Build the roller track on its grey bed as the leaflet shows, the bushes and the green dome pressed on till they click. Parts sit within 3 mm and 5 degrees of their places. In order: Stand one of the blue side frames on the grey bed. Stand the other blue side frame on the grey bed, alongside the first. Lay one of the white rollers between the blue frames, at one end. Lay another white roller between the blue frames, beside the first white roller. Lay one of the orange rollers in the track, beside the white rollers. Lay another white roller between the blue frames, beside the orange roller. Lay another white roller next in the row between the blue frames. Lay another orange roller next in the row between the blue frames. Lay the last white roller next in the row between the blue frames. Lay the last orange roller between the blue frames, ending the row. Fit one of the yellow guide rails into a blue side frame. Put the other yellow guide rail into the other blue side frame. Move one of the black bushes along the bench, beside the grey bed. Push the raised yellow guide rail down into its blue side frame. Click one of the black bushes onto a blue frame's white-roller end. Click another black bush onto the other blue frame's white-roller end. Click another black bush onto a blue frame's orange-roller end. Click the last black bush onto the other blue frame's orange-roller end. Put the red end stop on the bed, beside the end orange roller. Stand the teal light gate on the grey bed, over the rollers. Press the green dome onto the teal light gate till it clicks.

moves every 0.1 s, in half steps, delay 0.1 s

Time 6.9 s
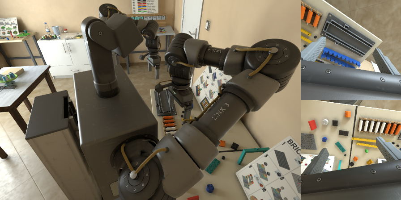C537 R526623383500600500461500592110e568549339 L502637499500600500461500592110e443547497

hold
R500496500 L500496500
R500488500e500488500 L500488500e500488500
R500476500e500476500 L500476500e500476500
R499466497e500466500 L501466498e500466500
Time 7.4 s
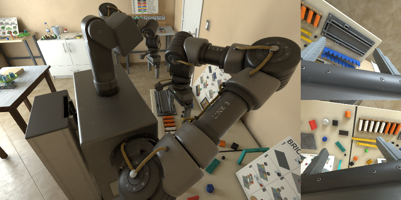C537 R526621383500600500461500592110e568548339 L502635499500600500461500592110e443546497

R499458497e499460497 L499456497e498460499
R500450500e499454497 L498450499e498456496
R500454500e498456499 L500454500e498456499
R500458500e500458500 L500458500e500458500
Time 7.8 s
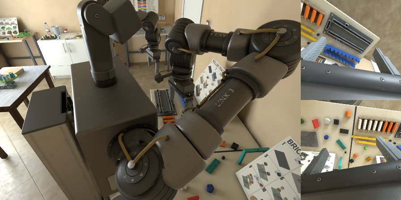C537 R526611383500600500461500592110e568539339 L502625499500600500461500592110e443537496

R500458500e500458500 L500458500e500458500
R500458500e500458500 L500456500e500458500
R499462497e502460501 L501460498e502460501
R499460497e502460501 L501460498e502460501
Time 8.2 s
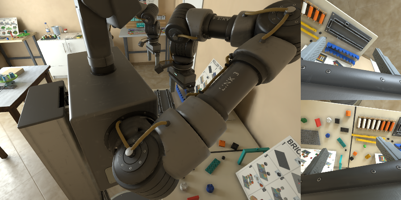C537 R526602383500600500461500592110e568530339 L502616499500600500461500592110e443528496

R500458500e500458500 L498458499e500458500
R500458500e500458500 L500458500e498458499
R500458500e500458500 L500458500e500458500
R500460500e500460500 L500460500e500458500
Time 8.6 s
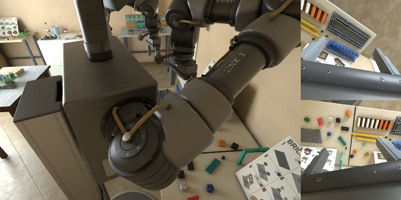C537 R526593383500600500461500592110e568521339 L502607499500600500461500592110e443519496

R500462500e500460500 L500460500e500460500
R501460498e500460500 L500460500e500460500
R501458498e500460500 L501458498e500460500
R500460500e500462500 L499460497e500460500
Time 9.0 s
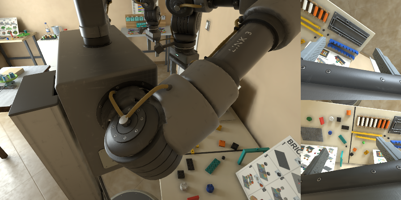C537 R526585383500600500461500592110e568512339 L502599499500600500461500592110e443510496

R498462499e500462500 L498462499e500462500
R498468499e501466503 L500468500e501464503
R500478500e504474505 L500478500e502472504
R500490500 L500490500
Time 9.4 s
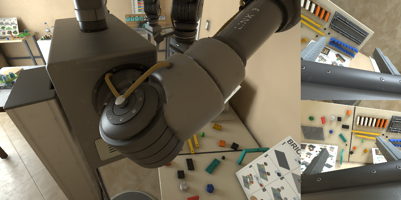C537 R526577383500600500461500592110e568504339 L502591499500600500461500592110e443502496

hold
hold
hold
hold
hold
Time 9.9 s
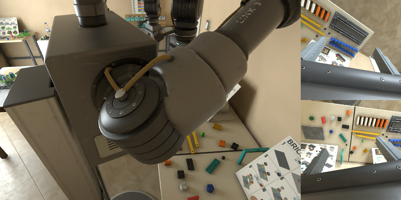C537 R526577383500600500461500592110e568502339 L502591499500600500461500592110e443500497

hold
L502504501499500497500
L504512500499500494500
L504520500498498492500
L503526502498498489500
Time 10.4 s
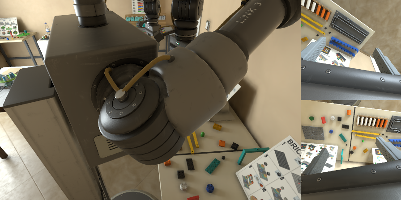C537 R526576383500600500461500592110e568502339 L502592499502600500461501592110e442502497

L508532503497498486500
L512538500496496483500
L513544499496494481500
L515550498495492478500
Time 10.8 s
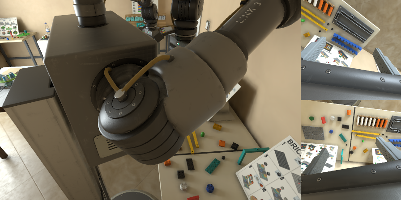C537 R526576383500600500461500592110e568502339 L504599499512599497460507591110e437510501

L518552497494490475500
L520554494494488472500
L521554490493484470500
L522554488493480470500
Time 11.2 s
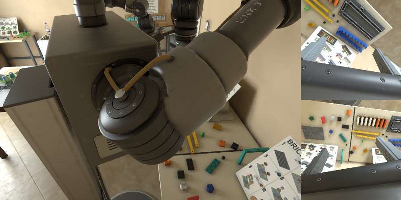C537 R526576383500600500461500592110e568502339 L508610499530595495456519588110e429525504

L523552486493478470500
L524552484493474467500
L524548484493468467500e443624478
L521546482490464467500e452618467
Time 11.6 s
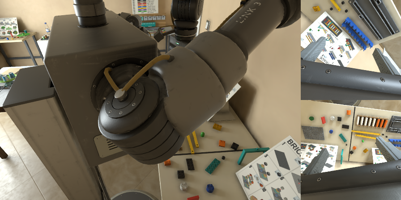C537 R526576383500600500461500592110e568502339 L513622496551586497448534578110e417548504

L516546482488460471500e453620458
R501500498 L513542480488458474500e455626448
L508540479487454475500
L501540479483452478500
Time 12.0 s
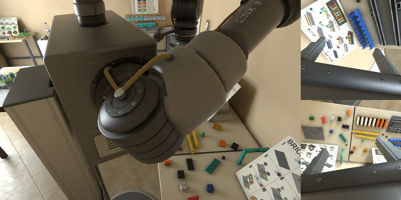C537 R526576383500600500461500592110e568502339 L516632492568573508437552557110e407574496

L493540477481450481500
L487540475481448485500
L482542472479448489500
L475542468477448492500
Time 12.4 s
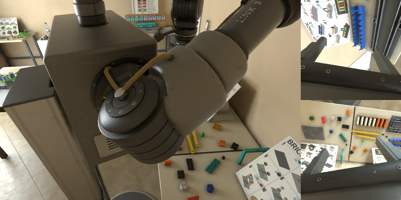C537 R526576383500600500461500592110e568502339 L515641488571565525430568524110e401598479

L473542461474448496500
L471542456473452497500
L470542450472454499500
L469540445470454502500
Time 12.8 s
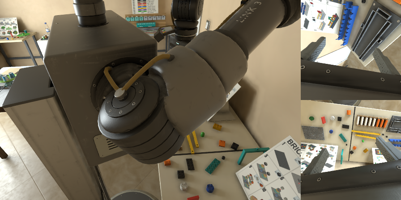C537 R526576383500600500461500592110e568502339 L510650480562569538432571483110e399616457

L469536440469458504500
L471532437471462505500
L474530436470466507500e519534407
L477526436470470507500e514518440
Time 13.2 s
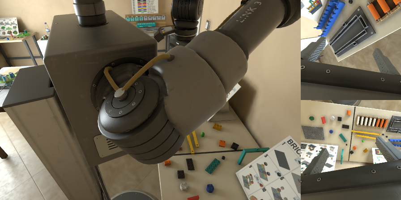C537 R526576383500600500461500592110e568502339 L504657469549578539440563451110e402628430

L478522441472474506500
L482518443475478506500e519514429
L487512446478480505500e519510436
L490508453481484504500e518508450
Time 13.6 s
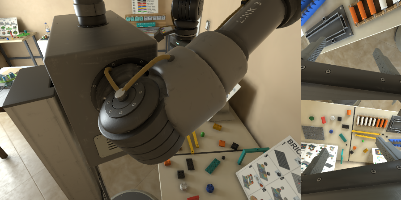C537 R526576383500600500461500592110e568502339 L498663453537588529452545425110e405631416

L492506460483488504500e516506460
L494506468488492504500e512504470
L496504481491494504500
L498502492
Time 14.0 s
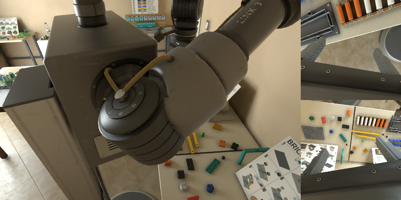C537 R526576383500600500461500592110e568502339 L497665444532592521459534416110e408633407

L500500496
hold
hold
hold
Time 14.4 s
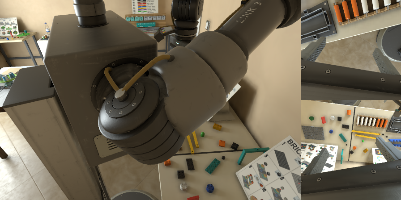C537 R526576383500600500461500592110e568502339 L496665443531593520459532414110e409633406

B500500502
B500500508
B500500516
B500500524
L499500502 B500500531
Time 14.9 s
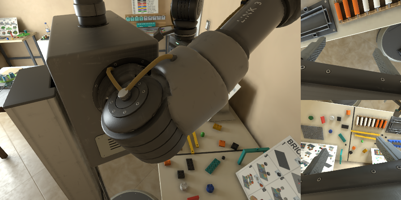C537 R526576385500600500459500591110e568502342 L494665444531593521461532413110e407633405

L497500501 B500500538
R499500502 L497500501500498500500 B500500544
B500500550
B500500556
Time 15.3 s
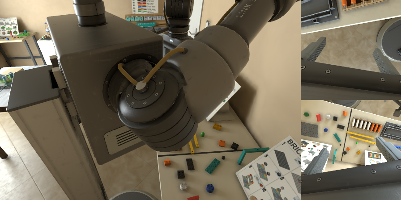C537 R521576392500600500449500586110e568502354 L483665447528593524472532409110e401633399

B500500563
B500500567
R497500501 B500500571
B500500576
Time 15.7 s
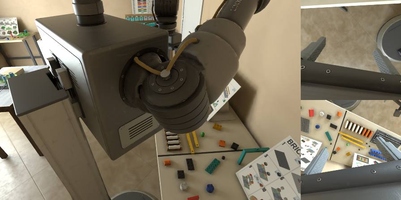C537 R512576403500600500435500576110e565502374 L464665451523593529489532406110e393633388

B500500577
L498500499 B500500581
B500500583
B500500584
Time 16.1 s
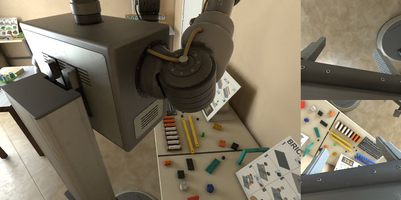C537 R497577415500600500419500558110e555502399 L440665450516593533511532406110e385633372

B500500584
B500500585
B500500583
B500500581
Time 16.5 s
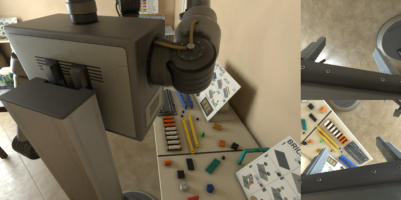C537 R478577423500600500407500536110e539502423 L414665443507593536535532412110e381633353

B500500579
B500500576
B500500573
B500500568
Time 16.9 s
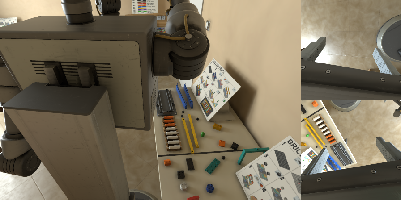C537 R459577426500600500401500512110e518502440 L393665430498593537555532423110e381633335

B500500563
B500500559
B500500553
B500500547
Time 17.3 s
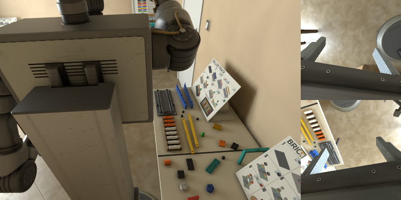C537 R444577425500600500400500493110e499502451 L378665416491593536569532435110e385633321

B500500540
L502500501 B500500534
B500500527
R502498501 B500500519
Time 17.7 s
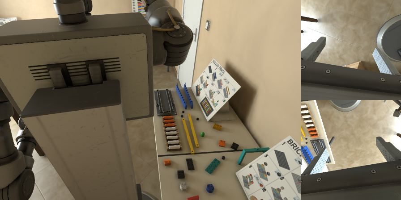C537 R434577423500600500402500480110e486502455 L370665406486593534576532444110e389633312

B500500511
R504500500 L501498503
B505500501
R502500501 B514500500
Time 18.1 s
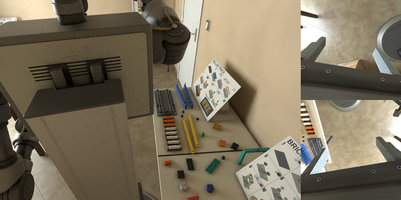C537 R431576422500600500403500477110e482502457 L367665402485593534579532447110e390633310

B523500499
B532500499
B540500500
R498502506 B548500500
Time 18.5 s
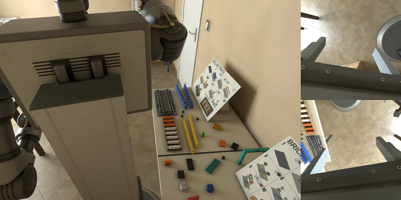C537 R430576431500600500403500477110e480502465 L366665411485593534578532447110e388633319

B554500500
B559500500
B564500500
B567500500
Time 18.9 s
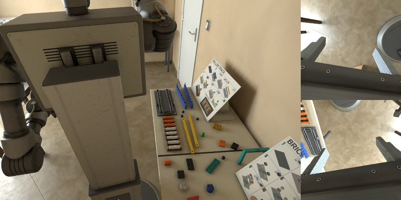C537 R424576453500600500403500477110e474502488 L360665433485593534579532447110e383633341

B570500501
B570500501
B569500500
L501500498 B567500500
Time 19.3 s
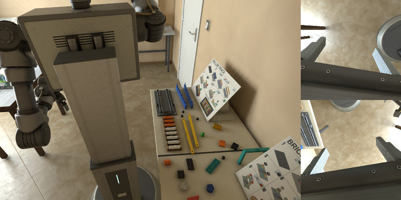C537 R417576483500600500403500477110e467502517 L353665463485593534579532447110e376633370

B565500500
B560500501
B554500500
B547500500
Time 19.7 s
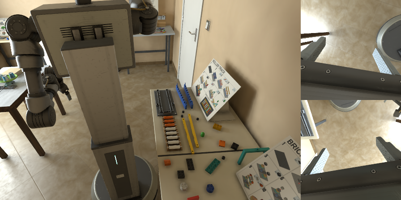C537 R410576510500600500403500476110e461502544 L346665490485593533579532447110e369633397

B541500500
B533500500
B525500500
B515500500
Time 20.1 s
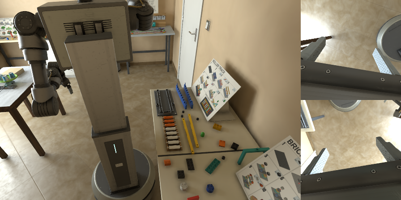C537 R406577528500600500403500476110e456502562 L342665508485593533579532447110e365633415

hold
B501500495
B499500486
B499500475
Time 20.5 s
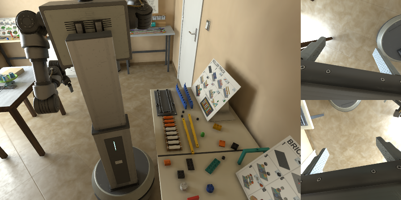C537 R405577532500600500403500477110e456502566 L341665512485593533578532447110e364633419

L502500504500502500500 B500500466
B500500456
B500500447
R503500499 B500500440
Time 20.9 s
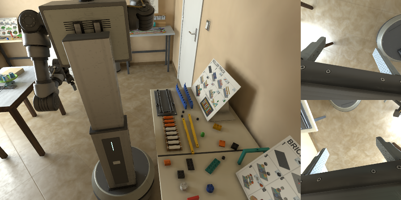C537 R413576534500600500401500486110e466502562 L347665520489593535572532439110e361633426

L501498498 B500500434
B500500429
B500500425
R502500501 B500500420
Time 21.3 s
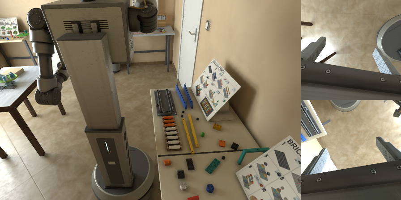C537 R428576535500600500400500506110e486502553 L362665535496593537559532426110e356633440

B500500420
B500500419
L501500498 B500500420
B500500424
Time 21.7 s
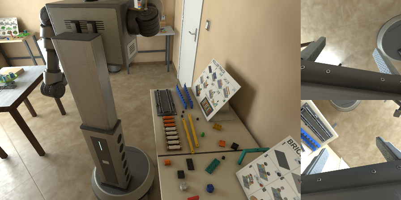C537 R445576534500600500404500527110e508502537 L380665548504593537542532415110e355633458

B500500427
B500500431
B500500438
B500500445
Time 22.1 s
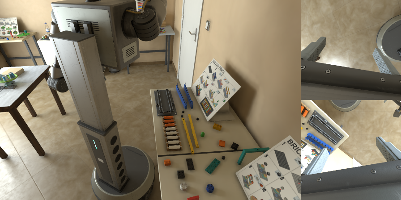C537 R463576528500600500412500548110e524502517 L402665556512593535522532408110e357633474

B500500453
L498500499 B500500462
R497500501 B500500471
L497500501 B500500481
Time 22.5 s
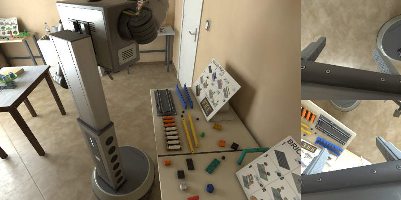C537 R475576521500600500422500562110e532502503 L420665560518593532506532405110e360633485

hold
hold
R499500502 L498500499
hold
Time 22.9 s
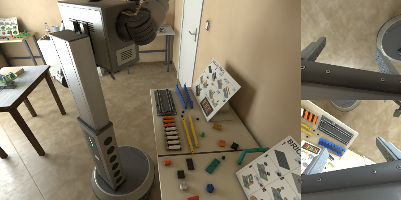C537 R476576520500600500424500565110e534502499 L423665560519593532502532405110e361633487

hold
hold
R512512500500500500460e507496493
R526526500500504500460e518492483
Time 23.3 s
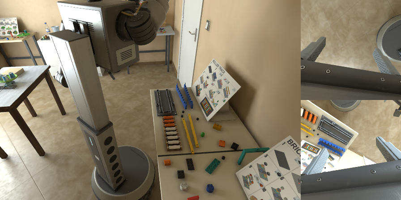C537 R476577520500600500424500565110e533502500 L422665560519593532503532405110e361633487

R545544500500512500460e531490474
R562560499500520500460e535492470
R567564500500530500460e534494472
R561560501502536501460e535510479
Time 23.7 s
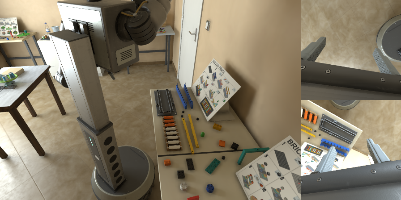C537 R487588520500600500432500573064e539501495 L422665560519593532503532405110e361633487

R551552502502538501465e538528489
R549550501500540500500
R549548501500538500500
R549548501500538500500
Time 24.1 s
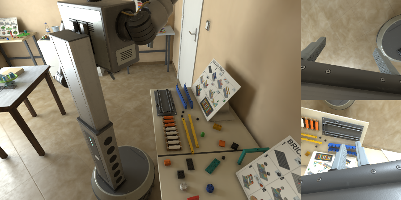C537 R499599521500600500456500590022e547506492 L422665560519593532503532405110e361633487

R549550501500540500500
R548550500500538500500
R547548501501538498500
R547548501501538498500
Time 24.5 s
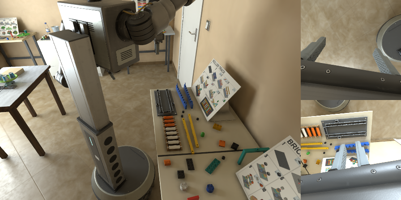C537 R508609521499600500480500598022e555515490 L423665560519593532503532405110e361633487

R548548502500538500500
R549548501500538500500
R549550501500538500500
R549550501501538498500
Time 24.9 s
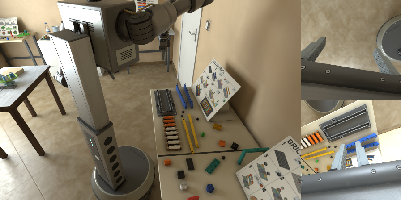C537 R520621521500600500512501599022e561525486 L422665560519593532503532405110e361633487

R547548501501538498500
R548548500500540500500
R549548501500540500500
R549548501501538498500
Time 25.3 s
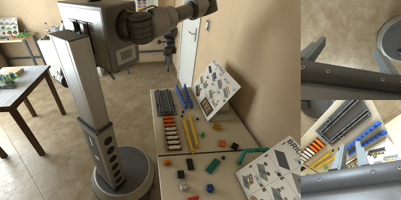C537 R530632521499600499541501591022e567534482 L422665560519593532503532405110e361633487

R549550501501538498500
R548550500500538500500
R548548502502538501500
R548548502503538499500
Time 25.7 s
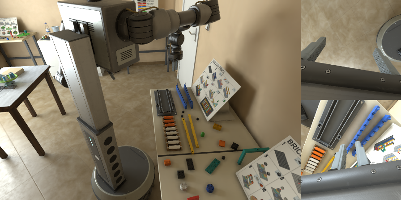C537 R541642521499600499565501576022e570543478 L423665560519593532503532405110e361633487

R548550500501538498500
R548550500500538500500
R547548501500538500500
R547550501501538498500
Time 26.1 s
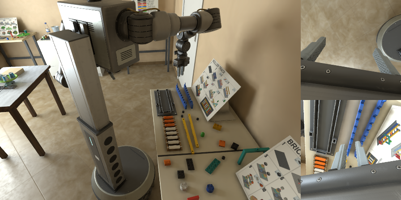C537 R552653521499600500584501554022e573551474 L422665560519593532503532405110e361633487

R544552502501538498500
R542554501500538500500
R539560501500540500500
R539566501501538498500
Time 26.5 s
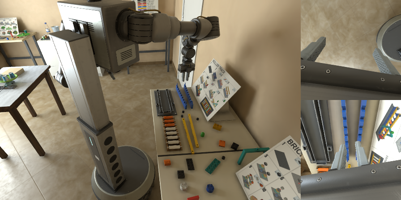C537 R561665522499600500596501527022e572560473 L422665560519593532503532405110e361633487

R535578501501532498500
R531586500501526498500
R519570500500516500500
R507546500
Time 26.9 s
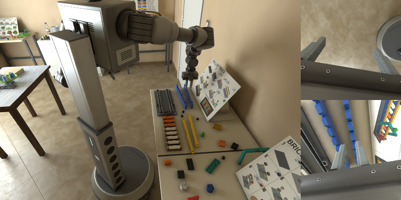C537 R569682522500600499600501504022e569573474 L423665560519593532503532405110e361633487

R501520503
hold
R500500500
hold
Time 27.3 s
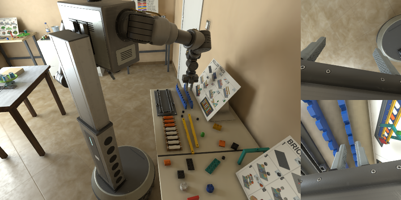C537 R569686522499600500600501504022e566577475 L422665560519593532503532405110e361633487

hold
hold
R498512499
R499524497501500498500
R499536497
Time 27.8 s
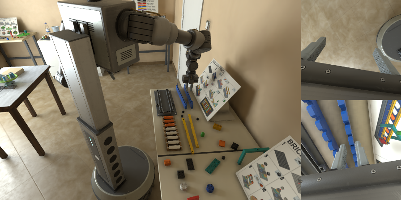C537 R569687522500600500600500504022e566578475 L422665560519593532503532405110e361633487

R501544498
R498542499
R500528500
R499514502
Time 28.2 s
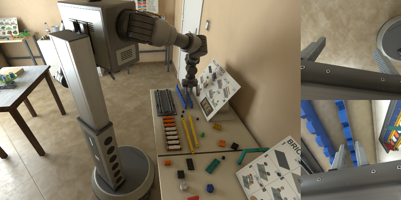C537 R569696521500600500600500504022e562584477 L423665560519593532503532405110e361633487

hold
hold
R501500498500500500478
hold
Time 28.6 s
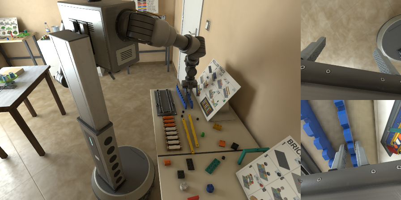C537 R569698522500600500600500504022e561586477 L422665560519593532503532405110e361633487

hold
hold
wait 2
R500496500
R500484500
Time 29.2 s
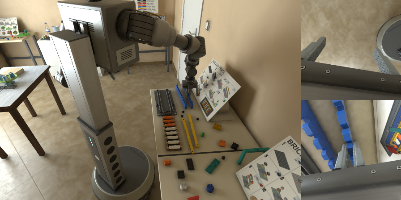C537 R569698521500600500600500504011e561586477 L422665560519593532503532405110e361633487

R497464501
R489436498
R477414495
R451412488
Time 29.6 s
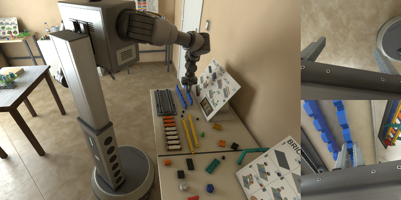C537 R568688521501600500600499504011e565580475 L423665560519593532503532405110e361633487

R426430482
R419458482
R428482483
R448498488499498502500
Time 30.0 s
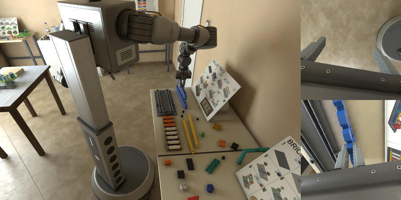C537 R553675518501600501600499504011e571571470 L422665560519593532503532405110e361633487

R467504493
R457510489e492504512
R439518485e486516515
R428538483500498500500
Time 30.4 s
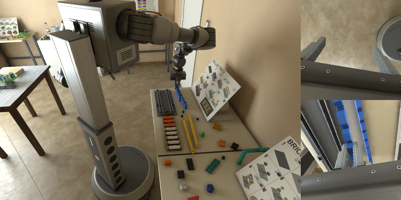C537 R543677515500600500600500505011e570573472 L423665560519593532503532405110e361633487

R430556484
R454554490500498500500
R482538498
R497520498
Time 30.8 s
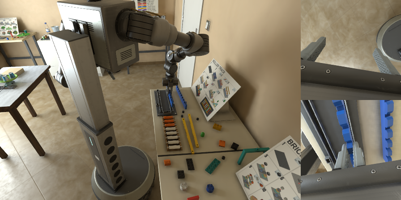C537 R531687513500600500600500506011e564582475 L422665560519593532503532405110e361633487

hold
hold
hold
R502504501
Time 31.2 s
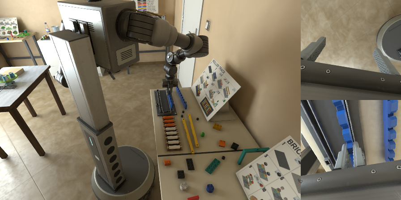C537 R531689512500600500600500506011e564584475 L423665560519593532503532405110e361633487

R502510501
R501514498502500501500
R501516498
R501516498
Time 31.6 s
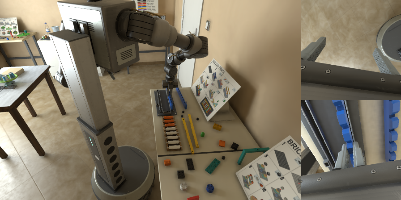C537 R531691512500600501600500506011e563585474 L422665560519593532503532405110e361633487

R498514499
R500518500
R500520500
R499516502
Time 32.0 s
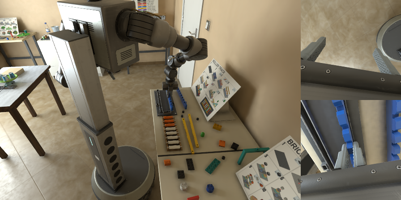C537 R531694512500600502600500506011e563587473 L422665560519593532503532405110e361632487

R499514502497500501514
R499514502497500501513
hold
hold
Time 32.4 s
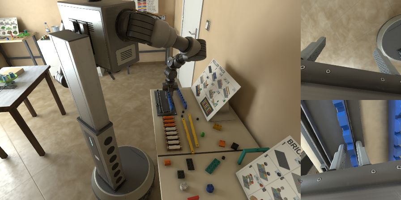C537 R531696512500600501600500506025e561588474 L422665560519593532503532405110e361633487

R499496497
R498484499
R502472501
R511454505
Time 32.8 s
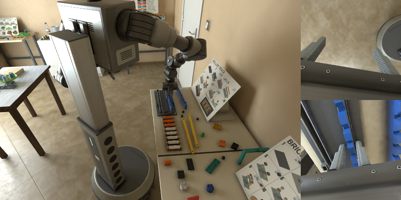C537 R531694512500600501600500506024e562588474 L422665560519593532503532405110e361633487

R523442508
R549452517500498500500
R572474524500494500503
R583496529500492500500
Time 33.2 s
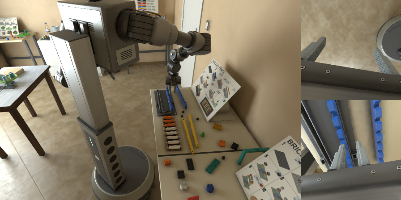C537 R539684515500600501600500507024e566580473 L422665560519593532503532405110e361633487

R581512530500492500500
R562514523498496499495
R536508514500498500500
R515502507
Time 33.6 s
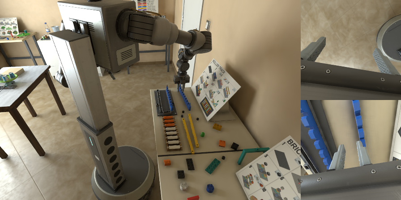C537 R554686520499600500599501512027e567578474 L423665560519593532503532405110e361633487

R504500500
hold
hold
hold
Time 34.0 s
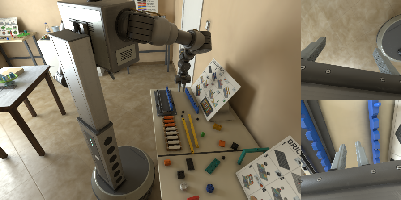C537 R555686521499600500599500512022e566578474 L422665560519593532503532405110e361633487

hold
R509500494
R520500484
R540500471
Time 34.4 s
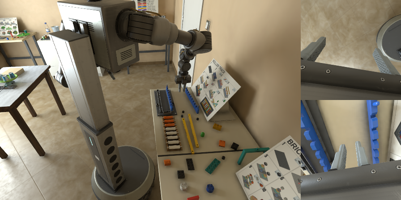C537 R556686520500600500599500512022e567578474 L422665560519593532503532405110e361633487

R555500459500498500500
R563500453
R562502454
R548500466
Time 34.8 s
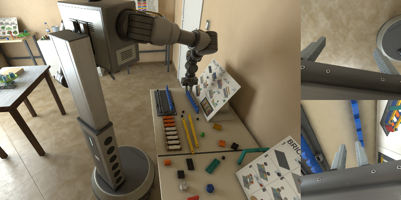C537 R568686511500600500599500513022e571576466 L423665560519593532503532405110e361633487

R526500481
R513500491
Re502494501
hold
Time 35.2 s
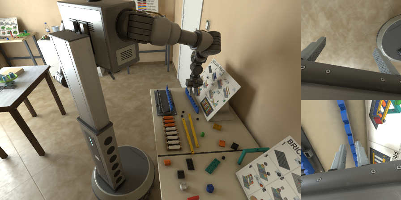C537 R573686507500600500599500513022e574575462 L422665560519593532503532405110e361633487

hold
R500510500500498500500
R500524500498498499500
R498538499
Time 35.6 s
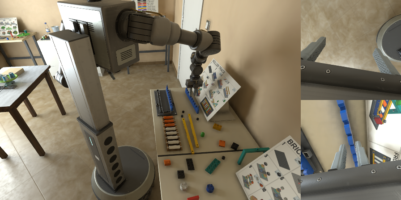C537 R574688507500600500599500514022e574575462 L422665560519593532503532405110e361633487

R497544501
R500538500
R500528500
R500514500
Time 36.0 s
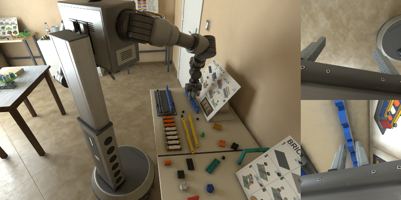C537 R573696507500600499599500514022e570581465 L422665560519593532503532405110e361633487

hold
R500500500
R500500500500500500478
hold
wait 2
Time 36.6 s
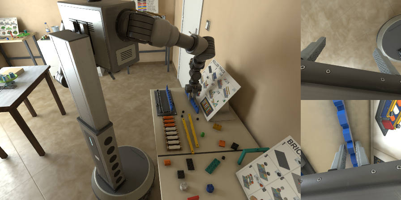C537 R573698507500600499599500514021e569583466 L422665560519593532503532405110e361633487

hold
hold
R500496500
R499484502
R494468501
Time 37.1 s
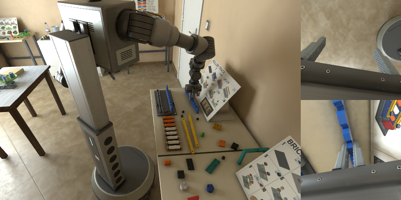C537 R573697507500600499599500514011e569583465 L422665560519593532503532405110e361633487

R474446500
R451432502
R426436505500502500500
R406450507
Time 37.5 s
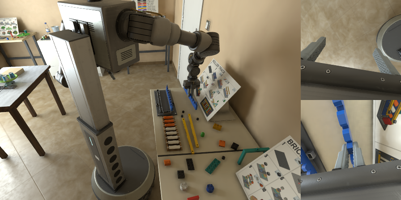C537 R570689507500600500599500514011e573576463 L423665560519593532503532405110e361633487

R394464506499504502500
R391474507499504502500
R391482507500504500500e477506544
R391486507500504500500
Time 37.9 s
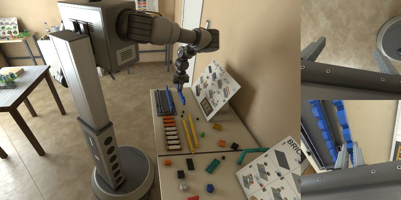C537 R546678509500600500599500511011e572574466 L422665560519593532503532405110e361633487

R390496506500504500500
R391510507500504500500
R409534506500504500500
R429552504499504502500
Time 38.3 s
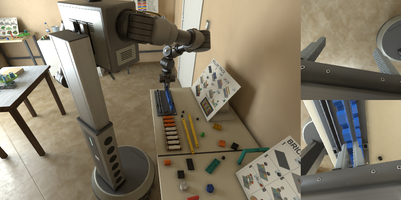C537 R522678510500600500600500508011e564578478 L422665560519593532503532405110e361633487

R458550502
R484538499
R498520499
R500506500
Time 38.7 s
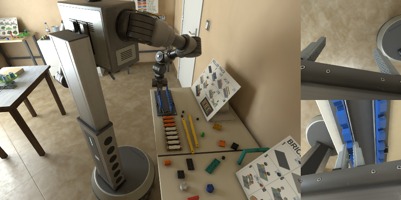C537 R512688511500600500600500506011e556587482 L422665560519593532503532405110e361633487

hold
hold
R500504500
R503510499
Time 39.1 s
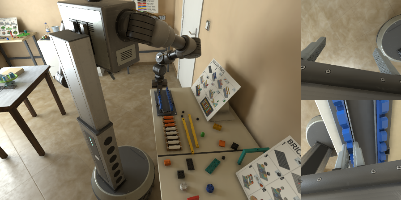C537 R512689511500600500600500506011e556588482 L422665560519593532503532405110e361633487

R501514498
R501516498
R501516498
R500514500
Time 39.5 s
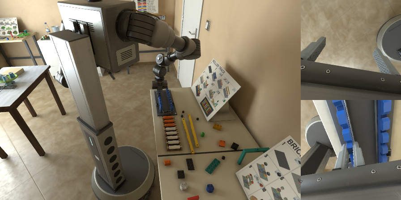C537 R512692511500600500600500506011e555590481 L423665560519593532503532405110e361633487

R499518502
R500520500
R500514500
R500504500500500500514
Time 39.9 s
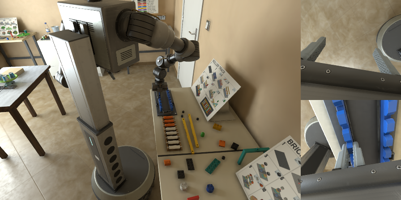C537 R512696511500600500600500506011e554592481 L422665560519593532503532405110e361633487

R500504500502500501513
hold
hold
hold
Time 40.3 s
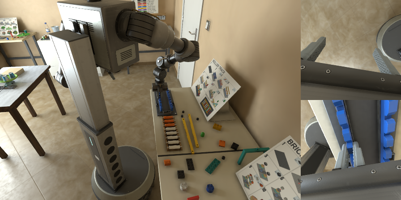C537 R512696511499600500600501506011e554592480 L422665560519593532503532405110e361633487

hold
R500496500500500500500
R500484500
R499468497
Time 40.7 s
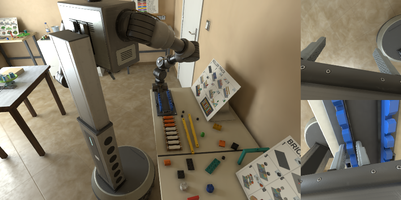C537 R512696511499600500600501506024e554592480 L423665560519593532503532405110e361633487

R502446485
R507434467500502500500e533458490
R510448443500514500500
R514466426500528500504
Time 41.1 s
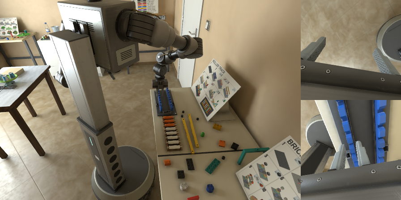C537 R513686507499600500600501505024e559586479 L422665560519593532503532405110e361633487

R513486428499534502500
R512496436497536501500
R509500442498538499497
R509502444500538500500
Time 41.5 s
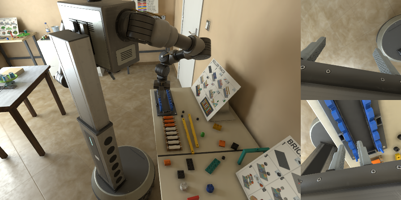C537 R516681493499600500598501482028e566585469 L423665560519593532503532405110e361633487

R509504444500538500507
R509506442500540500500
R509506444500538500500
R509506444500538500500
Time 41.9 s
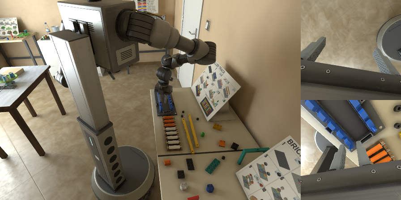C537 R518682481500600501589501454025e570588458 L422665560519593532503532405110e361633487

R509506444498538499500
R509506444498538499500e514502448
R509506444500538500500e513500442
R509506444500538500500
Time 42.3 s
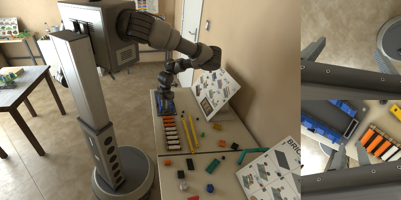C537 R520683468500600500572500431025e573589446 L422665560519593532503532405110e361633487

R509506444500538500500
R511506445500538500500
R509506444500538500500
R509504444500538500500
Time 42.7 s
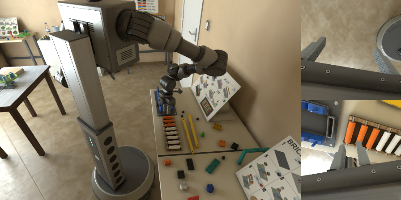C537 R522684456500600500549500413025e575589431 L423665560519593532503532405110e361633487

R509504444500538500500
R510506443500538500500
R511514438500536500500
R509520437502532501500
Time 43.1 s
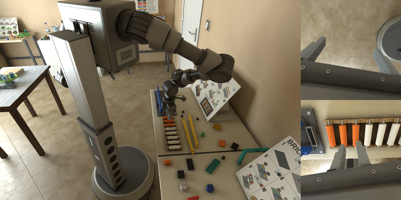C537 R524686444500600500522500402025e575588415 L422665560519593532503532405110e361633487

R507526452502522501500
R506526475500510500500
R503518492
hold
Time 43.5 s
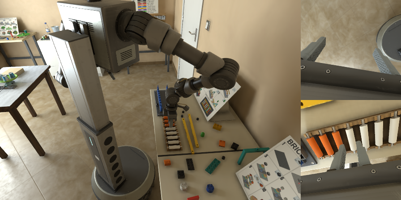C537 R526691434500600500505500400025e572586401 L422665559519593532503532405110e361633487

hold
hold
R499506497
R501516498502498501500e498504503
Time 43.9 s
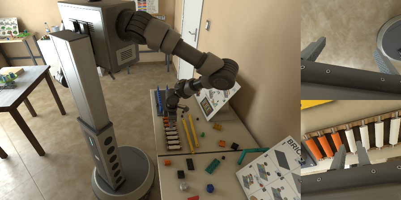C537 R526692434500600500505500400025e572587401 L422665560519593532503532405110e361633487

R500526500
R499532502
R500528500
R500518500
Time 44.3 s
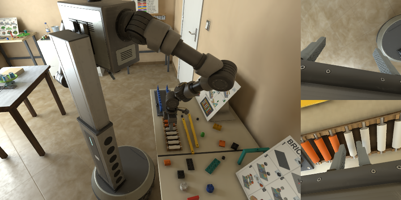C537 R526696434500600501506501400025e571589402 L423665560519593532503532405110e361633487

R500508500
hold
hold
R500500500500500500475
hold
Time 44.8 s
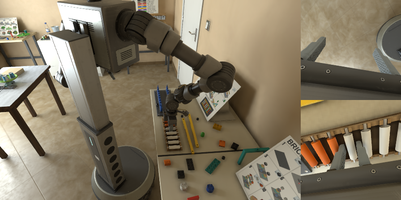C537 R526699434500600501506501400025e571590402 L422665560519593532503532405110e361633487

hold
hold
R500498500
R500484500
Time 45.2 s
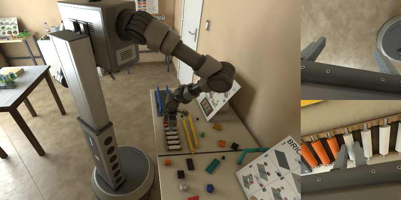C537 R526699434500600501506501400016e571590402 L422665560519593532503532405110e361633487

R500466504
R498444525
R497430550
R496438578e525492599
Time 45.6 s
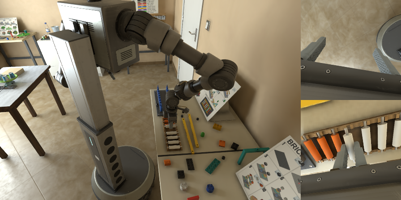C537 R526694434500600501506501400016e572587402 L423665560519593532503532405110e361633487

R496458599
R496476614
R494488614
R494494614498500499500
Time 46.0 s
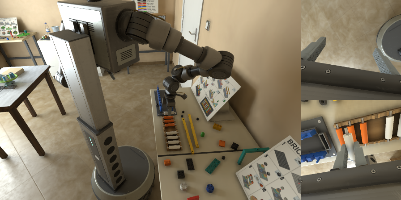C537 R525682455499600501506501400016e576587426 L422665560519593532503532405110e361633487

R494498614
R494498614
R494498614
R493496616e469490597
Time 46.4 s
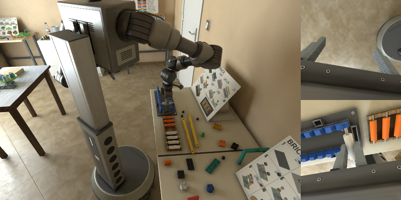C537 R524682477500600500506500400016e572588451 L422665560519593532503532405110e361633487

R494496614
R494496614
R493498612
R493498612
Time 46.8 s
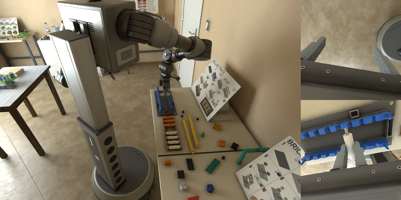C537 R522681505499600500506500400016e565586470 L422665560519593532503532405110e361633487

R495500613
R495514606
R494526591
R496534559
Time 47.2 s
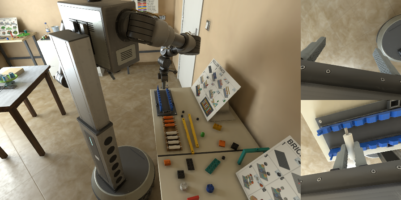C537 R521682529499600500506500400016e554585486 L422665560519593532503532405110e361633487

R497532527501500498500
R501520506
hold
hold
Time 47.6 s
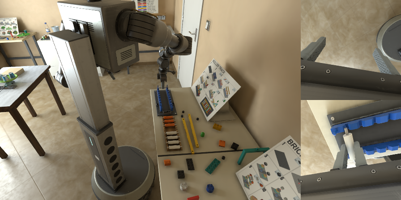C537 R520688538500600500506500400016e546588492 L422665560519593532503532405110e361633487

hold
R498510499
R498518499
R500522500
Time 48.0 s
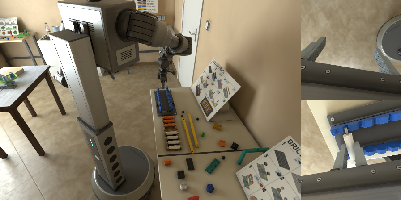C537 R520689538500600500506500400016e545589492 L422665560519593532503532405110e361633487

R502522501
R500522500
R498518499499500502500
hold
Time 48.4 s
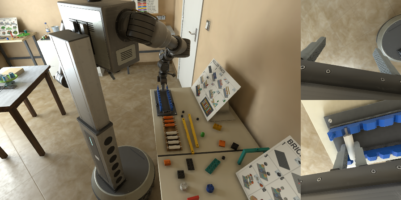C537 R520694537500600500506500400016e543592492 L422665560519593532503532405110e361633487

R500504500500500500514
R500504500500500500506
hold
hold
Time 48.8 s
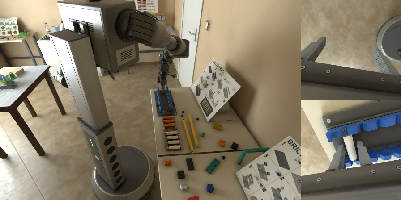C537 R520696537500600499506499400030e542592492 L422665560519593532503532405110e361633487

hold
hold
R500498500
R500486500
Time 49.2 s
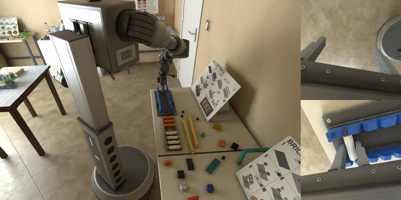C537 R520695537500600500506500400022e542592492 L422665560519593532503532405110e361633487

R502470497
R501452479e538468489
R502446456
R506456428
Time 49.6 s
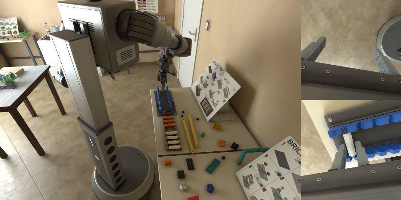C537 R520689536500600500506500400022e547589491 L422665560519593532503532405110e361633487

R506474404500500500503
R506492390
R505504392
R506508390
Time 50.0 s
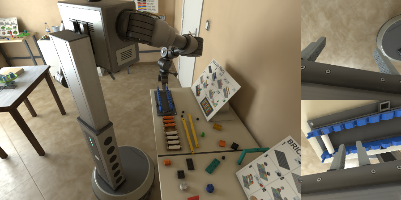C537 R521683520500600500506500400025e559586479 L422665560519593532503532405110e361633487

R505510392
R505512392
R505512392
R506510390e526504417
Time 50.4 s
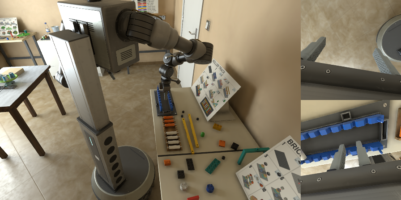C537 R523685494500600500506500400025e568589461 L422665560519593532503532405110e361633487

R505510392e524502413
R505510394e520504409
R505512394e517504399
R507510393e512498392
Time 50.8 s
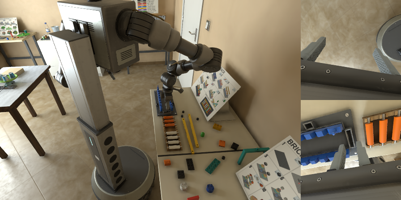C537 R524687473500600500506500400025e573591442 L423665560519593532503532405110e361633487

R505510392e506492386
R505510392
R505510394
R505510399
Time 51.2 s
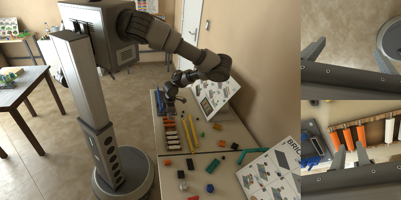C537 R525689447500600500506500400025e575589418 L423665560519593532503532405110e361633487

R505508406
R505506429
R504504457
R500502481
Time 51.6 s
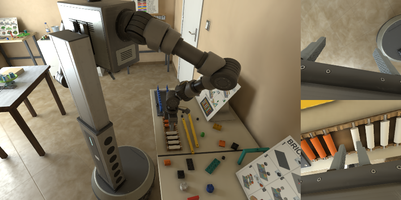C537 R526691427500600500506500400025e572584396 L422665560519593532503532405110e361633487

hold
hold
hold
R501506498
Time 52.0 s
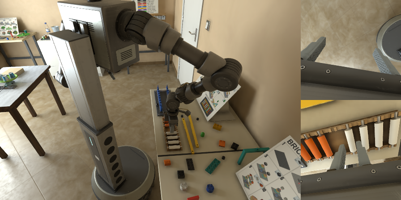C537 R526692425500600500506500400025e571583393 L422665560519593532503532405110e361633487

R501516498502502501500
R500526500
R500532500
R502528501
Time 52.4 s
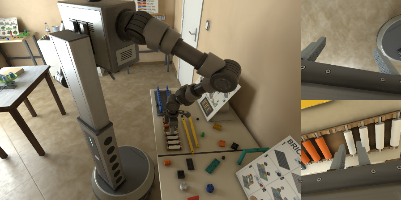C537 R527695424499600500505500400025e570585393 L422665560519593532503532405110e361633487

R500520500
R500510500
hold
hold
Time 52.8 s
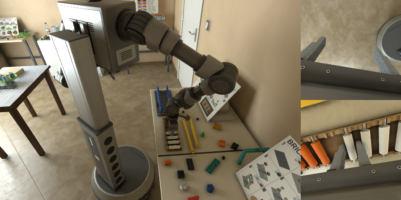C537 R527700425499600500505500400025e570588395 L422665560519593532503532405110e361633487

R500500500500500500475
hold
hold
hold
R499498502
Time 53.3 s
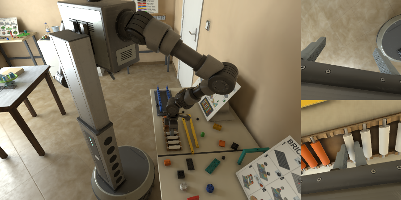C537 R527700425500600500505500400016e570588395 L422665560519593532503532405110e361633487

R499486502e507490504
R500470504
R500448519
R497434538
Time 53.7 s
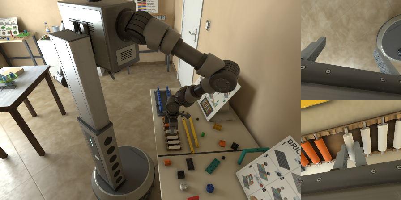C537 R527695425500600501505501400016e571585395 L423665560519593532503532405110e361633487

R494440565
R495456589
R498472600
R496484607e515516644
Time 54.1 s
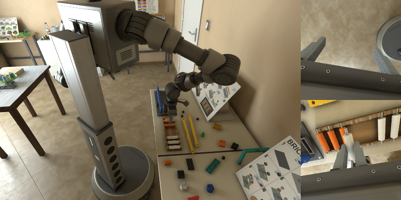C537 R526683441499600501505501400016e575584405 L422665560519593532503532405110e361633487

R495492608
R495496608
R493498607
R493498607
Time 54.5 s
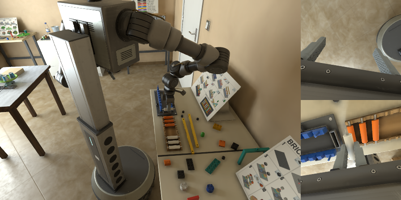C537 R525682464499600501505501400016e576586433 L422665560519593532503532405110e361633487

R495498606
R495498606
R492498606
R493498604498498499500e469490589
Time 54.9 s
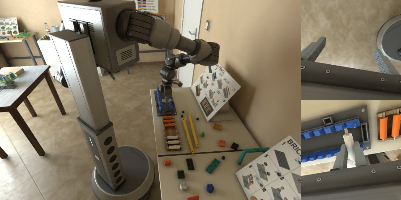C537 R523682487499600500505500400016e572587455 L422665560519593532503532405110e361633487

R493496607e466486587
R495496606501500498500
R495498606
R494504603
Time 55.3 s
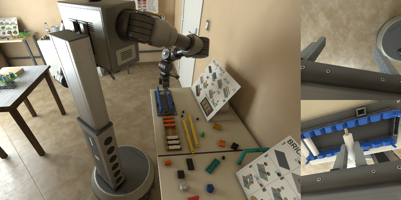C537 R522681510500600500506500400016e564585473 L422665560519593532503532405110e361633487

R495516594
R495528582
R496534552
R499530521
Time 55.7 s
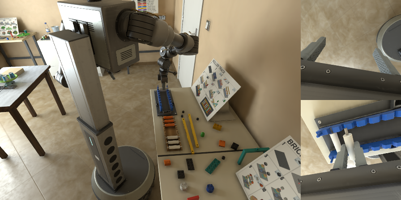C537 R521686529500600499506499400016e553586486 L422665560519593532503532405110e361633487

R501518503
hold
hold
R500500500
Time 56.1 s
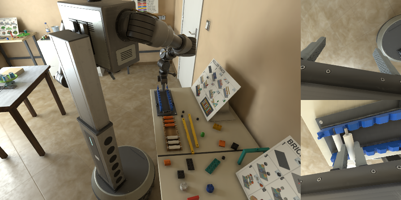C537 R521689530500600500506500400016e551588487 L423665560519593532503532405110e361633487

hold
R500508500
R501516498
R501522498
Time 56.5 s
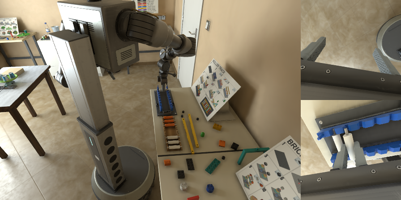C537 R521690530500600500506500400016e550588487 L422665560519593532503532405110e361633487

R501522498499500502500
R500520500
R499516502
R498510499
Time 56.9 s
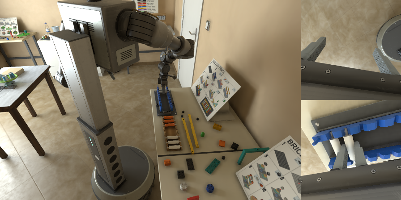C537 R521695530499600499506499400016e548591487 L422665560519593532503532405110e361633487

R500504500500500500515
R500502500500500500506
hold
hold
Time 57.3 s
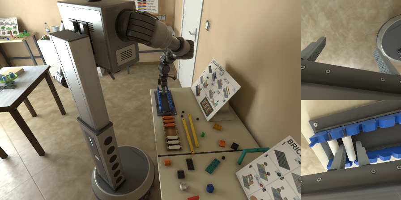C537 R521696530499600500506500400022e548592487 L422665560519593532503532405110e361633487

R500498500
R498484499
R499468494
R503454473e535470486
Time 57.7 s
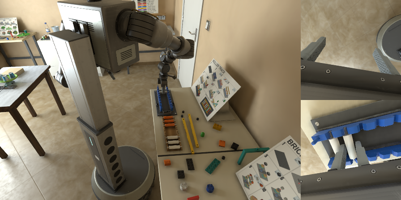C537 R521693530500600500506500400022e548591487 L422665560519593532503532405110e361633487

R505450447
R506464416
R505484394500500500503
R507498384
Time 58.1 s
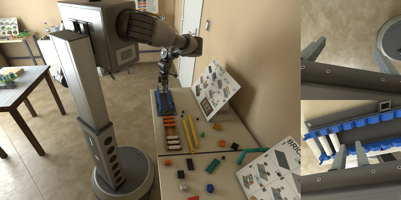C537 R521685520500600500506500400022e558586481 L422665560519593532503532405110e361633487

R506506386
R504512386
R504512386
R506512386e530506415
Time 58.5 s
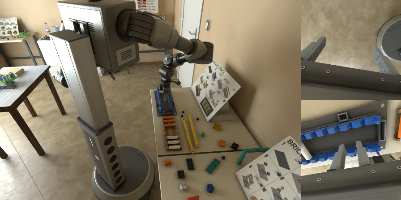C537 R523686495500600500506500400025e567588463 L423665560519593532503532405110e361633487

R507512388
R506512390
R506512402
R503518428
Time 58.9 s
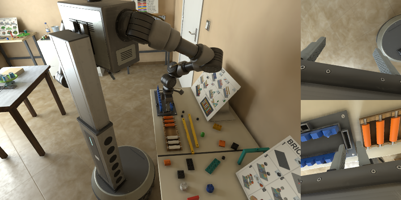C537 R524688468500600500506500400025e573590444 L423665560519593532503532405110e361633487

R501520461
R501512484
hold
hold
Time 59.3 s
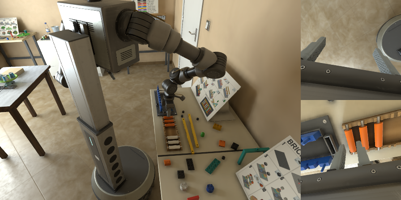C537 R525692460500600500506500400025e574591432 L422665560519593532503532405110e361633487

hold
R500508500
R500516500
R500526500
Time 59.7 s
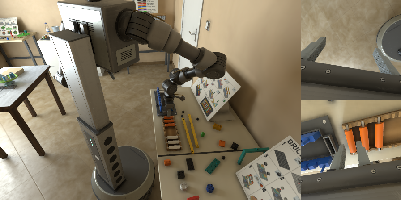C537 R525693460500600500506500400025e574592432 L422665560519593532503532405110e361633487

R502532501
R500528500
R500520500
R500510500
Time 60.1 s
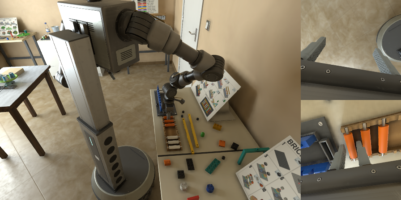C537 R525699460500600500506500400025e572595431 L422665560519593532503532405110e361633487

hold
hold
R500500500500500500475
hold
hold
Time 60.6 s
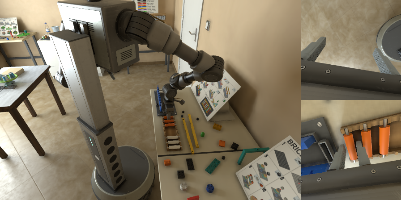C537 R525700460500600500506500400025e571596431 L422665560519593532503532405110e361633487

hold
R500498500
R500484500
R500468504
R499444521e515470529
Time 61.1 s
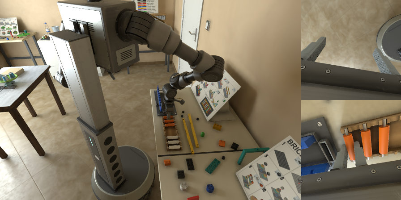C537 R525698460500600500506500400016e572595431 L422665560519593532503532405110e361633487

R498428541500500500500e515462555
R497436569e507466583
R494454591
R495470606
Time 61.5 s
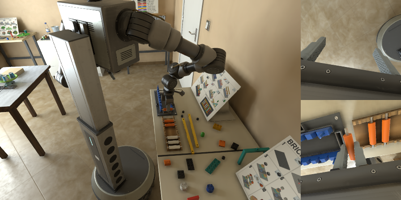C537 R524685468500600501506501400016e574588441 L422665560519593532503532405110e361633487

R494484610
R494494610
R492498609
R492500609
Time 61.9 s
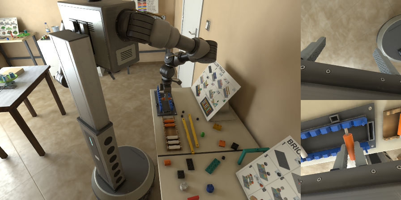C537 R523681492500600500506500400016e570586462 L422665560519593532503532405110e361633487

R494502610
R494514603e455498571
R495528587
R498534556
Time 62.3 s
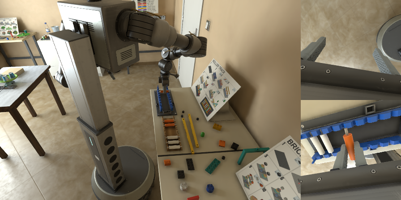C537 R522683515500600499506499400016e561585478 L422665560519593532503532405110e361633487

R499532523
R500520504
hold
hold
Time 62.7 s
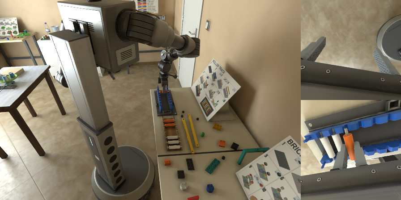C537 R521689523500600500506500400016e555588483 L422665560519593532503532405110e361633487

hold
R500508500
R502516501
R500520500
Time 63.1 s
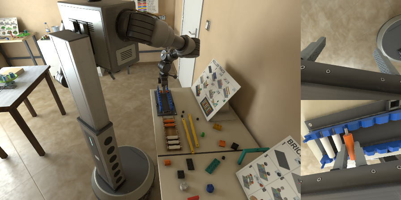C537 R521690523500600500506500400016e555588483 L422665560519593532503532405110e361633487

R500522500
R500522500
R500518500
hold
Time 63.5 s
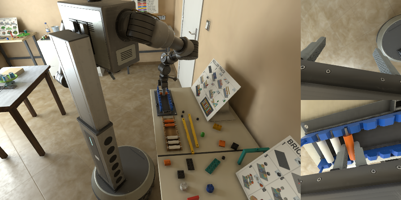C537 R521694523500600500506500400016e553591483 L422665560519593532503532405110e361633487

R500502500500500500515
R501502498500500500506
hold
hold
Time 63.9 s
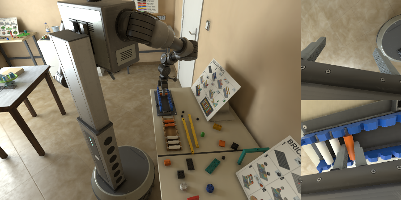C537 R521695523500600500506500400016e552592483 L422665560519593532503532405110e361633487

R500498500
R500484500
R501468498
R502454475
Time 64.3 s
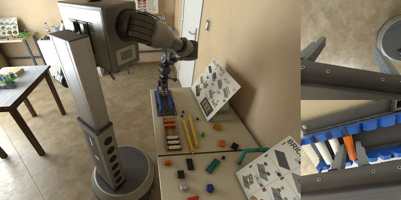C537 R521694523500600500506500400022e553591483 L422665560519593532503532405110e361633487

R503450447
R505462418
R505482394498500499503e547492437
R507496384e543500428
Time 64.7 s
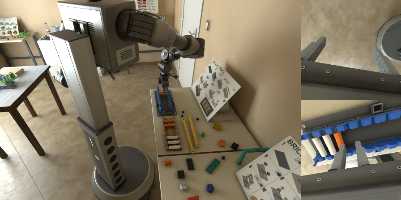C537 R522685513500600500506500400022e561587476 L422665560519593532503532405110e361633487

R506502386499500502500e539504420
R504506386
R505508387
R505508387
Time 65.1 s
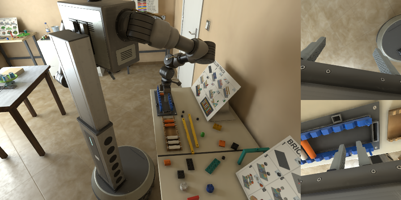C537 R523685488500600500506500400025e570587459 L423665560519593532503532405110e361633487

R505508387
R504506389
R507506388
R507508388e508490379
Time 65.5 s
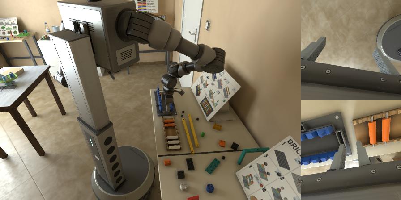C537 R524686463500600500506500400025e575589437 L423665560519593532503532405110e361633487

R506508386e502482371
R505506384e493474365
R505506387e484468364
R505508392e478464375
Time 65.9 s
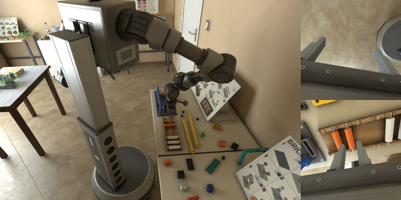C537 R526688439500600499506499400025e575586410 L423665560519593532503532405110e361633487

R507508403e476464397
R505512429e482476434
R503516462
R501512487
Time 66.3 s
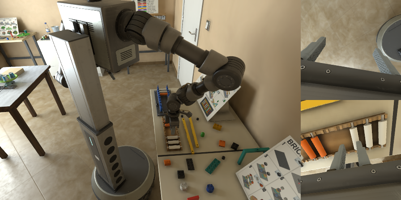C537 R527690418500600499506499400025e571579388 L422665559519593532503532405110e361633487

R499504497
hold
hold
R500508500
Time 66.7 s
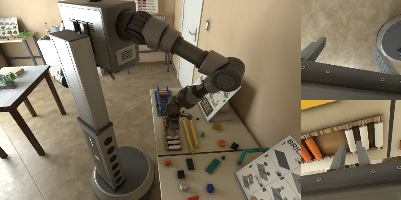C537 R527691416500600499506499400025e570579387 L423665560519593532503532405110e361633487

R500516500503500499500
R500526500
R500532500
R500530500
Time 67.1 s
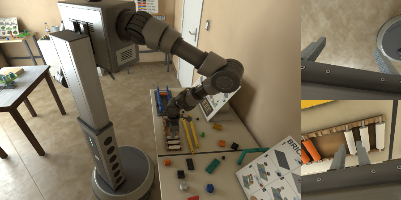C537 R527695416500600501506501400025e569581388 L422665560519593532503532405110e361633487

R500520500
R500510500
hold
hold
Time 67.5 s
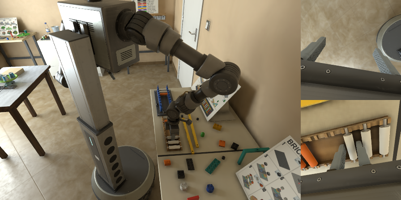C537 R527700416500600501506501400025e569585389 L422665560519593532503532405110e361633487

R500498500500500500475
hold
R500500500
hold
R500498500
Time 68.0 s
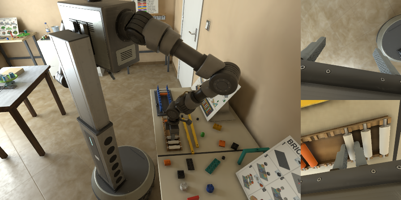C537 R527699416500600501506501400016e569584389 L422665560519593532503532405110e361633487

R500486500
R498470506
R498456529
R496448559
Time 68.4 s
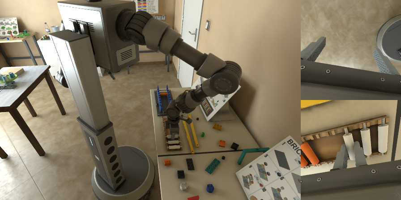C537 R527696417500600501506501400016e569583388 L423665560519593532503532405110e361633487

R495458587e528506572
R494470603
R497480609497500501500
R497486609
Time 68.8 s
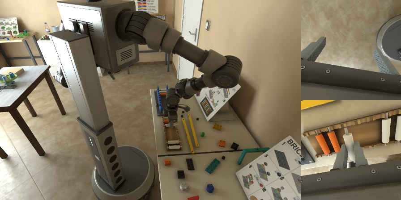C537 R526687433500600501506501400016e574583401 L422665560519593532503532405110e361633487

R495488608
R492488609
R492488609e495502634
R494486610
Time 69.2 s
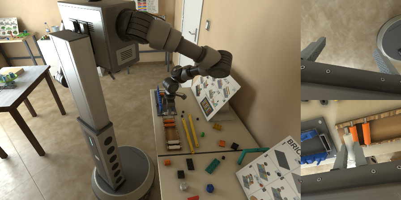C537 R525684457499600501506501400016e576587429 L422665560519593532503532405110e361633487

R494486610
R494486610
R493488607
R492488609
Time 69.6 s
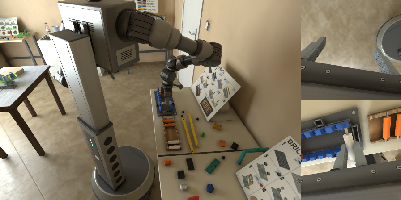C537 R524682480500600500506500400016e573586453 L422665560519593532503532405110e361633487

R493492607
R495500606
R494520598
R495538579e457512556
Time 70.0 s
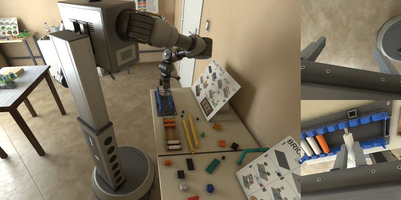C537 R522680504500600500506500400016e566584471 L422665560519593532503532405110e361633487

R496540547501500498500e467516533
R500532519
R501520503
hold
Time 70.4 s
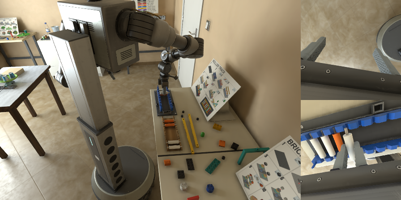C537 R521688516500600500506500400016e559588478 L422665560519593532503532405110e361632487

hold
hold
R498508499
R498516499
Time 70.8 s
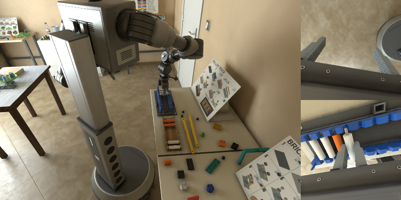C537 R521689515500600500506500400016e558588478 L422665560519593532503532405110e361632487

R500522500
R500522500499500502500
R500520500
R500518500
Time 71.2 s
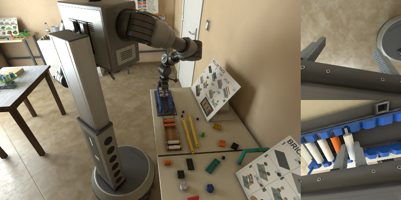C537 R521693515500600500506500400016e557591478 L422665560519593532503532405110e361632487

R500510500
R498504499502500501514
R498504499502500501506
R498504499500500500500
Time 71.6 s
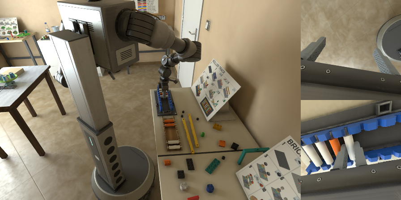C537 R521695515499600500506500400016e556592478 L422665560519593532503532405110e361632487

hold
hold
hold
R500498500
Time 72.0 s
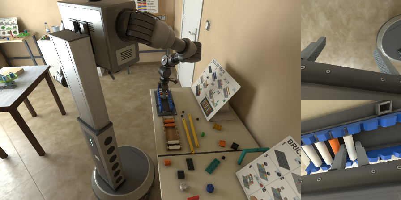C537 R521696515500600500506500400022e556592478 L422665560519593532503532405110e361633487

R500484500
R502470497
R502458482
R502452459
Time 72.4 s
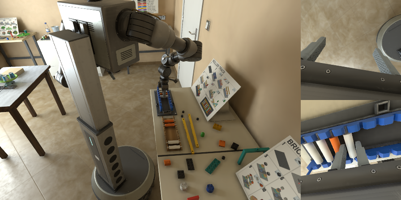C537 R521692515499600500506500400022e557590478 L422665560519593532503532405110e361633487

R503462431
R506478409500500500503
R507492393e538496432
R507500393
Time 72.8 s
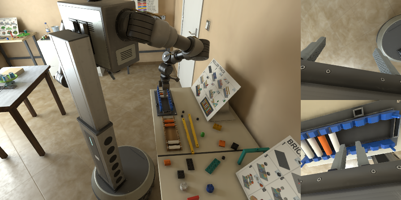C537 R522684502500600500506500400022e566587468 L422665560519593532503532405110e361633487

R506504397
R504506396
R505508394
R505508394
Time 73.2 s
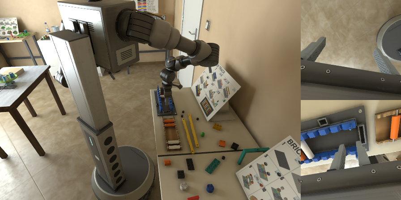C537 R523685479500600500506500400025e572588451 L422665560519593532503532405110e361633487

R505506394
R504506396
R505506394e507488388
R505506394
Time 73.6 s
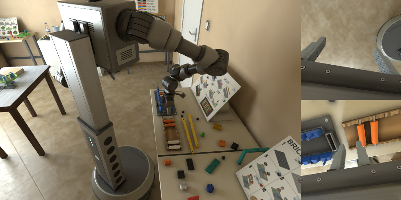C537 R525686456500600500506500400025e575588429 L423665560519593532503532405110e361633487

R506506397
R504506396
R505506394
R506506397
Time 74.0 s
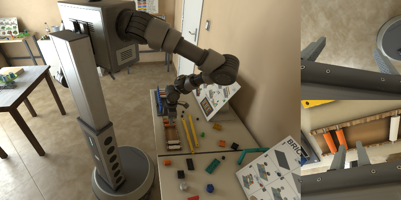C537 R526688433500600500506500400025e574584403 L423665560519593532503532405110e361633487

R506506402
R505508413
R503514440
R503516466
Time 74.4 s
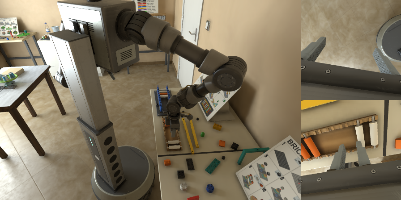C537 R527689412500600500506500400025e569576383 L422665560519593532503532405110e361633487

R502510489
R501504498
hold
hold
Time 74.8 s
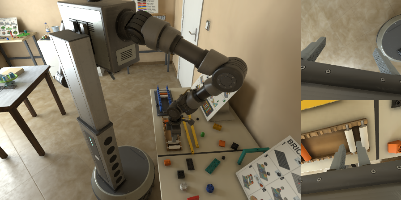C537 R528692407500600500506500400025e568576381 L423665560519593532503532405110e361633487

R498508499
R500516500
R500526500
R500532500e502524520
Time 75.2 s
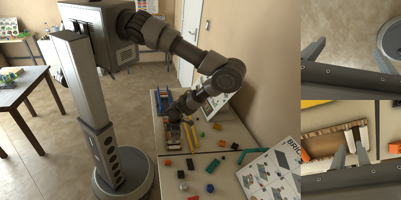C537 R527693407500600500506500400025e568577381 L422665560519593532503532405110e361633487

R500528500
R500520500
R500510500
hold
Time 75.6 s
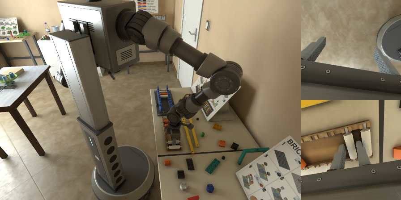C537 R528699407500600500506500400025e568582385 L423665560519593532503532405110e361633487

hold
R500500500500502500475
hold
hold
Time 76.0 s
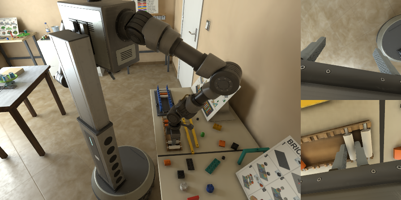C537 R528700407500600500505500400017e568582385 L422665560519593532503532405110e361633487

hold
R500498500
R500484500
R500468504
R497450527
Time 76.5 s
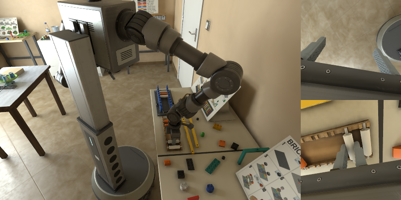C537 R528697407500600500505500400016e568581384 L423665560519593532503532405110e361633487

R497438553
R495448579
R494464598
R492478609e534536611
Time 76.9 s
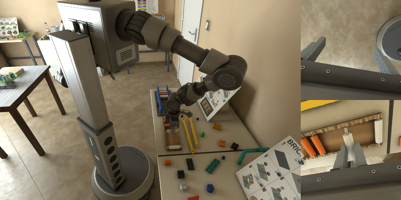C537 R527686420500600500505500400016e570576386 L422665560519593532503532405110e361633487

R496488611e532538636
R496494611498498499500e524534648
R494496610e514526649
R493496612
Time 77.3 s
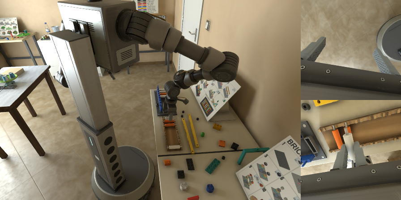C537 R525683444500600501506501400016e576584411 L423665560519593532503532405110e361633487

R493496612
R494494610
R494494610
R493496612
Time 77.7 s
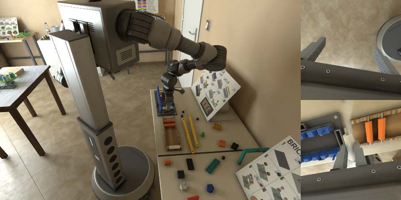C537 R524682468500600500506500400016e576586440 L422665560519593532503532405110e361633487

R494496610
R494496610e473488592
R492498609
R493512600
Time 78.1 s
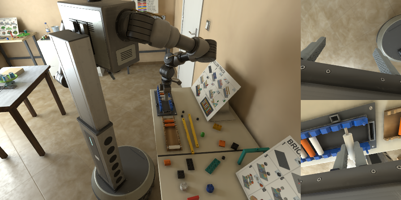C537 R523682492500600500506500400016e570585461 L422665560519593532503532405110e361633487

R494526588
R498532556
R499530523
R500518504
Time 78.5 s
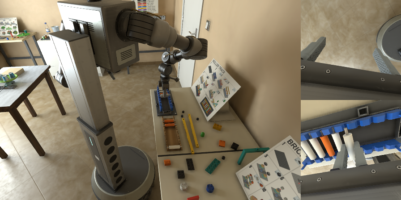C537 R522687508500600499506499400016e563587473 L422665560519593532503532405110e361633487

R500506500
hold
hold
R500508500
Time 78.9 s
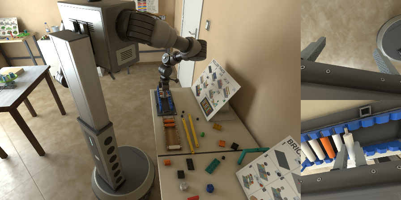C537 R522689508500600500506500400016e562588473 L422665560519593532503532405110e361633487

R500516500
R501520498
R501522498
R498522499
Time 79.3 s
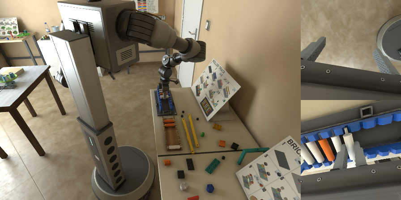C537 R522692508500600500506500400016e561590473 L422665560519593532503532405110e361633487

R500516500
R500508500
R500502500500500500515
R500502500500500500506
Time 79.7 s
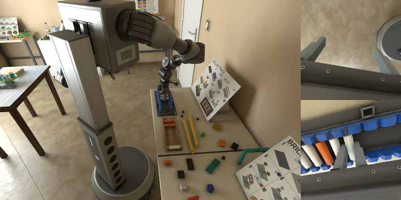C537 R522695508500600500506500400016e560592473 L422665560519593532503532405110e361633487

hold
hold
R499496502
R500484500
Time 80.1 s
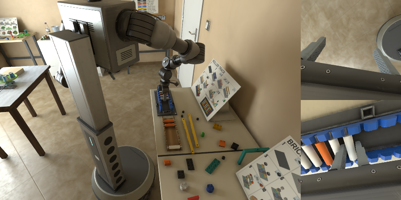C537 R522695508500600500506500400022e560592473 L422665560519593532503532405110e361633487

R499468497
R502452478
R504448453e534466477
R504464422
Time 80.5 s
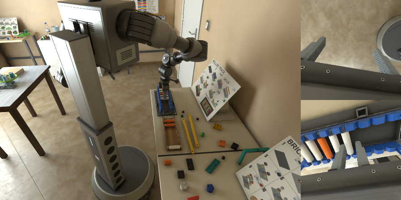C537 R522688505500600500506500400022e563589472 L422665560519593532503532405110e361633487

R505486399500500500503
R505506387
R506516386
R506520390
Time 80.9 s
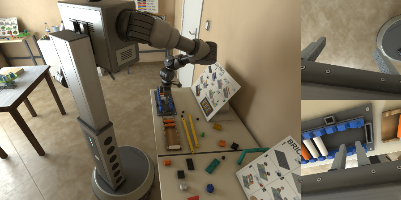C537 R523685483500600500506500400025e570587458 L422665560519593532503532405110e361633487

R506522390
R504522393e513506402
R504518401
R504514427
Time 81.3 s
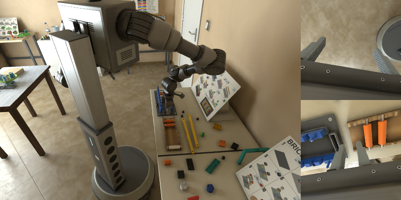C537 R524690460500600500506500400025e574590437 L423665560519593532503532405110e361633487

R503508454
R501504479
hold
R500500500
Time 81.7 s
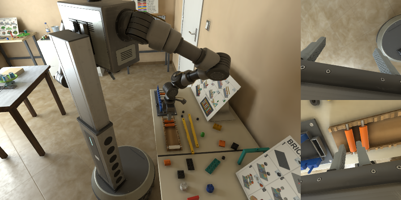C537 R525692451500600500506500400025e575589425 L423665560519593532503532405110e361633487

hold
R500502500
R500508500
R503516499
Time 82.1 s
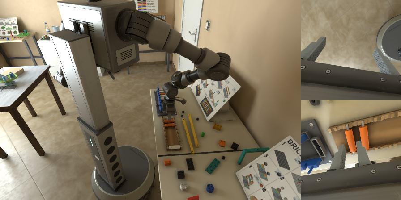C537 R525692451500600500506500400025e575590424 L422665560519593532503532405110e361633487

R502524501
R500532500
R498528499
R500520500
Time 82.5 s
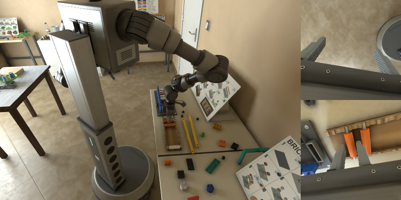C537 R525698451500600500506500400025e573592424 L422665560519593532503532405110e361633487

R500510500
hold
hold
R500500500500500500475
hold
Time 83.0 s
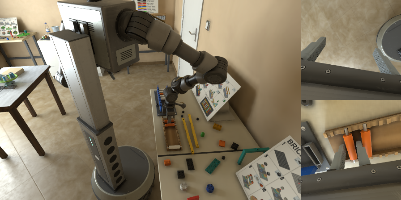C537 R525700451500600500506500400025e573594424 L422665560519593532503532405110e361633487

hold
hold
R499496502
R499486502
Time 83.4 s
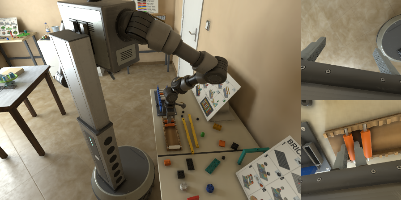C537 R525700451500600500506500400016e573594424 L422665560519593532503532405110e361633487

R500470504
R498452525
R498440551e515472566
R497444576
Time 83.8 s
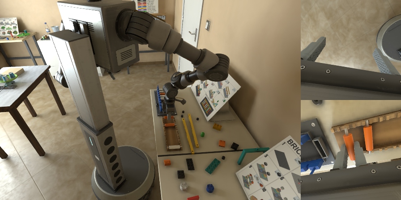C537 R525692455500600501506501400016e574591425 L423665560519593532503532405110e361633487

R495456594
R494466603
R493476604
R495484606
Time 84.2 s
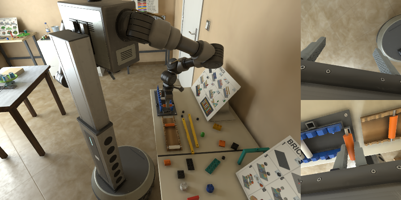C537 R524683475500600500506500400016e574586446 L422665560519593532503532405110e361633487

R494492603
R494512596
R496530578
R496536547
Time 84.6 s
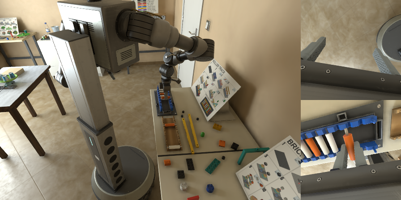C537 R522683496500600500506500400016e569585464 L422665560519593532503532405110e361633487

R498532518e484514514
R499518502
hold
R501500498
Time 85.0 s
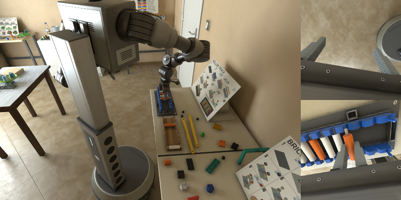C537 R522689501500600500506500400016e565588469 L423665560519593532503532405110e361633487

hold
R500502500
R500508500
R503516499
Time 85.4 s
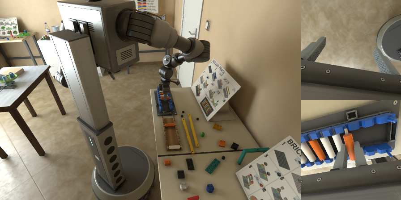C537 R522689501500600500506500400016e565588468 L422665560519593532503532405110e361633487

R503520499
R500522500
R498522499
R498518499
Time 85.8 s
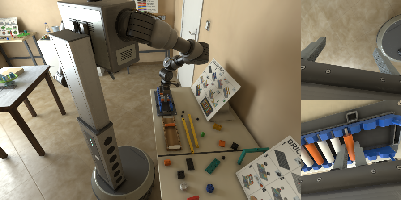C537 R523694500500600500506500400016e564591468 L422665560519593532503532405110e361633487

hold
R500502500500500500515
R500502500500500500506
hold
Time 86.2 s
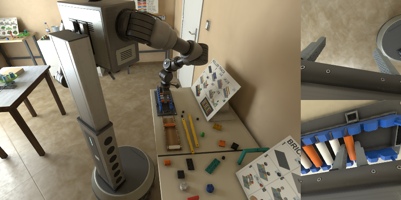C537 R523695500500600500506500400025e563592468 L422665560519593532503532405110e361632487

hold
R500498507500500500500
R499500502
R500498500
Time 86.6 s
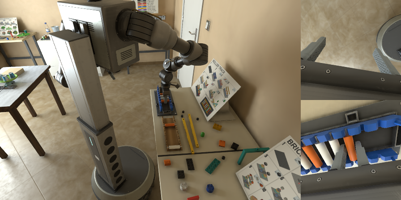C537 R523695500500600500506500400022e563592468 L422665560519593532503532405110e361633487

R500486500
R499470497
R500454481
R504444457
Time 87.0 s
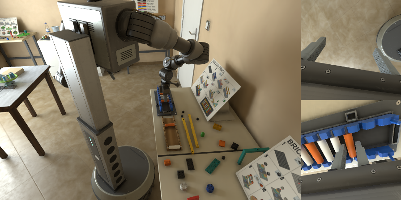C537 R522691500500600500506500400022e564591468 L423665560519593532503532405110e361633487

R504456427
R506476402500500500503
R506494390e530498422
R506504390e526502415
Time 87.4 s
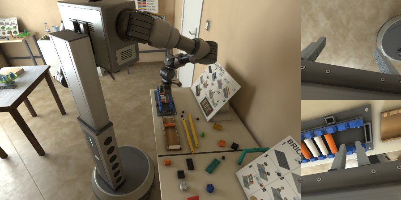C537 R523683483500600500506500400022e571586458 L422665560519593532503532405110e361633487

R506510390e521504404
R505512392
R505512392
R505512392
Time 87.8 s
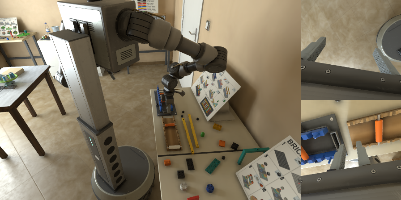C537 R525685459500600500506500400025e575587437 L422665560519593532503532405110e361632487

R505510392
R507510393
R504512393
R505512392
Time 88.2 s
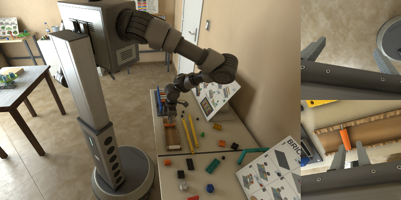C537 R526688436500600500506500400025e575585410 L423665560519593532503532405110e361632487

R507510393
R507510396
R506510397
R505510406
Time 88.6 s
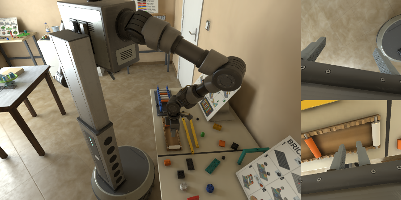C537 R527690412500600499506499400025e570578386 L422665560519593532503532405110e361632487

R503508431
R502504456
R501502479
hold
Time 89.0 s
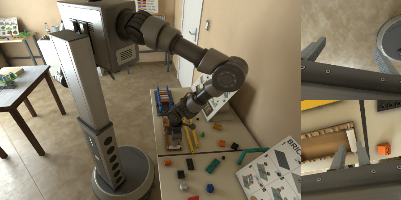C537 R528692399500600500506500400025e566573377 L422665560519593532503532405110e361632487

hold
hold
R499506502
R502516501502502501500
R502526501
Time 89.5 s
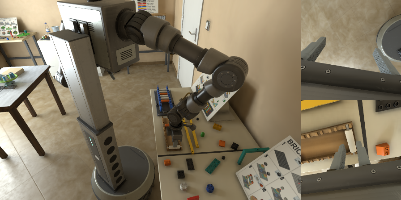C537 R528692399500600500506500400025e566573377 L422665560519593532503532405110e361632487

R500532500
R498528499
R498520499
R499510502
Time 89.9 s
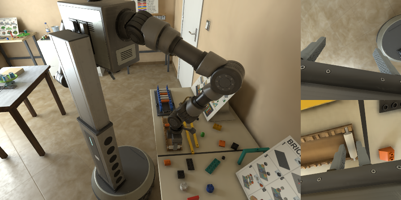C537 R528698399500600501505501400025e566578379 L423665560519593532503532405110e361632487

hold
R500500500
R500500500500500500475
hold
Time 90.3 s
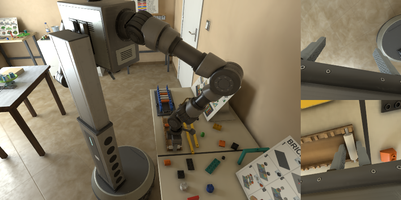C537 R528700399500600501505501400025e566579380 L422665560519593532503532405110e361632487

hold
hold
R500496500
R500486500
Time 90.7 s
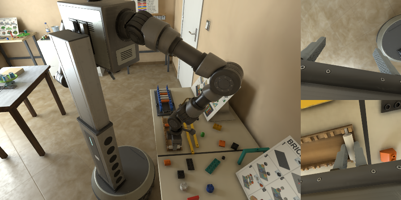C537 R528700399500600501505501400016e566579380 L422665560519593532503532405110e361632487

R500472504
R499452523
R497440546
R495446571
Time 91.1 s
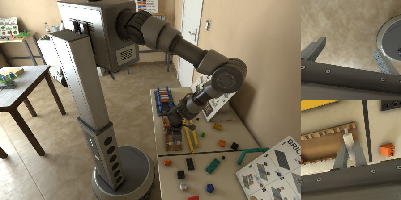C537 R528692402500600501505501400016e566575378 L422665560519593532503532405110e361632487

R494464591
R494478603
R495488606
R495492606
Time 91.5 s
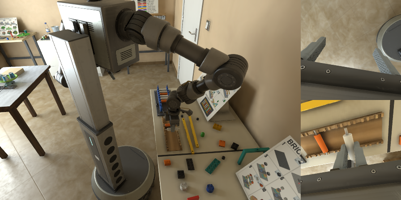C537 R527685419500600501505501400016e570575385 L422665560519593532503532405110e361632487

R496494604e530542633
R494494603497498501500e523536643
R495494606e514528642
R493496607498500499500e505520638
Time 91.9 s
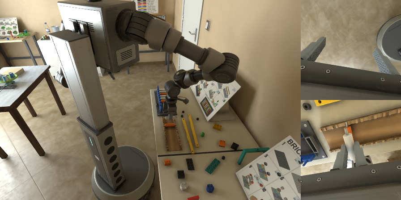C537 R526683444499600501506501400016e576584410 L422665560519593532503532405110e361633487

R495496606e496512633
R493496604
R493496604
R493496604
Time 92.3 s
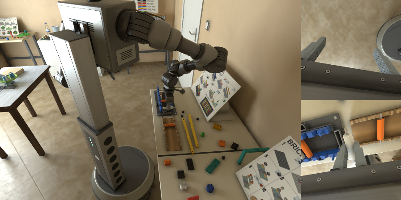C537 R524682467500600500506500400016e575587437 L422665560519593532503532405110e361633487

R494500603
R495514594
R495526582
R497530550
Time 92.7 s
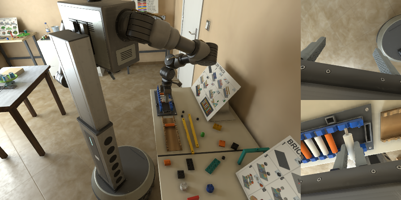C537 R523684488500600500506500400016e571588457 L422665560519593532503532405110e361633487

R499528521
R501518503
hold
hold
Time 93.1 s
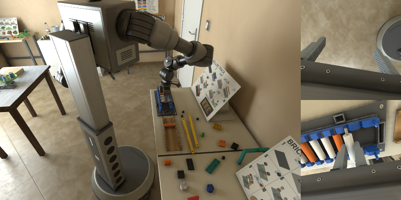C537 R523689493500600500506500400016e567591461 L422665560519593532503532405110e361633487

hold
R497508501
R498516499
R499520497
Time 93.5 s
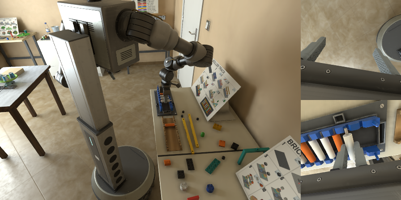C537 R523689493500600500506500400016e567592461 L422665560519593532503532405110e361633487

R500522500e492508505
R500520500
R502516501
R500510500
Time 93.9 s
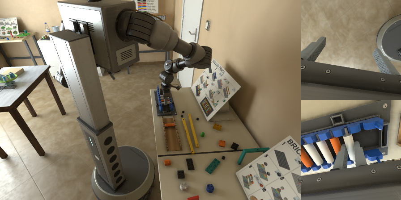C537 R523694493500600500506500400016e566593461 L422665560519593532503532405110e361633487

R500504500500500500515
R500502500498500499506
hold
hold
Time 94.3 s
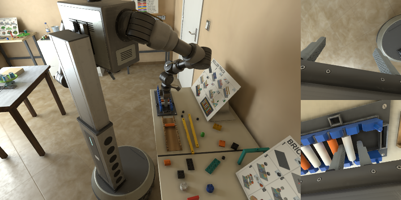C537 R523695493500600499506499400023e565594461 L422665560519593532503532405110e361633487

R499498502
R500486500
R501472498
R502456485
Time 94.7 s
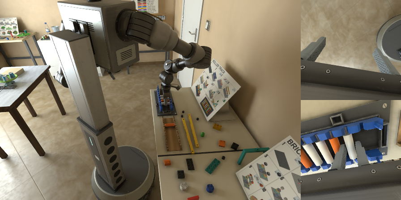C537 R523693493500600499506499400022e565594461 L422665560519593532503532405110e361633487

R501450465
R503464436
R506484409500500500503
R506502397
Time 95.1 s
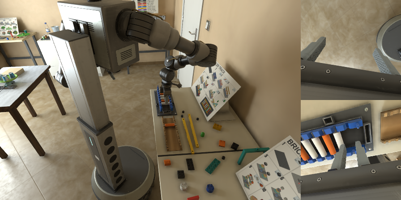C537 R523685483500600500506500400022e570589456 L422665560519593532503532405110e361633487

R505512394
R504518396e514504400
R505520399e510500395
R505520403e505498392
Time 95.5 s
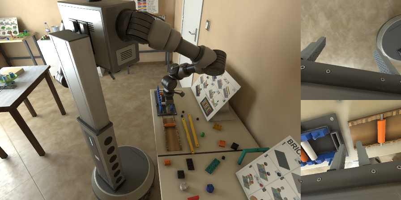C537 R524687463500600500506500400025e574590436 L423665560519593532503532405110e361633487

R505520411e499496397
R503514436502500501500e497492422
R501508461
R499504483
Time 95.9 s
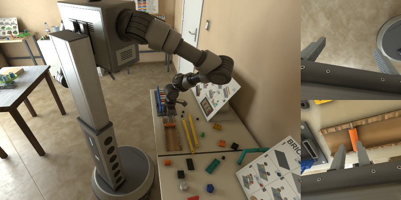C537 R525691444500600500506500400025e574589416 L423665559519593532503532405110e361633487

hold
hold
hold
R501506498
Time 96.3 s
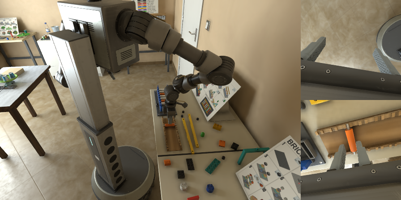C537 R525692443500600500506500400025e574589413 L422665560519593532503532405110e361633487

R502516497
R501526498
R502532501
R500528500
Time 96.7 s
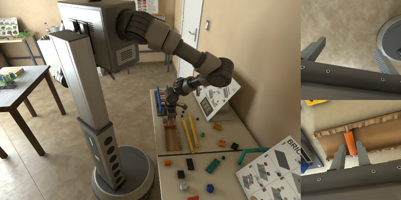C537 R526696442500600500506500400025e573590412 L422665560519593532503532405110e361633487

R500520500
R500510500
hold
hold
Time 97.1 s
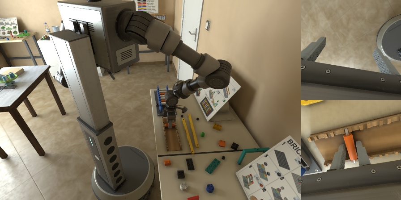C537 R526700442500600500506500400025e572593413 L422665560519593532503532405110e361633487

R500498500500500500475
hold
R500500500
hold
R500498500
R500486500
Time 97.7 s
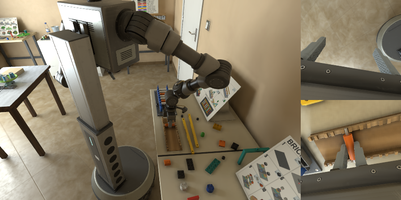C537 R526699442500600500506500400016e572593412 L422665560519593532503532405110e361633487

R500470504
R497450527
R497436550e520478562
R496436573
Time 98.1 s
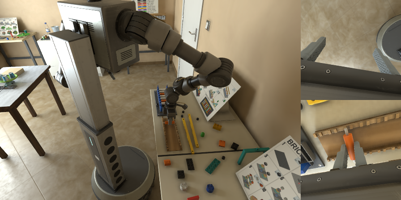C537 R525693444500600501506501400016e574590414 L423665560519593532503532405110e361633487

R497442591
R495450597
R494458598
R495476601
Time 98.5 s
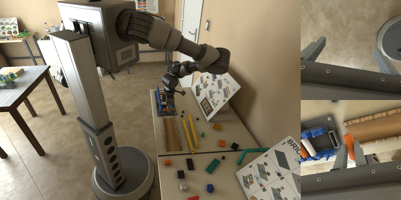C537 R524680462499600501506501400016e576586435 L422665560519593532503532405110e361633487

R494496598
R496530578
R496554554e475528536
R498554525
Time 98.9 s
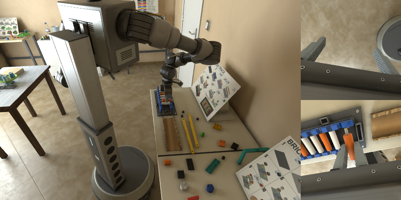C537 R523680482500600499506500400016e572586454 L422665560519593532503532405110e361633487

R500538507
R500518500
R498506499
hold
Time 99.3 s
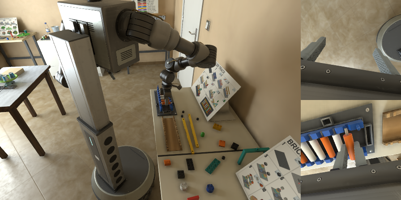C537 R523689485500600500506500400016e569590456 L423665560519593532503532405110e361633487

hold
R502508501
R502516501
R500522500
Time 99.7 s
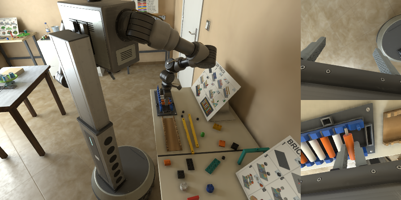C537 R523689486500600500506500400016e569591455 L422665560519593532503532405110e361633487

R498522499
R498520499
R500516500
R500510500
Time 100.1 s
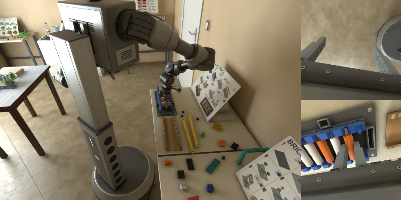C537 R523694486500600500506500400016e568594455 L422665560519593532503532405110e361633487

R500504500500500500515
R500504500500500500506
hold
hold
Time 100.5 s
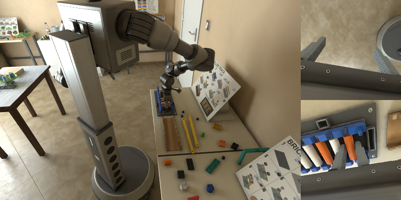C537 R523695485500600500506500400022e568594454 L422665560519593532503532405110e361633487

hold
hold
R500496500
R500486500
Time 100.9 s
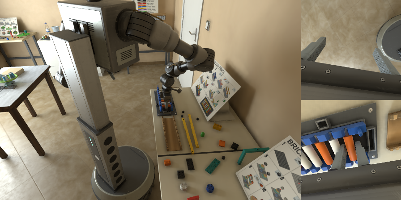C537 R523695485500600500506500400022e567594455 L422665560519593532503532405110e361633487

R501470498
R508450488
R516440475500496500500
R525454461498486499500
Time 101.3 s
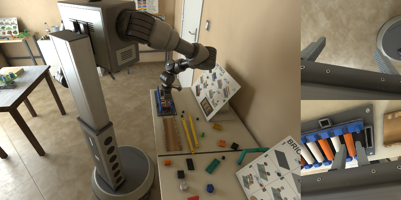C537 R524689485500600500506500400022e570591454 L422665560519593532503532405110e361633487

R527476453498474499500
R525490457500468500500e521476459
R521498466499464502500
R519502470499462502500
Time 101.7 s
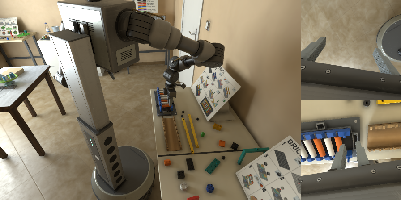C537 R529682476500600500522500402022e575584446 L422665560519593532503532405110e361633487

R518504471500464500500
R517506470500464500500
R517506470500464500500
R519506470500462500500
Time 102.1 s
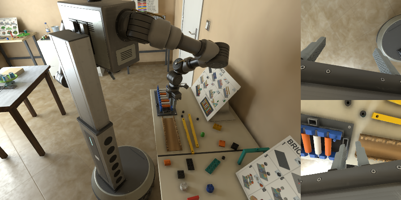C537 R533683470500600500548500412022e577582438 L422665560519593532503532405110e361633487

R518508471500462500500
R518508471500464500500
R517508470500464500500
R517508470500464500500
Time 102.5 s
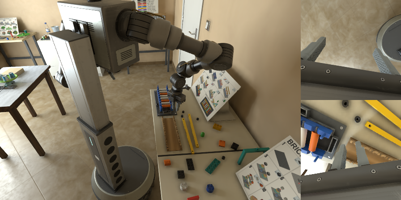C537 R537685463500600500570500429022e579581431 L422665560519593532503532405110e361633487

R518510471500464500500
R518510471502462501500e503488469
R518508471502462501500
R520508472500464500500
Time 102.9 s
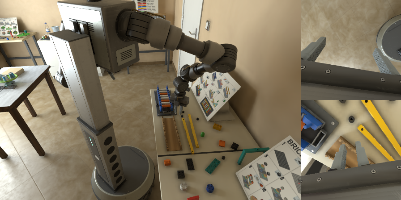C537 R541687457500600500587500452022e579579424 L422665560519593532503532405110e361633487

R518508471500464500500
R517508470500462500500
R517510470500462500500
R519510470500464500500
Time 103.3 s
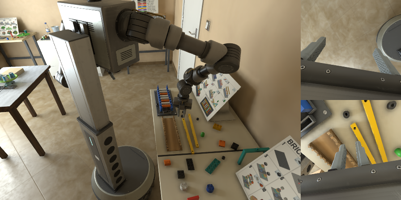C537 R545689450500600500597500478022e580577417 L422665560519593532503532405110e361633487

R520510468500466500500e494498454
R520510468500476500500
R518508471500486500500
R510504485
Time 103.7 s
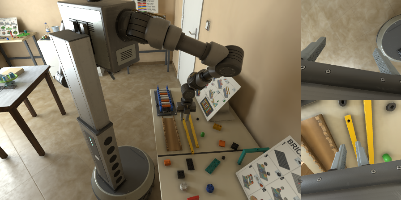C537 R549691444500600499600500501022e579577409 L422665560519593532503532405110e361633487

hold
R500500500
hold
R500502500
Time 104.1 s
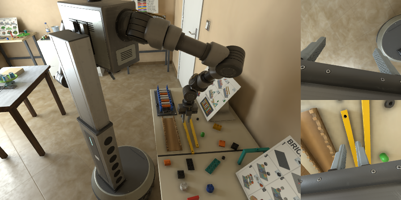C537 R551692442500600499600500504022e578576407 L422665560519593532503532405110e361633487

R500508500
R500520500
R500534500
R500544500
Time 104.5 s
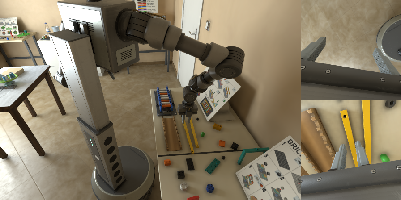C537 R551694441500600499600500504022e578577408 L422665560519593532503532405110e361633487

R501538498503500499500
R498526499
hold
R500502500
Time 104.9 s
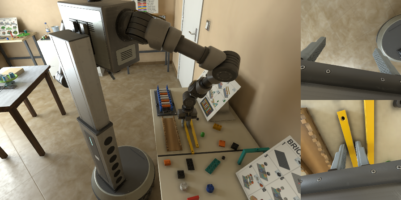C537 R551702441500600500600500504022e576582409 L423665560519593532503532405110e361633487

hold
R502500501500500500478
R500500500
hold
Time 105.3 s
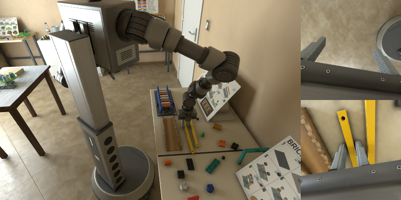C537 R551702441500600501600500504022e576583410 L422665560519593532503532405110e361633487

hold
hold
hold
R500492500
R499478502
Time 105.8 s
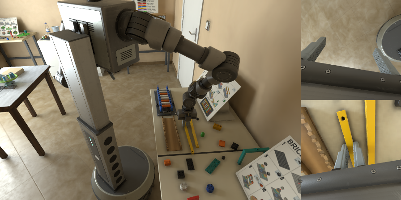C537 R551702441500600501600500504013e576583410 L422665560519593532503532405110e361633487

R499456513
R491436532
R486432560e518472542
R481444583
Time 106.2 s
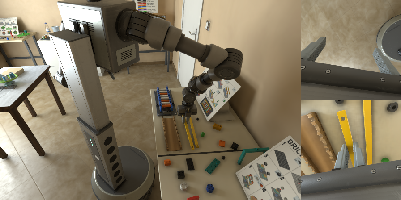C537 R550693445500600501600500504013e578578409 L423665560519593532503532405110e361633487

R477462599497500501500
R476478605
R476486605
R474490604
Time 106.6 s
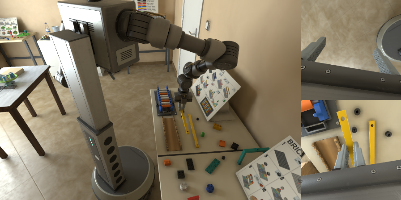C537 R545684465500600500600500504013e580577428 L422665560519593532503532405110e361633487

R475490607500498500500
R475490607e477500606
R474492609
R474492609
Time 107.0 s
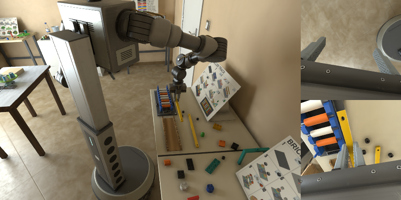C537 R540682487499600500600501505013e576579451 L422665560519593532503532405110e361633487

R475492607499498497500
R476490605
R474492604500498500500
R474494600
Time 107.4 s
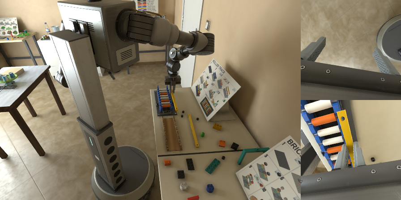C537 R534680511500600500600500505013e568579472 L422665560519593532503532405110e361633487

R481500583
R488508552
R495512523
R498506506
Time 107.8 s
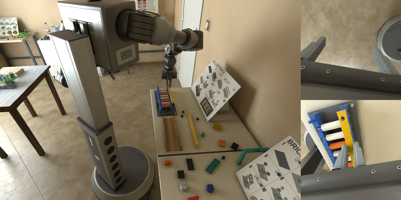C537 R530681528500600499600500506013e558579485 L422665560519593532503532405110e361633487

hold
hold
R500500500
R500504500
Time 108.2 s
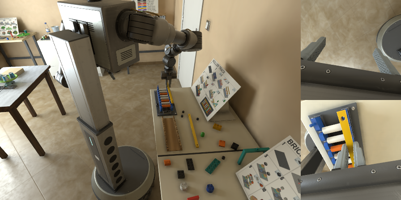C537 R530681529500600500600500506013e557580486 L423665560519593532503532405110e361633487

R501512498
R501518498
R501516498
R502516501
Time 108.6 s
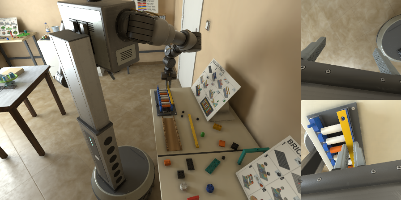C537 R530684529500600500600500506013e556581486 L422665560519593532503532405110e361633487

R500520500
R498522499
R500524500
R500518500
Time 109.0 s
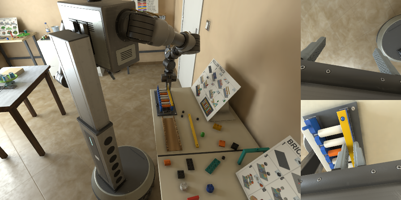C537 R530688529500600500600500506013e555584486 L422665560519593532503532405110e361633487

R500508500
R500504500500500500515
R501504498500500500511
hold
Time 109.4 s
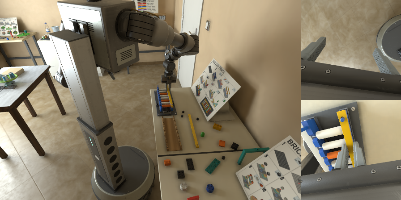C537 R530690529500600500600500506013e554585486 L422665560519593532503532405110e361633487

R500502500
R498492499
R498476499
R507464485
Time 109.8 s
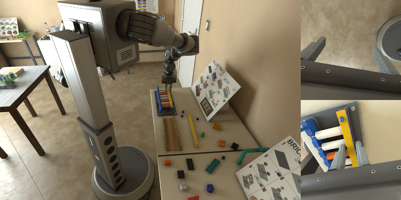C537 R530691529500600500600500506024e554585486 L423665560519593532503532405110e361633487

R518460457
R529470428500502500500
R539488409e559482426
R544504398499502502500
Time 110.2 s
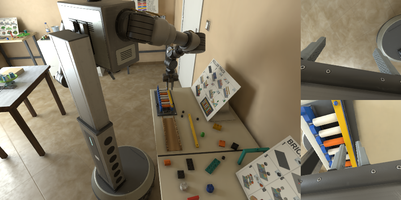C537 R533683521500600500600500505024e563581478 L422665560519593532503532405110e361633487

R542512396499504502500
R539516397
R540516400500502500500
R542516396500504500500
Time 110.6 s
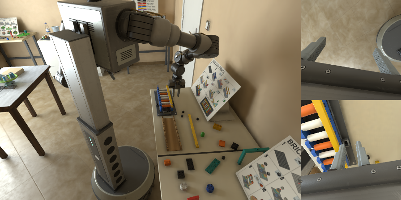C537 R543685499500600500600500503024e573580459 L423665560519593532503532405110e361633487

R541514398
R542516396500502500500
R540516395500504500500
R540514400e510484407
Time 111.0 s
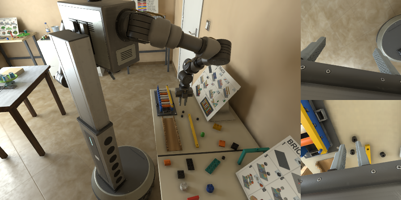C537 R552688476500600500600500501024e579579437 L423665560519593532503532405110e361633487

R540514404500502500500
R532512421500502500500
R522508443
R513504473
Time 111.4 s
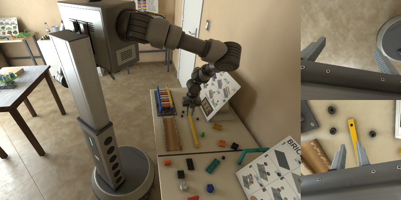C537 R560691456500600500600500499024e580576418 L423665560519593532503532405110e361633487

R505502489
hold
hold
hold
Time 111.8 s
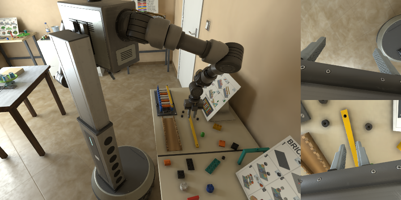C537 R562692452500600500600500499024e580575414 L422665560519593532503532405110e361633487

R500510500
R501520498
R501534498
R502542501
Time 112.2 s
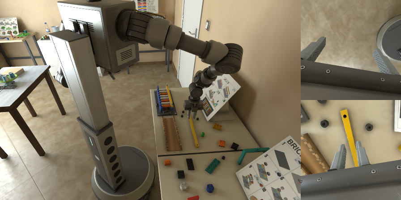C537 R562694452500600500600500499024e580577415 L422665560519593532503532405110e361633487

R500538500
R500526500
R500512500
hold
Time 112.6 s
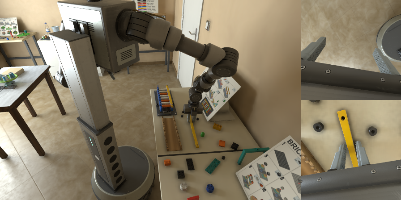C537 R562702452500600500600500499024e578582418 L423665560519593532503532405110e361633487

hold
R498500499500500500476
hold
R500500500
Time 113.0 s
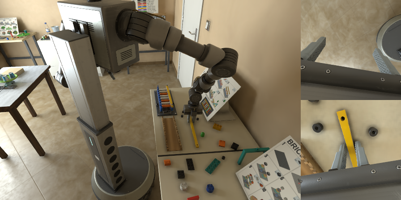C537 R562702452500600500600500499014e578582418 L422665560519593532503532405110e361633487

hold
R500496500
R499484502
R498466503
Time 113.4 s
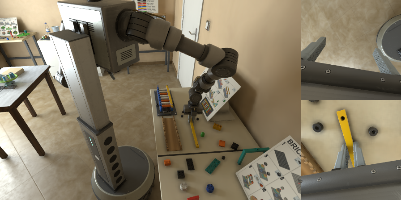C537 R562702452500600500600500499013e578582418 L422665560519593532503532405110e361633487

R490442515
R479424534e515460514
R462430556e514470545
R450448575497498501500
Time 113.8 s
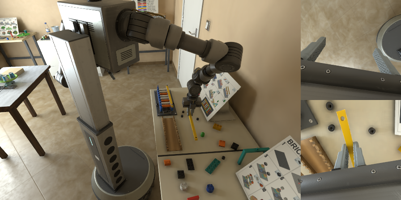C537 R559688457500600501600500499013e580575417 L423665560519593532503532405110e361633487

R443468589
R441484593499498502500
R437492595500496500500
R437496592
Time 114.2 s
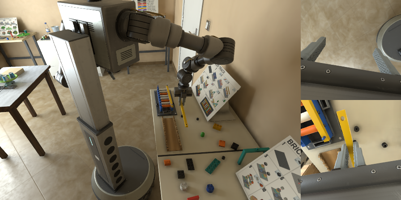C537 R546682476499600500600501500013e580576435 L422665560519593532503532405110e361633487

R438498593500496500500
R438498593e461512610
R438498593500498500500
R438498593501496498500
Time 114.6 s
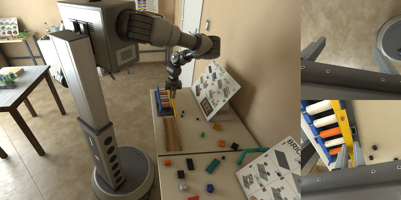C537 R533682496500600500600500503013e573580459 L422665560519593532503532405110e361633487

R437498592
R437498592500496500500
R440498590
R446498582
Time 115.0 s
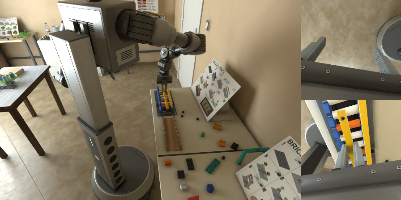C537 R519682516500600500600500505013e561582479 L422665560519593532503532405110e361633487

R459500561
R475500539
R489498517
hold
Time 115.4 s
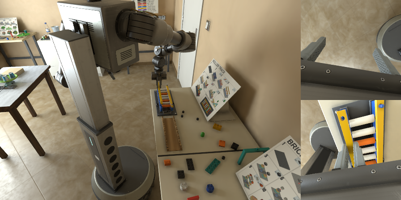C537 R511682528500600500600500506013e550583491 L422665560519593532503532405110e361633487

hold
hold
R500510500500498500500
R501516498
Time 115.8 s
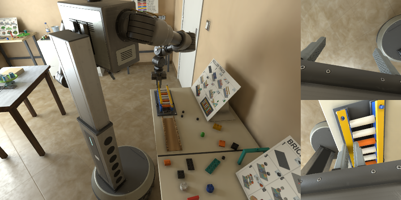C537 R511682528500600500600500506013e550583491 L422665560519593532503532405110e361633487

R501516498
R500514500
R500518500
R500524500
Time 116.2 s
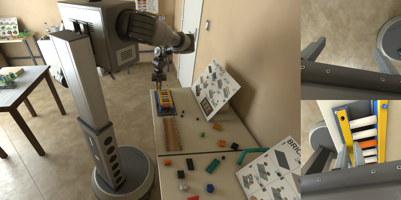C537 R512685528500600499600500506013e549585491 L422665560519593532503532405110e361633487

R499526502
R500524500
R500516500
R500516500502500501514
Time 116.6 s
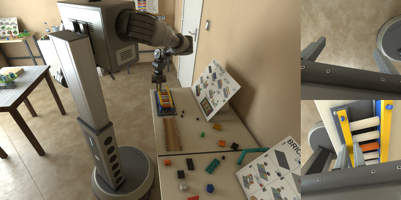C537 R511689528500600499600500507013e547587491 L422665560519593532503532405110e361633487

R501516498502500501511
hold
R502502501
R499494502500500500500
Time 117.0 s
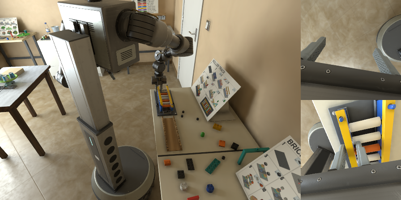C537 R512691528500600500600500506024e547589490 L423665560519593532503532405110e361633487

R498484499
R502472497
R517464480500502500500
R535462460500506500500
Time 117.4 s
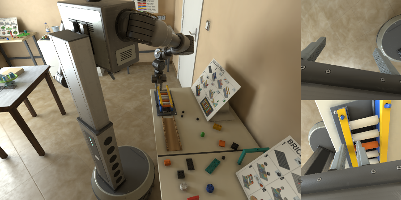C537 R512687527500600500600500506024e548587491 L422665560519593532503532405110e361633487

R549474441500516500500
R558488430500528500504e560486436
R559500426500534500500
R557504429500536500500
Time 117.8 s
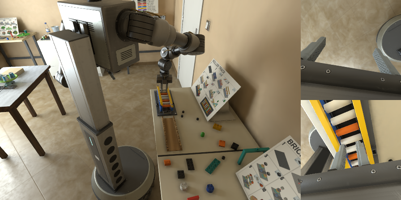C537 R523682514500600500600500491028e560583480 L423665560519593532503532405110e361633487

R557506429499536502497
R556506431500536500500
R557506429500536500500
R559508426500534500500
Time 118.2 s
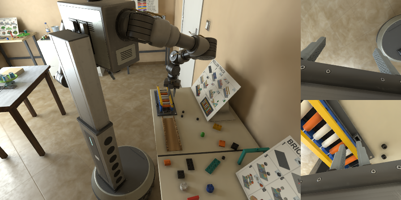C537 R535683499500600500593500464025e570583463 L422665560519593532503532405110e361632487

R558508428500534500500
R556512431500536500500
R551524438500532500500
R547536445498526499500e508504443
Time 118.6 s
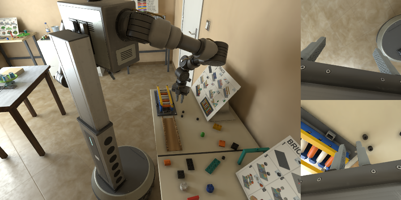C537 R548686484500600500581500441025e577582444 L423665560519593532503532405110e361632487

R528538463500516500500e500508469
R511530486500506500500e498510489
R502518497
hold
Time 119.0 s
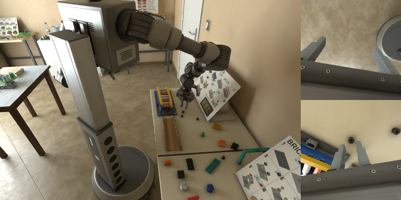C537 R553692477500600500575500434025e577584436 L423665560519593532503532405110e361633487

hold
hold
R501506498
R501516498
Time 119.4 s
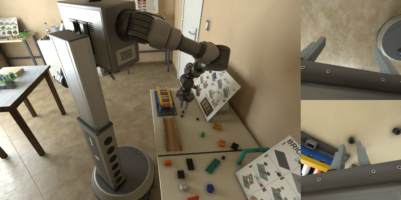C537 R553693477500600500575500434025e577584436 L422665560519593532503532405110e361633487

R501530498
R501538498
R498534499
R500520500
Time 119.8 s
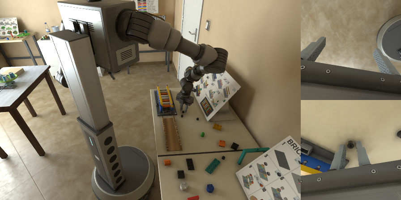C537 R553700477500600500575500434025e575588437 L422665560519593532503532405110e361633487

R500510500
hold
R500500500
R500500500500500500475
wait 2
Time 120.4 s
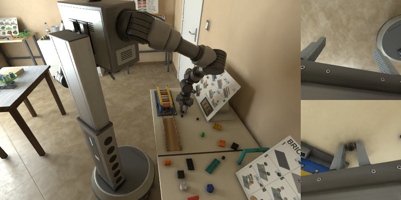C537 R553702477500600500575500434025e574590437 L422665560519593532503532405110e361633487

hold
hold
hold
R500496500
R500486500
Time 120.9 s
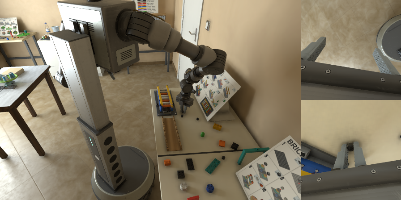C537 R553702477500600500575500434014e574590437 L422665560519593532503532405110e361633487

R498472506
R491452525500502500500
R484440544500506500500
R476444568500516500500
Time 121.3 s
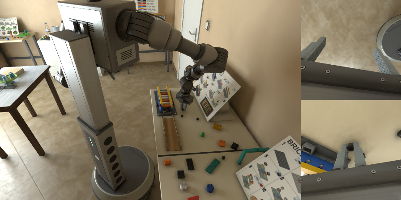C537 R552696479500600500574500433014e576587438 L423665560519593532503532405110e361633487

R471458583500526500500
R468470588497532501500
R468478591498534499500
R468482591500536500500
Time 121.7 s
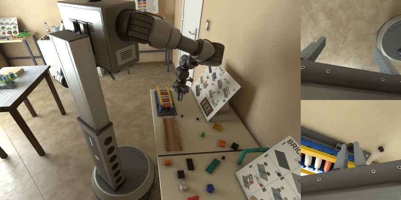C537 R547686496500600500562500422014e574585451 L422665560519593532503532405110e361633487

R468484588500536500500e466500580
R466484590500536500500
R469486589501536498500
R469486589501536498500
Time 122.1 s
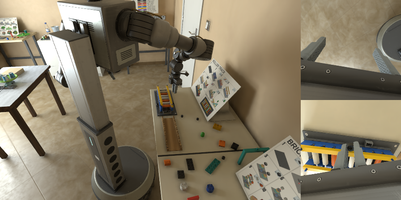C537 R540683515500600500539500408014e566585469 L422665560519593532503532405110e361632487

R469484589500536500500
R469486587500532500500
R470488581500524500500
R479490560501514498500
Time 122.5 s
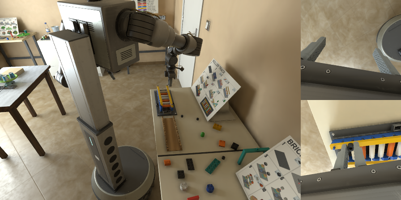C537 R533680535500600500513500401014e555586484 L422665560519593532503532405110e361632487

R487492539501506498500
R495496518
R500498504
hold
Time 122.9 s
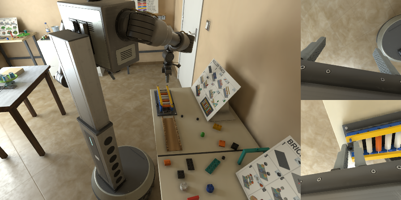C537 R529678544500600500506500400014e548585492 L422665560519593532503532405110e361632487

hold
R508500488500502500500
R516502475500506500500
R533504455500514500500
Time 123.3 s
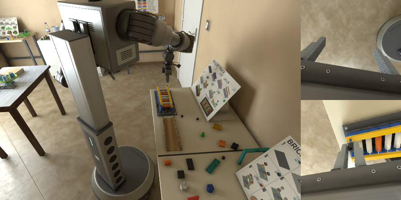C537 R530678543500600500506500400014e549585491 L422665560519593532503532405110e361632487

R547504437499524502500
R553504427501532503500
R557504422500536500500
R555508424500536500500
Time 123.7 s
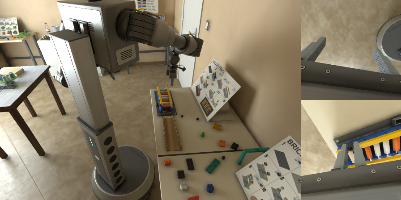C537 R539679531500600500489500401014e559587479 L423665560519593532503532405110e361632487

R554512426499534502500e543502425
R550528430499534502500
R543544440500534500500
R529566459500524500500
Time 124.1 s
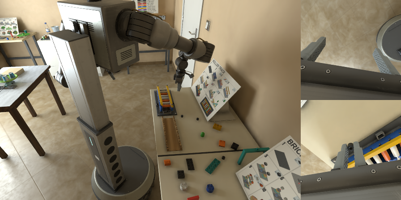C537 R551682515499600500463500407014e568588463 L422665560519593532503532405110e361633487

R516576479500512500500
R503570495
R499554502
R499534502
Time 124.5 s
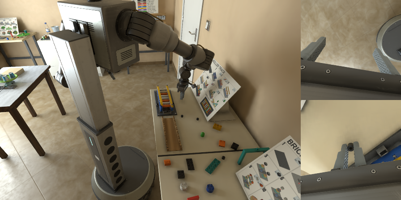C537 R555697509499600500453499412014e565596458 L423665560519593532503532405110e361633487

R500520500
R501510498
R500504500500500500515
R500500500500500500511
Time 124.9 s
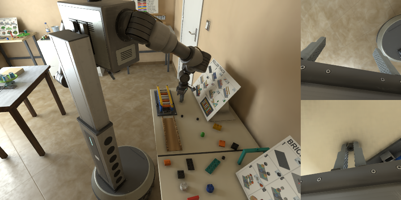C537 R555702509499600500453500412014e563598459 L422665560519593532503532405110e361633487

hold
hold
R500498500
R500486500
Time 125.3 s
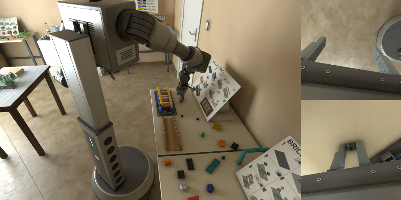C537 R555702509499600500453500412025e563598459 L422665560519593532503532405110e361633487

R496468500
R482446495500502500500
R467434489500506500500
R459444486498516499500
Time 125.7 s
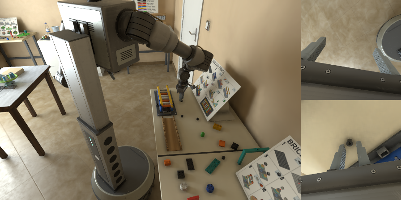C537 R553696509499600500452500412025e566596457 L423665560519593532503532405110e361633487

R455460485497528498500e506492499
R456474487497536498500e500494507
R460482489497538498500e502488515
R459486486497536498500e502482523
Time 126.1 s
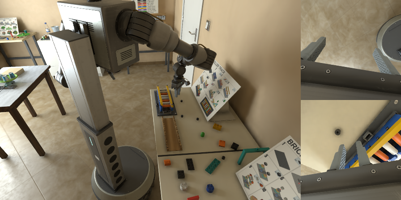C537 R544686506501600499437500423025e567593456 L422665560519593532503532405110e361633487

R458486485497536498500e502478527
R456488487497536498500e500478531
R456490487497538501500e498478532
R456490487497538501500e495484530
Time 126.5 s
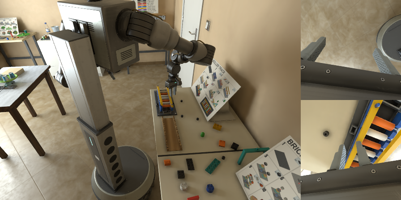C537 R535683503502600497418500443025e568589462 L422665560519593532503532405110e361633487

R458492485496536500500e491486532
R456492484496536500500e489484536
R455492485496538500500e489488533
R453492484496538500500e485494531
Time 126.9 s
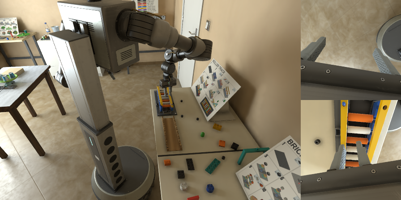C537 R527682500502600495407499464025e566586469 L422665560519593532503532405110e361633487

R453492484496534500500e485494531
R459492486497524501500e487496525
R467494489499514502500
R480498494
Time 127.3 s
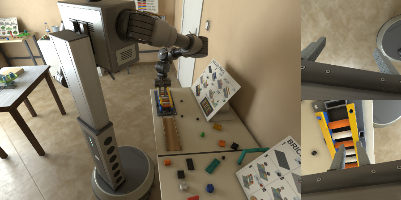C537 R516680496500600492400499491025e563584475 L422665560519593532503532405110e361633487

hold
hold
hold
R500512500499500497500
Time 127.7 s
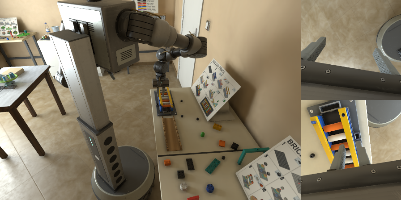C537 R513679496499600492400499494025e562585475 L422665560519593532503532405110e361633487

R500526500
R500530500
R502526501
R500516500
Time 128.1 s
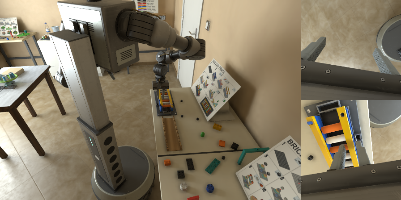C537 R514684496501600491400500494025e561588475 L422665560519593532503532405110e361633487

R500506500
hold
R500500500501500498475
hold
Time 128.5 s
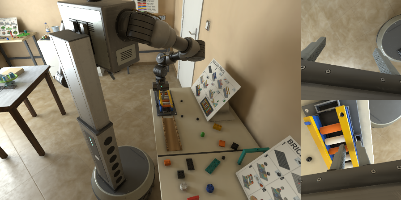C537 R514686496501600491400500494025e560589475 L422665560519593532503532405110e361633487

hold
hold
hold
hold
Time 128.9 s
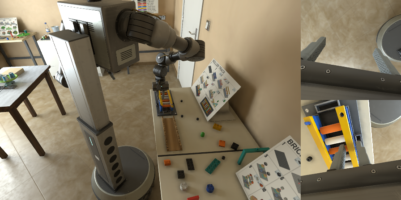C537 R514686496501600492400501494018e560589475 L422665560519593532503532405110e361633487

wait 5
R498500499
R498502499
R498504499502500501500
R498510499506500502500
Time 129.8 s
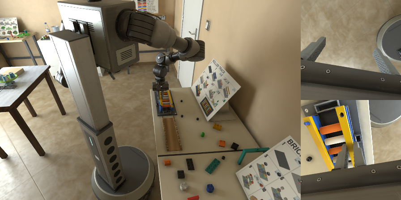C537 R513686496501600492400501494013e560590475 L422665560519593532503532405110e361633487

R500514500509500501500
R501518498509500501500
R500518500509500501500
R500512500
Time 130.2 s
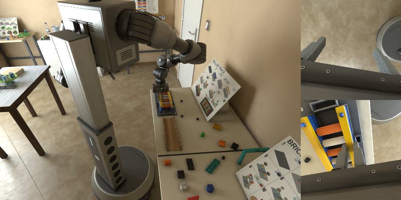C537 R513689496500600498400500494013e561592471 L422665560519593532503532405110e361633487

R500506500
R498502499500500500500
R498502499500500500514
R500502500500500500511
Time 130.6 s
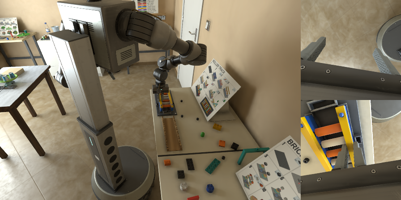C537 R513690496500600500400500494013e561593469 L422665560519593532503532405110e361633487

hold
hold
R500498500
R501484498
R506468502
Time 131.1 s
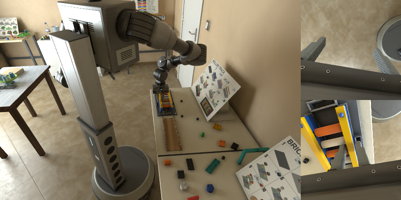C537 R513690496500600500400500494024e561593469 L422665560519593532503532405110e361633487

R527460510500498500500
R550460518500492500500e529452495
R563474521500480500500
R565492520500468500504
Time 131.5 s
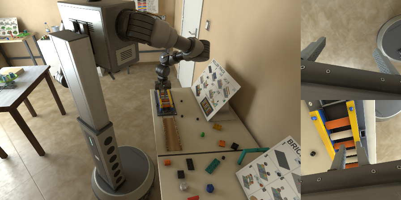C537 R519683498500600500400500491024e566586469 L422665560519593532503532405110e361633487

R563504521500462500500
R563508521500460500500
R561512520500460500497
R559514519500462500500
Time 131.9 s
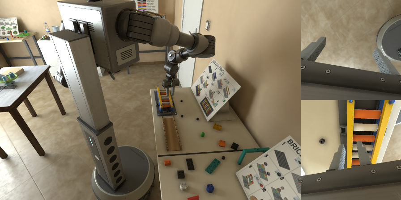C537 R533683502500600500406500465028e570581466 L422665560519593532503532405110e361632487

R561516520500462500500
R560516521500462500500e502486508
R558520520500460500500e500488512
R555526518501462498500
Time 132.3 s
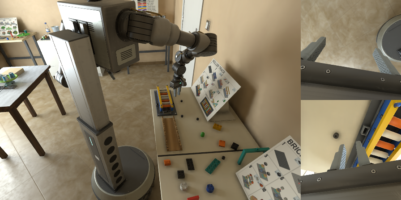C537 R546686506500600500420500440024e571578466 L422665560519593532503532405110e361632487

R539530513501474498500
R520530506500488500500
R508520503
hold
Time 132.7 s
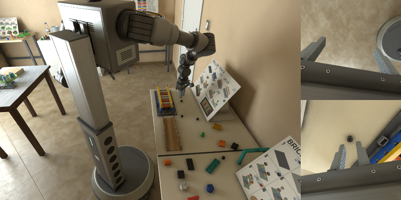C537 R555692509500600500433500425024e569580468 L422665560519593532503532405110e361633487

R500500500
hold
hold
R501508498
R501518498
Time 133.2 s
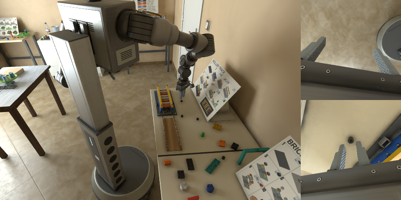C537 R555693510500600500434500425024e569580468 L422665560519593532503532405110e361633487

R500530500
R500536500
R500532500
R500522500
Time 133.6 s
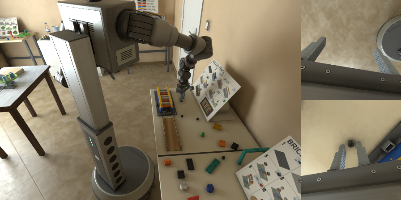C537 R555699509500600500433500425024e567584469 L422665560519593532503532405110e361633487

R500512500
hold
hold
R500500500502500501475
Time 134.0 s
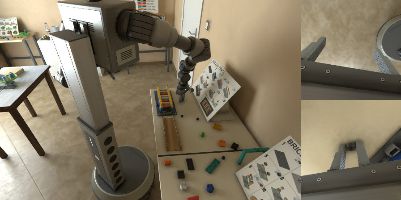C537 R555702509500600500433500425024e565587469 L422665560519593532503532405110e361633487

hold
hold
hold
R500496500
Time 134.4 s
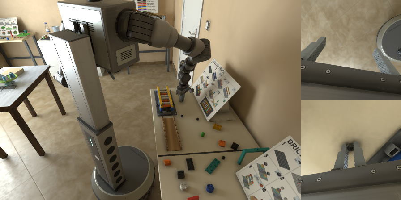C537 R555702509499600500433500425014e565587469 L422665560519593532503532405110e361633487

R500484500
R497468505
R484448521498496499500e508462517
R472434537498490499500e503454533
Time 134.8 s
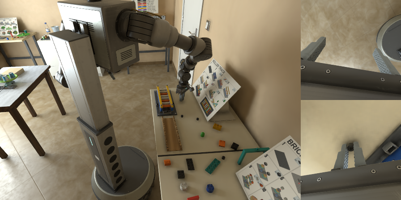C537 R555699510500600501433500425014e567584468 L422665560519593532503532405110e361633487

R467442545500478500500e494462539
R466460547500468500500e485472542
R464470548500462500500e476476553
R466476547500462500500e472480551
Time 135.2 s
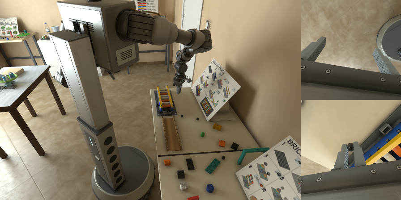C537 R548687519500600501446500416014e566576476 L422665560519593532503532405110e361633487

R466480547500462500500
R464482548500462500500
R462484549498462499500
R462486549498462499500
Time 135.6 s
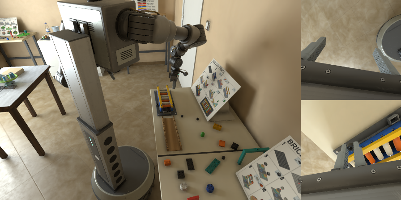C537 R541682529500600500472500404014e559572487 L422665560519593532503532405110e361632487

R462486552500462500500
R463486550500464500500
R469488542500474500500
R477490533500486500500
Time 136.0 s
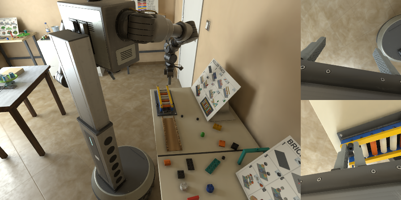C537 R532679540500600499500499400014e550570497 L422665560519593532503532405110e361632487

R488494516
R497498505
hold
hold
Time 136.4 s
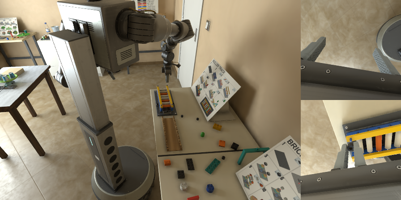C537 R529678544500600499506499400014e546569500 L422665560519593532503532405110e361632487

hold
hold
R500510500502500501500
R501518498
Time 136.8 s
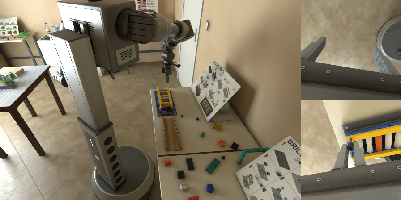C537 R529678544500600500506500400014e546570500 L422665560519593532503532405110e361632487

R501526498
R501528498
R500522500
R499516502
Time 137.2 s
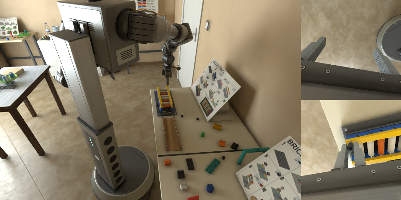C537 R530684544500600500506500400014e545573500 L423665560519593532503532405110e361632487

R497518501
R500522500
R501516498
R500506500
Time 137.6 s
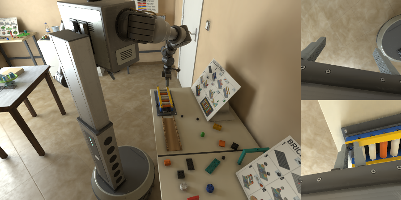C537 R529687544500600500506500400014e543577500 L422665560519593532503532405110e361632487

R500498500
R500492500
R500490500
R500492500
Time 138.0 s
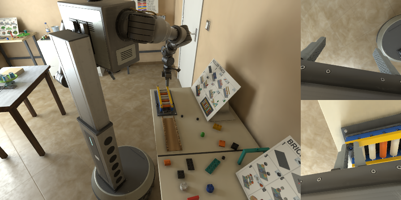C537 R529687544500600500506500400014e543576500 L423665560519593532503532405110e361632487

hold
hold
hold
hold
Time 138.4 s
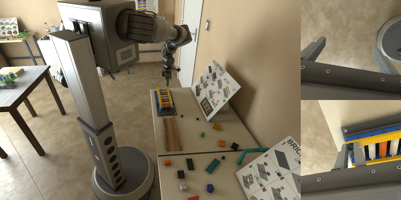C537 R529686544500600500506500400014e544576500 L422665560519593532503532405110e361632487

hold
R499504502
R499508502500500500514
R499506502500500500511
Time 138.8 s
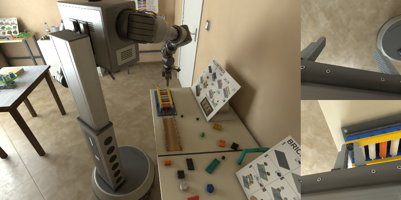C537 R529687544500600500506500400014e544576500 L422665560519593532503532405110e361632487

hold
hold
R501498498
R501486498e506482502
R504472493e518472497
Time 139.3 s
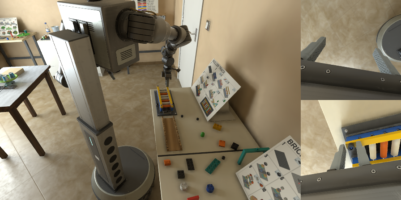C537 R529687544500600500506500400025e543577500 L422665560519593532503532405110e361632487

R515466469e546478472
R529470443500504500500e568486449
R544486419500510500500e574490436
R551504405500514500500
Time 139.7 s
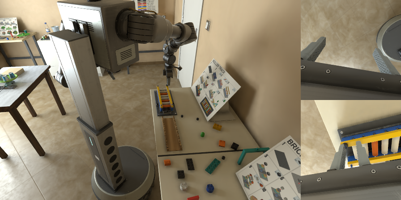C537 R532681538500600500505500400025e552572494 L422665560519593532503532405110e361633487

R552514400499518502500
R549516401499520502500
R550518399500522500500
R550518399500520500500
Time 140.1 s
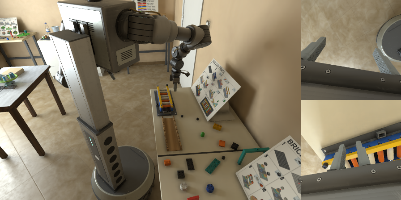C537 R544683517500600500492500400025e567572477 L423665560519593532503532405110e361633487

R552518400499520502500e540500414
R553518398500522500500
R551516402500520500500
R550518399498520499500e524512395
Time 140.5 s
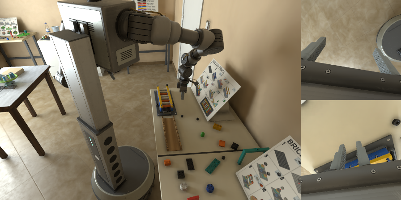C537 R555686495500600501476501403025e576573457 L423665560519593532503532405110e361633487

R552518400498520499500e518512393
R552518400500520500500e513502397
R549516403500518500500e509494411
R545514410500514500500
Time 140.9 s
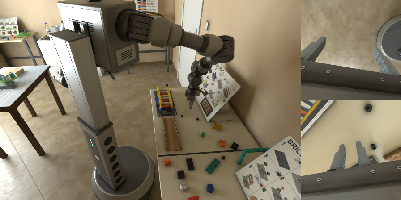C537 R566690474500600500462500408025e581575435 L422665560519593532503532405110e361633487

R536510433500508500500
R521506459
R509504482
hold
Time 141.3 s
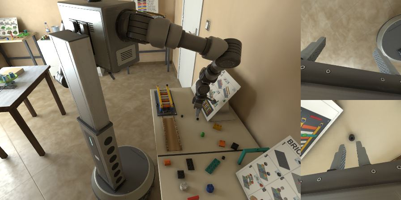C537 R574693459500600500456500410025e581573422 L423665560519593532503532405110e361633487

hold
hold
R500508500
R500518500500502500500
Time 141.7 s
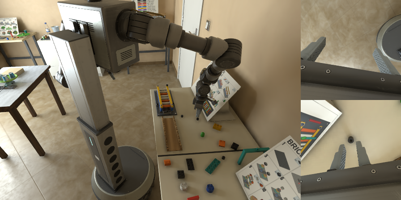C537 R574693458500600500456500410025e581573421 L422665560519593532503532405110e361633487

R502530501
R502538501
R501532498
R498522499
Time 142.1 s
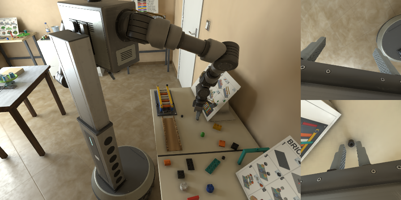C537 R574699458500600500455500411025e580578424 L422665560519593532503532405110e361633487

hold
R500504500
hold
R500500500500500500475
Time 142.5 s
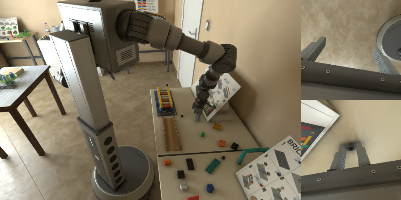C537 R574702458500600500455500411025e579580424 L422665560519593532503532405110e361633487

hold
hold
hold
hold
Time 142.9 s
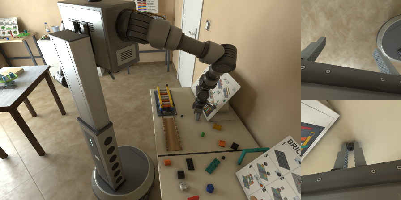C537 R574702458500600500455500411014e579580424 L422665560519593532503532405110e361633487

hold
R499490502
R499476502
R490458512e510470499
R474438533
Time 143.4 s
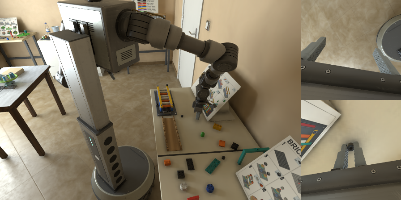C537 R574699458500600500455500411014e580578424 L423665560519593532503532405110e361633487

R459436557499496502500
R444450573499490502500
R436464585500486500500
R433476590498482499500e492500594
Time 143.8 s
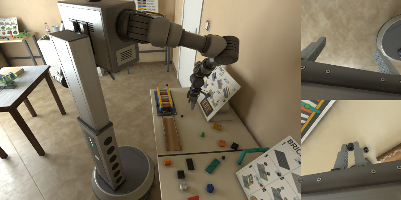C537 R564686471500600500459500409014e582573429 L422665560519593532503532405110e361633487

R431484589497482501500e484504604
R432486592500482500500e477506604
R431488589500480500500
R431488589500480500500
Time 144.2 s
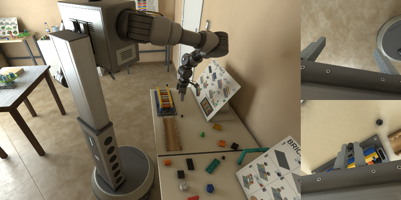C537 R550683491500600500472500404014e578573450 L422665560519593532503532405110e361632487

R433486590500482500500
R433486590500482500500
R433488590500480500500e447498594
R433488590500480500500e440496595
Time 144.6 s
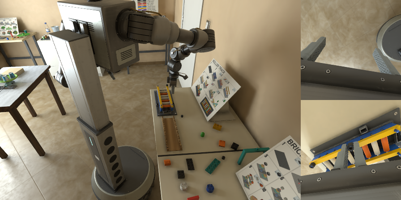C537 R535680510500600500486500401014e569575471 L422665560519593532503532405110e361633487

R430486591500482500500e437494588
R431486589500482500500e431496582
R435488587501484498500e429494574
R436490585503486499500
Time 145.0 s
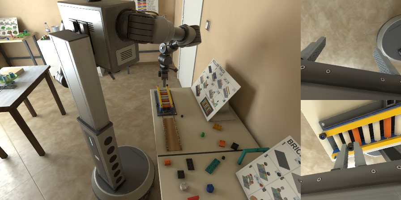C537 R520677530500600499500499400014e556574490 L422665560519593532503532405110e361633487

R449496569502490501500
R467506545
R483510523
hold
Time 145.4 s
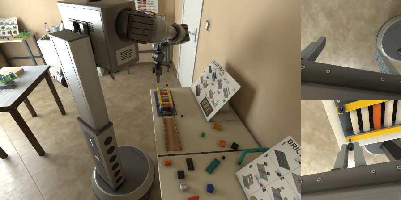C537 R510678543500600500506500400014e542575502 L422665560519593532503532405110e361633487

R500502500
hold
hold
R498510499
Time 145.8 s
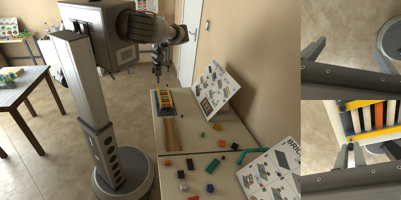C537 R510678543500600500506500400014e541575502 L423665560519593532503532405110e361633487

R501518498
R501526498
R503526499
R500522500
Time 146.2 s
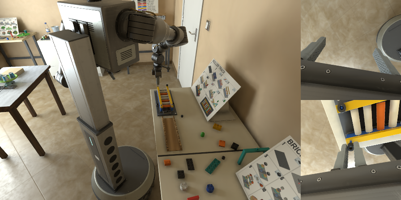C537 R510682543500600500506500400014e540578502 L422665560519593532503532405110e361633487

R500516500
R500518500
R500522500
R500516500
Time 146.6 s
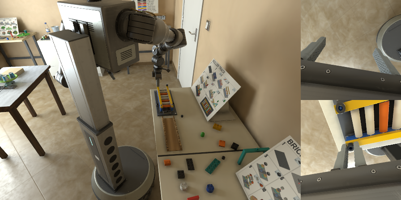C537 R510687543500600500506500400014e538581502 L422665560519593532503532405110e361633487

hold
R500498500
R500492500
R500490500
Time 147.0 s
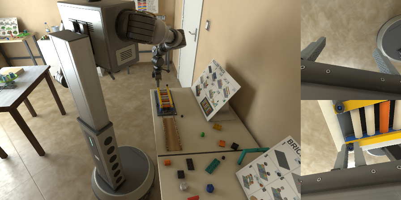C537 R510687543500600500506500400014e537582502 L422665560519593532503532405110e361633487

hold
hold
hold
hold
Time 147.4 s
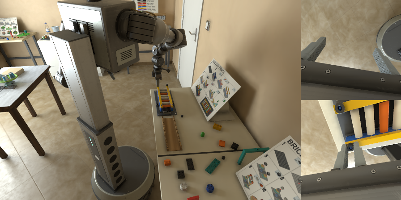C537 R510686543500600500506500400014e538581502 L422665560519593532503532405110e361633487

hold
R501504503
R501508503498500499514
R499506502500500500510
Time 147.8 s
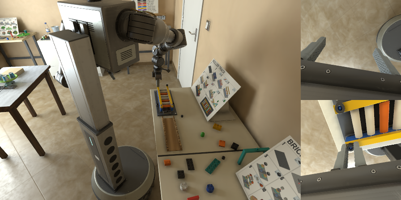C537 R510687543500600500506500400014e538581502 L423665560519593532503532405110e361633487

R500502500
hold
R501498498
R501486498
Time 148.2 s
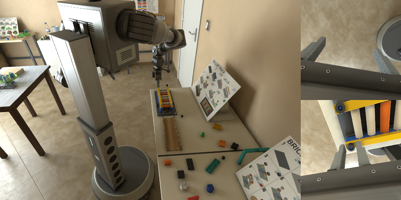C537 R510687543500600500506500400024e537582502 L422665560519593532503532405110e361633487

R502474497
R512468477
R524470451e554470475
R536482428e566476459
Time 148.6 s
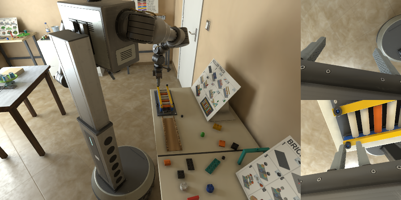C537 R512682540500600500506500400024e541579500 L422665560519593532503532405110e361633487

R544498412e570494442
R548508405
R548510405
R546512406
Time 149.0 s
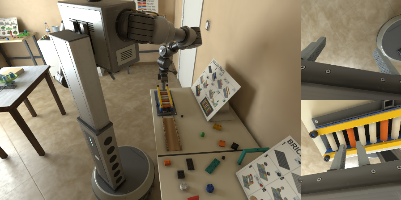C537 R522681521500600500506500400024e556576489 L423665560519593532503532405110e361633487

R546512406498500499500
R546512406
R547512407e546496420
R547512407e544492416
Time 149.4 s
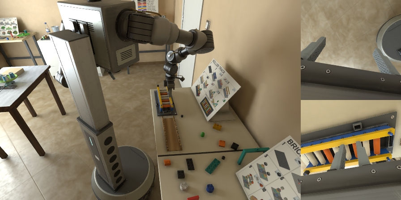C537 R532684501500600500506500400024e568577472 L422665560519593532503532405110e361633487

R547510407e540494411
R546512406e534506394
R546514406e528510385
R544518412
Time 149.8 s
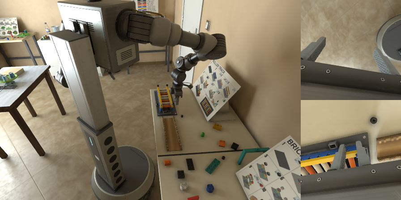C537 R542686480500600500506500400024e577576452 L422665560519593532503532405110e361633487

R538524425
R524528451
R512526477
R504516493
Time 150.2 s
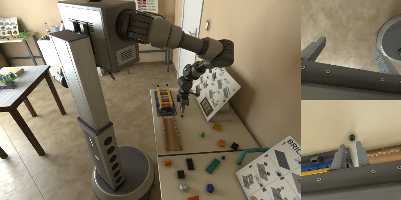C537 R549691467500600500506500400024e580578434 L423665559519593532503532405110e361633487

hold
hold
hold
R500508500
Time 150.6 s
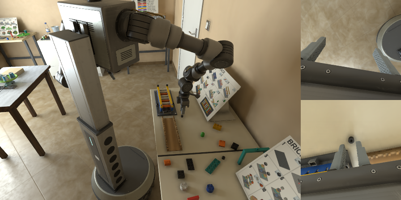C537 R549693466500600500506500400024e579579433 L422665560519593532503532405110e361633487

R500518500502500501500
R498530499
R499538497
R500532500
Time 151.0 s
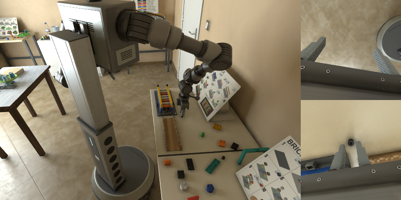C537 R549698466500600500506500400024e578582433 L422665560519593532503532405110e361633487

R500522500
R499510502
R498504499
hold
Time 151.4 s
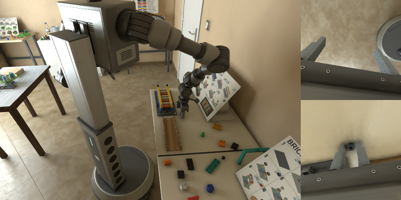C537 R549702466500600500506500400024e577585434 L422665560519593532503532405110e361633487

R500500500500500500475
hold
hold
hold
hold
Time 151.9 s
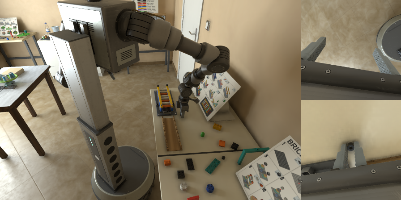C537 R549702466500600500506500400016e577585434 L422665560519593532503532405110e361633487

hold
R500498500
R500488500
R499474502
R489454510e512470508
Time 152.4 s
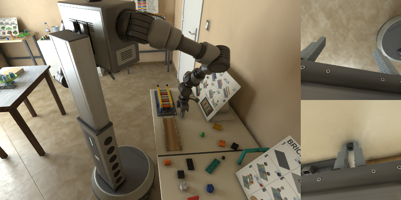C537 R549700466500600500506500400014e577585434 L422665560519593532503532405110e361633487

R476438523
R461434535
R449436543
R448444545
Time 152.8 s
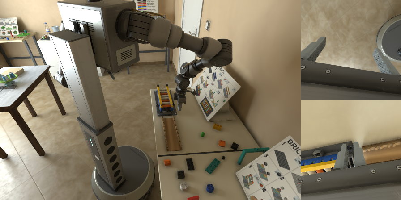C537 R543687471500600501506501400014e579578437 L422665560519593532503532405110e361633487

R453454544498500499500
R465470532
R477482521
R489492510
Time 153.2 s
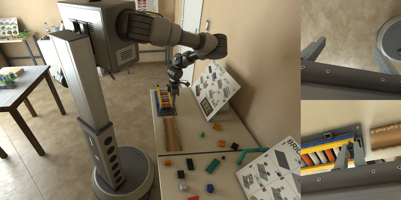C537 R534679480500600500506500400014e578576450 L422665560519593532503532405110e361633487

hold
hold
R498510499
R497518498e495508504
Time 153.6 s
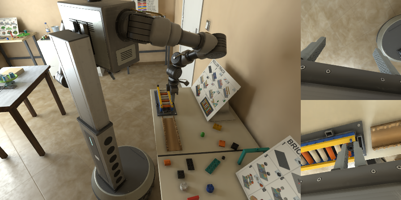C537 R533678480500600500506500400014e577576452 L422665560519593532503532405110e361633487

R497526501
R499528502
R499522497499500502500
R500514500
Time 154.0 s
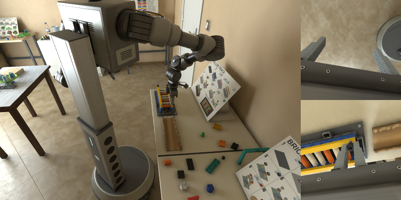C537 R533684480500600500506500400014e576579452 L422665560519593532503532405110e361632487

R500518500
R498524499
R500516500
hold
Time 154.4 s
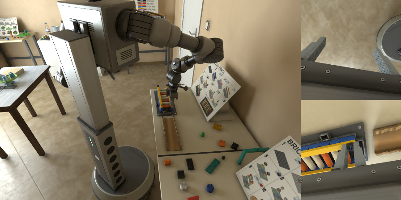C537 R533687480500600499506499400014e575581452 L422665560519593532503532405110e361632487

R500498500
R500490500
R500490500
hold
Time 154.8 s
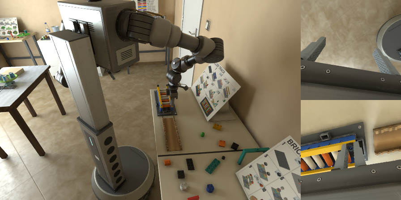C537 R533686480499600500506500400014e575581452 L423665560519593532503532405110e361633487

hold
R500502500
R500508500500500500515
R500506500502500501511
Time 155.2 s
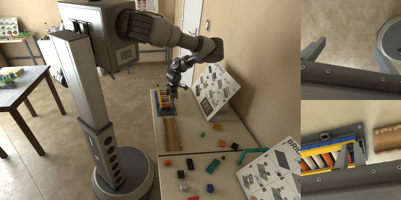C537 R533687480499600499506499400014e575581452 L422665560519593532503532405110e361633487

hold
hold
R498498499
R500486500
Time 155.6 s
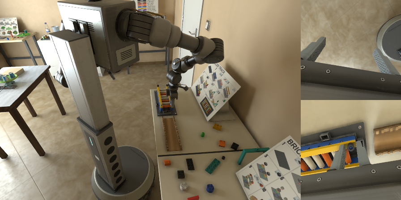C537 R533687480499600500506500400025e575581451 L422665560519593532503532405110e361632487

R503472495
R515466476
R528468452498498499500
R542482427500494500500e524470421
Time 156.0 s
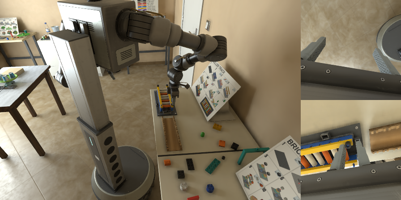C537 R535681477499600500506500400025e577578449 L422665560519593532503532405110e361632487

R550498413500490500500
R555510407500486500500e512486377
R553512408500484500500e500492370
R553514408500484500500
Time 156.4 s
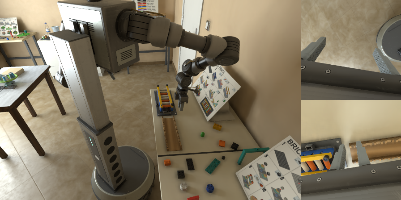C537 R546681458500600500515500401025e582573427 L423665560519593532503532405110e361633487

R555514407500484500500
R556514408500484500500
R554514411500482500500
R553514408500482500500
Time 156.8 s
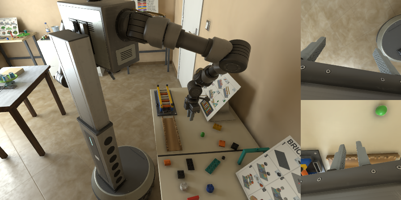C537 R558684438499600499526500404025e579569403 L422665560519593532503532405110e361632487

R553514408501484498500
R553514408501484498500
R553512408500482500500
R555512409500482500500
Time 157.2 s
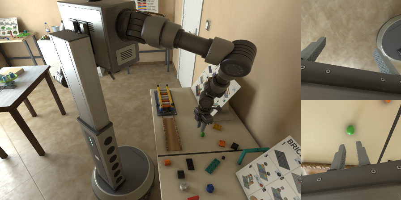C537 R570687418500600500539500408025e575564388 L422665560519593532503532405110e361632487

R555514409500484500500
R555514407500484500500
R553514408501484498500
R550512413501488498500
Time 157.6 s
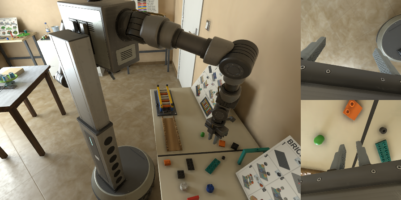C537 R580690401499600500549500413025e571562380 L422665560519593532503532405110e361632487

R548512421500492500500
R536508443500494500500
R523504465
R508502484
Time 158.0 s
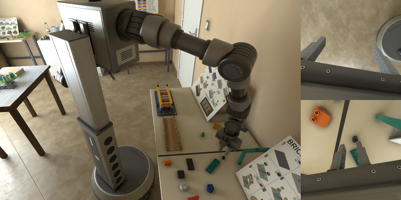C537 R590693384499600500555501417025e570563379 L422665560519593532503532405110e361632487

R502500497
hold
hold
R500508500
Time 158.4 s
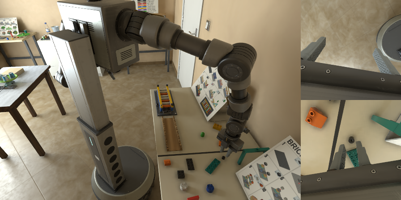C537 R591693382500600500555500417025e570564379 L422665560519593532503532405110e361632487

R501518498
R499532497
R500538500500502500500
R500534500
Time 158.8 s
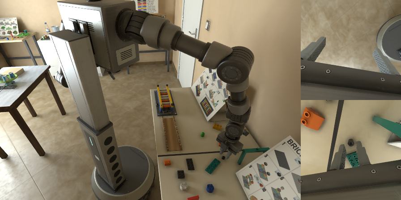C537 R591698382500600500555500417025e571567381 L422665560519593532503532405110e361632487

R500524500
hold
hold
R500500500
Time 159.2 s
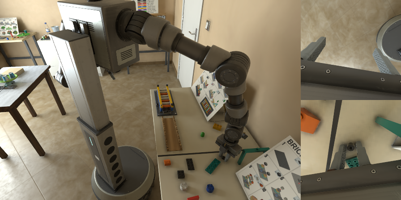C537 R591702382500600500555500416025e571572384 L423665560519593532503532405110e361632487

R500500500500500500475
hold
hold
hold
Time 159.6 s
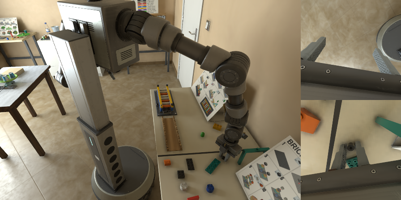C537 R591702382500600500555500416015e571572384 L423665560519593532503532405110e361632487

hold
hold
R500498500
R499486502
R497470505
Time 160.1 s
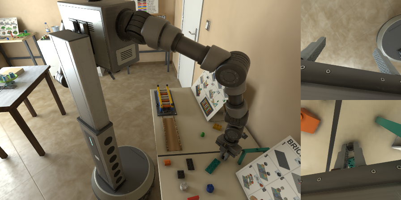C537 R591702382500600500555500416014e571572384 L422665560519593532503532405110e361632487

R485450519
R469438537
R452444557500504500500
R439458573500508500500
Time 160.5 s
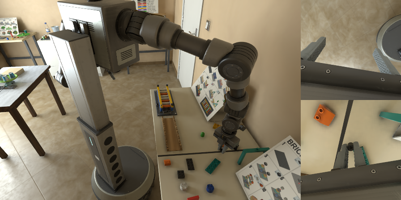C537 R587691388500600500554500416014e570563378 L423665560519593532503532405110e361632487

R436474582499510502500
R435484584499512502500
R435490584500514500500
R435492584500516500500
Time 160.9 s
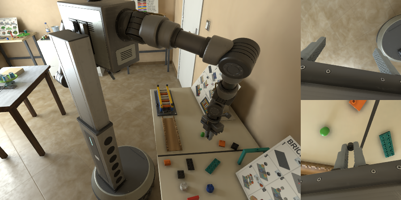C537 R573685405500600499547499412014e570559376 L422665560519593532503532405110e361632487

R433492583500516500500
R433492583502516501500
R432492585501516503500
R433492583499514502500e524536570
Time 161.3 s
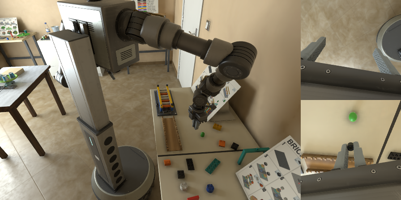C537 R558683423500600500536500407014e573565384 L422665560519593532503532405110e361632487

R434492586500514500500e525538584
R435492584500516500500
R433492583500516500500
R433492583500514500500
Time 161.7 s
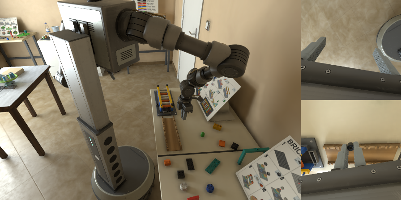C537 R544682442500600500525500403014e578573401 L423665560519593532503532405110e361633487

R433492583500514500500
R433492583498516499500e496540640
R435492584497516501500e488530646
R435492584499514502500e475526640
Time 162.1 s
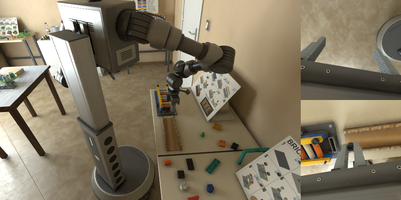C537 R529680460500600500514500401014e578582427 L422665560519593532503532405110e361633487

R436492578500512500500e467520631
R442492570500508500500e462514616
R457494553500504500500e467510581
R473498535
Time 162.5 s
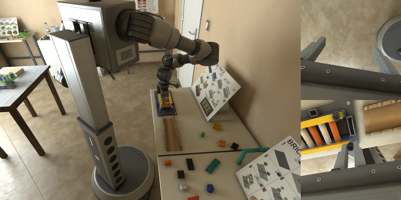C537 R516678476500600500507500400014e572587455 L422665560519593532503532405110e361633487

R488498516500502500500
hold
hold
hold
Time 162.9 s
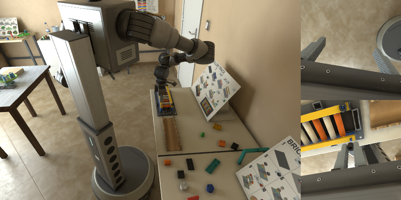C537 R514678479500600500506500400014e569588462 L422665560519593532503532405110e361633487

R500510500
R501520498
R501526498
R498528499
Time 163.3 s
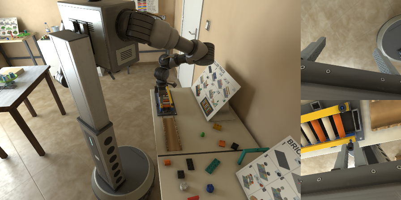C537 R514681479500600500506500400014e568589460 L422665560519593532503532405110e361633487

R500522500
R500516500
R500518500
R500522500
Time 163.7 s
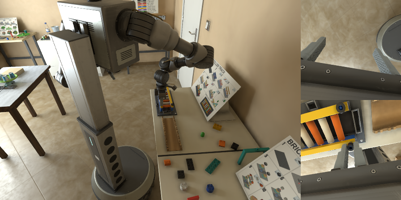C537 R514685479500600500506500400014e567592458 L422665560519593532503532405110e361633487

R500516500
R501506498
R501498498
R501492498
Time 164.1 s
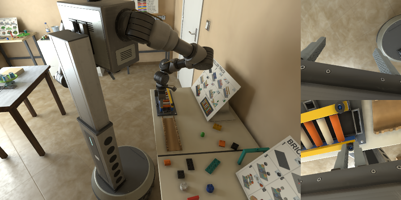C537 R514687479500600500506500400014e567593457 L422665560519593532503532405110e361633487

R500490500
hold
hold
hold
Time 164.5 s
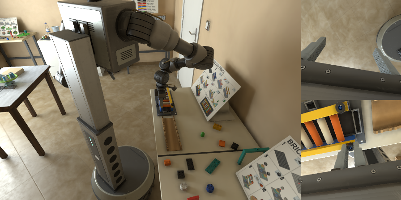C537 R514686479500600500506500400014e567593458 L422665560519593532503532405110e361633487

hold
R500504500
R500508500500500500514
R500506500500500500511
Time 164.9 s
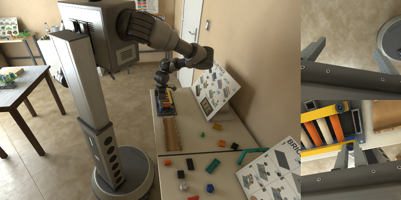C537 R514687479500600500506500400014e567593458 L422665560519593532503532405110e361633487

hold
hold
R500498500
R500486500
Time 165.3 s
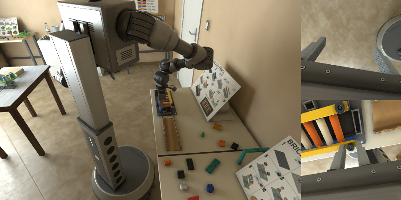C537 R514687479500600500506500400025e567594457 L422665560519593532503532405110e361633487

R502470494
R505462470
R510462440
R514474414
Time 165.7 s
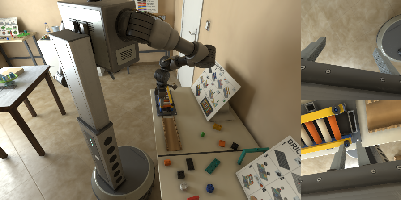C537 R515681475500600500506500400025e569591457 L422665560519593532503532405110e361633487

R516490396500498500503e528492407
R518500390500496500500e525494383
R518502390500496500500e518492360
R516502392500496500500e509486340
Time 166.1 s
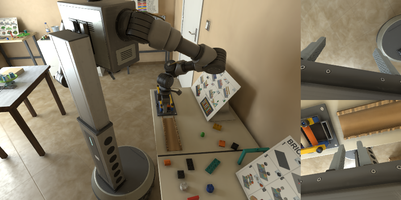C537 R518679453500600500508500400028e575589438 L423665560519593532503532405110e361632487

R515502391e497472325
R515504394502496501500e483454321
R515504394
R518502393500496500500
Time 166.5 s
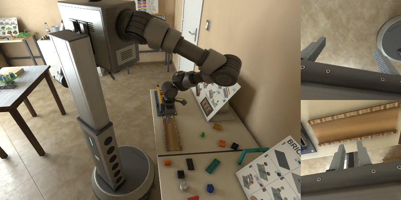C537 R522679429500600500511500401028e574583402 L423665560519593532503532405110e361633486

R518502393500496500500
R518502393502496501500
R520502394503496499500
R519502391503496499500
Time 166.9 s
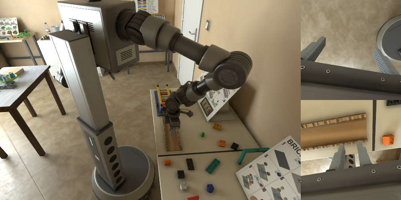C537 R526680406500600499513499401028e567569376 L422665560519593532503532405110e361633487

R519504391502496501500
R518504390500496500500
R517504395501496498500
R515502394500496500500
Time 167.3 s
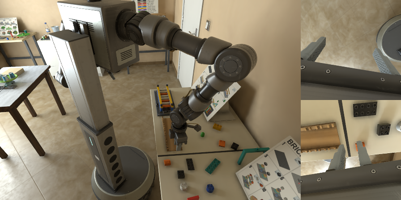C537 R529681385500600500516500401028e563558367 L422665560519593532503532405110e361633487

R516502392500496500500
R516502392500496500500
R516504392
R516504392500498500500
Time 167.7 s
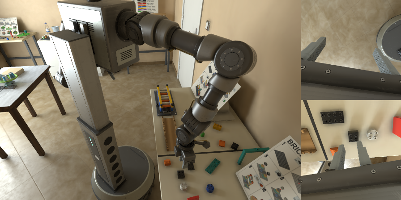C537 R534681358500600500519500402028e561555364 L422665560519593532503532405110e361633487

R516502392500496500500
R516502396
R514502407e485534490
R511502431e485528490
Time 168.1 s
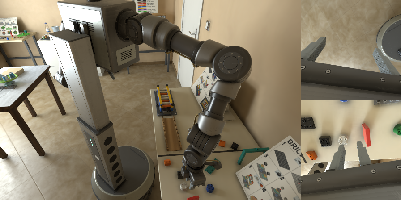C537 R537682336499600501521501402028e559560363 L422665560519593532503532405110e361633487

R506500454e488520492
R505502482
R502500494
R500500500
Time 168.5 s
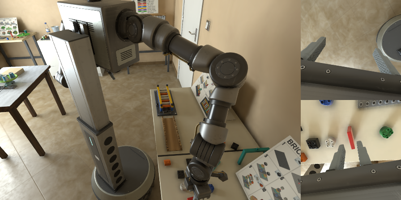C537 R539682327499600501521501402028e557564362 L422665560519593532503532405110e361633487

hold
R500502500498498499494
R500510500
R500522500
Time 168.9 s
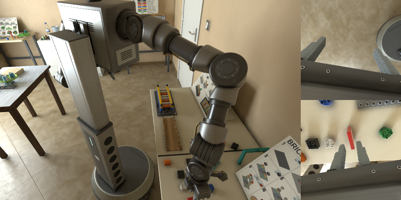C537 R539683327500600500522500402022e557564362 L422665560519593532503532405110e361633487

R499536497
R499544497
R500540500
R499528502
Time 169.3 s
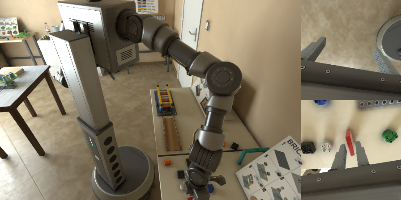C537 R539691327500600500522500402022e555571362 L422665560519593532503532405110e361633487

R499514502
hold
hold
R500500500500500500478
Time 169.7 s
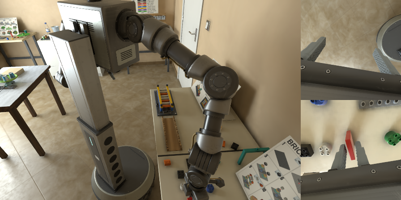C537 R539693327500600500522500402022e554574362 L422665560519593532503532405110e361633487

hold
hold
hold
hold
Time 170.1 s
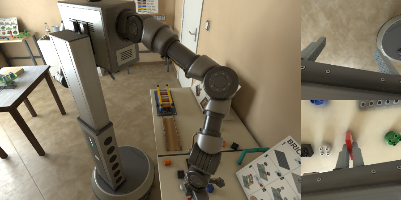C537 R539693327500600500522500402009e554575362 L422665560519593532503532405110e361633487

hold
R500496500
R499486502
R498470506
R498452525
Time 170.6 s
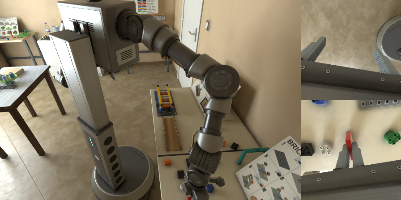C537 R539691327500600499522500402009e554573362 L423665560519593532503532405110e361633487

R496442552
R491450577
R489468595502502501500
R491484603502504501500
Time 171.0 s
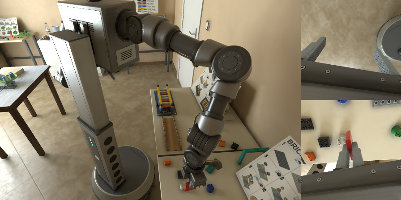C537 R537681340500600499522499402009e559559363 L422665560519593532503532405110e361633487

R490496605
R488502604500504500500
R489502607
R490502605502504501500
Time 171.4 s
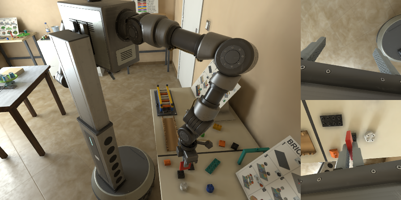C537 R535680363500600499519499402009e561553364 L422665560519593532503532405110e361633487

R490502605502504501500
R489504607500504500500
R489504607500504500500
R489504607500504500500
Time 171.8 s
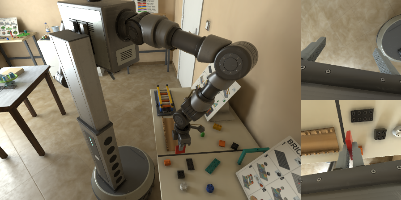C537 R533681386500600500516500401009e562556366 L422665560519593532503532405110e361633487

R489502607500504500500
R490502605500504500500
R490504605499504502500
R488504604499504502500e525568568
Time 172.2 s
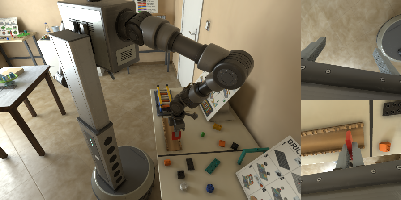C537 R530681409500600500513500401009e564566371 L422665560519593532503532405110e361633487

R488504604500504500500
R490504605500504500500
R489504607500504500500
R490502605498504499500
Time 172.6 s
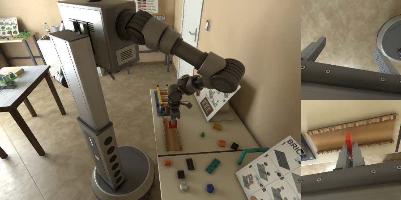C537 R528682432500600501510501401009e569581388 L423665560519593532503532405110e361633487

R489504602497504501500
R488504604497504501500
R488504604498504499500
R489504600e497522621
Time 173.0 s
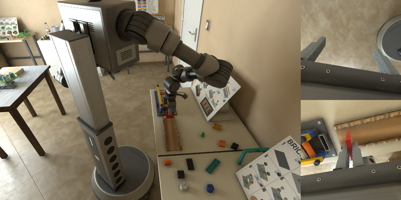C537 R526683455500600500507500400009e572593414 L422665560519593532503532405110e361633487

R490502591500502500500e497502612
R493502567e498494582
R495500542e497496550
R498500518
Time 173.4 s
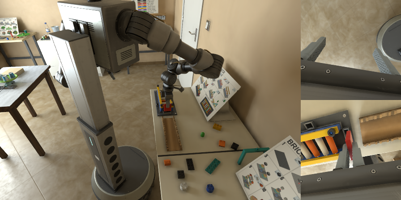C537 R524683472500600500506500400009e571595437 L422665560519593532503532405110e361633487

R498500503
hold
hold
R500504500
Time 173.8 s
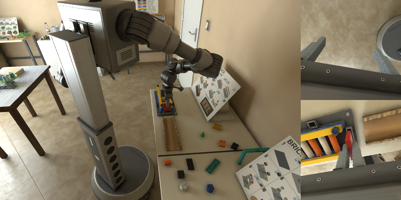C537 R524683473500600500506500400009e571595440 L422665560519593532503532405110e361633487

R500510500
R501516498
R501518498501502503500
R500514500
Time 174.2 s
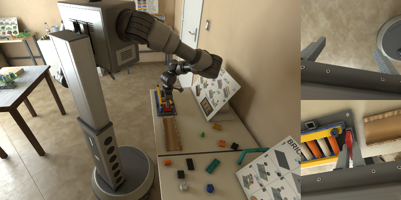C537 R524686473500600500506500400009e571596439 L422665560519593532503532405110e361633487

R500514500
R497522501
R500528500
R500518500
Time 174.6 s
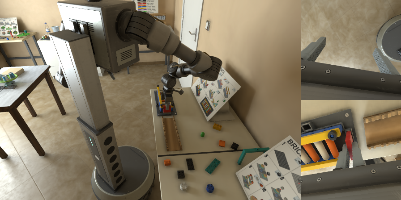C537 R524690473499600500505500400009e570598437 L422665560519593532503532405110e361633487

R500506500500500500515
R500502500500500500511
hold
hold
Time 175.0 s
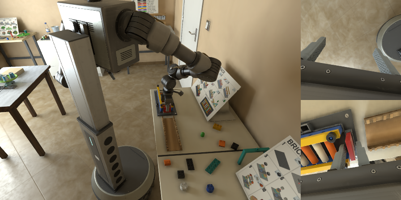C537 R524692473499600500505500400021e569599437 L422665560519593532503532405110e361633487

R498498499
R498486499
R501468498
R510444492
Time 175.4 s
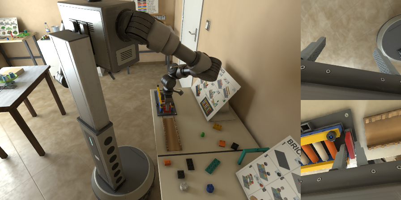C537 R524690473499600500505500400020e569598437 L422665560519593532503532405110e361633487

R520428480e533444497
R538434458e542428467
R557448437500500500514e537430424
R565466423e525440390
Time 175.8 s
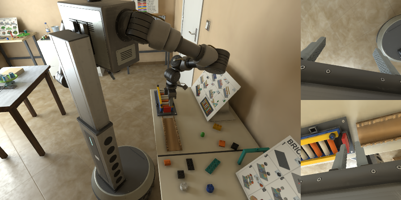C537 R530676467499600500505500400020e576588434 L422665560519593532503532405110e361633487

R570480419
R572490420
R574494421
R572494420
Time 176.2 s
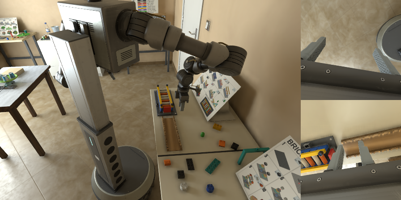C537 R545672449499600500505500400034e579575408 L423665560519593532503532405110e361633487

R571494422
R572494420
R573496419
R572496420
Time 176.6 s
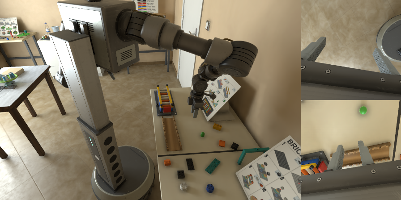C537 R561671432499600500505500400034e574564386 L422665560519593532503532405110e361633487

R572494420
R571494422
R572494420
R572494420
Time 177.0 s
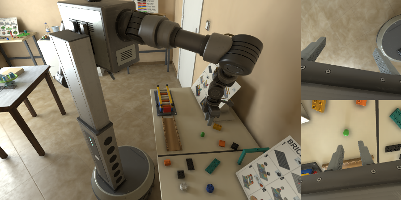C537 R575670417499600500505500400034e569556374 L422665560519593532503532405110e361633487

R572496420499500497500
R572496420
R571494422
R571494422
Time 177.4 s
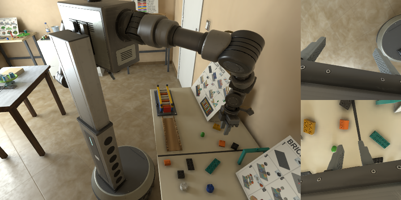C537 R593669397500600500505501400034e565552369 L422665560519593532503532405110e361633487

R572494420
R569496425
R562496433
R547496449
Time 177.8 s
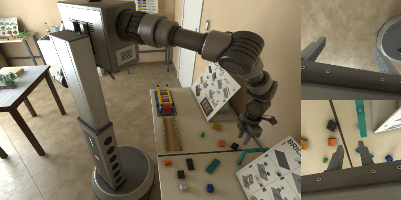C537 R608668381500600501505501400034e566552370 L422665560519593532503532405110e361633487

R528498468
R511498486
R502498497
hold
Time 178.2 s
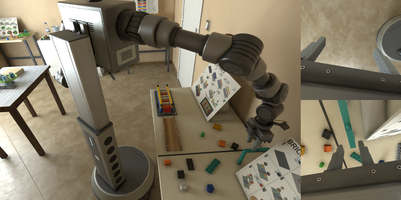C537 R613667375500600500505500400034e567555372 L423665560519593532503532405110e361633487

R500500500
R500502500500500500494
R500514500
R501526498499502502500
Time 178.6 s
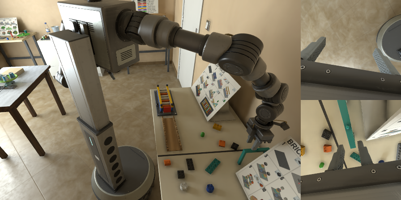C537 R613668375500600500505500400028e567555372 L422665560519593532503532405110e361633487

R499538497
R500544500
R500540500
R500528500
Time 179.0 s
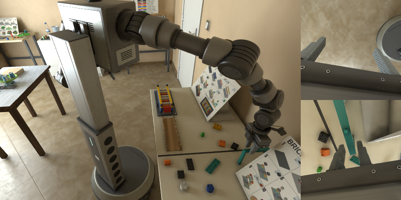C537 R613676374499600500504500400028e569560376 L423665560519593532503532405110e361633487

R497514501
hold
hold
R500500500500500500472
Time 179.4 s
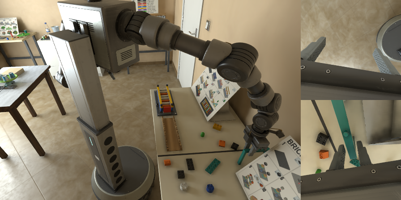C537 R613679374499600500504500400028e570563377 L422665560519593532503532405110e361633487

hold
hold
hold
hold
hold
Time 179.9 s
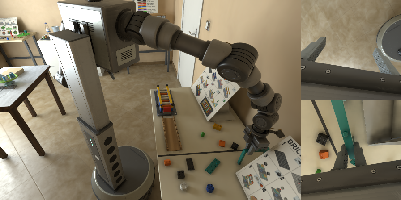C537 R613679374499600500505500400015e570563378 L422665560519593532503532405110e361633487

R500496500
R500484500
R497466505
R483442520
R468428539
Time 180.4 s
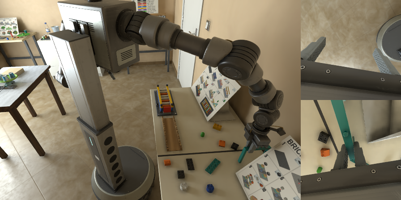C537 R613676375499600500504500400015e569561376 L423665560519593532503532405110e361633487

R451436559
R437452576500500500500
R429472585
R429486590
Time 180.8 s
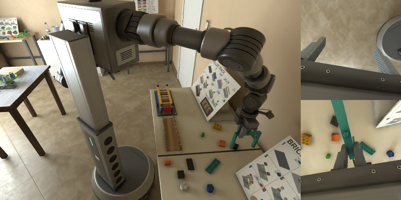C537 R601662389500600499504499400015e564549368 L422665560519593532503532405110e361633487

R429496590
R427498589
R425496588
R427494589500498500500
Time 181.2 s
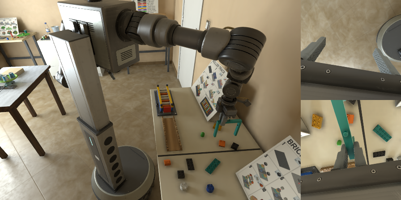C537 R586661408500600500504500400015e565549368 L423665560519593532503532405110e361633487

R427496589
R429498590
R430498588
R427496589e536542570
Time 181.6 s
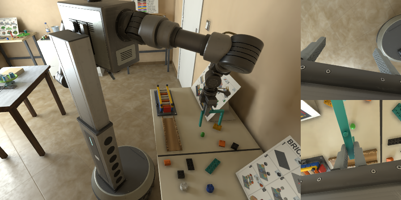C537 R570660427500600499505499400015e569555375 L422665560519593532503532405110e361633487

R427496589
R429494590
R425496588
R427496589e532538629
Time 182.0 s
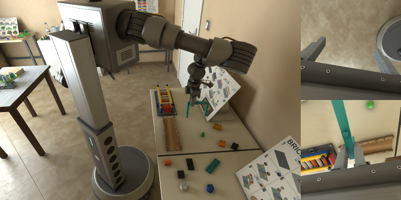C537 R554659446500600500505500400015e577566393 L422665560519593532503532405110e361633487

R428498587e529518649
R429496590e521502665
R428496587500500500500e507488672
R428494587e491474679
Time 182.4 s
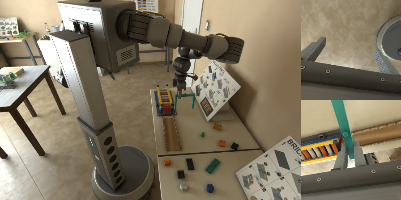C537 R539658465500600500505500400015e582571424 L423665560519593532503532405110e361633487

R428496587e474468675
R428498587e457478660
R426504586e445482645
R431512582e439494622
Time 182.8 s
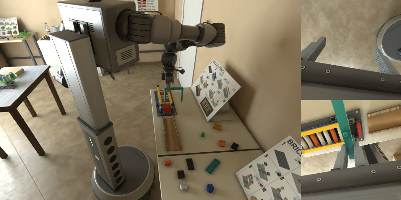C537 R523658484500600500505500400015e577566461 L422665560519593532503532405110e361633487

R450528560
R466542538
R485544516
R498536503
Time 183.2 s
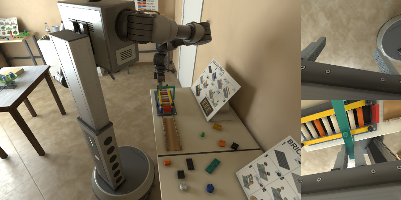C537 R513665496500600499505499400015e566569480 L422665560519593532503532405110e361633487

R501522498
hold
hold
hold
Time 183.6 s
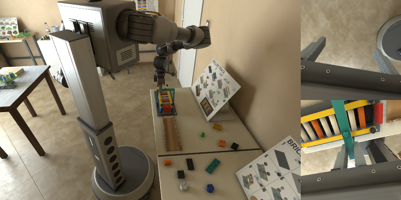C537 R513669496500600500505500400015e565573479 L423665560519593532503532405110e361633487

R502504501500498500500
R504510500
R503514499
R502516501
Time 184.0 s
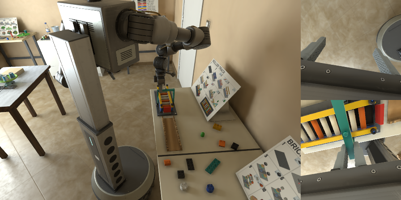C537 R513670496500600500506500400015e565574479 L422665560519593532503532405110e361633486

R500516500
R498514499
R500520500
R502528501
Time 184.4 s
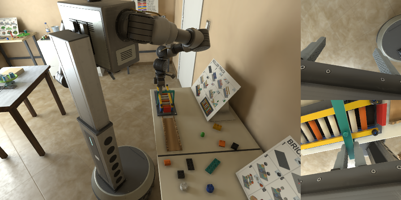C537 R513674496500600500506500400015e565576478 L422665560519593532503532405110e361633486

R503520499
R502506501500500500514
R502500501500500500513
hold
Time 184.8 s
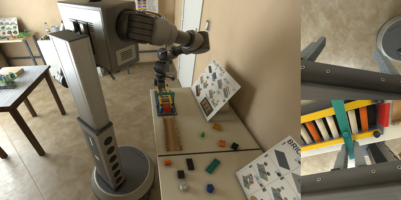C537 R513677496499600500506500400015e564579477 L422665560519593532503532405110e361633486

hold
R498498499
R498486499
R501472498
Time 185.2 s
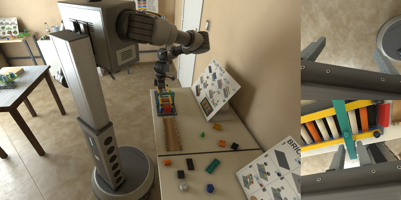C537 R513677496499600500506500400028e564579477 L423665560519593532503532405110e361633486

R507460493
R513456483e519462493
R534472458e534470462
R553494434500500500503e548484424
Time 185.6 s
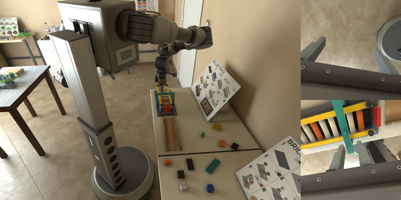C537 R516668494499600500506500400028e567573476 L422665560519593532503532405110e361633487

R565512420
R567520417
R565526416
R566528419
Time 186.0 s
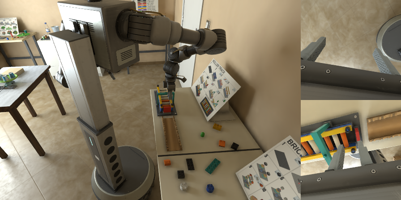C537 R530671476499600500506500400031e577572456 L423665560519593532503532405110e361633486

R563528419
R566528419e511490379
R566528419e504486386
R566528419e494492383
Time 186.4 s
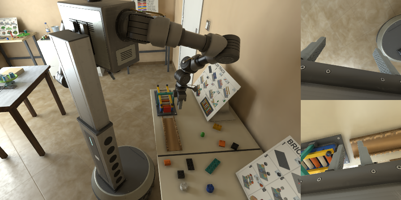C537 R544677459499600500506500400031e582571428 L422665560519593532503532405110e361633486

R566528419e485496386
R565528420501500498500
R565528420
R566528419
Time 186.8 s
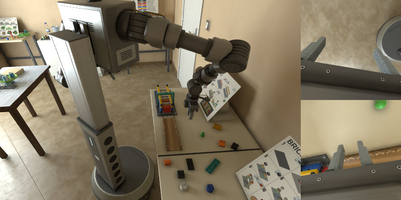C537 R558684441500600500506500400031e580569405 L423665560519593532503532405110e361633487

R563526424
R557524429
R542516449
R526510467
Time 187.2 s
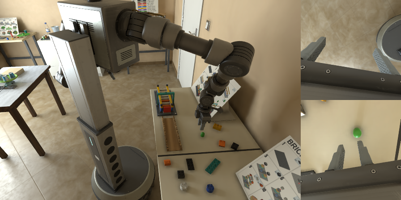C537 R571689425500600500506500400031e576567392 L423665560519593532503532405110e361633486

R511504486
hold
R500500500
hold
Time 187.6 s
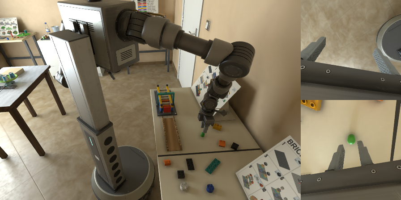C537 R574690422500600500506500400031e575567390 L422665560519593532503532405110e361633486

R500502500
R500512500
R498524499
R498536499
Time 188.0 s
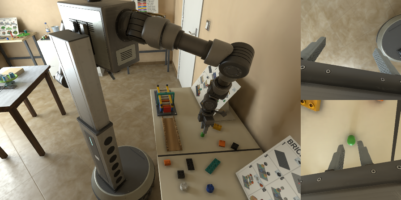C537 R574691422500600500506500400031e576568391 L422665560519593532503532405110e361633487

R500544500e503528528
R500538500e503524528
R500528500
R498516499
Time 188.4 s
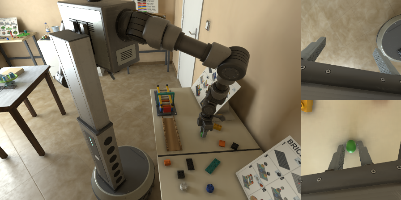C537 R574700422500600500506500400031e576573396 L423665560519593532503532405110e361633486

hold
hold
R499498502500500500469
hold
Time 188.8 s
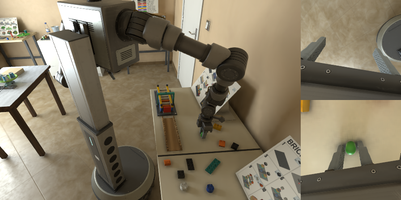C537 R574702422500600500506500400031e576574397 L422665560519593532503532405110e361633486

R500500500
hold
R500498500
R499486502
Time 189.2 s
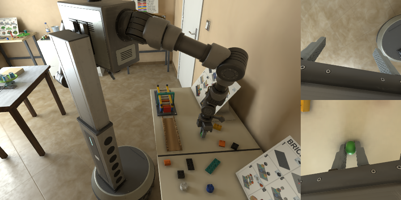C537 R573702422500600500506500400021e576574397 L422665560519593532503532405110e361633486

R496468507e498482477
R485446524e498474473
R470434543
R456436565
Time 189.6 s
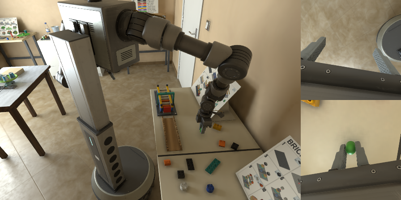C537 R571693425500600500506500400021e576571393 L423665560519593532503532405110e361633487

R447446580
R443458587
R441466588
R439468589e520514588
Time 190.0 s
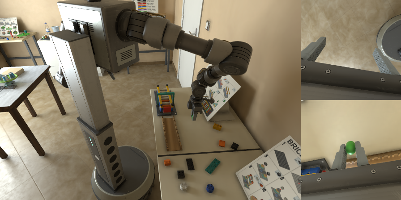C537 R560682442500600500506500400021e578569399 L422665560519593532503532405110e361633487

R439468589
R439466589
R439466589
R440468587
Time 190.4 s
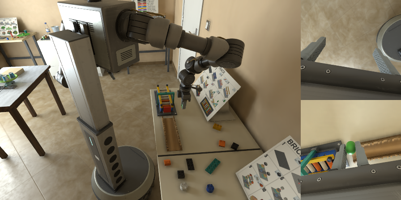C537 R546675462500600500506500400021e581572419 L422665560519593532503532405110e361633487

R440468590
R439468589e483488639
R440468587e475476640
R442468584e470480621
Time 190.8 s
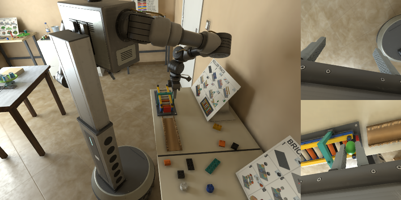C537 R533668481500600500506500400021e580573446 L423665560519593532503532405110e361633487

R445470579
R460478560
R476486534
R489494517
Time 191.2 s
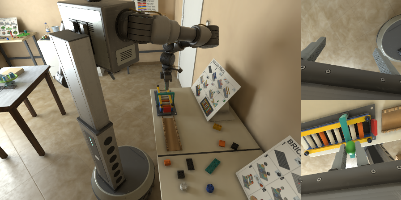C537 R523663496500600500506500400021e573570468 L422665560519593532503532405110e361633487

hold
hold
hold
R500510500
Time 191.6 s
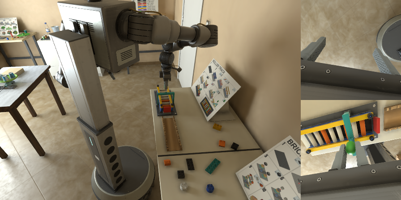C537 R523662497500600500506500400021e572569471 L423665560519593532503532405110e361633487

R501522498
R501530498
R501532498
R500526500
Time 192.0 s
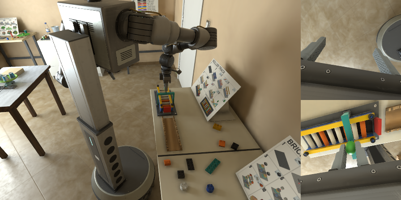C537 R523667497500600500506500400021e571572470 L422665560519593532503532405110e361633487

R498516499
R498516499
R500520500
R500514500
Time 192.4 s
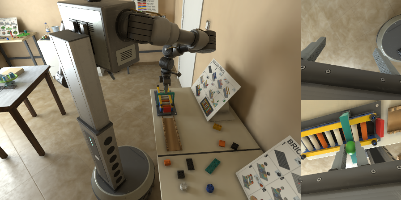C537 R523672497500600500506500400021e570576469 L422665560519593532503532405110e361633487

R500506500
R500498500
R500490500
hold
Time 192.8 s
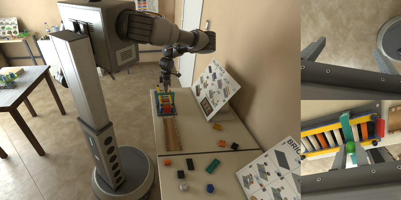C537 R523672497500600500506500400021e570577469 L422665560519593532503532405110e361633487

hold
hold
R500498500
hold
R500498500
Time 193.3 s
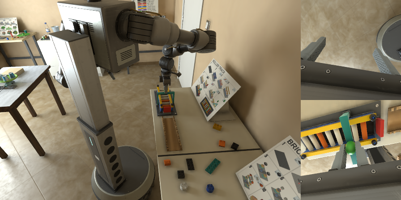C537 R523671497500600500506500400021e570576469 L422665560519593532503532405110e361633487

hold
hold
R500498500
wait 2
R500506500
R500510500498500499514
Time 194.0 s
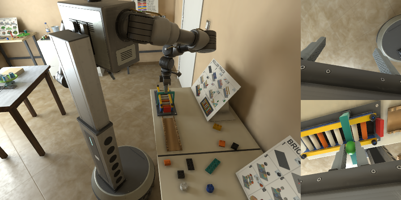C537 R523670497500600500506500400021e571576469 L422665560519593532503532405110e361633487

R500508500498500499511
hold
hold
R501498498
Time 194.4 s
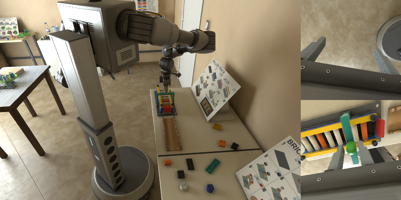C537 R523672497500600499506499400032e570577469 L422665560519593532503532405110e361633487

R501486498
R500468500
R499442502e510450514
R503418502e512416522
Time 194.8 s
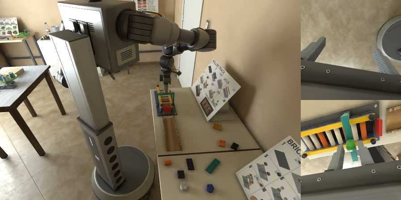C537 R523667497500600499506499400032e571574470 L423665560519593532503532405110e361633487

R512410500500500500500e516404512
R522414500
R528442501
R528474501
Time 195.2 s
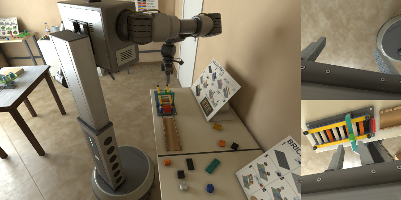C537 R526649497500600500506500400032e574556471 L422665560519593532503532405110e361633487

R519492500
hold
R500500500
hold
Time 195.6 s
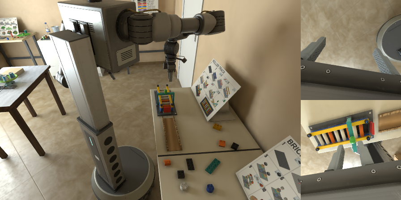C537 R529647497500600500506500400032e576553468 L423665560519593532503532405110e361633487

hold
hold
hold
R501502498
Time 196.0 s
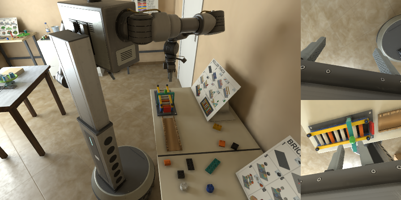C537 R529647497500600500506500400032e576553468 L422665560519593532503532405110e361633487

hold
hold
hold
hold
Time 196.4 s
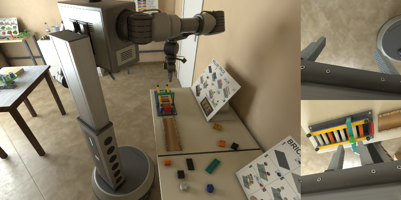C537 R529647497500600500506500400032e576553468 L422665560519593532503532405110e361633487

hold
hold
hold
hold
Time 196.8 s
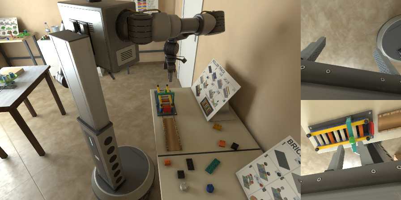C537 R529647497500600500506500400032e576553468 L422665560519593532503532405110e361633487

hold
hold
hold
hold
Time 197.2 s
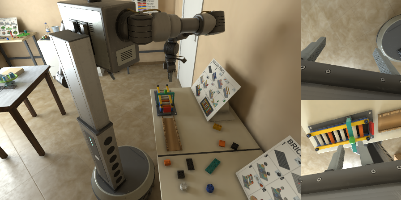C537 R529647497500600500506500400032e576553468 L422665560519593532503532405110e361633487

done
